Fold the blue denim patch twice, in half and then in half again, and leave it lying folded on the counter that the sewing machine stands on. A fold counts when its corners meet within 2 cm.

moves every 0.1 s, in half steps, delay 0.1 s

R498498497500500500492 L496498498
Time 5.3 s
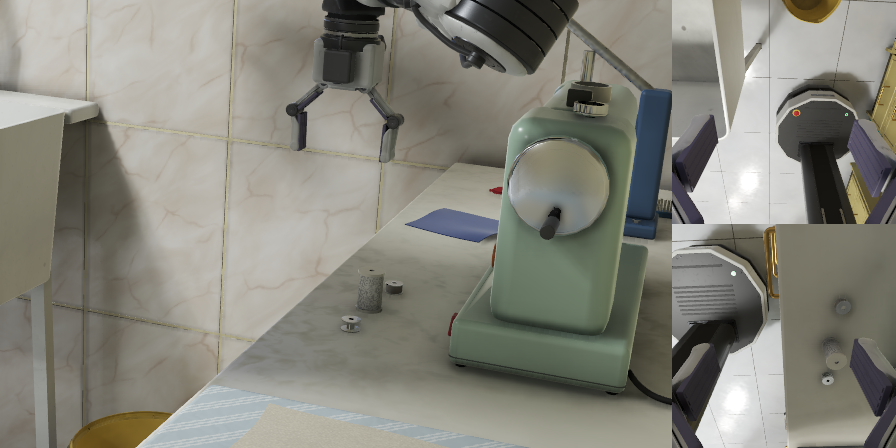C515 R503567566500600500595500469096e535516494 L387535711500600500595500469096e366438648

R502490499498504504500
R504480502495508510485
R508472505492512517500 L499500498
R509470506491514520500
R508474505494512516500
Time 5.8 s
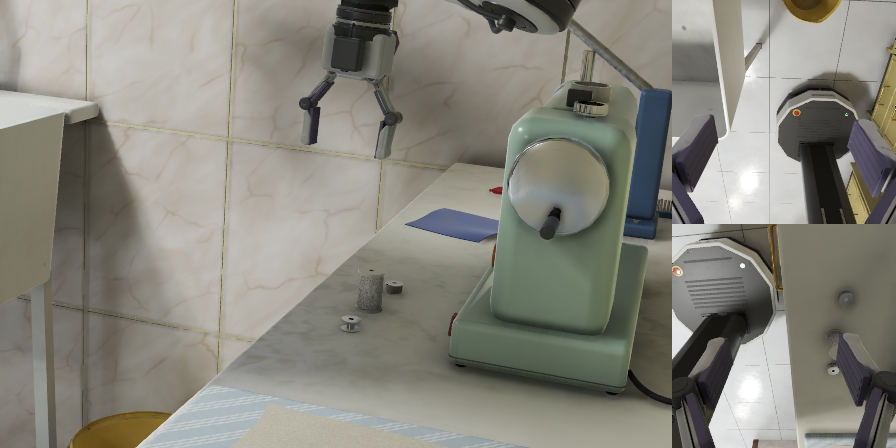C515 R504564567493600497593505464079e540507497 L387535711500600500595500469096e366438648

L496498498
hold
hold
hold
hold
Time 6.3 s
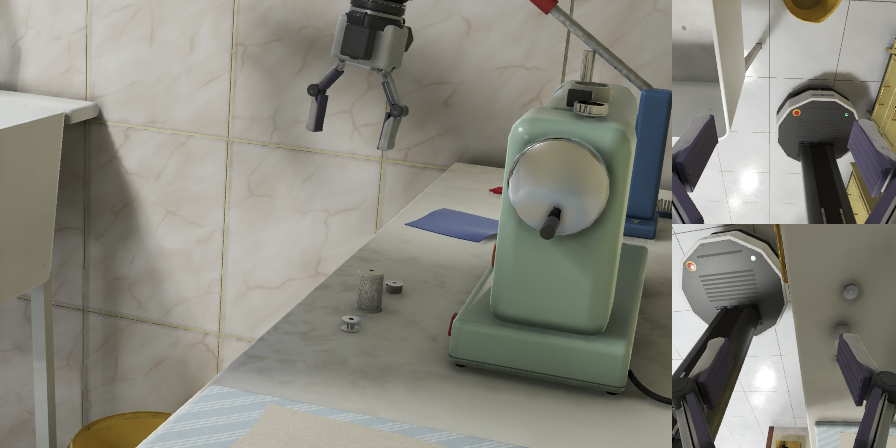C515 R505561568486599494591510459079e545495500 L387535711500600500595500469096e366438648

hold
R497496495
hold
hold
hold
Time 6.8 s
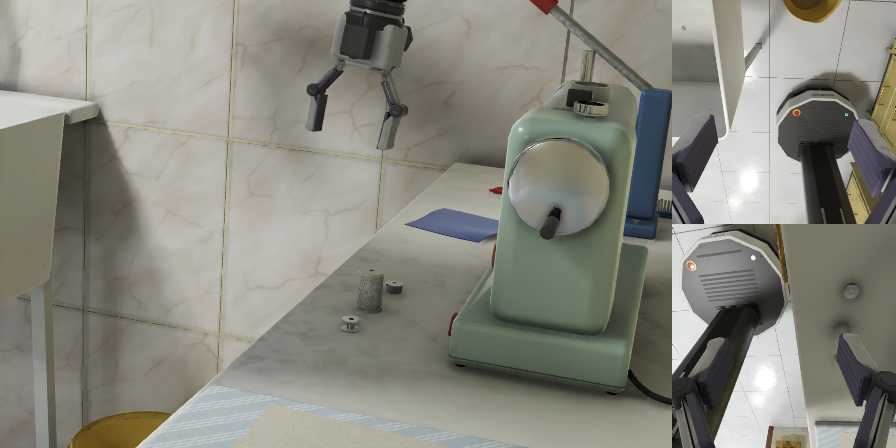C515 R505561567486599494591510459079e545494500 L387535711500600500595500469096e366438648

hold
R500502496e501500502 L497504499
R500514496e501512502 L497516499e501524502
R498530497e499538498 L496534498e501540502
R498546497e491570494 L496548498e502552503
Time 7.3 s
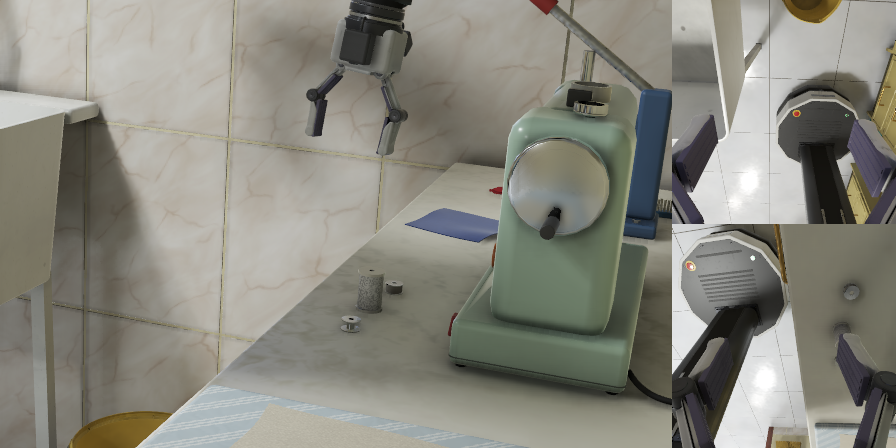C515 R505563567486599494591510459079e545494500 L387538711500600500595500469096e366439648

R498552497e486588490 L496554498e503556505
R498546497e491574494 L497546499e502552503
R498542497e496556498 L499542498e501550502
R500542496e498550501 L498542497e501550502
R500542496e498550501 L496542498e501550502
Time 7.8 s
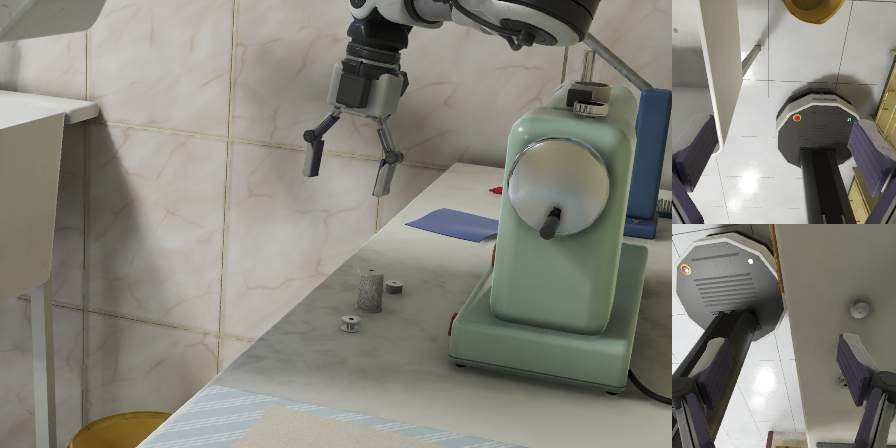C515 R505576567486599494591510459079e544510499 L387551711500600500595500469096e366451649

R499536498e502538503 L497536499e501546502
R498524497e512502511 L497526499e500540500
R498510497e511490510
Re503496505
hold
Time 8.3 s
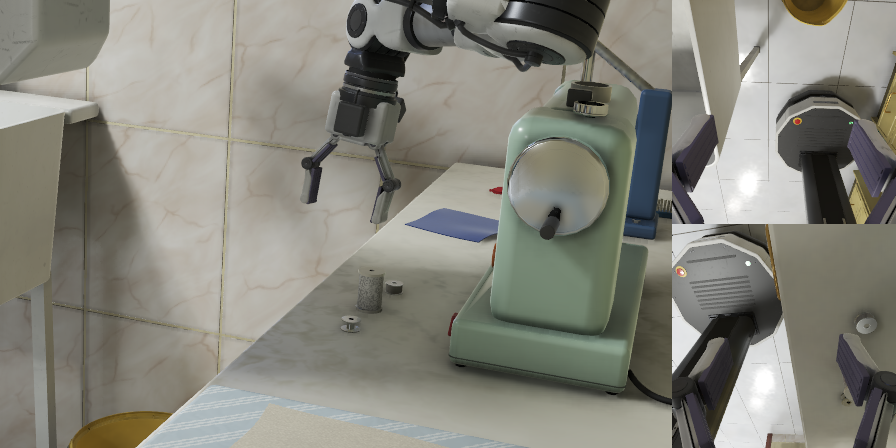C515 R505583567486599494591510459079e545515500 L387557711500600500595500469096e366460648

R500498496
hold
hold
R497500495498500501500
R490502485496498505500
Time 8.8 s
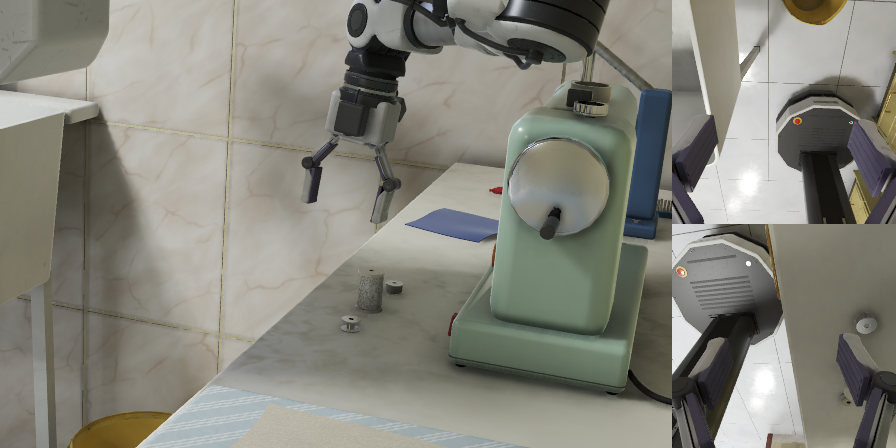C515 R505583567486599494591510459079e546514500 L387557711500600500595500469096e366460648

R479508471493498511500
R465514456487498520500
R450516444481500526500e506460510
R441514433477502531500e508454521
R437512426474504533500e513436539
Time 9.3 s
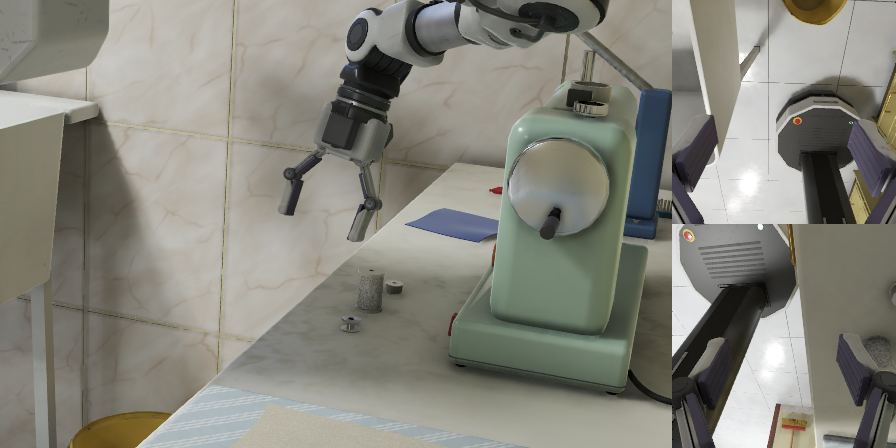C515 R497586558472595484589519458079e547507502 L387557711500600500595500469096e366460648

R432510427472508534500e514434555
R431508432471514533500e513442572
R434506438472518530500e512454582
R441506445473518524500e507468586
R449506454479518518500e505484582
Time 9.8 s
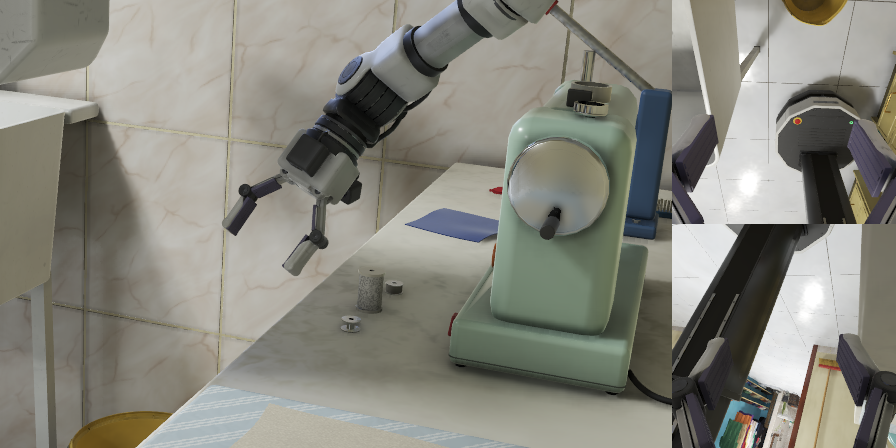C515 R481589542445577468577531444079e550494516 L387557711500600500595500469096e366460648

R459508465481516512500e502494574
R468506473484512508500
R480504480489508505500
R488500489
hold
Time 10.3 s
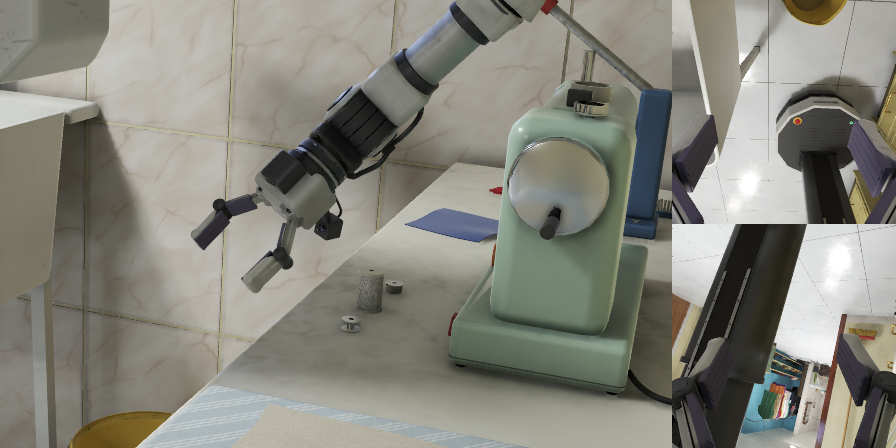C515 R473591535436567464568528432079e551492532 L387557711500600500595500469096e366460648

R498498497
hold
hold
hold
R500498496496498500500
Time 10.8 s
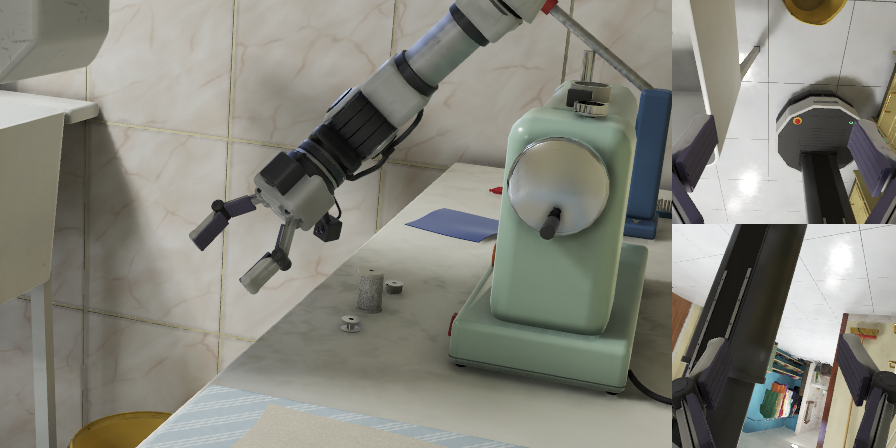C515 R473591534435567464567528432079e551493533 L387557711500600500595500469096e366460648

R502498499492496498500
R517498520490492492500
R538500545494490487500
R561502573503490482500
R575502588510492479500
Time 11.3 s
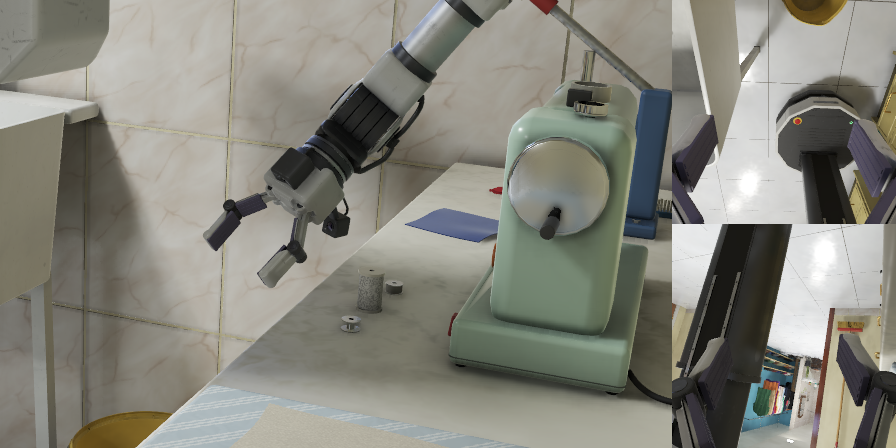C515 R478592540442569457573520434079e548488549 L387558711500600500595500469096e366460648

R581502593514494477500
R581500593515496479500
R581498593517496478500
R583498594519498478500
R583496594519500478500
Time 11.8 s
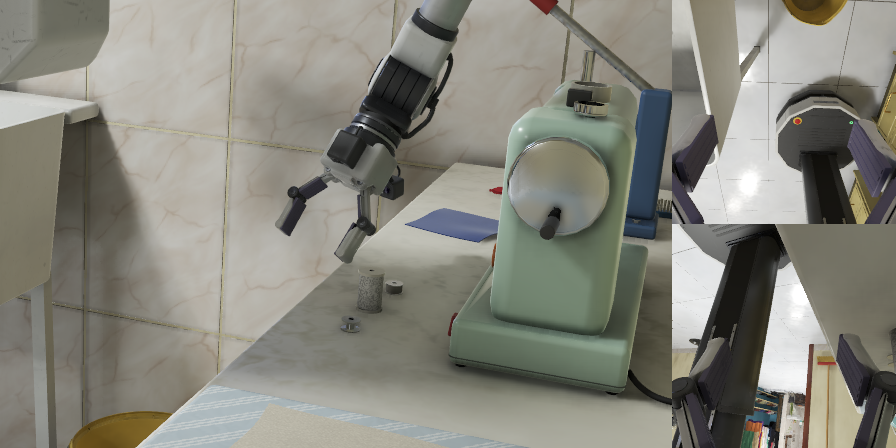C515 R499592565458583463579513440079e541475561 L387557711500600500595500469096e366460648

R585494593519500478500
R581492591519498478500
R581492591519498478500
R580492592519500478500
R582490595521500477500
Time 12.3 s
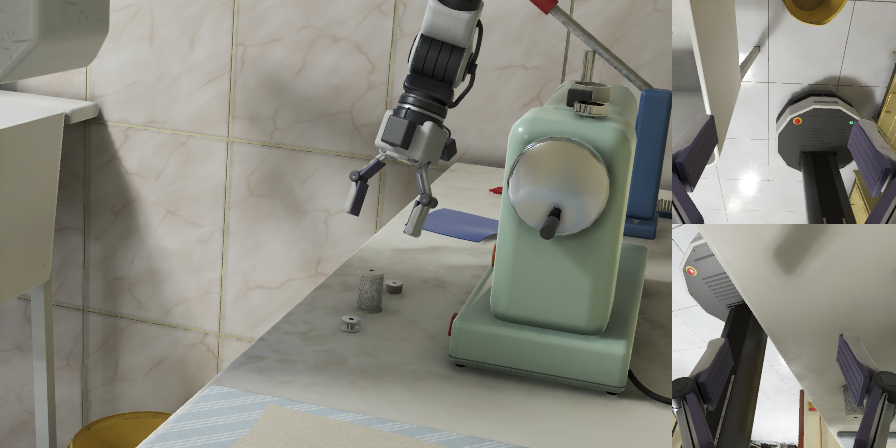C515 R520591588474594477581509442079e536468568 L387557711500600500595500469096e366460648

R582488599520498475500
R578486600520496475500
R569486594521494477500
R560488587520494480500
R546490568515496483500
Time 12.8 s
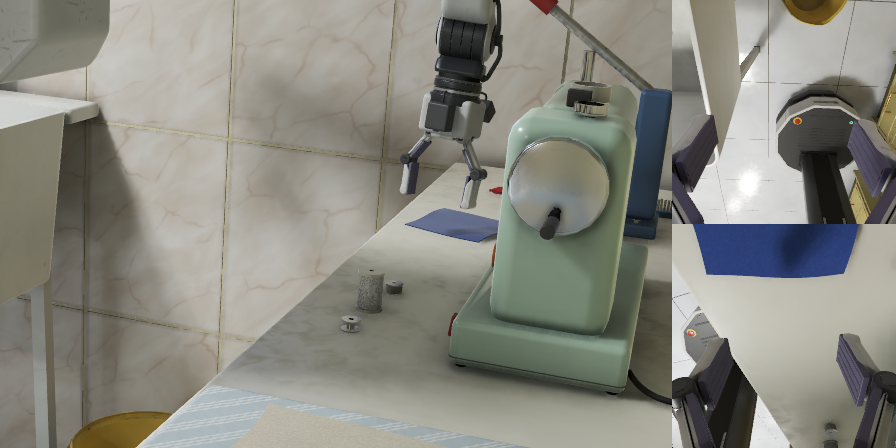C515 R540588614493599493584502446079e530466577 L387557711500600500595500469096e366459648

R530492547513496487500
R515496524
hold
hold
hold
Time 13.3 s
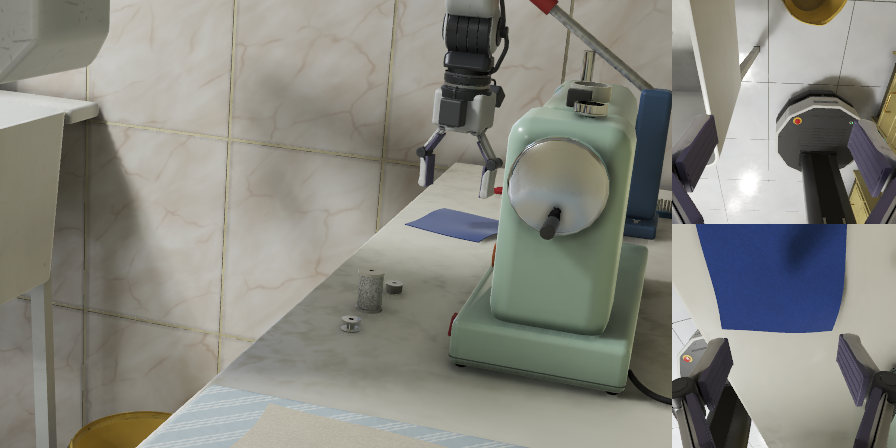C515 R545587623499600500585500448079e527467582 L387557711500600500595500469096e366459648

R499512503501500497497
R500538514
R498556520
R499560517
R500550512
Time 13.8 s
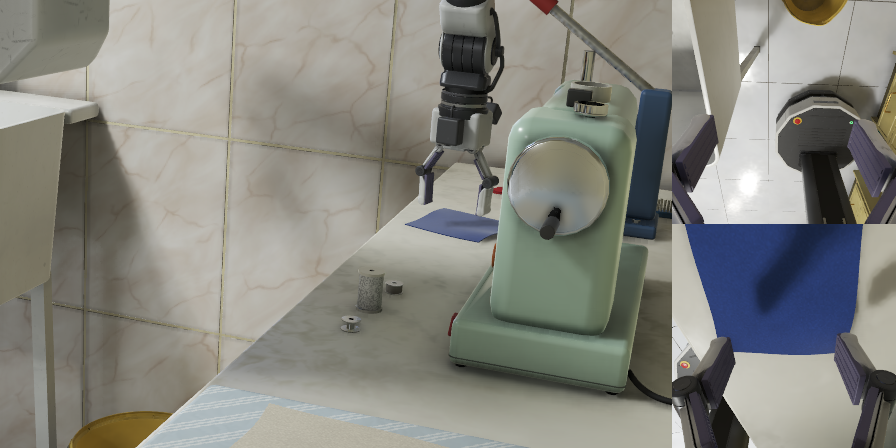C515 R546595626500600500585499448076e525473587 L387557711500600500595500469096e366459648

R498540504
R496526498
R498514497
R498510497500500500497
R498506497
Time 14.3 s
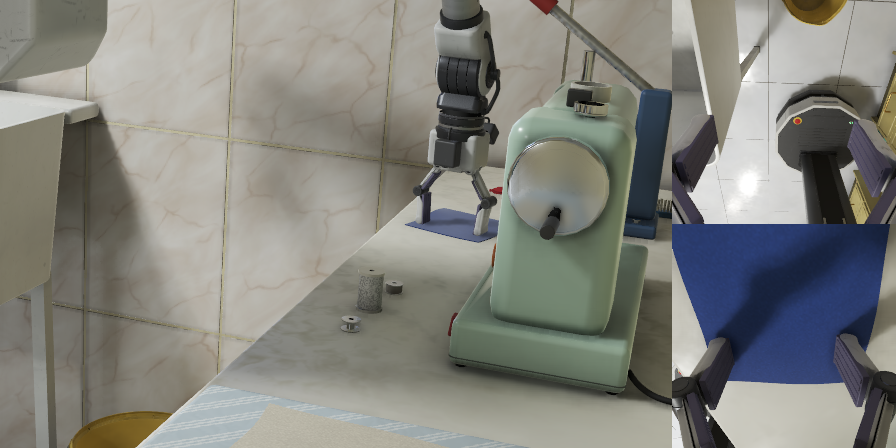C515 R546602627501600500585499448078e524480591 L386557711500600500595500469096e366459648

R498504497500500500496
hold
R498506494500502500490
R500506496500502500490
R498510494498500501506
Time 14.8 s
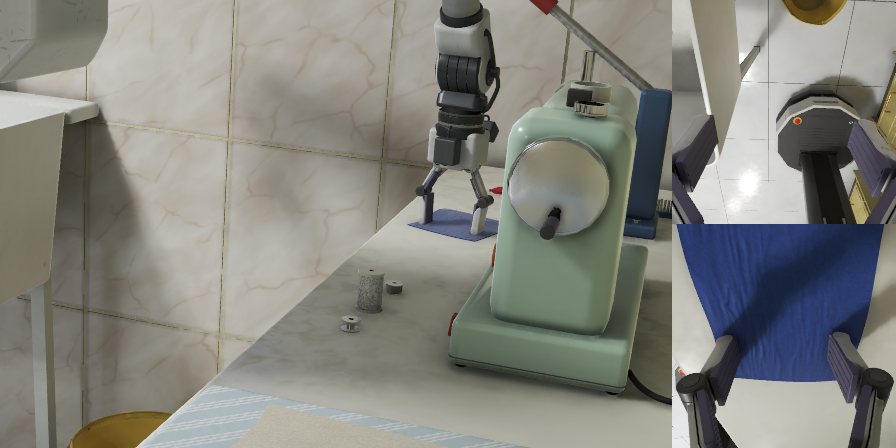C515 R546601627501600501585499448068e524480591 L386557711500600500595500469096e366460648

hold
hold
R498504497
hold
hold
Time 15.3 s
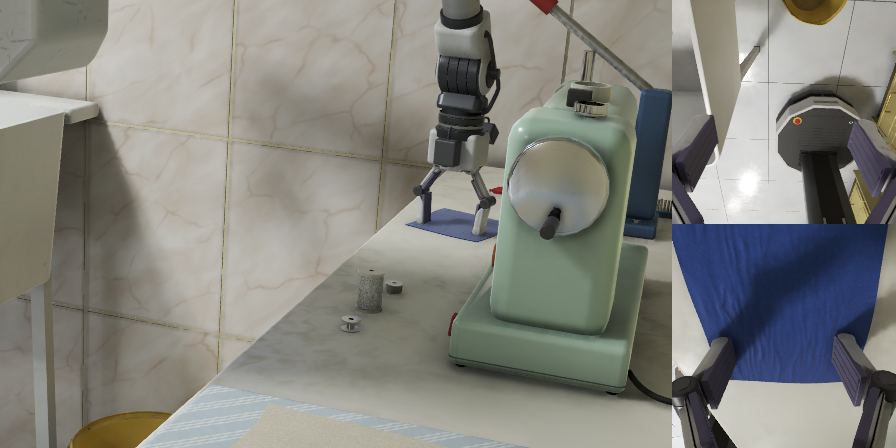C515 R546602627501600500585499448076e524480591 L386557711500600500595500469096e366460648

R500506496500500500490
R500504496500500500490
hold
R497506495
R497506495501500502493
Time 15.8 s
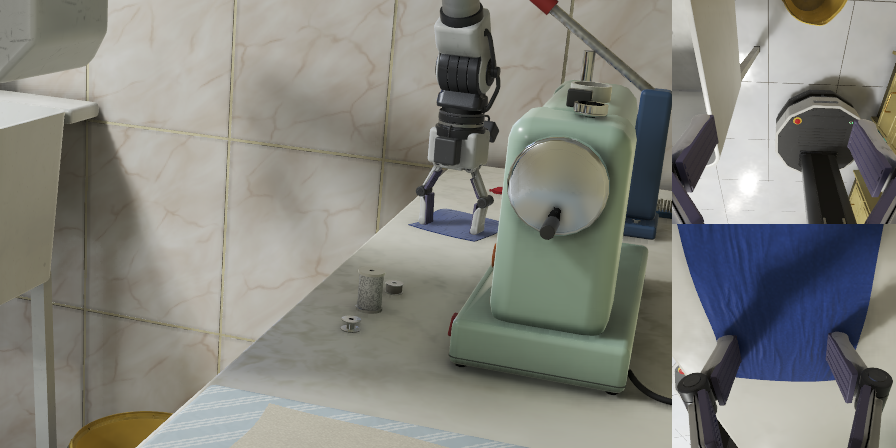C515 R546601627501600500585499448068e524480591 L386557711500600500595500469096e366460648

R497504495
hold
R497502495
hold
R497504495500502500490
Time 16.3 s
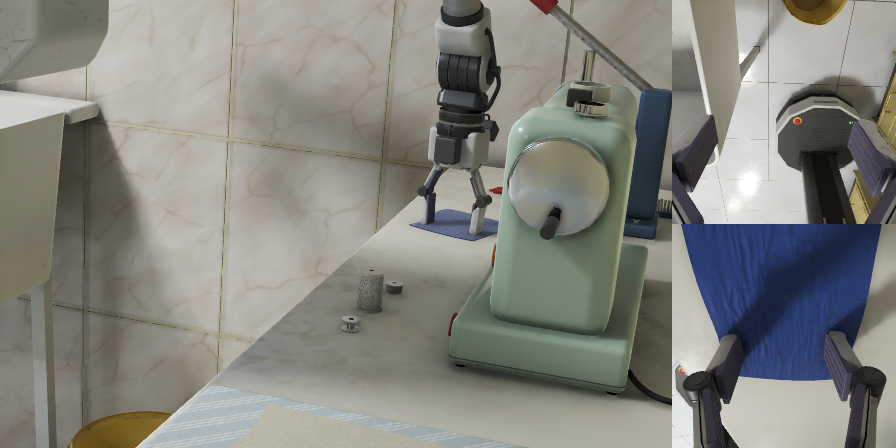C515 R546601627501600500585500448063e524479591 L387557711500600500595500469096e366460648

hold
R500506496
R500504496498500501495
hold
R500504496500500500492
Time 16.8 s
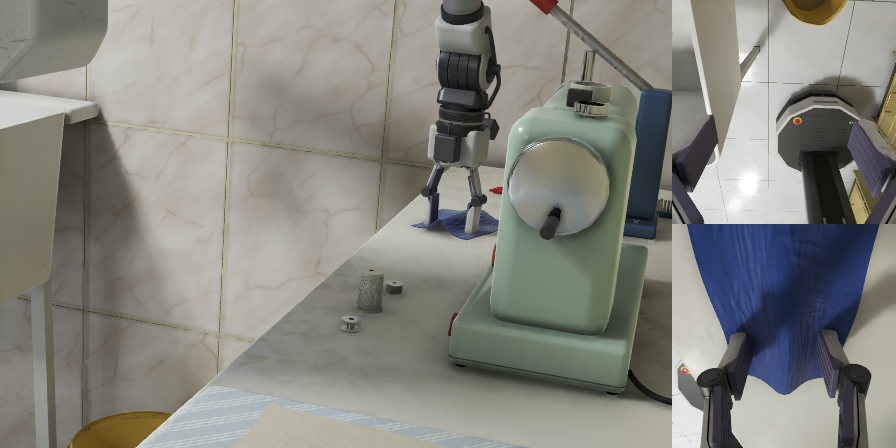C515 R546600627500600501585500447051e524479590 L386557711500600500595500469096e366460648

hold
R498504494500500500493
hold
R500504496
hold
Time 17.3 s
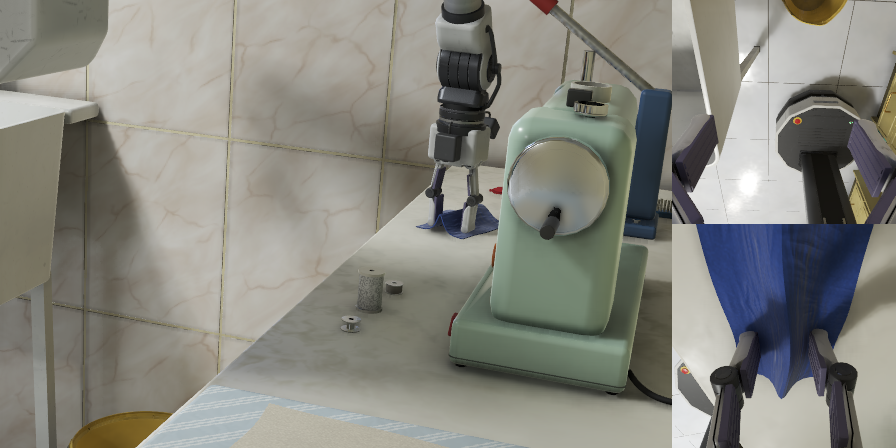C515 R546600627500600501585500448038e524478590 L387557711500600500595500469096e366460648

hold
R498500497500500500490
R498496497500500500490
R500496496500500500490
R500494496500500500490
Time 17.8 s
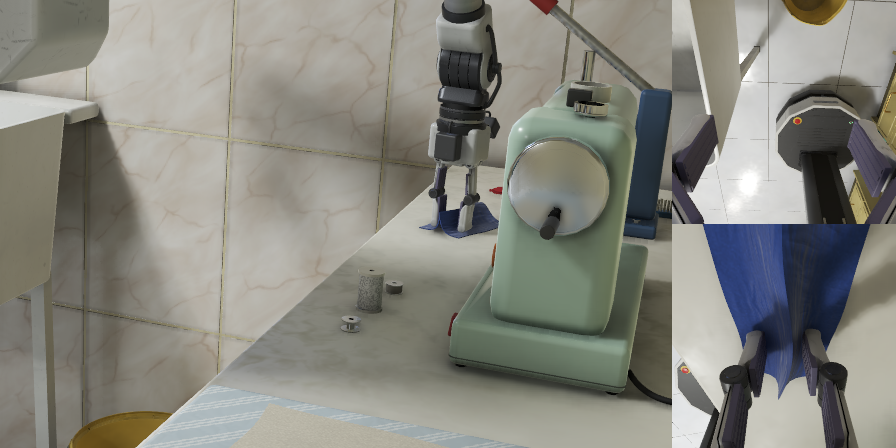C515 R546599627500600501585500448025e524478590 L387557711500600500595500469096e366459648

R498494497499500498490
R496494498499500498491
R496494498500500500495
R498490497500498500500
R499472491500490500500
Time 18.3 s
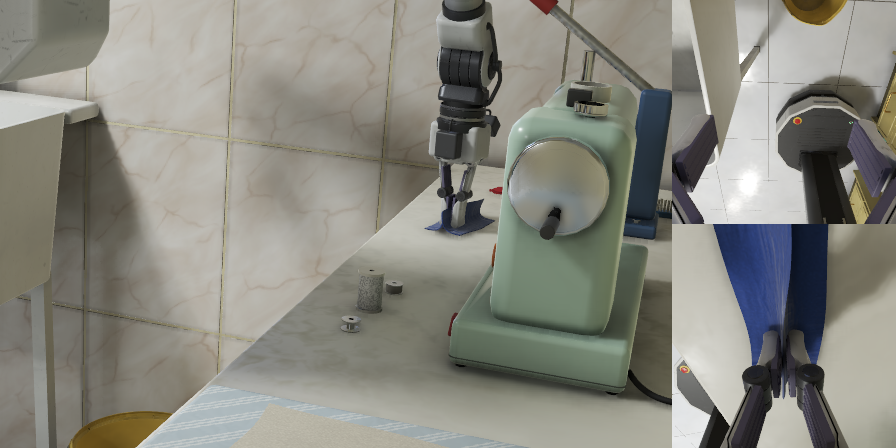C515 R546599627500600500585500448003e524477590 L387557711500600500595500469096e366459648

R501454487498480501500
R500456486498464501500
R497468488500450500490
R495480489500434500500
R495484492499420498500
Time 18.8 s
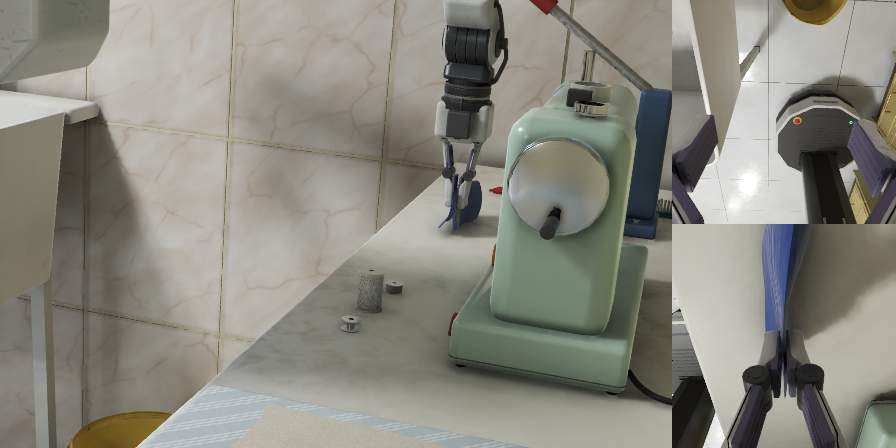C515 R546590625500600500597500475003e526471585 L387557711500600500595500469096e366459648

R495488492499408498500
R495488492500402500500
R494490490498400501500
R494490490500398500500
R494492490500402500500
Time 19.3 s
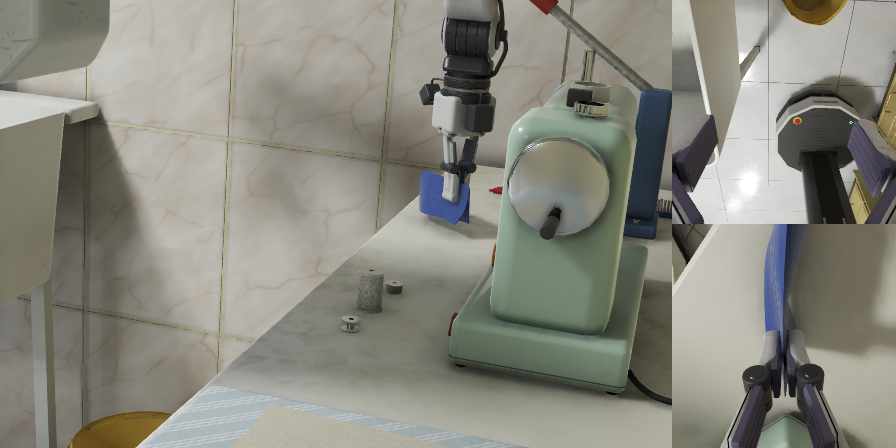C515 R545588623500600499584500554003e527468583 L387557711500600500595500469096e366459648

R495492489500406500500
R499492487500410500500
R504492483500412500500
R510492482500414500500
R516494480500414500500
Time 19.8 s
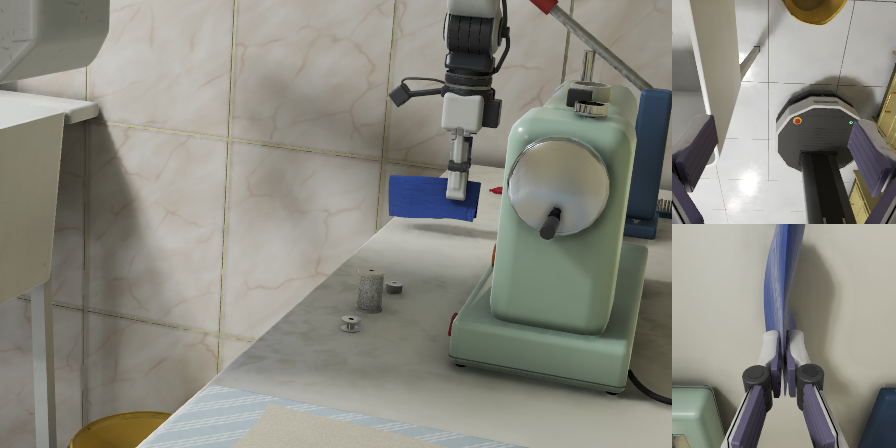C515 R546587620500600500519500598003e528466579 L387557711500600500595500469096e366459648

R521494477499414498500
R524494475499412498500
R527494476500412500500
R527496476500418500500
R515496483500448500500
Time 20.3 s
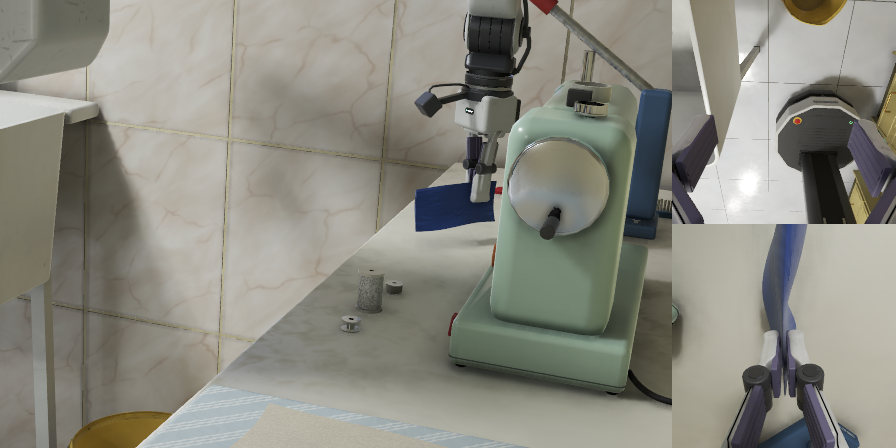C515 R552586615500600500446500584003e533467573 L387557711500600500595500469096e366459648

hold
R496496498499496498500
R497498499
hold
hold
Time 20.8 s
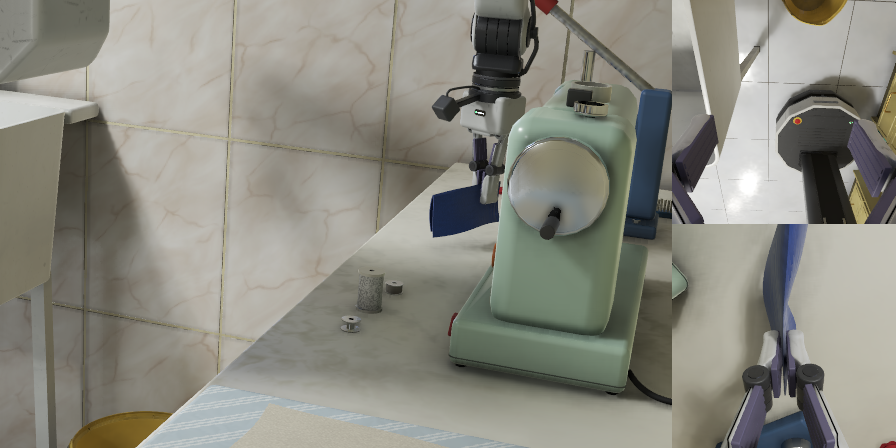C515 R554586613500600499433501575003e534467571 L387557711500600500595500469096e366459648

R500496496487494487500
R501496494473488472500
R500498496465484463500
R498502497463484460500
R499504498462484458500
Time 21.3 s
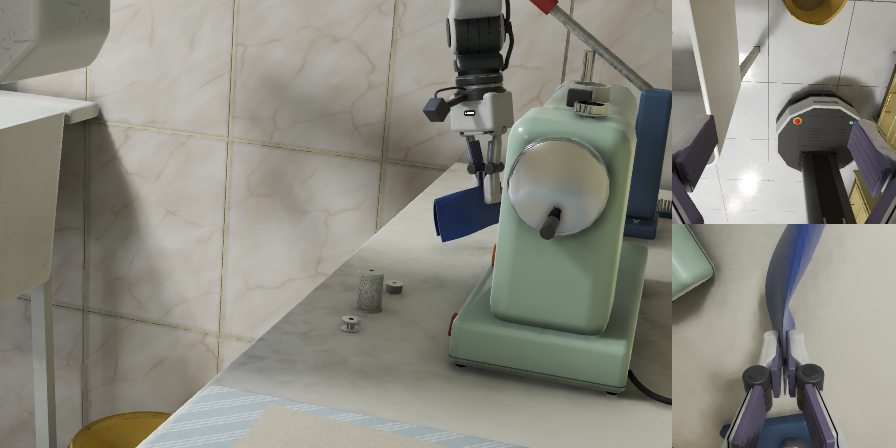C515 R555586613519597482430526567003e528467580 L387557711500600500595500469096e366459648

R499506498462484455500
R497508499465484456500
R494510502467484455500
R487510506470486457500
R484512508474488462500
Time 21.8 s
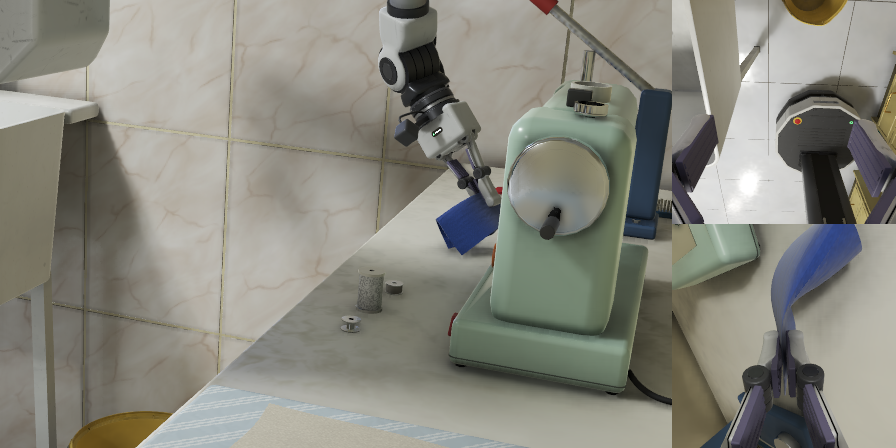C515 R554589613556573460441568542003e512476601 L387557711500600500595500469096e366459648

R480512510479494466500
R479512511481498470500
R475512513488502470500
R473512513492506469500
R471510514501508471500
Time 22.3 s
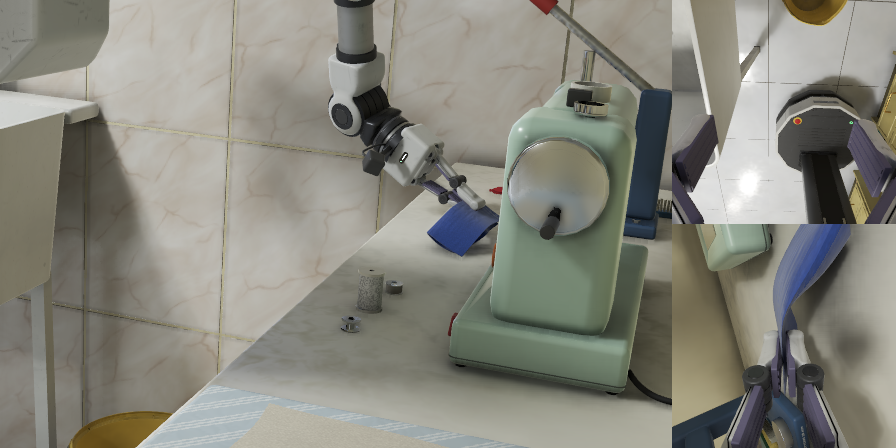C515 R549592617574547452462588528003e497492612 L387557711500600500595500469096e366459648

R473508513509510473500
R474504512522514472500
R477500508533518467500
R479494504543520463500
R483492499549522462500
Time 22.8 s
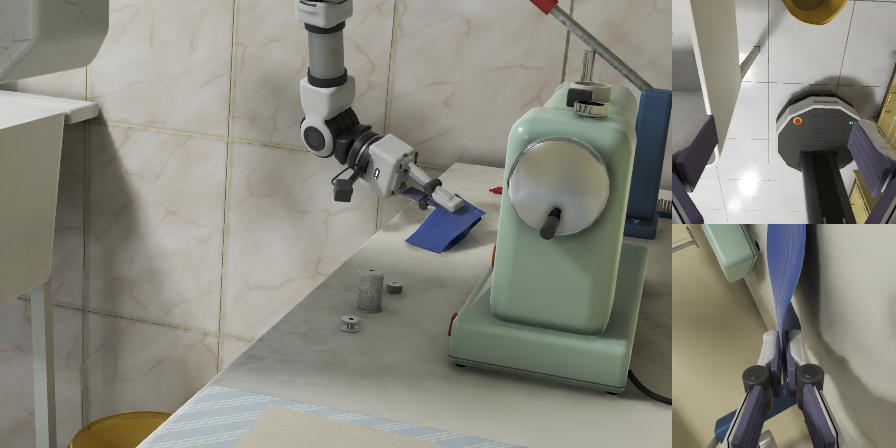C515 R543594620579535449491588546003e489503616 L387557711500600500595500469096e366459648

R487490494554526458500
R490490488562528456500
R488490481569530452500
R487490480574530448500
R486492478578532448500
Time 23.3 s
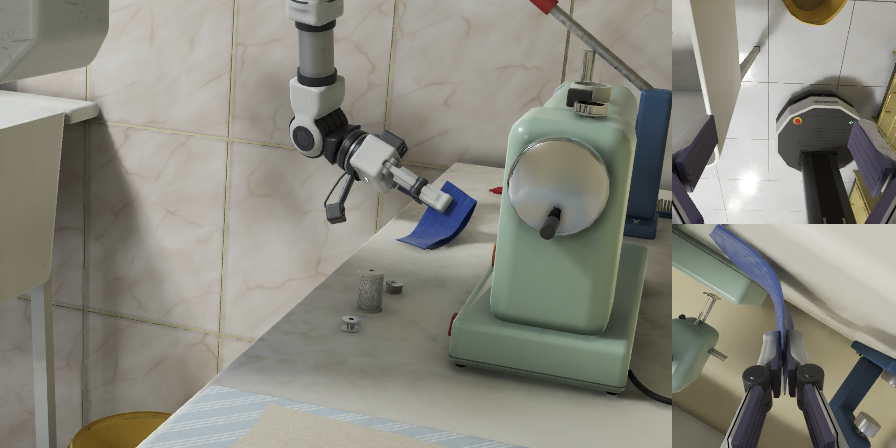C515 R540592618580531448534548581003e487502617 L387557711500600500595500469096e366459648

R485494476580532447500
R483500477577532449500
R483504477575530450500
R484506479574530453500
R484508479574528453500
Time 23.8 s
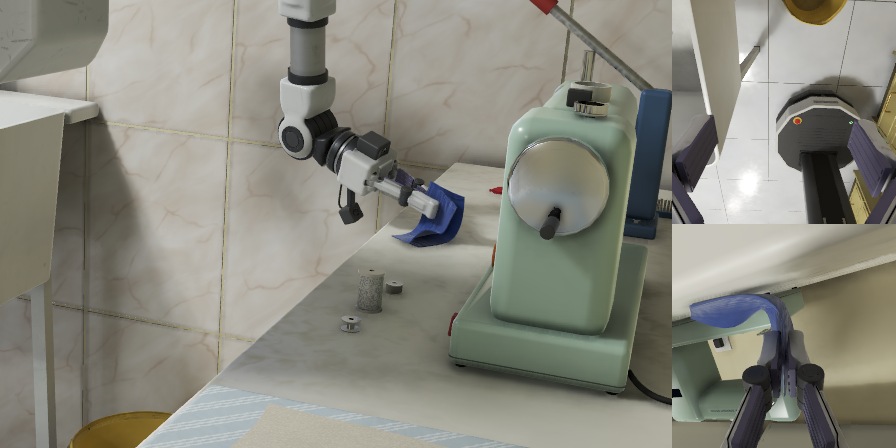C515 R536592613580531448560471575003e485500617 L386557711500600500595500469096e366459648

R485512484574528453500
R486516485572528452500
R486518490573530454500
R489518493568528457500
R492512495544518472500
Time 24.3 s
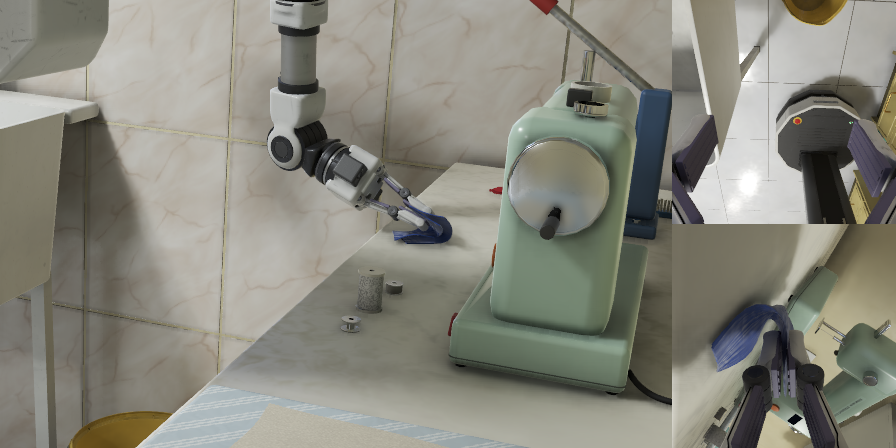C515 R532595610580531448547415522003e483502618 L386557711500600500595500469096e366459648

hold
hold
hold
R498496501502510499500
R499494503503520498500
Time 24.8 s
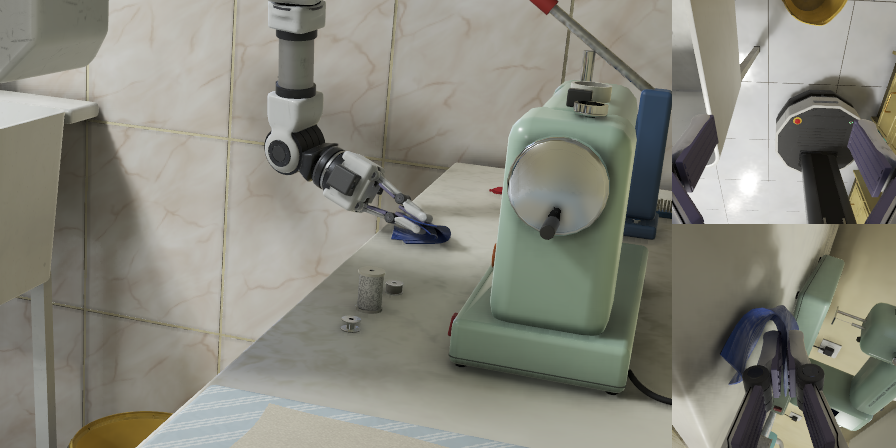C515 R532597609579531447540409508003e483504618 L386557711500600500595500469096e366459648

R499496506503526498500
R500498507503528498500
R500500507503528498500
R500502504503528498500
R499500503504526495500
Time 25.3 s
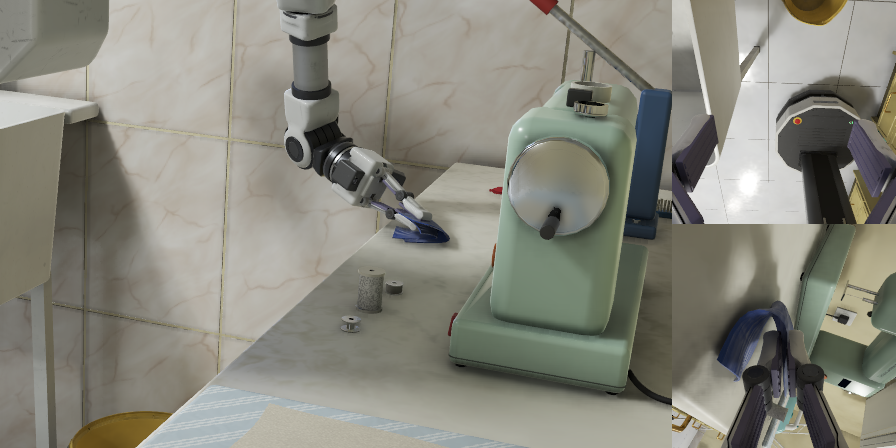C515 R532596612566531431539408496003e485507617 L387557711500600500595500469096e366459648

R499498506504526495500
R499498506503526498500
R499498506503526498500
hold
R499498498502506499500
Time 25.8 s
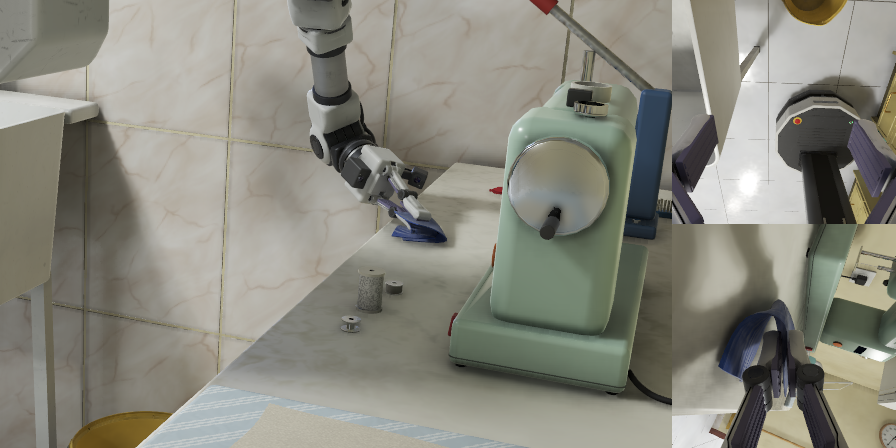C515 R532597613549531419534407485003e489514615 L387557711500600500595500469096e366459648

hold
hold
R498496497499486498500
R498496497497474499500
R495496496497468499500
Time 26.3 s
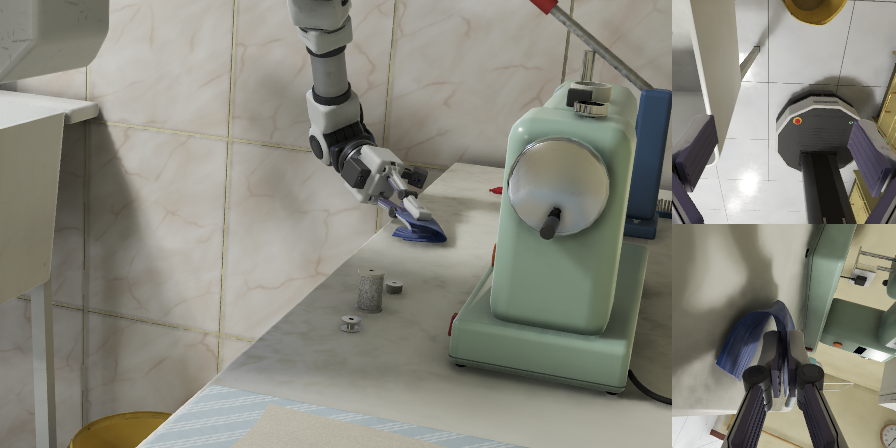C515 R532596613553531421534407487003e488514615 L387557711500600500595500469096e366459648

R495496496496468498500
R495498496493466497500
R495498496492466495500
R498500497491464494500
R498500497489464490500
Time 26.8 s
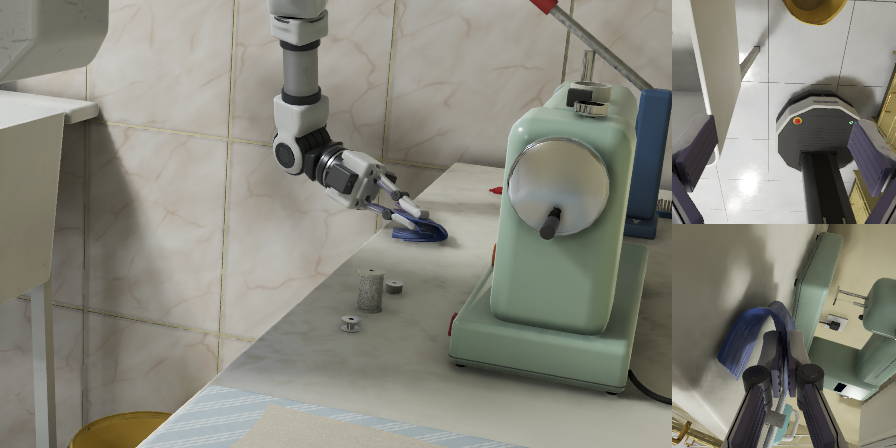C515 R531596613575526439534406502003e483509618 L386557711500600500595500469096e366459648

R498500497488466489500
R498498497489468486500
R499498498489470483500
R499498498491474482500
R499498498492482488500
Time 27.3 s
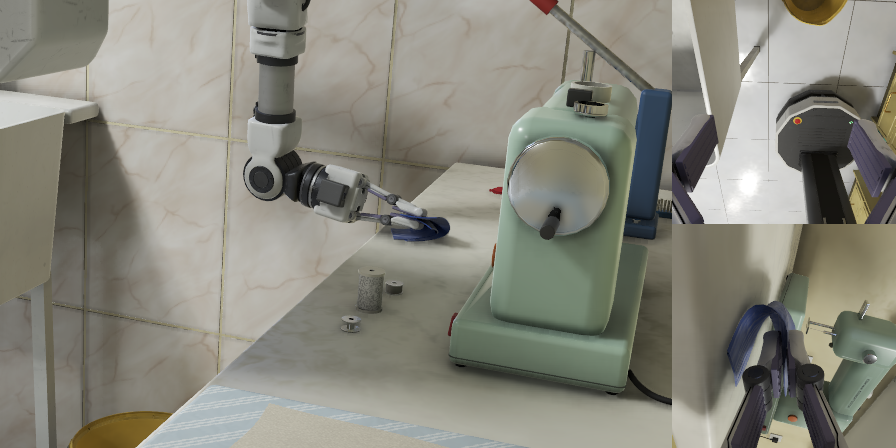C515 R531596613591511461520404519003e478512618 L386557711500600500595500469096e366459648

R499498498497492495500
hold
hold
R502490499478500507500
R504484502454500513500
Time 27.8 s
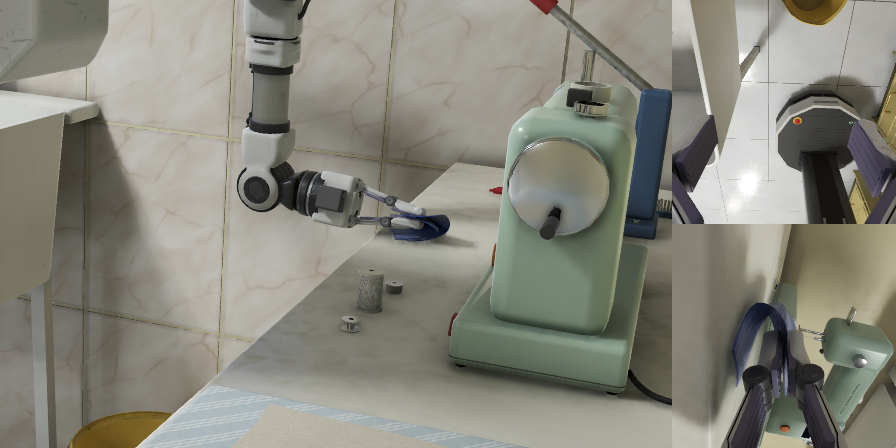C515 R531596613594507466515404523003e477515618 L386557711500600500595500469096e366459648

R503480505441498516500
R502478506441498516500
R503476508441498516500
R502478511439498515500
R503478512436498515500
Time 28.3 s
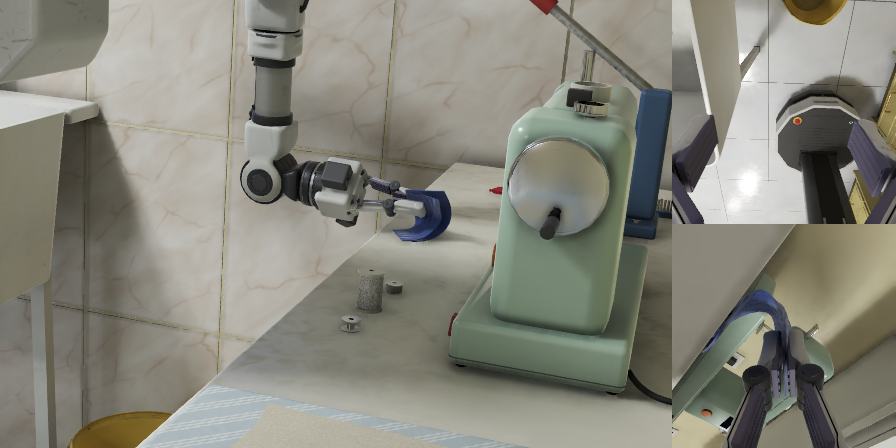C515 R531591615594502465527430566003e477512619 L386557711500600500595500469096e366459648

R503476512436500515500
R503476512439500515500
R501476513439502515500
R501478513442502513500
R501478513445502514500
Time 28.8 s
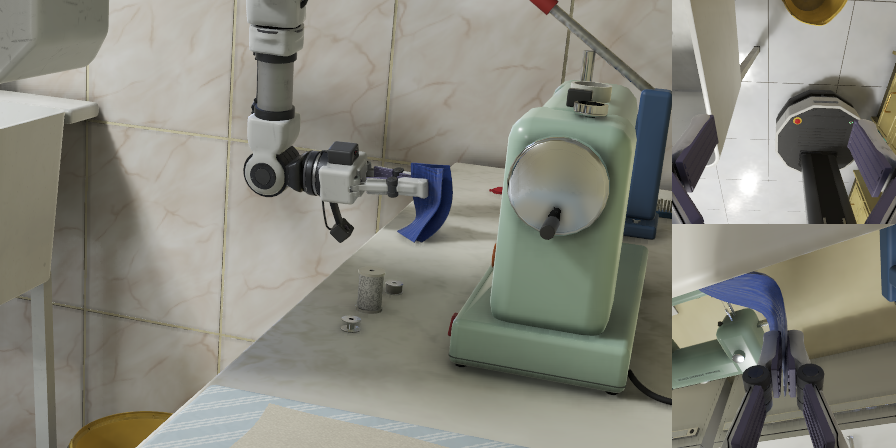C515 R532586619593496465534479592003e477511619 L386557711500600500595500469096e366459648

R501480513449502513500
R500478512453504511500
R502478511454504510500
R503480508459504510500
R500488504473502505500
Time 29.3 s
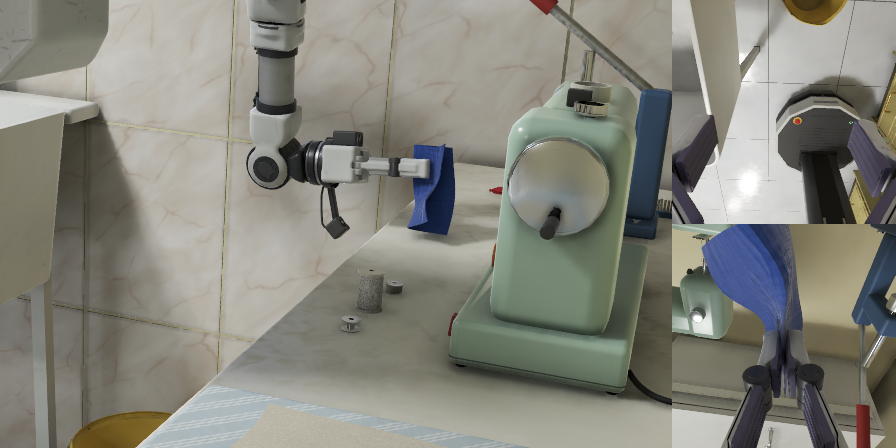C515 R533581622593490465536523590003e477510619 L386557711500600500595500469096e366459648

R500494500
hold
hold
R498506501498500497500
R498512504496498493500
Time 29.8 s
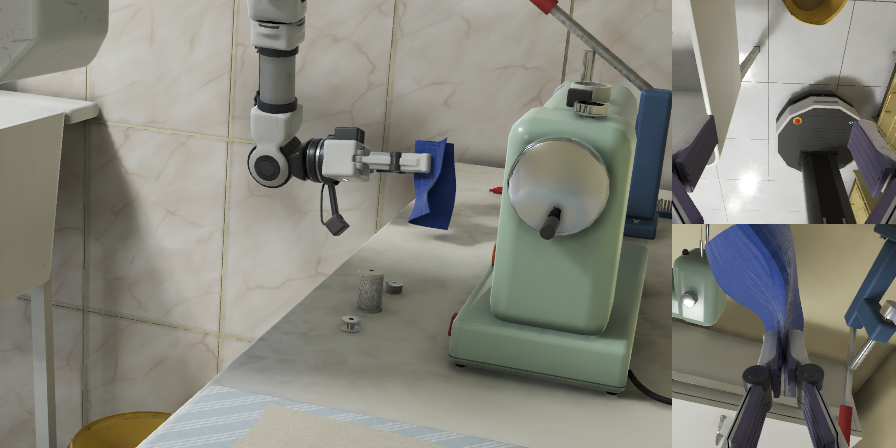C515 R533580623593489465536530588003e477510619 L386557711500600500595500469096e366459648

R499514503496498490500
R499514503
R499514503501500494500
R499514503507498496500
R499514503513496494500
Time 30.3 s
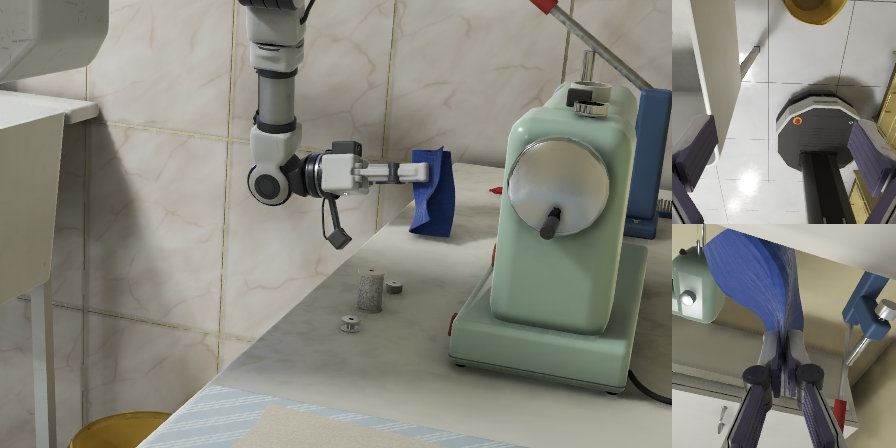C515 R533584624592483466538529588003e477518618 L386557711500600500595500469096e366459648

R498512504517496494500
R498512504520496494500
R498512504523496495500
R499510503528496496500
R499508503530496495500
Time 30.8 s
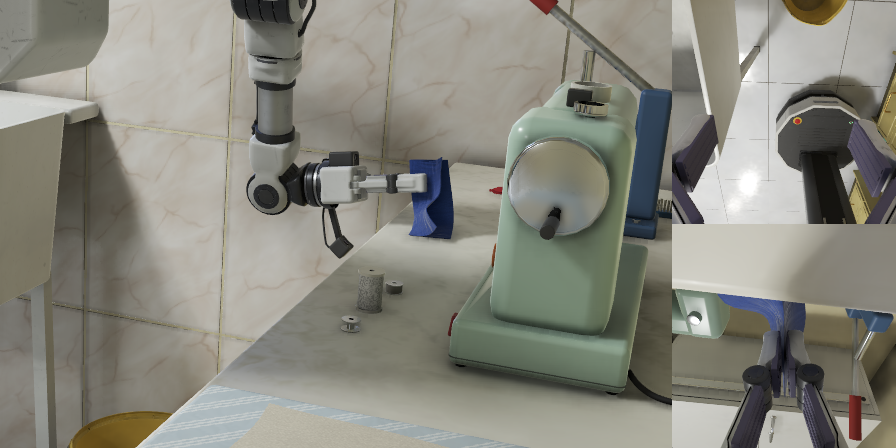C515 R532588626593484466536512593003e477522617 L386557711500600500595500469096e366459648

R498504501521496496500
R499502498509498499500
hold
hold
hold
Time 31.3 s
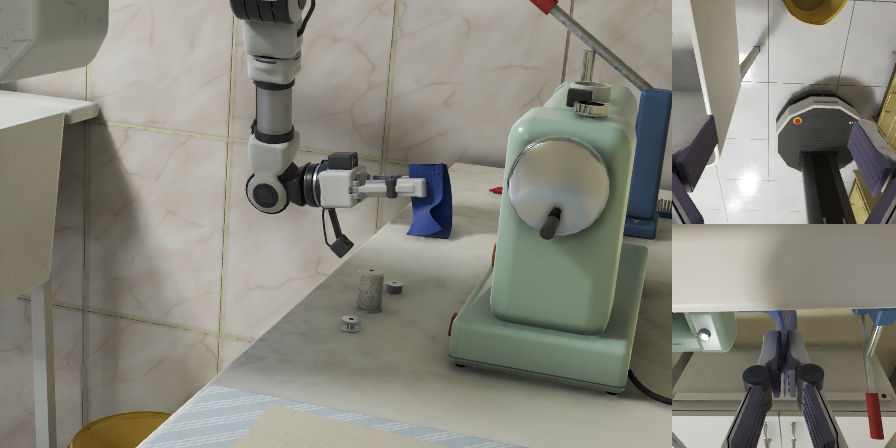C515 R532589626593487466534500594003e477522617 L386557711500600500595500469096e366459648

hold
hold
R496498493517498494500
R495500489532496487500
R494502487541496486500
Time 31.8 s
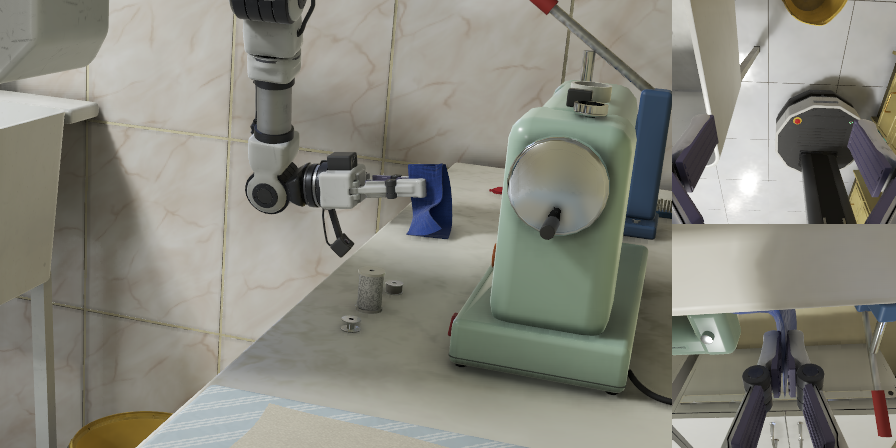C515 R532589626593487466533493594003e476522617 L386557711500600500595500469096e366459648

R496504486541496486500
R496504486542494488500
R496504486542494488500
R494504487545496488500
R496508486545496488500
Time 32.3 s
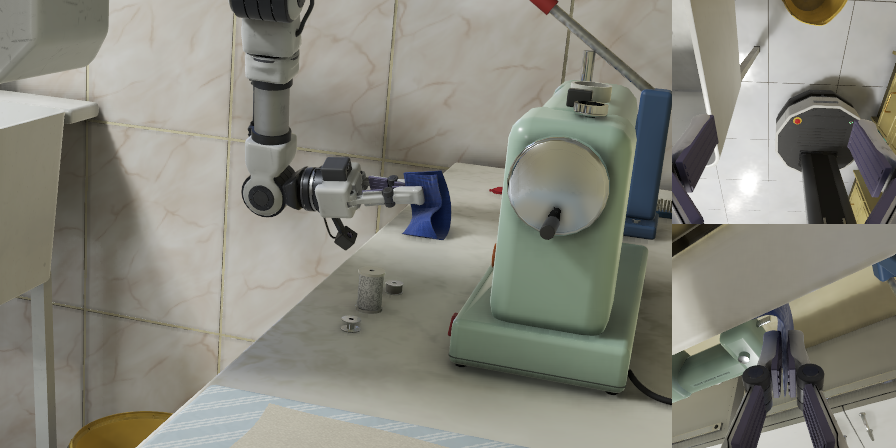C515 R531590623593488466526456586003e476521617 L386557711500600500595500469096e366459648

R497508488545496488500
R498508489540496489500
R497504492526498493500
hold
R499498498503500501500
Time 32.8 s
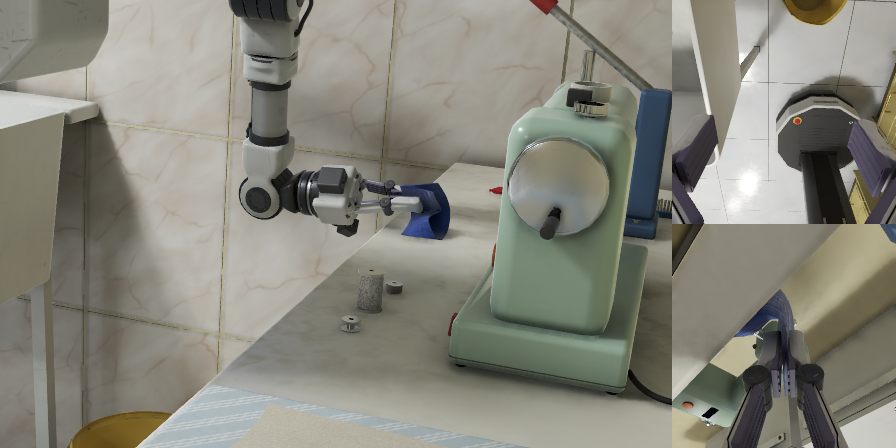C515 R530592621593491465519430569003e476521617 L386557711500600500595500469096e366459648

hold
hold
R502502496505500504500
R504506495509498511500
R506506494513498513500
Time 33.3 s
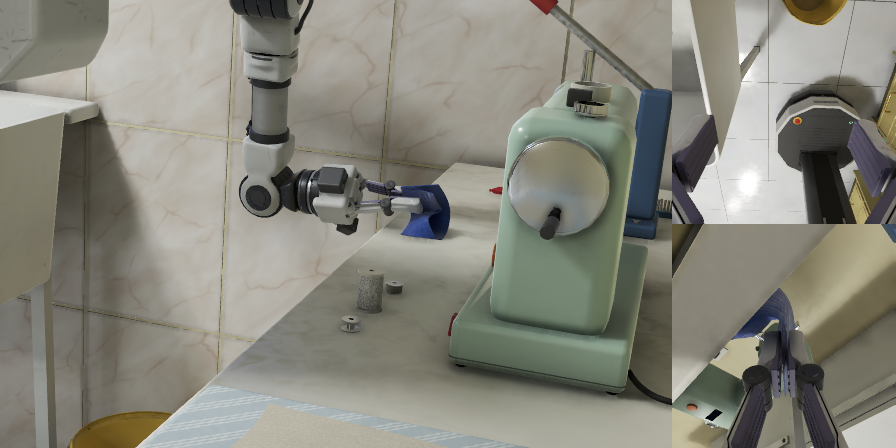C515 R531593621594494465520428567003e476521617 L386557711500600500595500469096e366459648

R503506493514500515500
R501504494514502515500
R501504494514502515500
R502504496517502515500
R504504495517502515500
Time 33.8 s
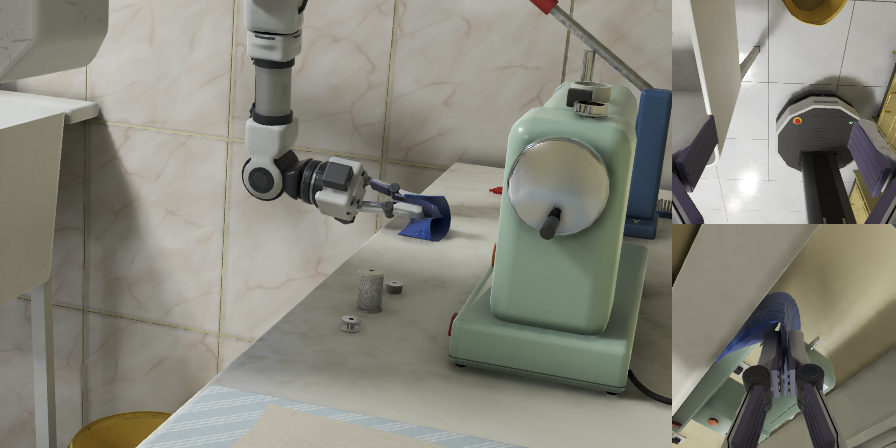C515 R532594620593510466529424558003e477513619 L386557711500600500595500469096e366459648

hold
R501500497505500504500
hold
hold
hold
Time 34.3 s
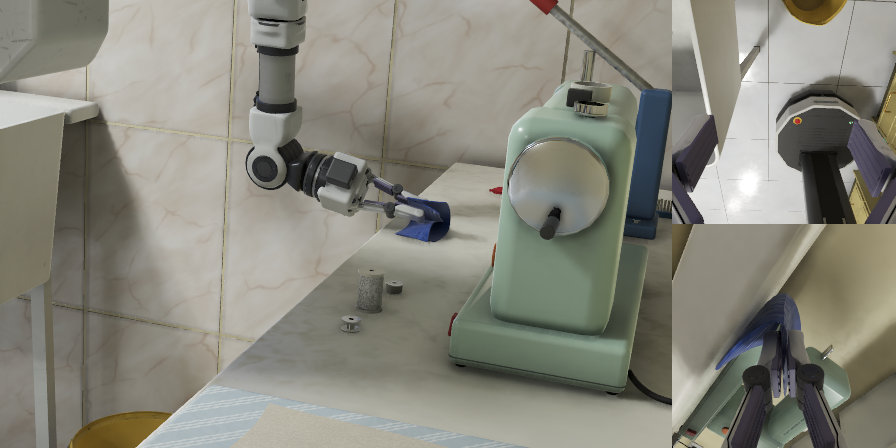C515 R532595619592517466534422553003e478509619 L386557711500600500595500469096e366459648

hold
R496500498508502495500
R495500496516504488500
R494500494521504484500
R494500494523504483500
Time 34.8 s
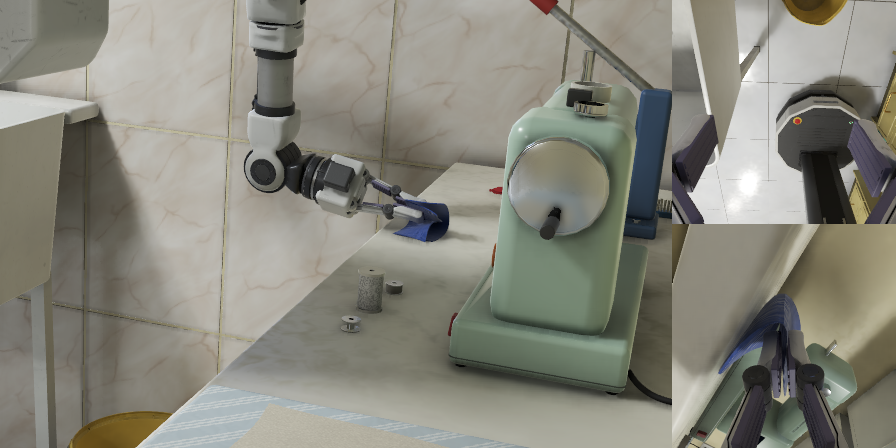C515 R532595619593515466532418548003e477510619 L386557711500600500595500469096e366459648

R495502496524504485500
R497504495524502485500
R497504495524502485500
R495504496522502486500
R496502498515502490500
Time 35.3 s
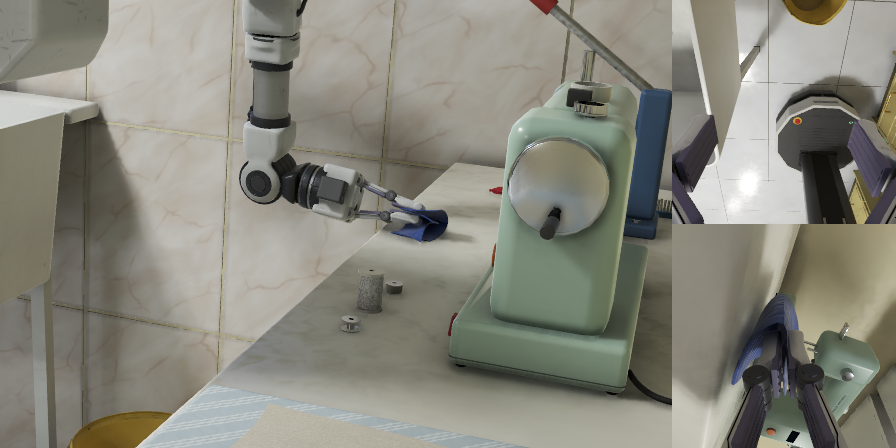C515 R531596619593509466519406528003e476514618 L386557711500600500595500469096e366459648

R499500498
hold
hold
hold
R500494496486498509510
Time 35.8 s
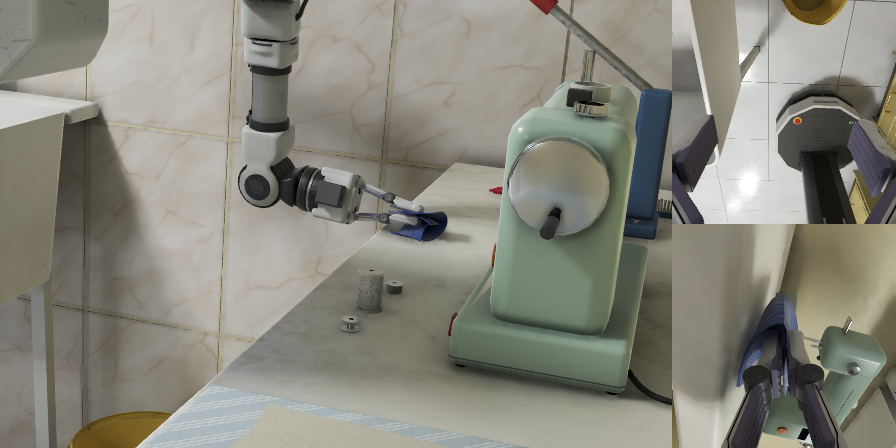C515 R530597619594508466517404523003e476516618 L386557711500600500595500469096e366459648

R500490496472498515506
R498488494464496518500
R500492493461496517500
R500494493460494519503
R500496493458494520508
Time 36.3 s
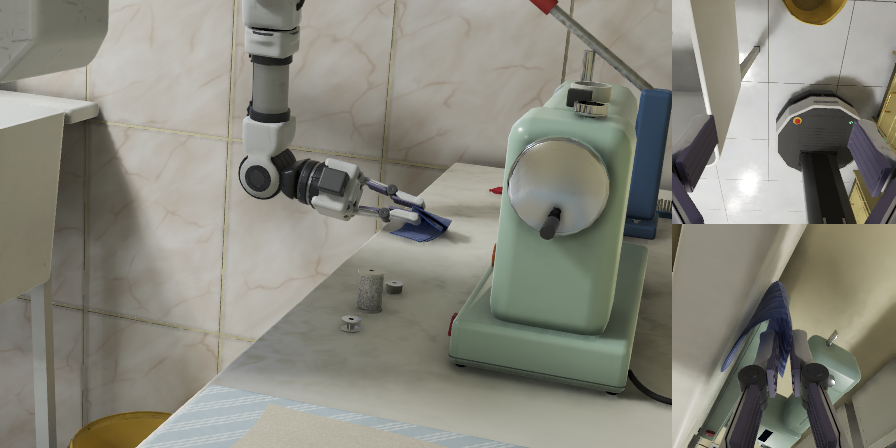C515 R530595618593511466528417548008e476512619 L386557711500600500595500469096e366459648

R498496494456494521500
R499496491455494522505
R499498491455494522500
R499500491455492522506
R499500491455492522500
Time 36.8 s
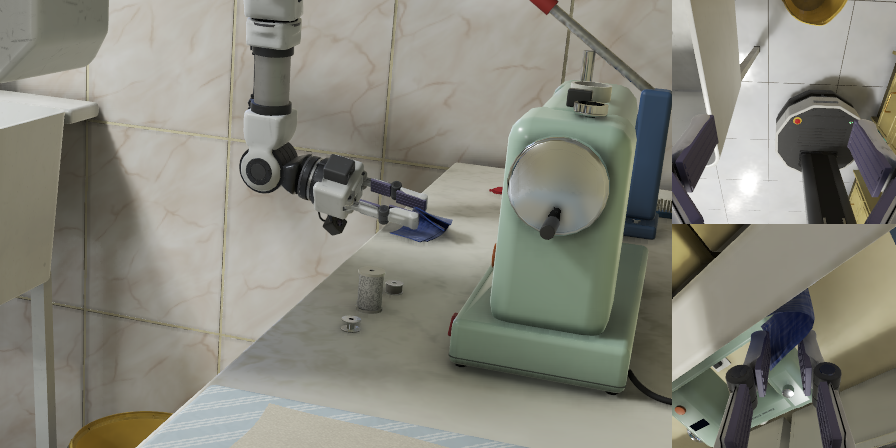C515 R530595616593515466537448577025e477509619 L386557711500600500595500469096e366459648

R499500491455492522508
R499500491459492521500
R501502490463492521508
R501502490470492519500
R501504490476494518508
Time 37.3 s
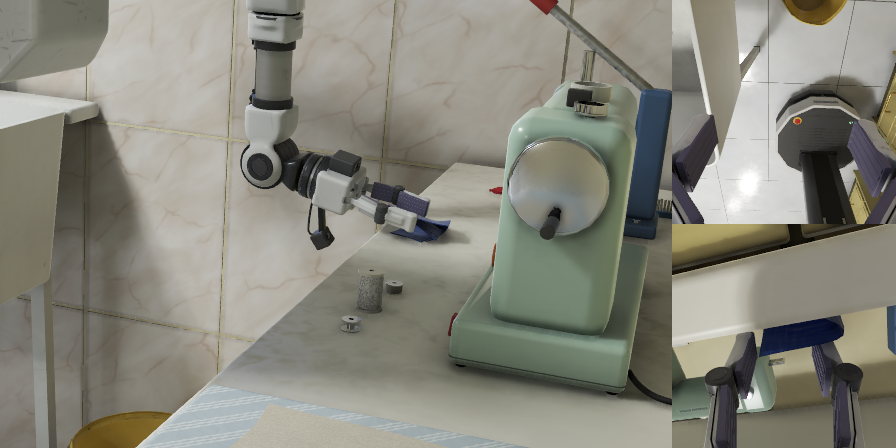C515 R530595614592520466537486592044e477507619 L386557711500600500595500469096e366459648

R501504490483496513500
R501504490488496510506
R501502490491498508500
R501502490495498508500
hold
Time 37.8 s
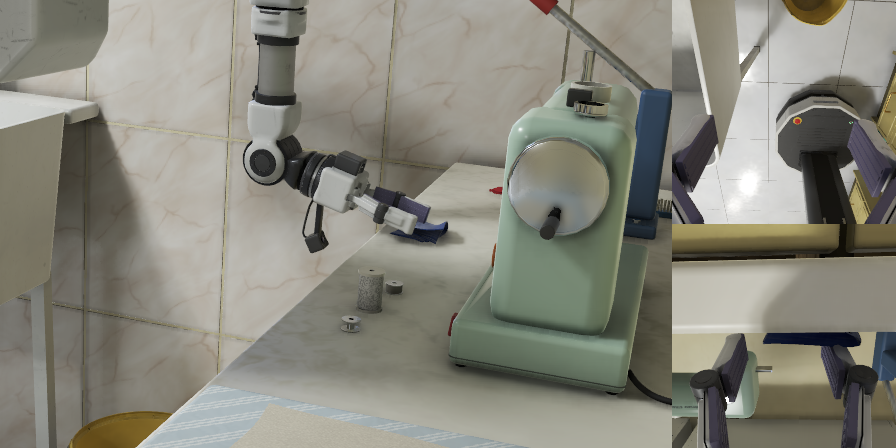C515 R531596612591525467534503594058e478505619 L386557711500600500595500469096e366459648

hold
hold
R500496496
R500492496
R501488497
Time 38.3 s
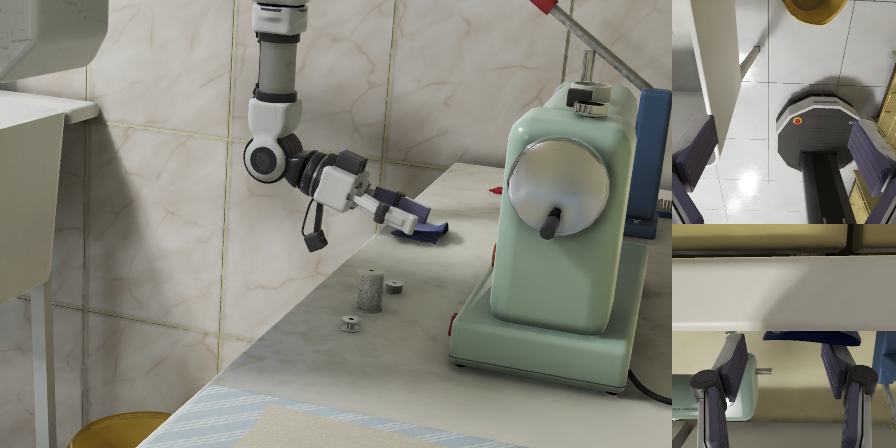C515 R531596612591527467533503594058e479504619 L386558711500600500595500469096e366459648

R501484497
R499480498
R499478498
R499484498
hold
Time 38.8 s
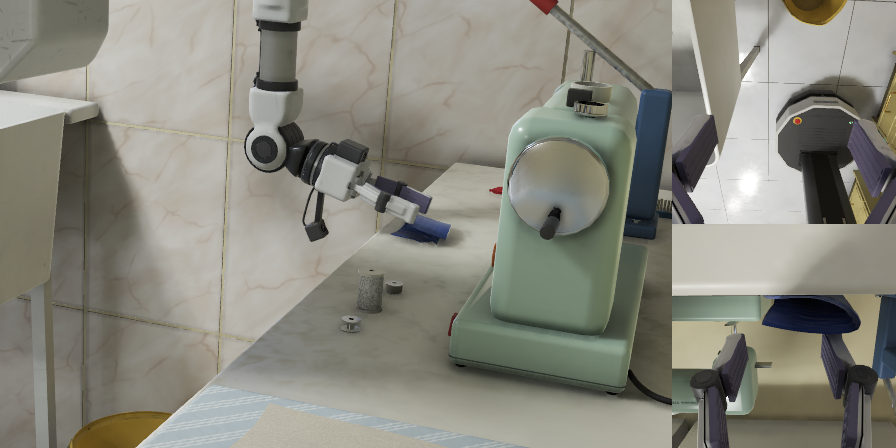C515 R531592612591527467533503594057e478500619 L386557711500600500595500469096e366459648

hold
hold
hold
hold
R500498500
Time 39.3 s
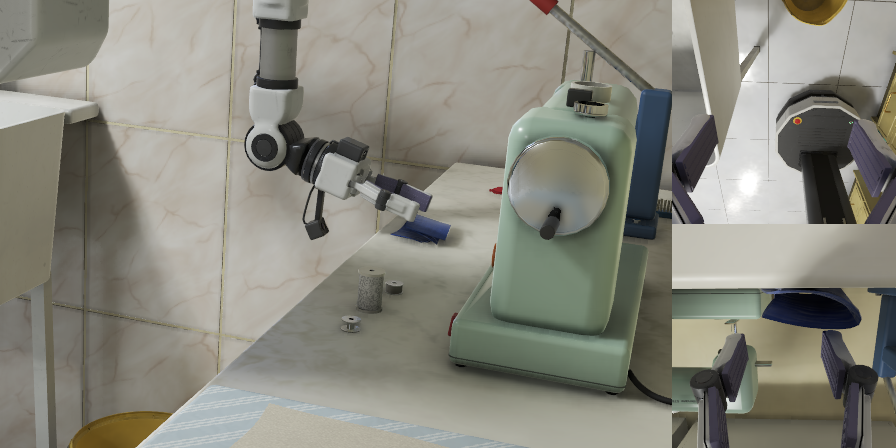C515 R531592612591527467533503594057e478499619 L386557711500600500595500469096e366459648

hold
hold
hold
R501490497519518507505
R501482494538538511509
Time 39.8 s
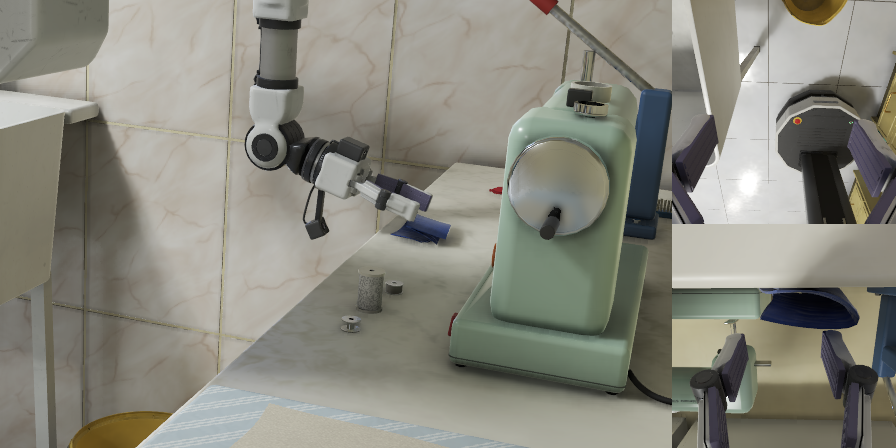C515 R531592612590527466534503594058e478499619 L386557711500600500595500469096e366459648

R502478496547548515500
R502482496548548517504
R502484496548546517500
R502488496548548517504
R502490496548548517500
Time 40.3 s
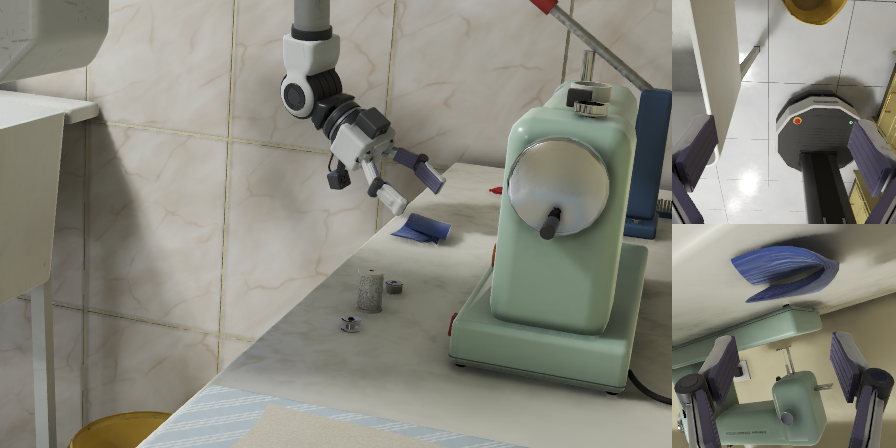C515 R531588612568555451569475568073e486484616 L386557711500600500595500469096e366459648

R502494499548548517504
R502498499548546517500
R502502499548548517505
R502506499548548517500
R502508499548546517504
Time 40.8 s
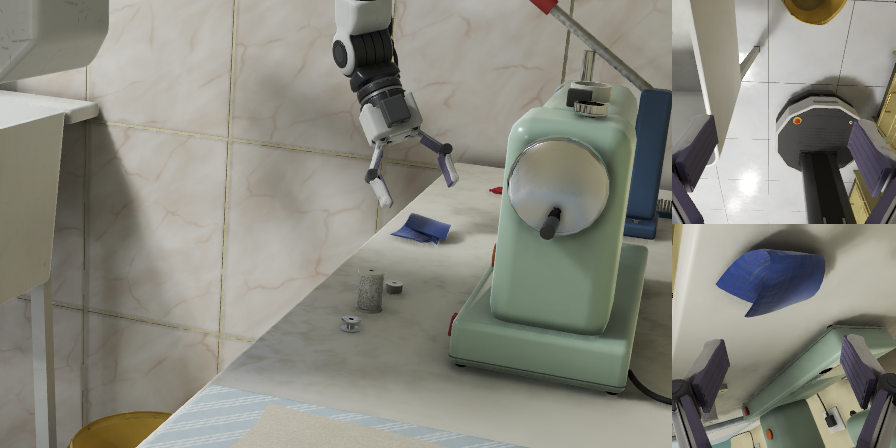C515 R532587612538583459593468520084e500470606 L387557711500600500595500469096e366459648

R502512499548546517500
R500512500548546517504
R501514502548546517500
R500512500546544516500
R500506500530528510500
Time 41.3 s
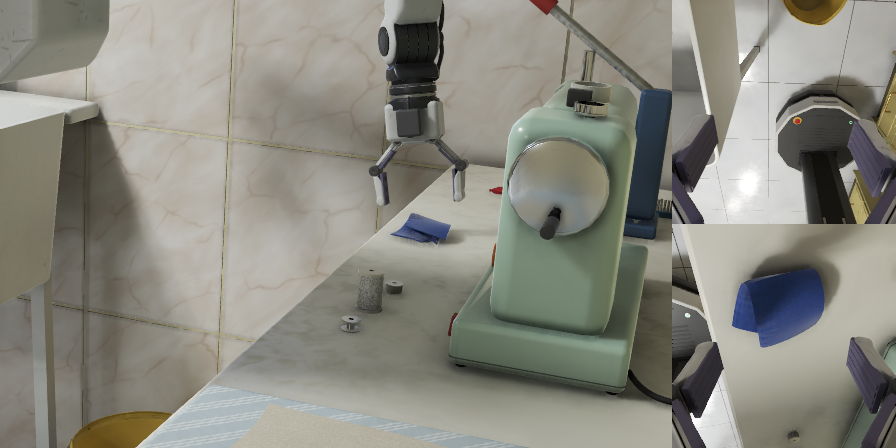C515 R533591613513598488594484470092e518465590 L387557711500600500595500469096e366459648

R498500497512512504500
R496498498
hold
hold
hold
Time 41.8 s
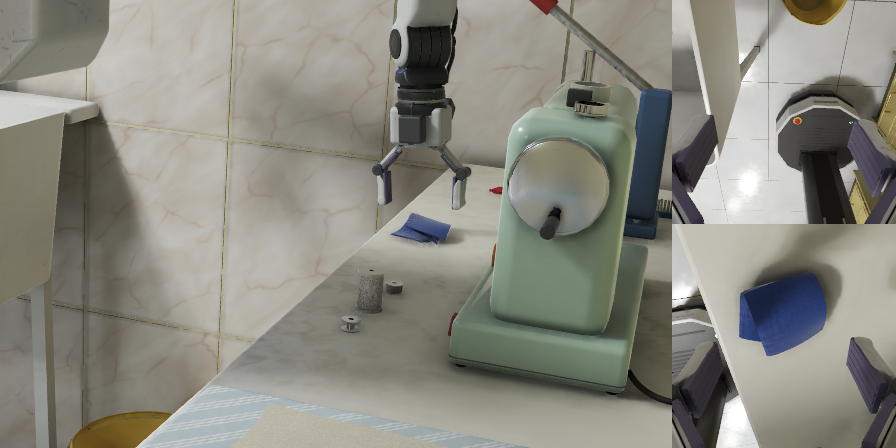C515 R533592613509600496591490460092e524465584 L387558711500600500595500469096e366459648

hold
R497498495
R497498495
hold
hold
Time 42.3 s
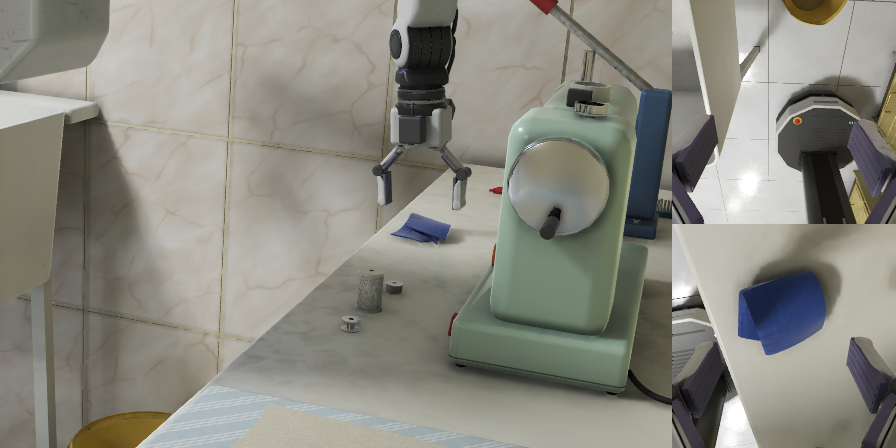C515 R533592612509600496591490460092e524465584 L387557711500600500595500469096e366459648

R497516499501500497500
R497534499
R497540499
R498534501500498500496
R497524499
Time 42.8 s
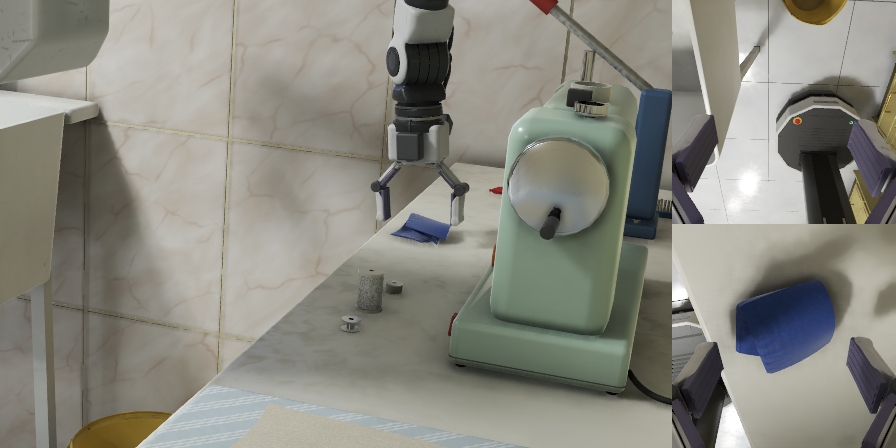C515 R533598613510599496591489461092e523469588 L387557711500600500595500469096e366459648

R497514495502500499488
R497502495
R497496495500500500491
R498494497
R499496498499500498490
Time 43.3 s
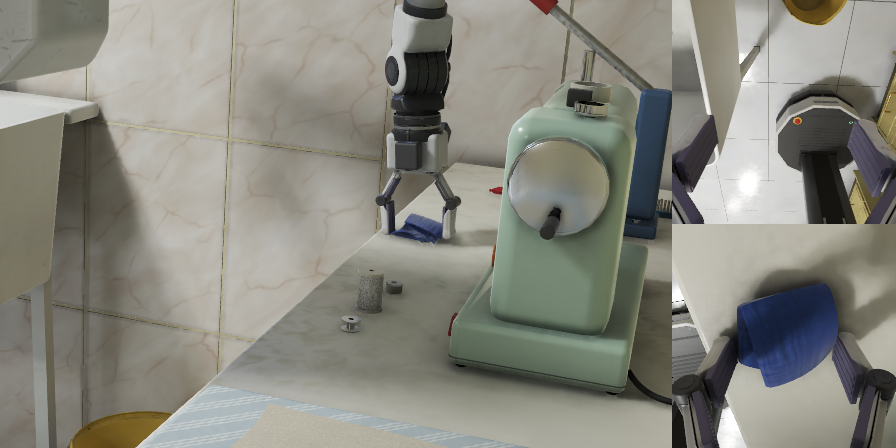C515 R533600613510599496592490461072e523472589 L386557711500600500595500469096e366459648

hold
R499496498502500499490
R499496498502500499490
hold
R498498497
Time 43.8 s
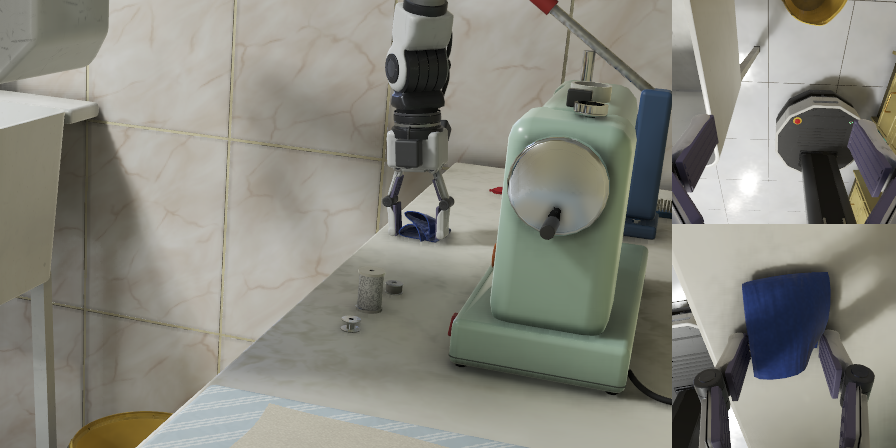C515 R533600613510599496591490461054e523471589 L387557711500600500595500469096e366459648

hold
hold
R494498499500502500506
R492498498498502501513
R490498499
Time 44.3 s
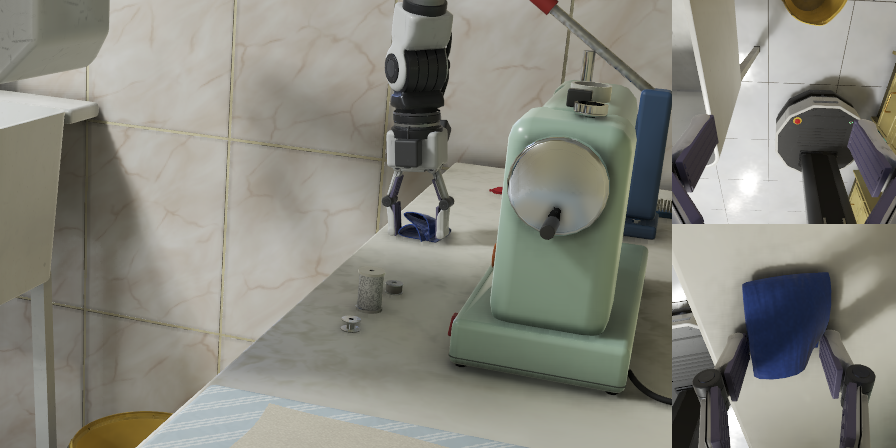C515 R532600613510599496591490460061e523471589 L387557711500600500595500469096e366459648

R490498499499500498507
R488500500
R488502500500500500506
R490502499
R492502498
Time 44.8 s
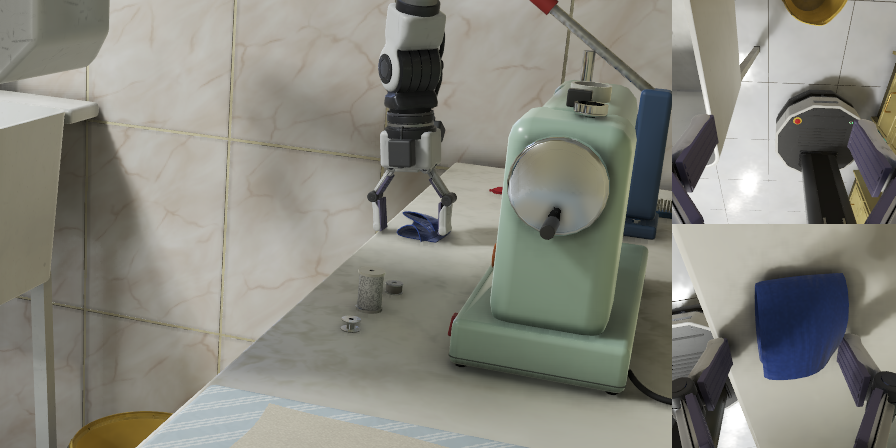C515 R530600614510599495591489460080e521471591 L387557711500600500595500469096e366459648

R493500497
hold
hold
hold
hold
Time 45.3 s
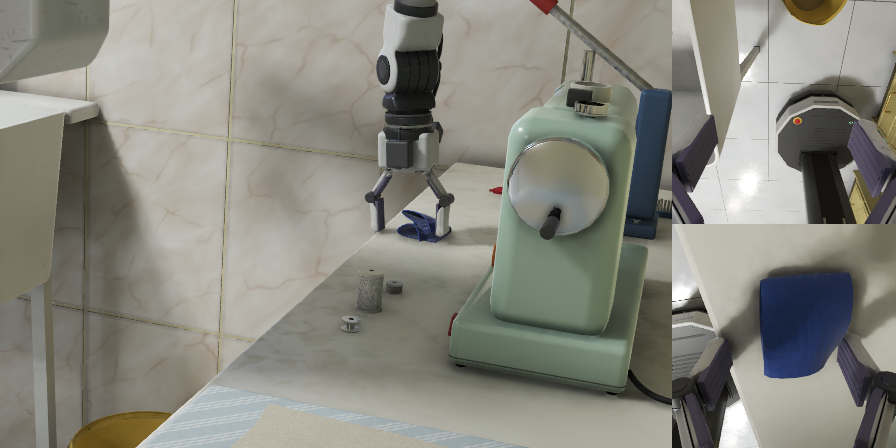C515 R530601614510599495591489460080e520471592 L387557711500600500595500469096e366459648

R501498497504498507500
R502500496509498514500
R504502495509500518500
R505504497508500516500
R499502498505500511500
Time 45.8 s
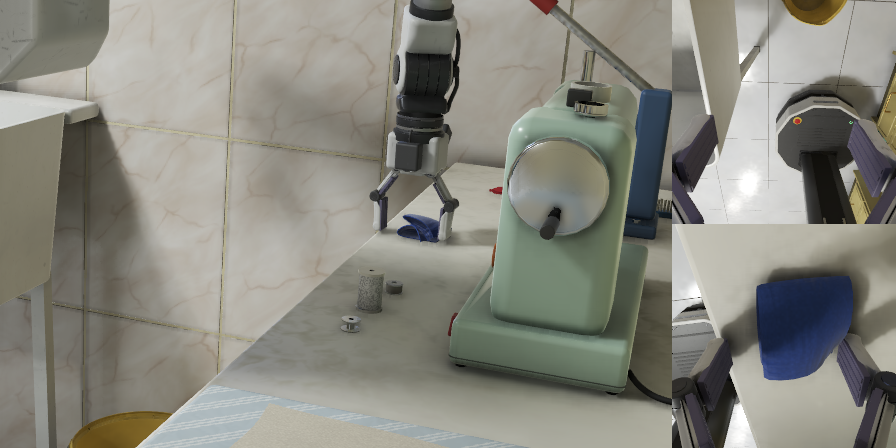C515 R531601614500600500592500461080e524472588 L387557711500600500595500469096e366459648

R496500500
R489498502
R488498503
R486498504
R486498504
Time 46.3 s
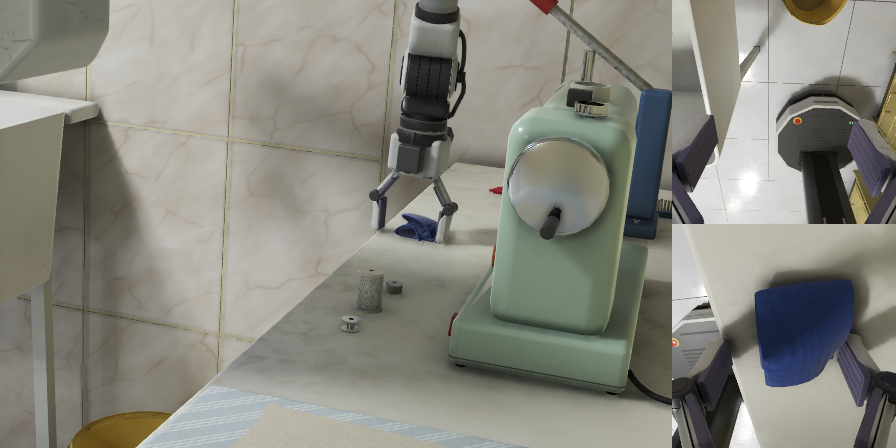C515 R530602615497600501592503461080e525473587 L387557711500600500595500469096e366459648

R486498504
R488498503
R491498501
hold
hold
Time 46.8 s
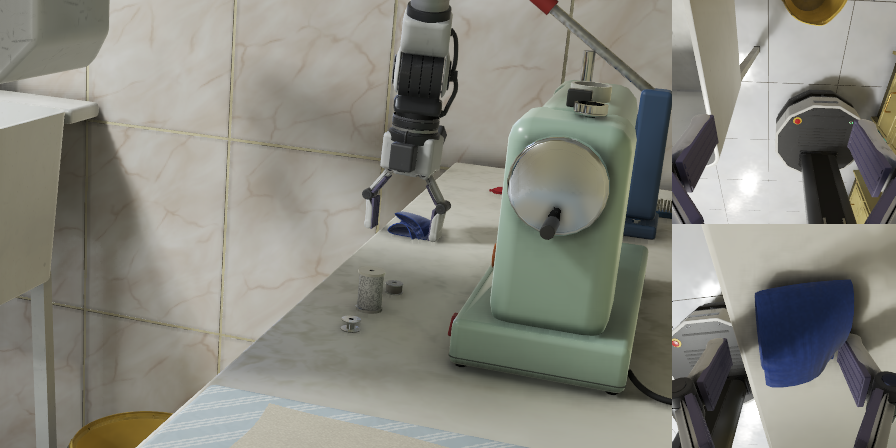C515 R528602617497600501592503461080e523473589 L387557711500600500595500469096e366459648

hold
R501496494
R503494493
R507490493
R509488492502500499500
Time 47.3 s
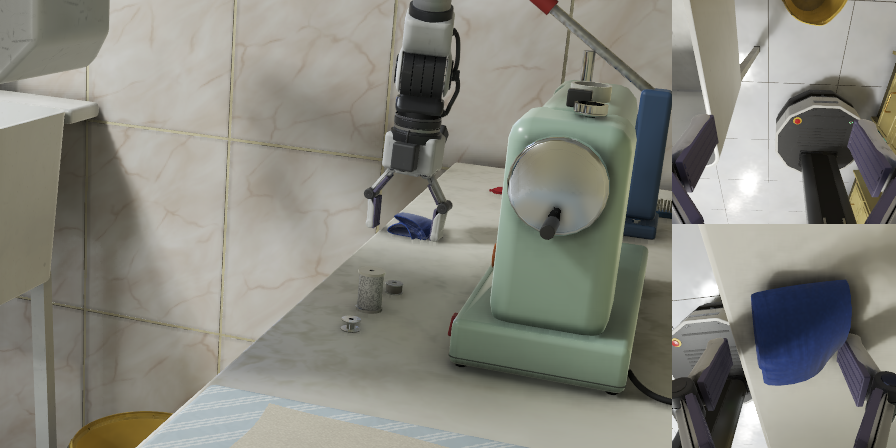C515 R528601616497600501592503461080e524473589 L387557711500600500595500469096e366459648

R509482492
R505476492
R501468494
R500468496
R498476497
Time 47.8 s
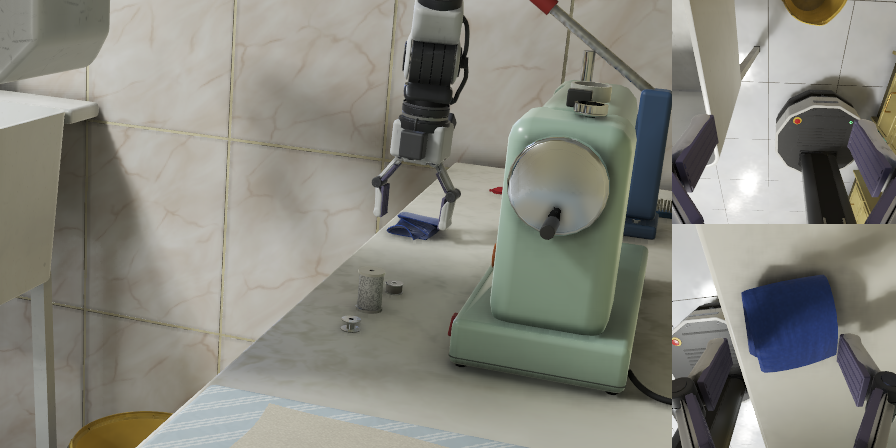C515 R531596615497600502592504461080e526469584 L387557711500600500595500469096e366459648

hold
hold
hold
hold
hold
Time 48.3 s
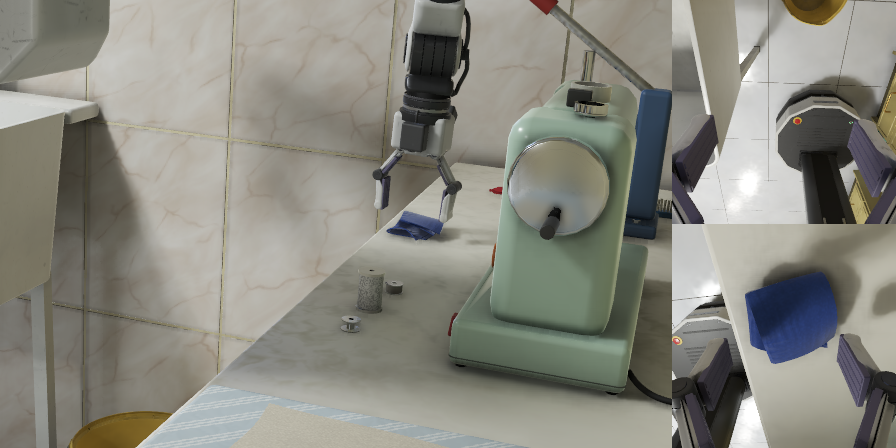C515 R531594615497600502592503461080e526467583 L387557711500600500595500469096e366459648

R496496498
hold
hold
R496498498
hold
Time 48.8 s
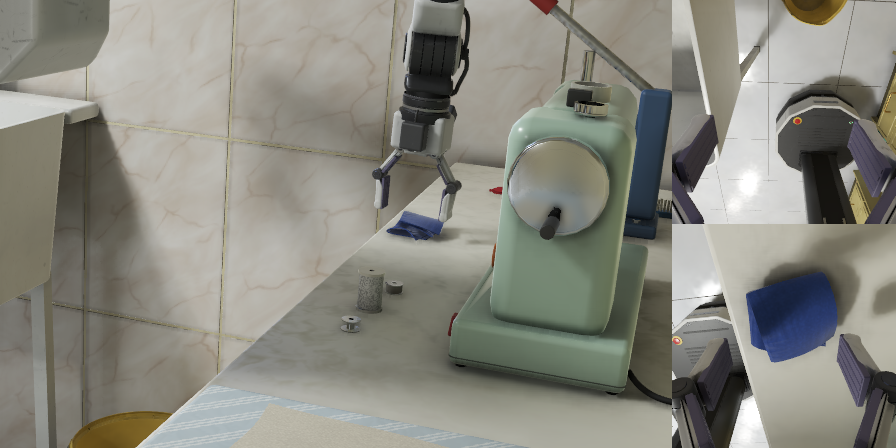C515 R530594615497600502592503461080e526467583 L387557711500600500595500469096e366459648

hold
hold
hold
R504490507499490498478
R511486517498480497460
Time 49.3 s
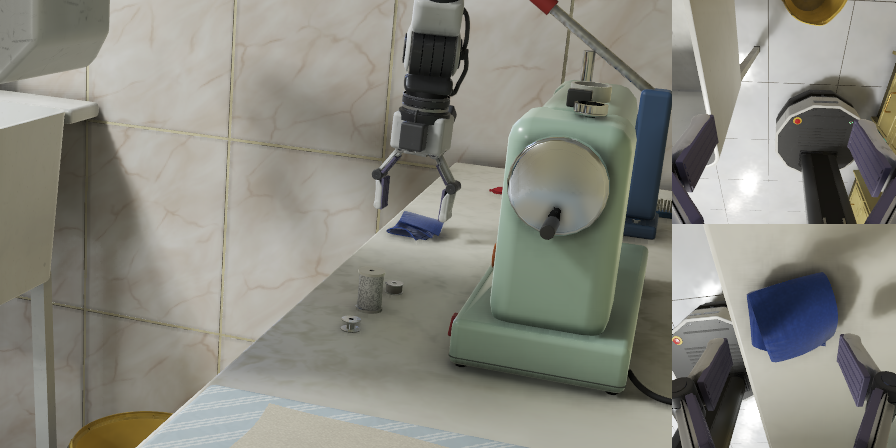C515 R530594616497600502592503461080e526467583 L387557711500600500595500469096e366459648

R513486525498476497462
R512492526498476497474
R508500521500482496500
R505506511501488497500
R502510503
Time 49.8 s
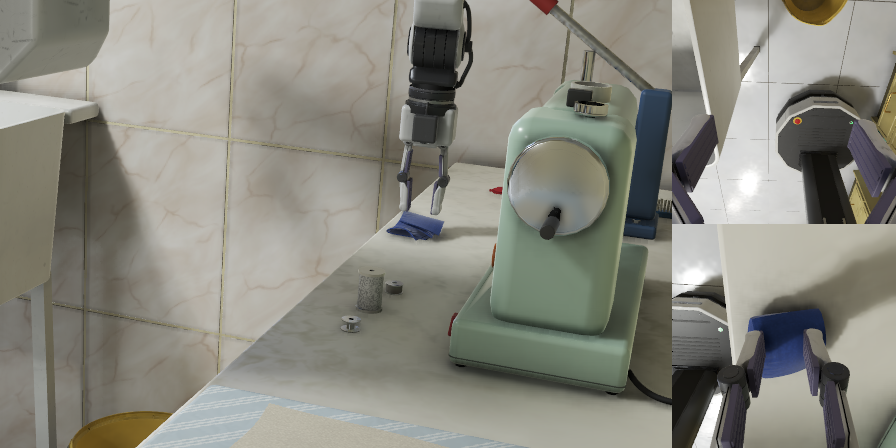C515 R534593622500600500598500479030e523468587 L387557711500600500595500469096e366459648

R499510498500498500500
R498510497
R498508497500504500500
R496506498500516500500
R494504499500526500500
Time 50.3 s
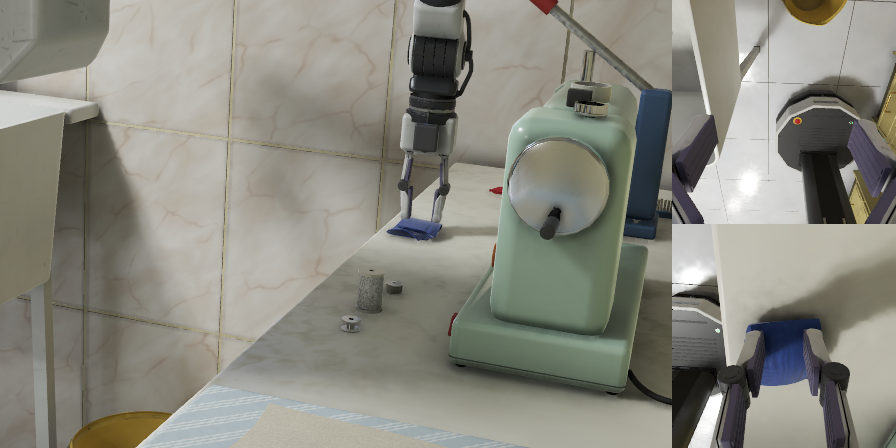C515 R534596622499600500598500478030e523470589 L387557711500600500595500469096e366459648

R494502499500530500500
R496500500500532500500
R496500500502532499500
R494500499502532499500
R494500499500530500500
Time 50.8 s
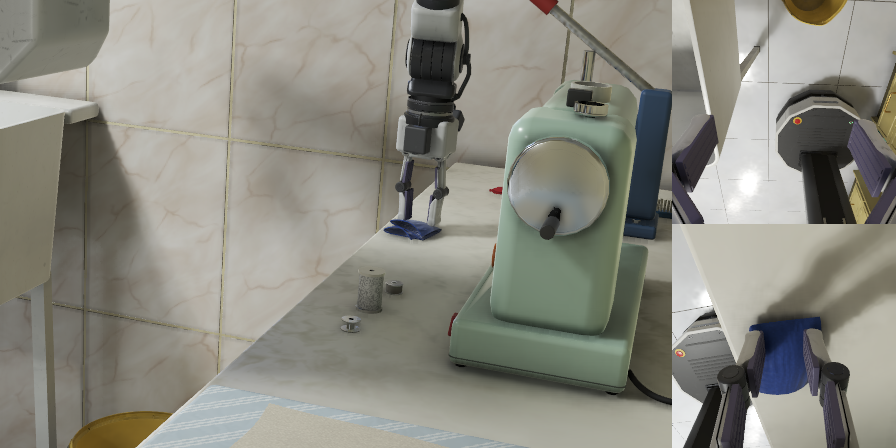C515 R534597623500600500588500453030e522471590 L387557711500600500595500469096e366459648

R496498500500528500500
R497498499500518500500
R496498498
hold
hold
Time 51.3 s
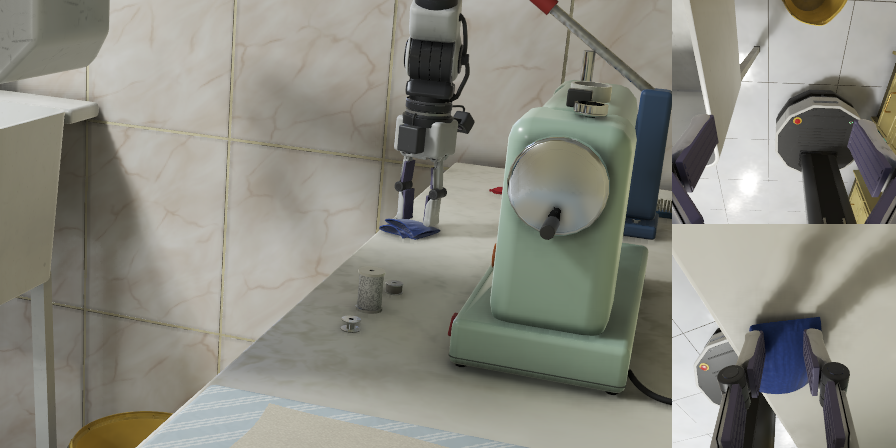C515 R533597623499600500579501439030e522471590 L387557711500600500595500469096e366459648

hold
R498500497499500498500
R498502497499502498500
R498504497499504498500
R499502498502506499500
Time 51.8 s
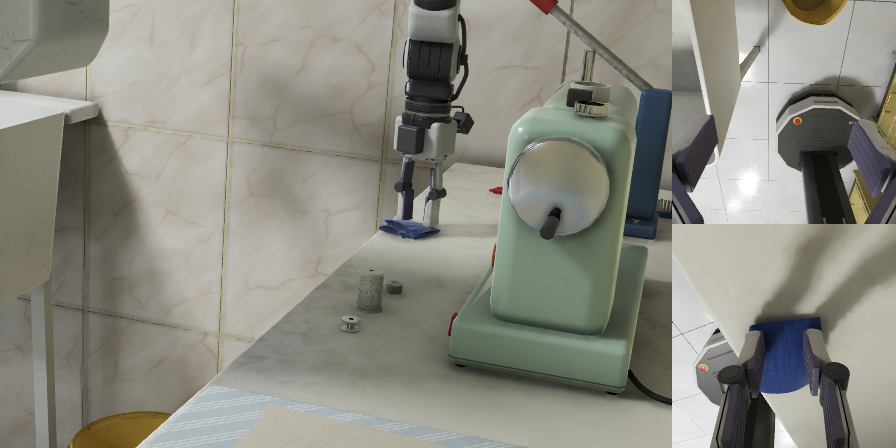C515 R533597623500600500579500439030e521471591 L387557711500600500595500469096e366459648

R498502497
R498502497500502500500
hold
hold
hold
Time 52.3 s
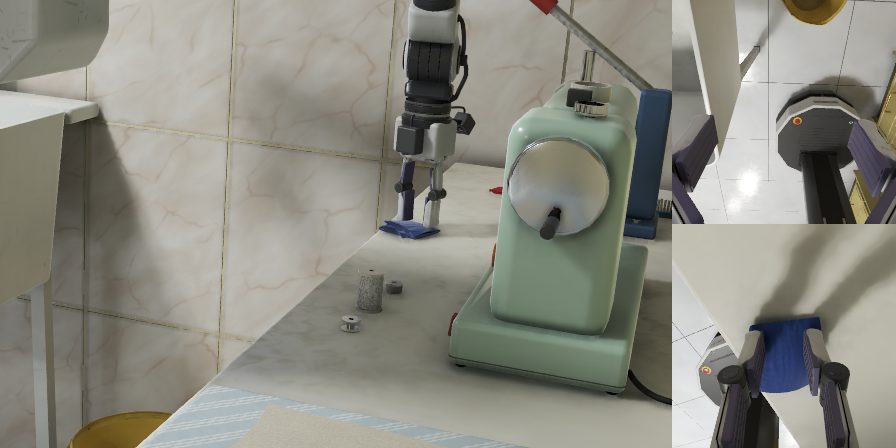C515 R533598623500600500578500437030e521472591 L387557711500600500595500469096e366459648

hold
hold
R496498498
R496496498
R498494497
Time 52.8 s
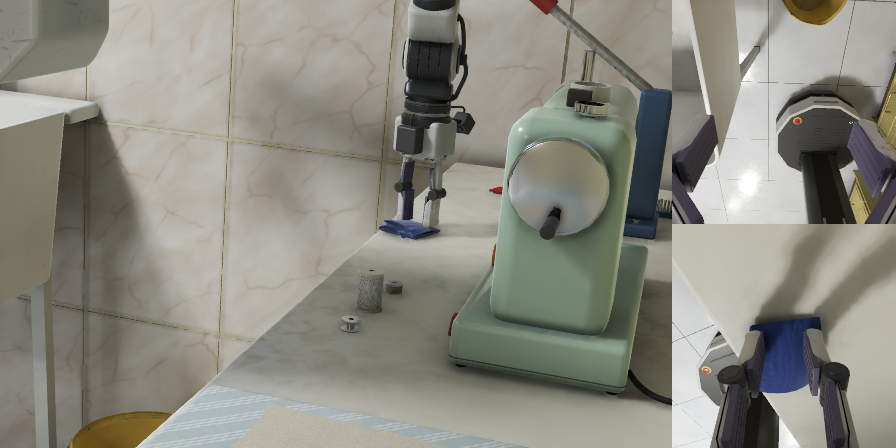C515 R533597623500600500578500437030e521472591 L387557711500600500595500469096e366459648

R498488497
R498484497
R498482497
R497480495501500502520
R494478487500494500500
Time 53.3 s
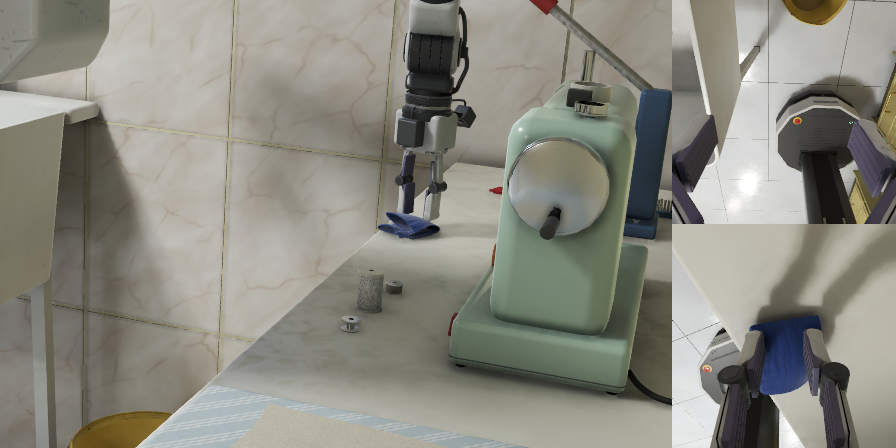C515 R533595623500600500578500437030e521469590 L387557711500600500595500469096e366459648

R492480477500488500540
R490486466500484500540
R490492461500482500540
R491496468500484500540
R493500478500488500524
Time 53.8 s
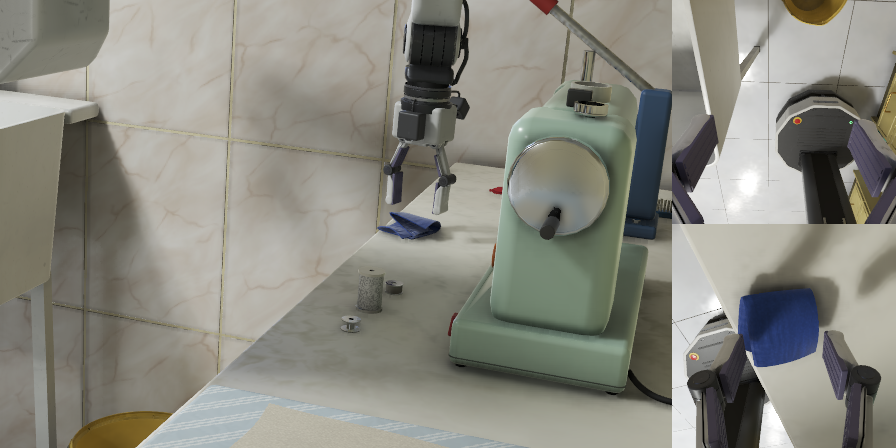C515 R532591617500600500584500446070e524465584 L387557711500600500595500469096e366459648

R495500489
R496498493
hold
hold
R498498497
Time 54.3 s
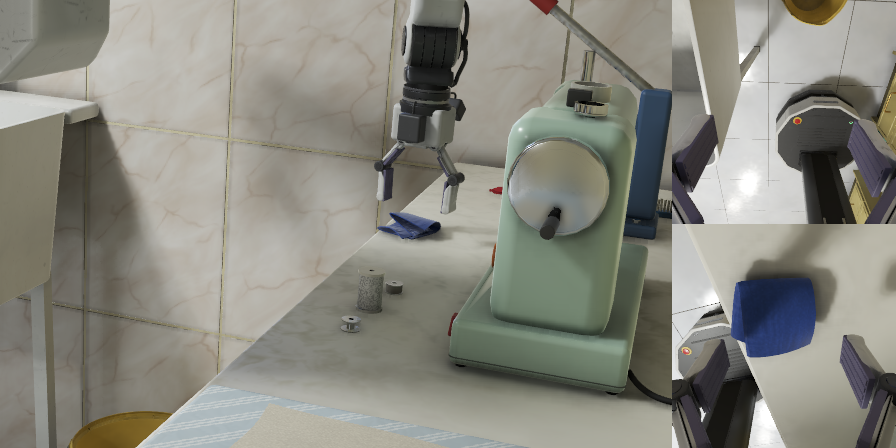C515 R531592615500600500586501450084e526465582 L387557711500600500595500469096e366459648

hold
hold
hold
R498492501499498498474
R499490503499496498460
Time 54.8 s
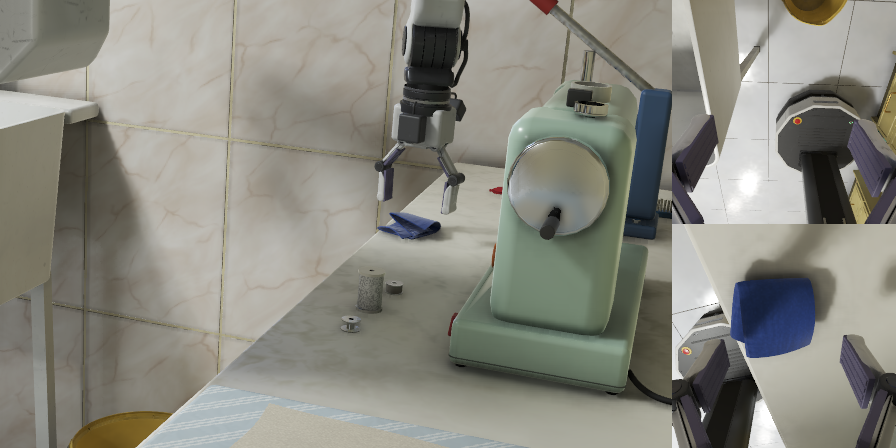C515 R531592615500600500586500450084e526465582 L387557711500600500595500469096e366459648

R499492506499496498460
R499498506500498500460
R499504506502498499465
R499510503502500499478
R498514497
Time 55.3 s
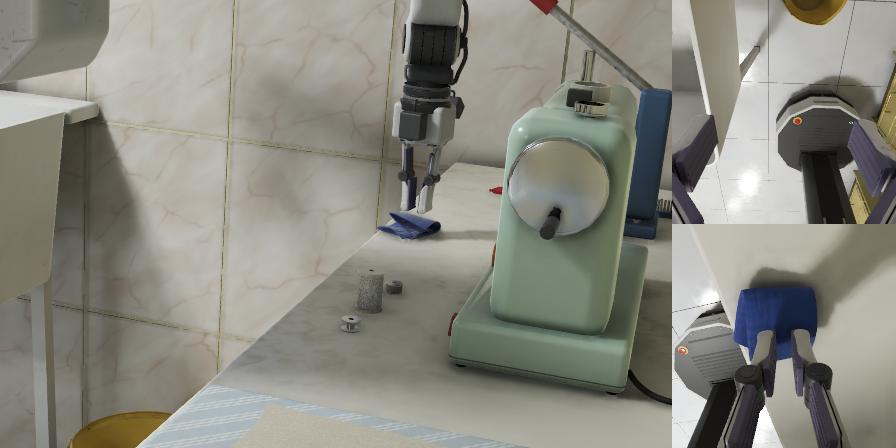C515 R532592617500600500588500452004e525465584 L387557711500600500595500469096e366459648

R496518493500500500500
R496518493
R494516494
R494514494
R496512493
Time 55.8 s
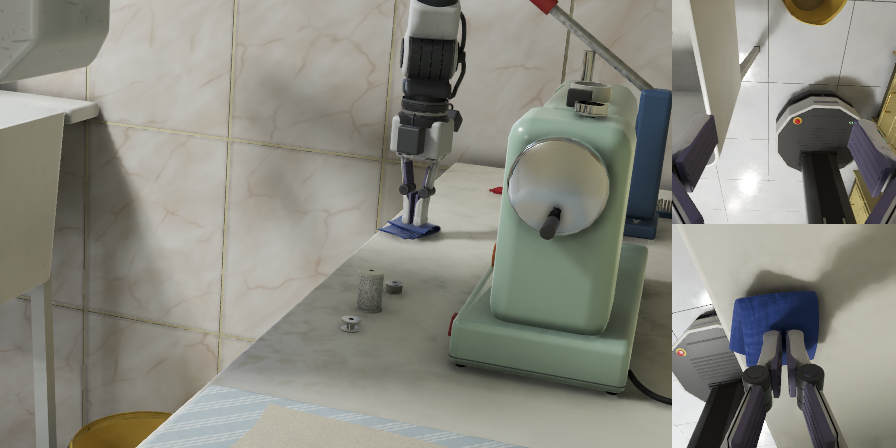C515 R531596616500600500588500452003e524469586 L387557711500600500595500469096e366459648

hold
hold
hold
R497502495
R497504495
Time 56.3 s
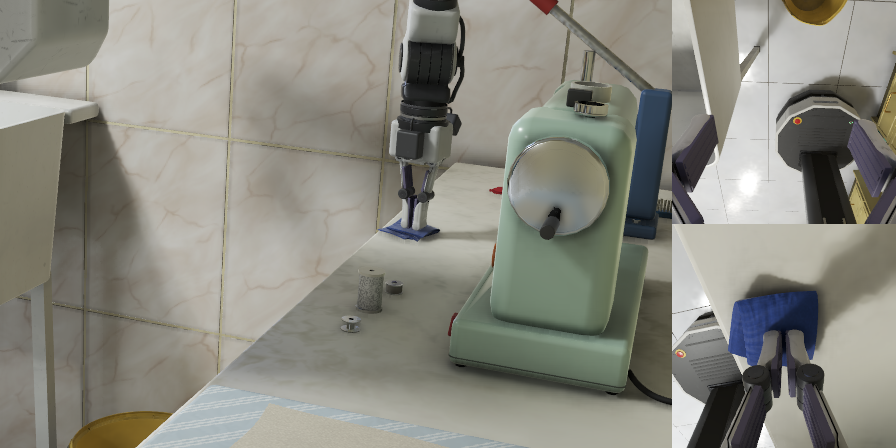C515 R531597616500600500588500452003e524470586 L387557711500600500595500469096e366459648

R496504493498500501500
hold
R497502495
R497500495500506500500
R492500495500512500500
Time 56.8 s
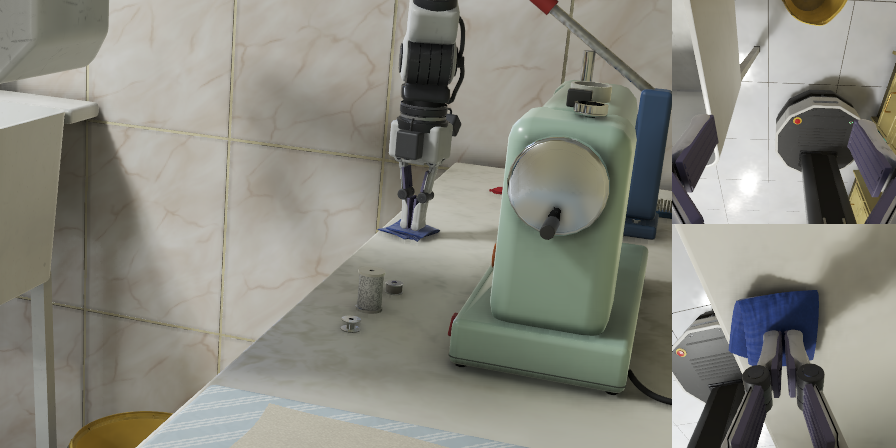C515 R531598616500600500588500452003e524470586 L387557711500600500595500469096e366459648

R490500495498516501500
R487500494498518501500
R487498494500520500500
R486498497500520500500
R486500497500520500500
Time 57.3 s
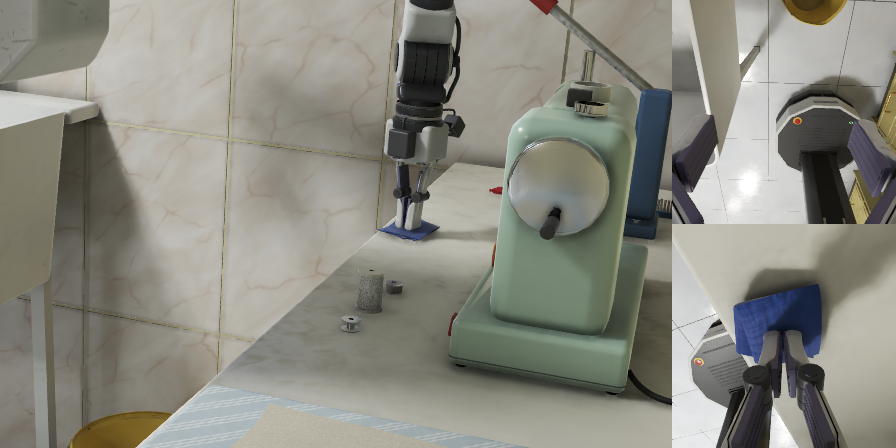C515 R529597616500600500579500439003e524469587 L387557711500600500595500469096e366459648

R488500496500518500500
R491498496500512500500
hold
hold
hold
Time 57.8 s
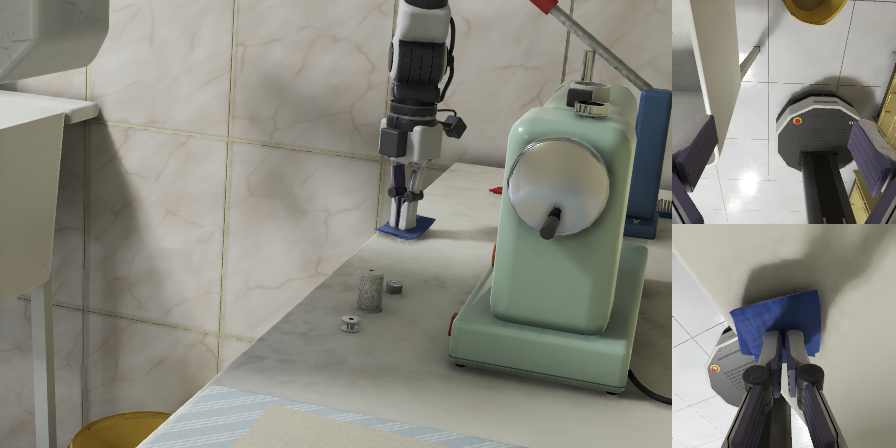C515 R528597616500600500572500431003e523469588 L387557711500600500595500469096e366459648

R498498497500504500500
R496500498499512498500
R493500500499518498500
R490498499500522500500
R492498498500522500500
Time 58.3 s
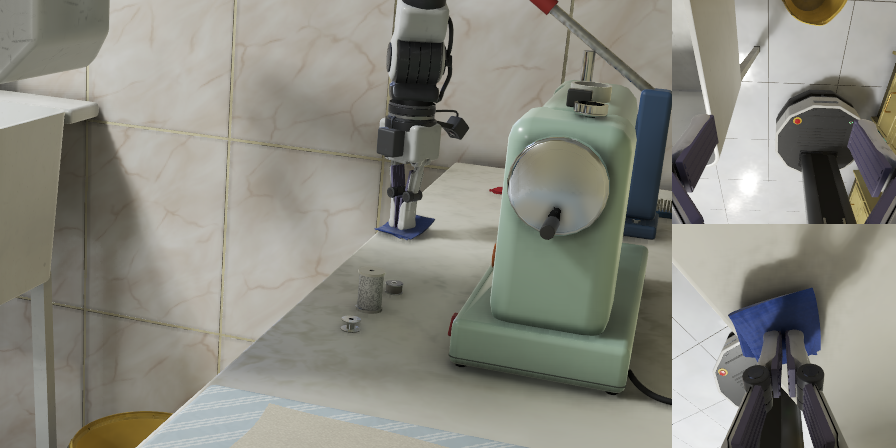C515 R527598616500600499566499425003e522469589 L387557711500600500595500469096e366459648

R493500500500524500500
R493500500500524500500
R493498500500522500500
R493498500502522499500
R493500500502522499500
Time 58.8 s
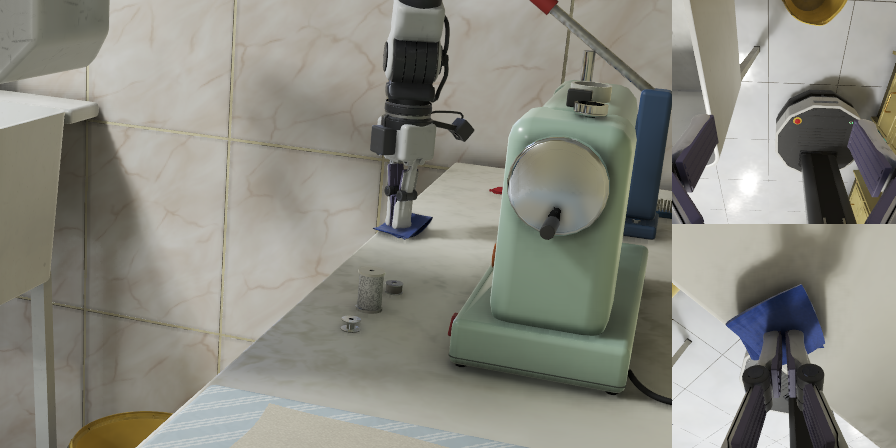C515 R526598617500600499549499413003e521469590 L387557711500600500595500469096e366459648

R493500500500520500500
hold
hold
hold
R498496497
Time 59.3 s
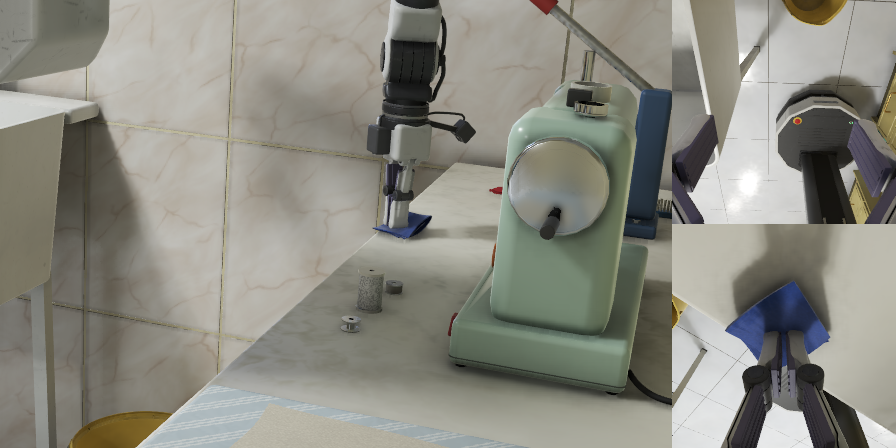C515 R525598618500600500540500408003e520469591 L387557711500600500595500469096e366459648

R498492497
R498492497
R498492497
R498490497
R498488497
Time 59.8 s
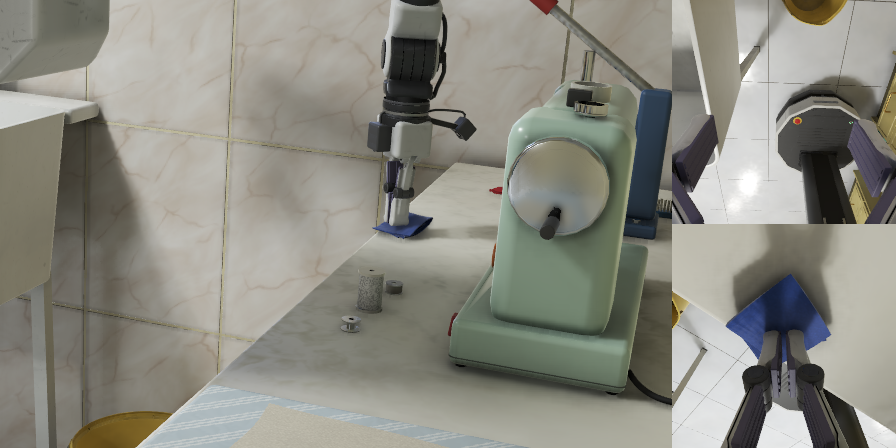C515 R525597618500600500540500408003e520468590 L387557711500600500595500469096e366459648

R497488495
R497488495
R498486497
R498484497
R496482498
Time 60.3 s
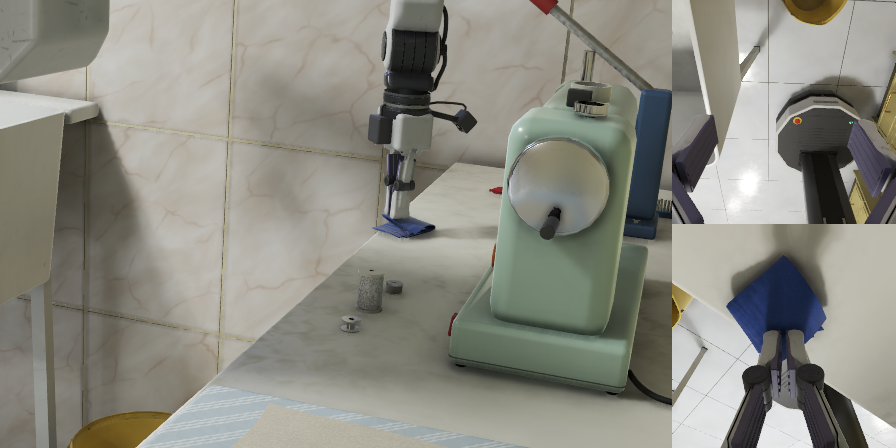C515 R525594618500600500540500408003e520466589 L387557711500600500595500469096e366459648

R496480498
R498478504500506500500
R498478511500512500500
R498478520502516499500
R500482522502518499500
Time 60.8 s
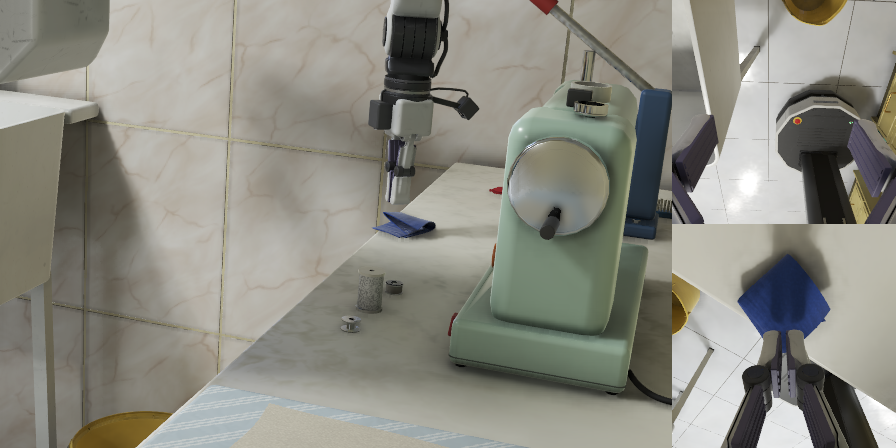C515 R525589619500600500535500406003e520463588 L387557711500600500595500469096e366459648

R499490513500512500500
hold
R498498497
hold
hold
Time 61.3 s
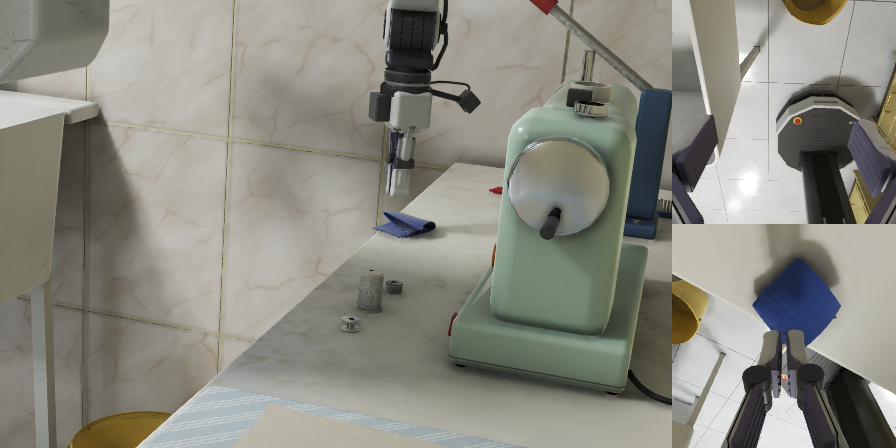C515 R525588622500600500528500404003e518462589 L387557711500600500595500469096e366459648

R485498510500540500507
R472500520500578500511
R467502523500592500500
R471502521502586499504
R476504515503576501500
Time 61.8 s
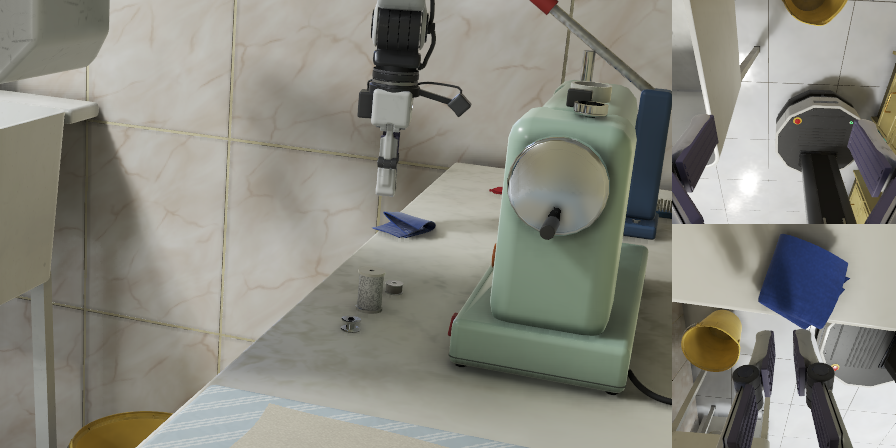C515 R521588626500600500479500402017e513462593 L387557711500600500595500469096e366459648

R482506509501566502500
R490512504501554502500
R496520500500546500504
R498534497500536500500
R500544496500526500500
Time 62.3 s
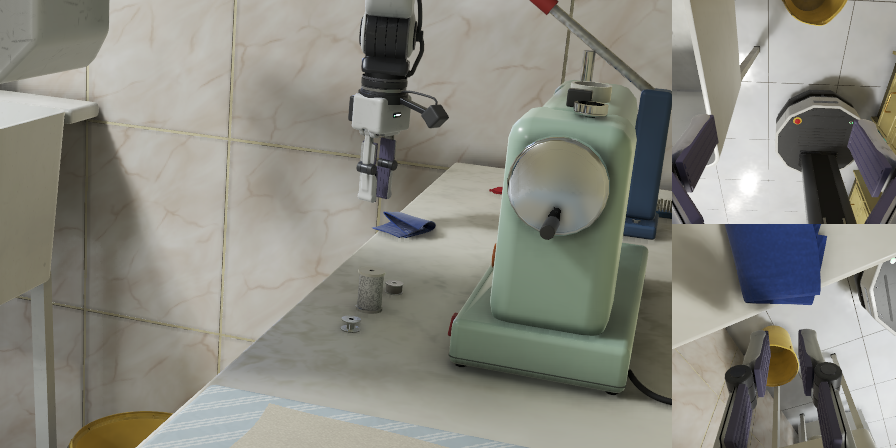C515 R518592629500600500434500425022e510464598 L387557711500600500595500469096e366459648

R500540496
R501528494502504499500
R503512493
R505502490
R507498489500502500500
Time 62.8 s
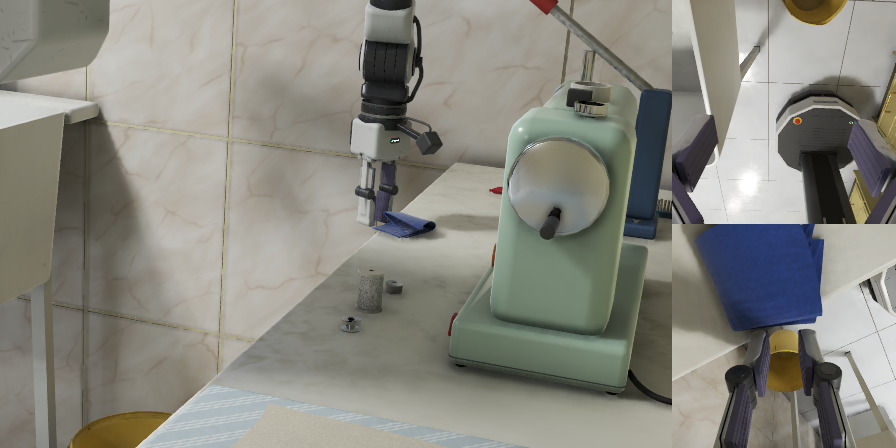C515 R519600628500600500428500431022e510471600 L387557711500600500595500469096e366459648

R509498487500506500500
R513498487500510500500
R515498483500512500500
R519498478500514500500
R519498474500512500500
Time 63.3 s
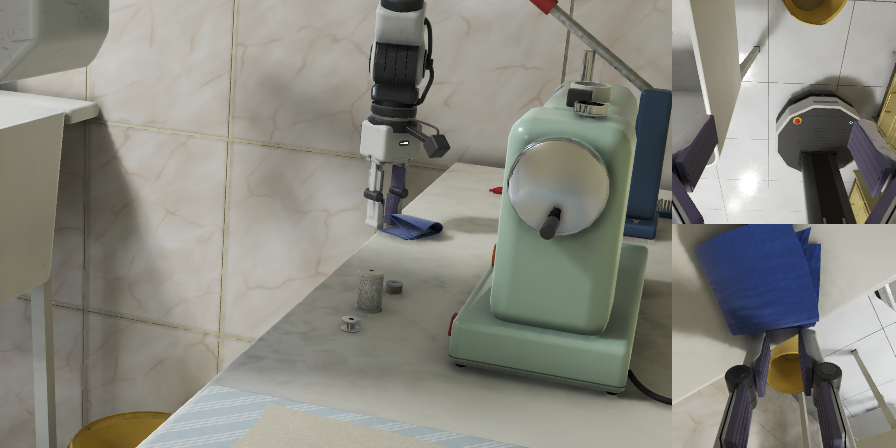C515 R522600625499600500423500436022e514472598 L387557711500600500595500469096e366459648

R520498471499510498500
R517498470499506498500
R510498479
R502498489
hold
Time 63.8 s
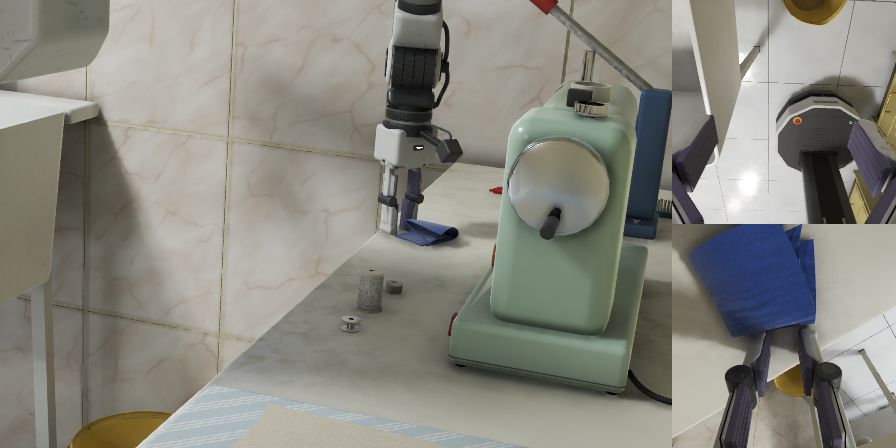C515 R526600619499600500419500441022e520471592 L387557711500600500595500469096e366459648

hold
hold
R503498486
R510498475
R514498465
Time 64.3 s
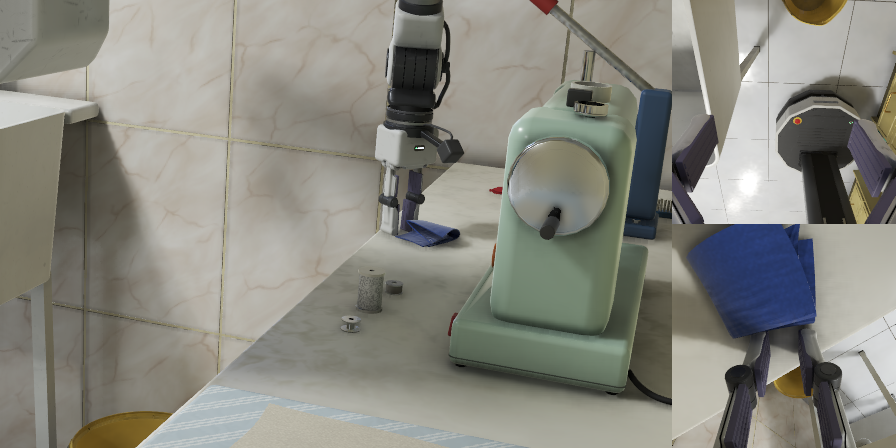C515 R527600618500600500419500441022e520471592 L387557711500600500595500469096e366459648

R516498462502498499500
R516498462501494497500
R516498462499488498500
R512498459499482498500
R511498458500476500500
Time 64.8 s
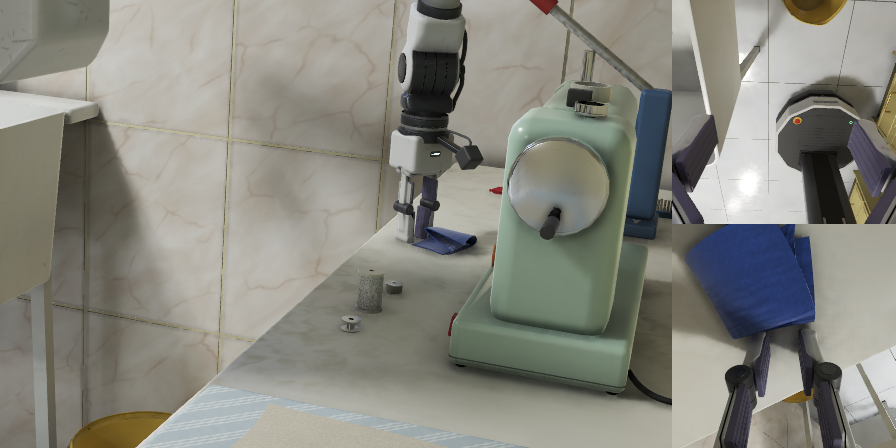C515 R531600611500600500422501438022e528471583 L387557711500600500595500469096e366459648

R510498460500472500500
R509498461500470500500
R506498465499470498500
R506498468499470498500
R505498471499470498500
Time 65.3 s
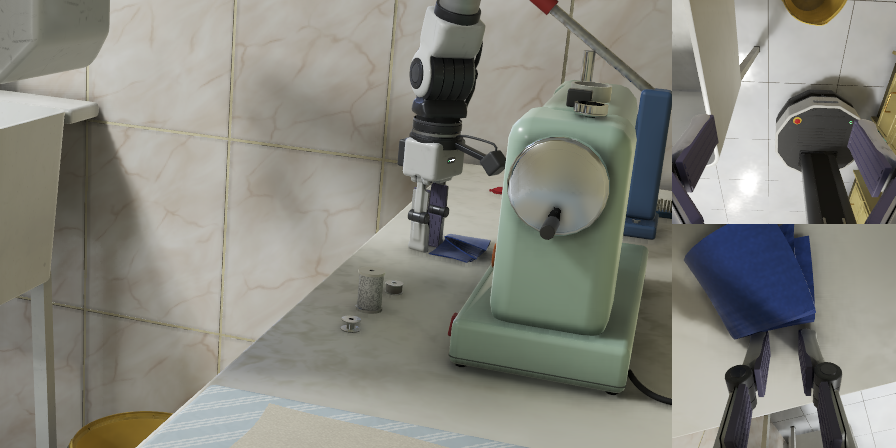C515 R534600601500600501439501421022e535472573 L387557711500600500595500469096e366459648

R506498472499468498500
R504498473500468500500
R502498477500472500500
R500498486500482500500
hold
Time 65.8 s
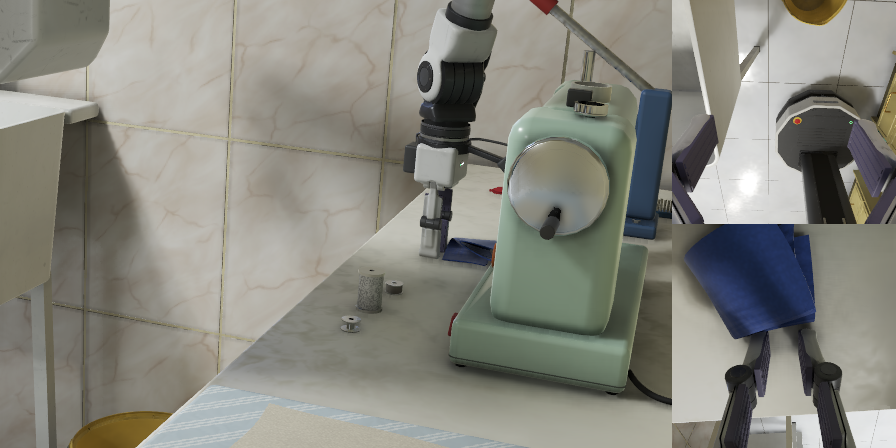C515 R536600595500600501464501407022e540473564 L387557711500600500595500469096e366460648

hold
hold
hold
R504498495499498498500
R509498492
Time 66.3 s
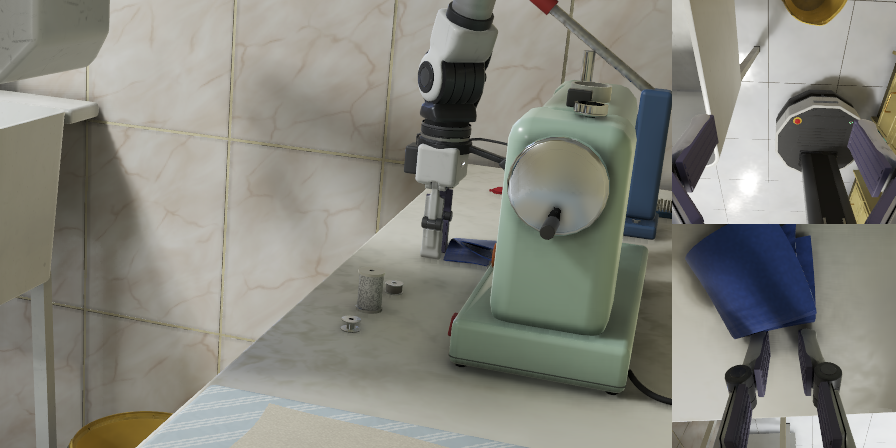C515 R537600595500600500465500406022e540473564 L387557711500600500595500469096e366460648

R511498491500496500500
R512498492500496500500
R510498494
R508498495
R508498495
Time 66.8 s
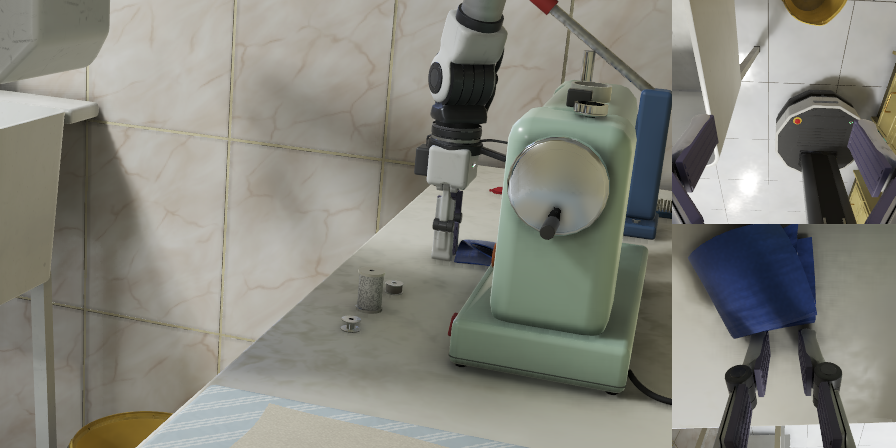C515 R540600593500600500468500405022e541473561 L387557711500600500595500469096e366460648

R510498496
R507498496
R505498497
hold
R501498497
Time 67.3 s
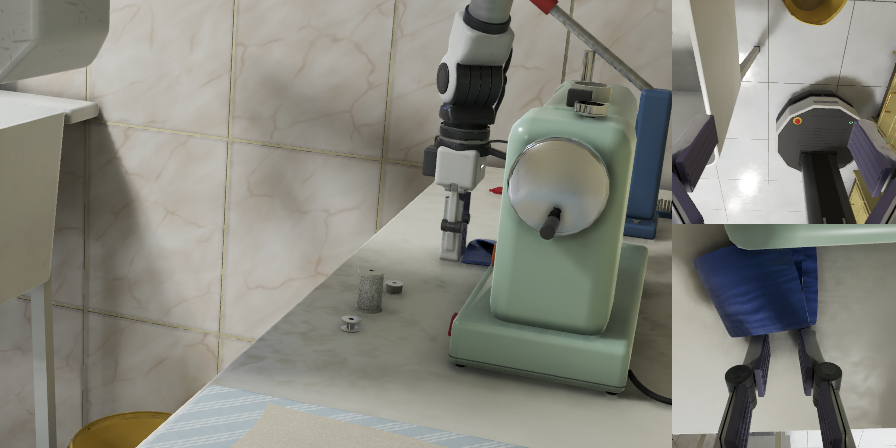C515 R543600593500600500468500405022e542474559 L387557711500600500595500469096e366460648

hold
hold
hold
R494498499
R493498500
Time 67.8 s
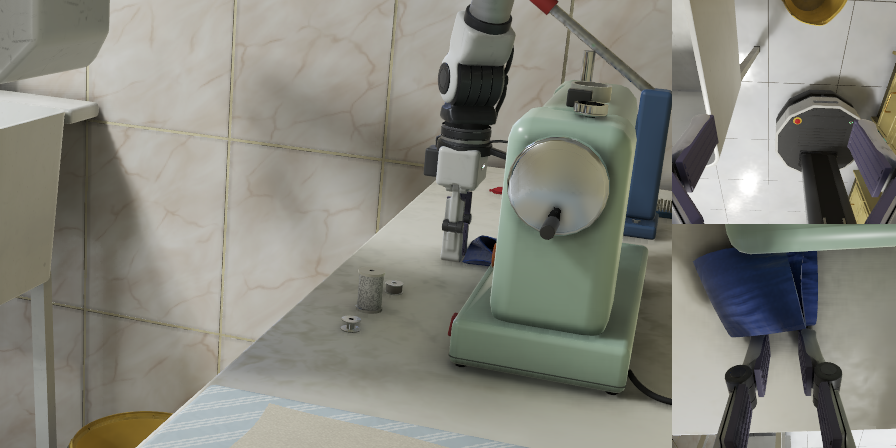C515 R543600593500600500468500405022e542474559 L387557711500600500595500469096e366460648

R491496501
R490496499
R488496500
R486494500
R483486504
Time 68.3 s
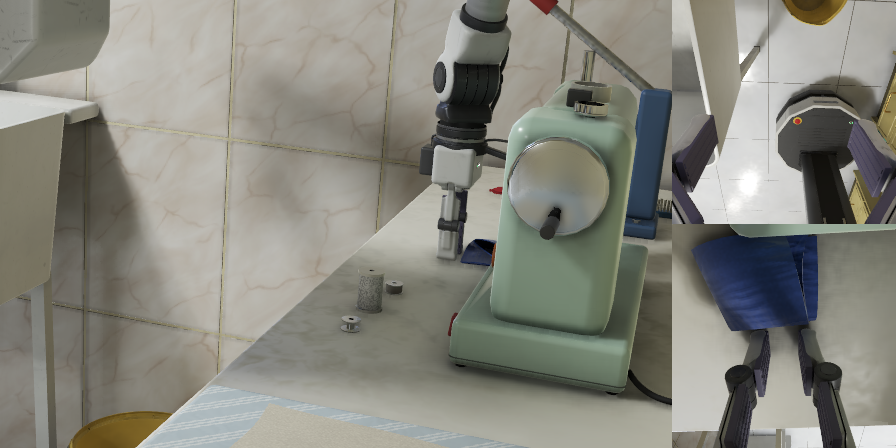C515 R541600594500600500468500405022e541474560 L387557711500600500595500469096e366460648

R481474507500500500492
R485462517
R488454526500500500488
R498450534
R506450536
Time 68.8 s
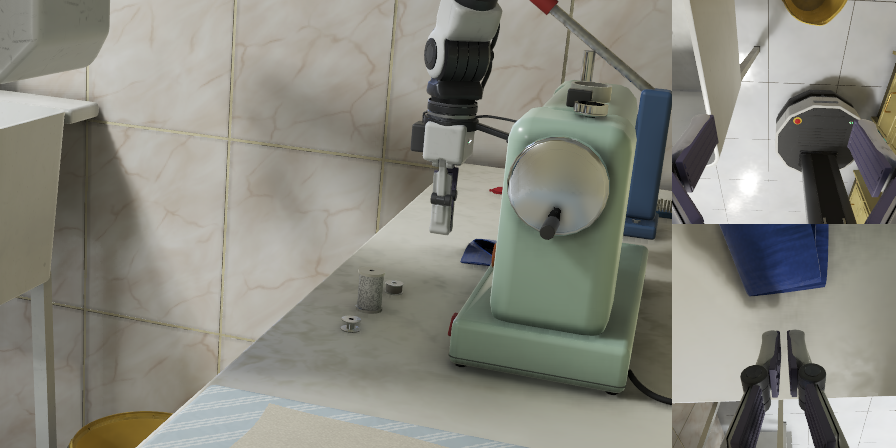C515 R538592598501600500468500405005e539468561 L387557711500600500595500469096e366460648

R513460532
R517472523
R512486511
R505494504
hold
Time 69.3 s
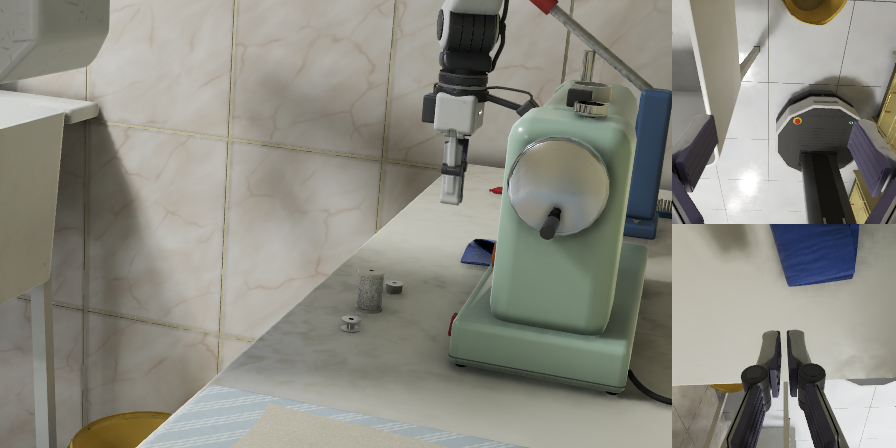C515 R542585605500600500468500405005e536463563 L387557711500600500595500469096e366459648

hold
hold
R466498488500466500500
R438498478500434500500
R426498469500420500500
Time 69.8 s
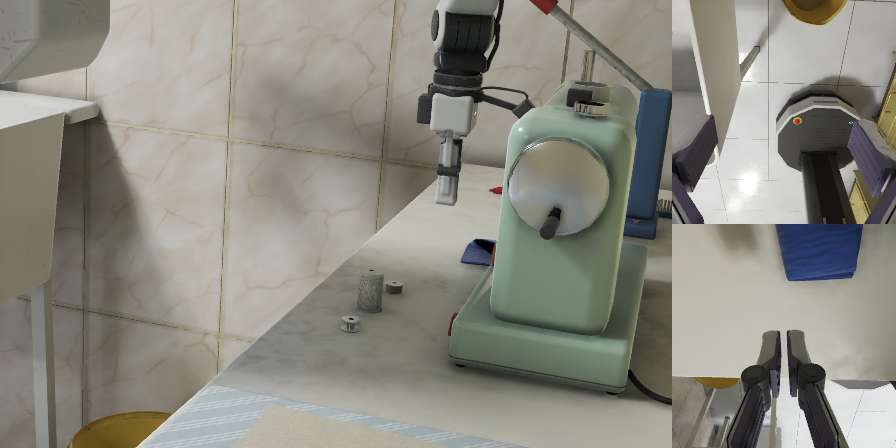C515 R538585604500600500482500402005e536463564 L387557711500600500595500469096e366459648

R430500464500418500500
R435502458501418502500
R441504455501418502500
R447506451500418500500
R452508450498424501500
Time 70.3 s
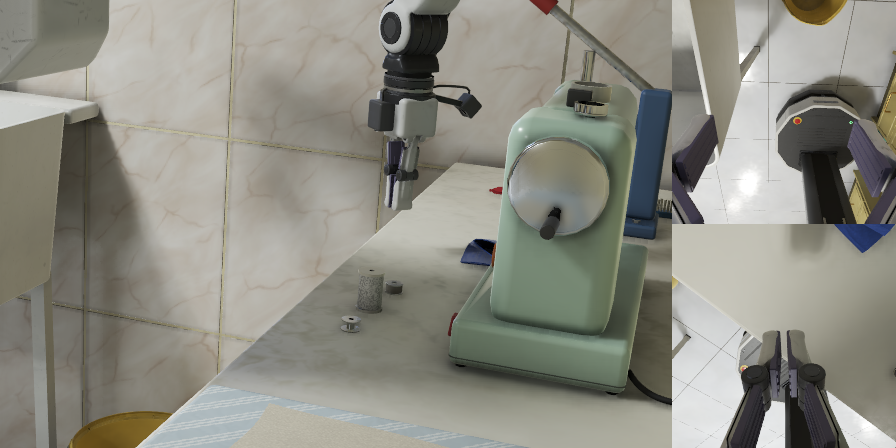C515 R522586595500600501552500414005e536461562 L387557711500600500595500469096e366460648

R469504465498450501500
R486500485
hold
hold
hold
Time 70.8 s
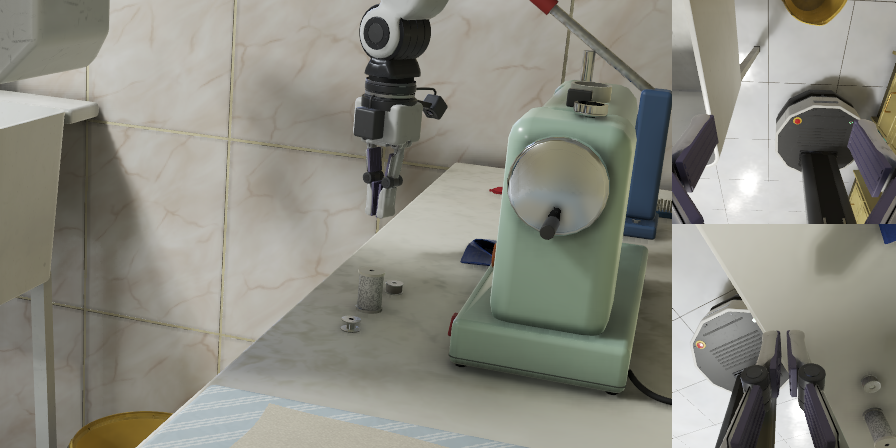C515 R517587589500600500575500433005e538462559 L387557711500600500595500469096e366460648

hold
R524504504502532492522
R551510510504564483540
R567512512506580480540
R568510514508582479540
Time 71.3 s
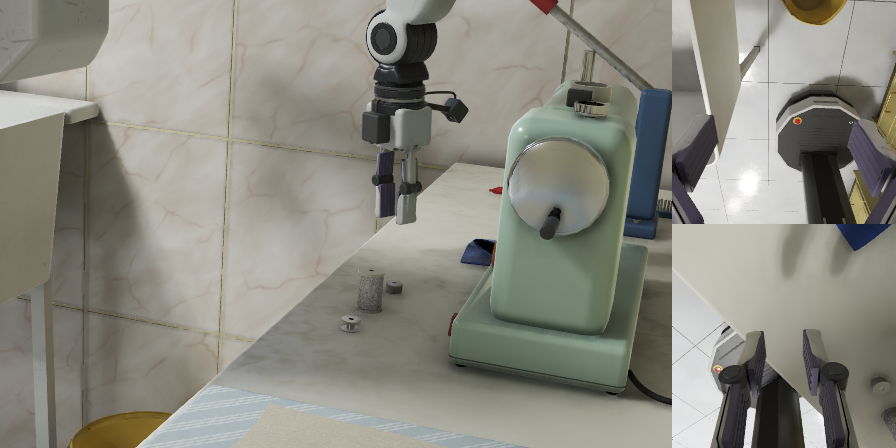C515 R524588591507600500553497415042e538463559 L387557711500600500595500469096e366460648

R568510514505582478522
R567510512505582478534
R567508512505582478500
R566512510506576480500
R560524502504548483500
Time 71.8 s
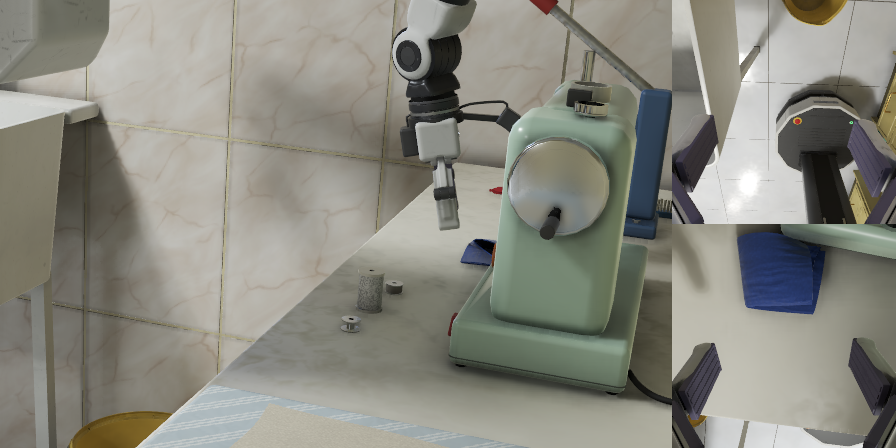C515 R542592594523597494483498402094e536466566 L387557711500600500595500469096e366460648

R556536491500520486500
R545538485
R533532489
R522524493
R512516497
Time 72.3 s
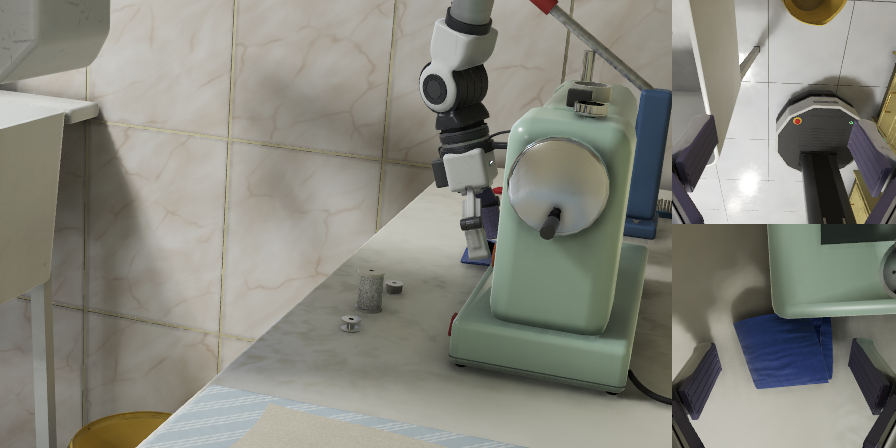C515 R555600593529595490468500405094e537474570 L387557711500600500595500469096e366459648

R504508502
R502502506
R502498506
R503498508
R503498508
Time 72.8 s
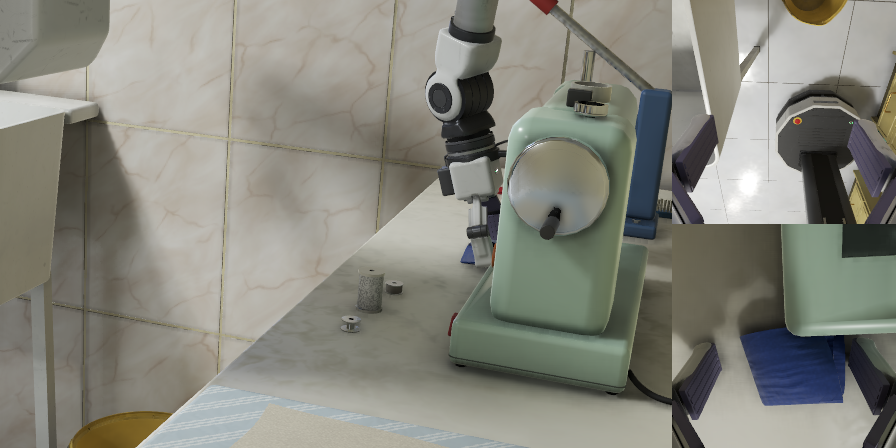C515 R556602594529595490468500405094e537477572 L387557711500600500595500469096e366459648

R500496507
R499496506
R500498504
R499498503
hold
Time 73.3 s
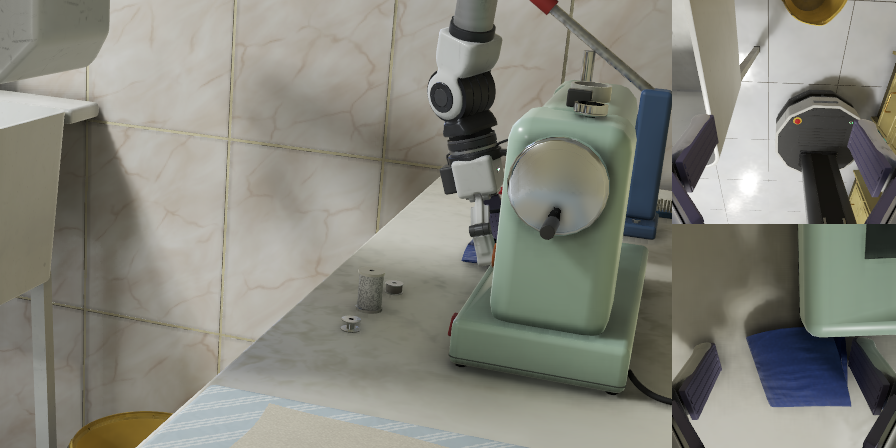C515 R557603596530595490468500405094e536477574 L387557711500600500595500469096e366459648

hold
hold
R497498495
R496496493500498500500
R494494490
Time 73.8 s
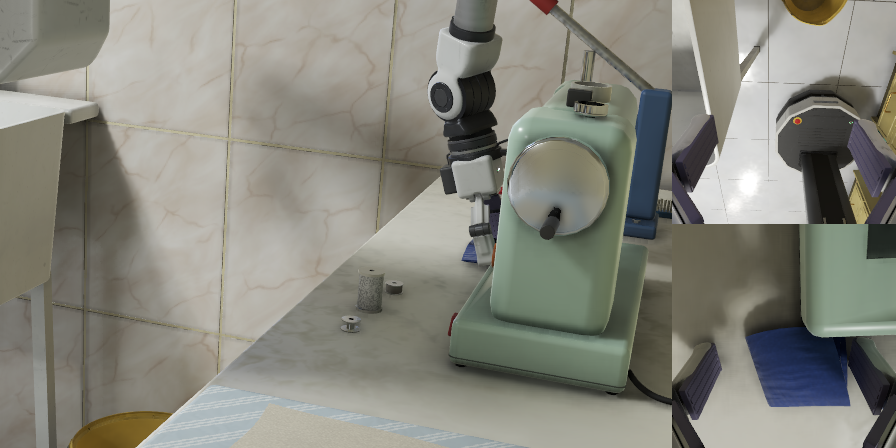C515 R557602596530595490468500405094e536477574 L387557711500600500595500469096e366459648

R491490489
R484480494
R478466500
R469452508500500504500
R462442515503500508500
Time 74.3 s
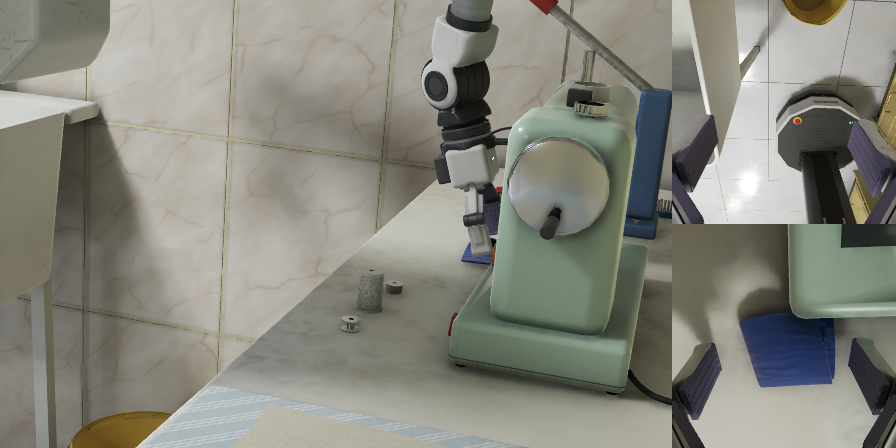C515 R554598595529595491469500405094e537474571 L387557711500600500595500469096e366459648

R454436529503500512500
R449436542505500516500
R448440552506500520500
R449448554506500520500
R458462546505500516500
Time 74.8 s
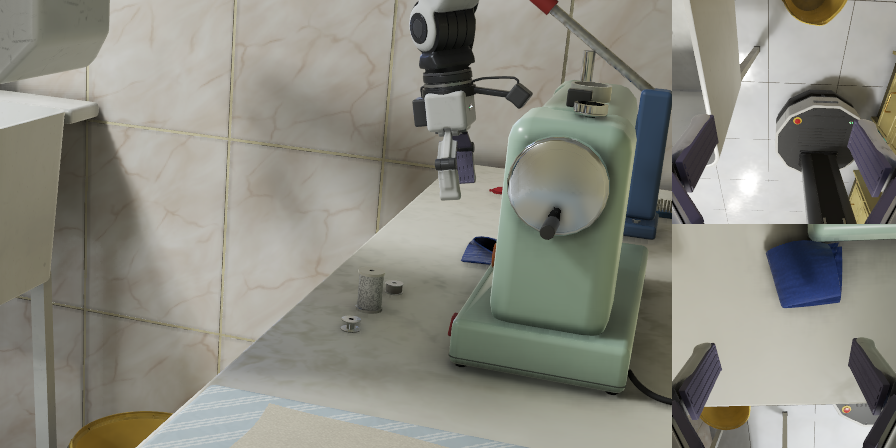C515 R543583605517598494469500405094e532461570 L387557711500600500595500469096e366460648

R467474533505500511500
R480486517
R492494505502500503500
hold
hold
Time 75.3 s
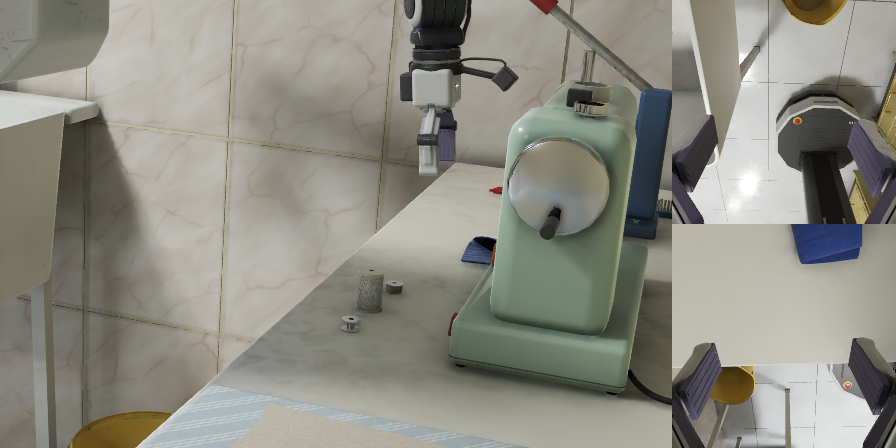C515 R537578611510599497469500405094e527456573 L387557711500600500595500469096e366459648

hold
hold
hold
hold
hold
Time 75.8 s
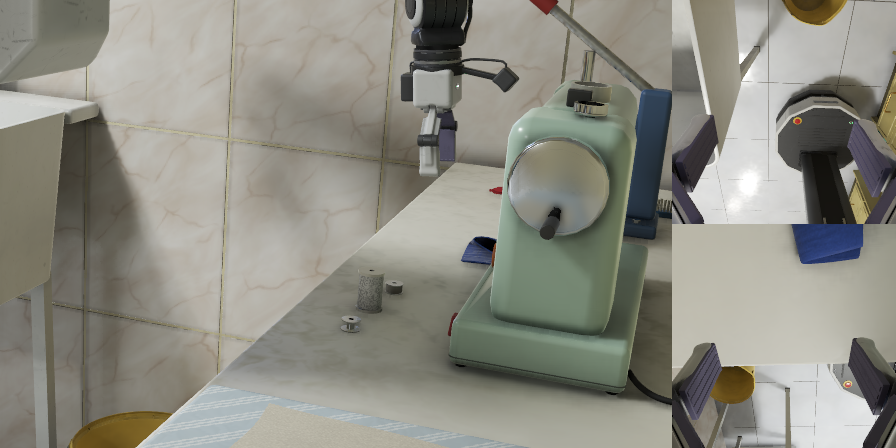C515 R537578612510599497469500405094e527456573 L387557711500600500595500469096e366459648

hold
hold
hold
hold
hold
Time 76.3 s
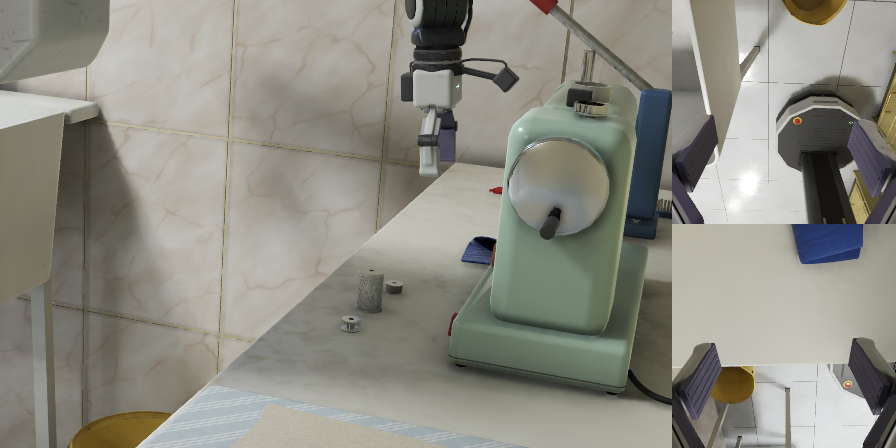C515 R537578611510599497469500405094e527456573 L387557711500600500595500469096e366459648

hold
hold
hold
hold
hold
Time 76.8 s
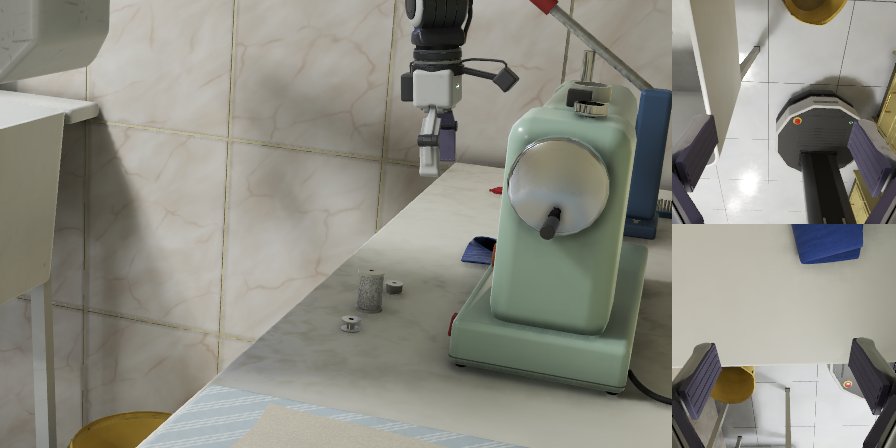C515 R537578611510599497469500405094e527456573 L387557711500600500595500469096e366459648

done
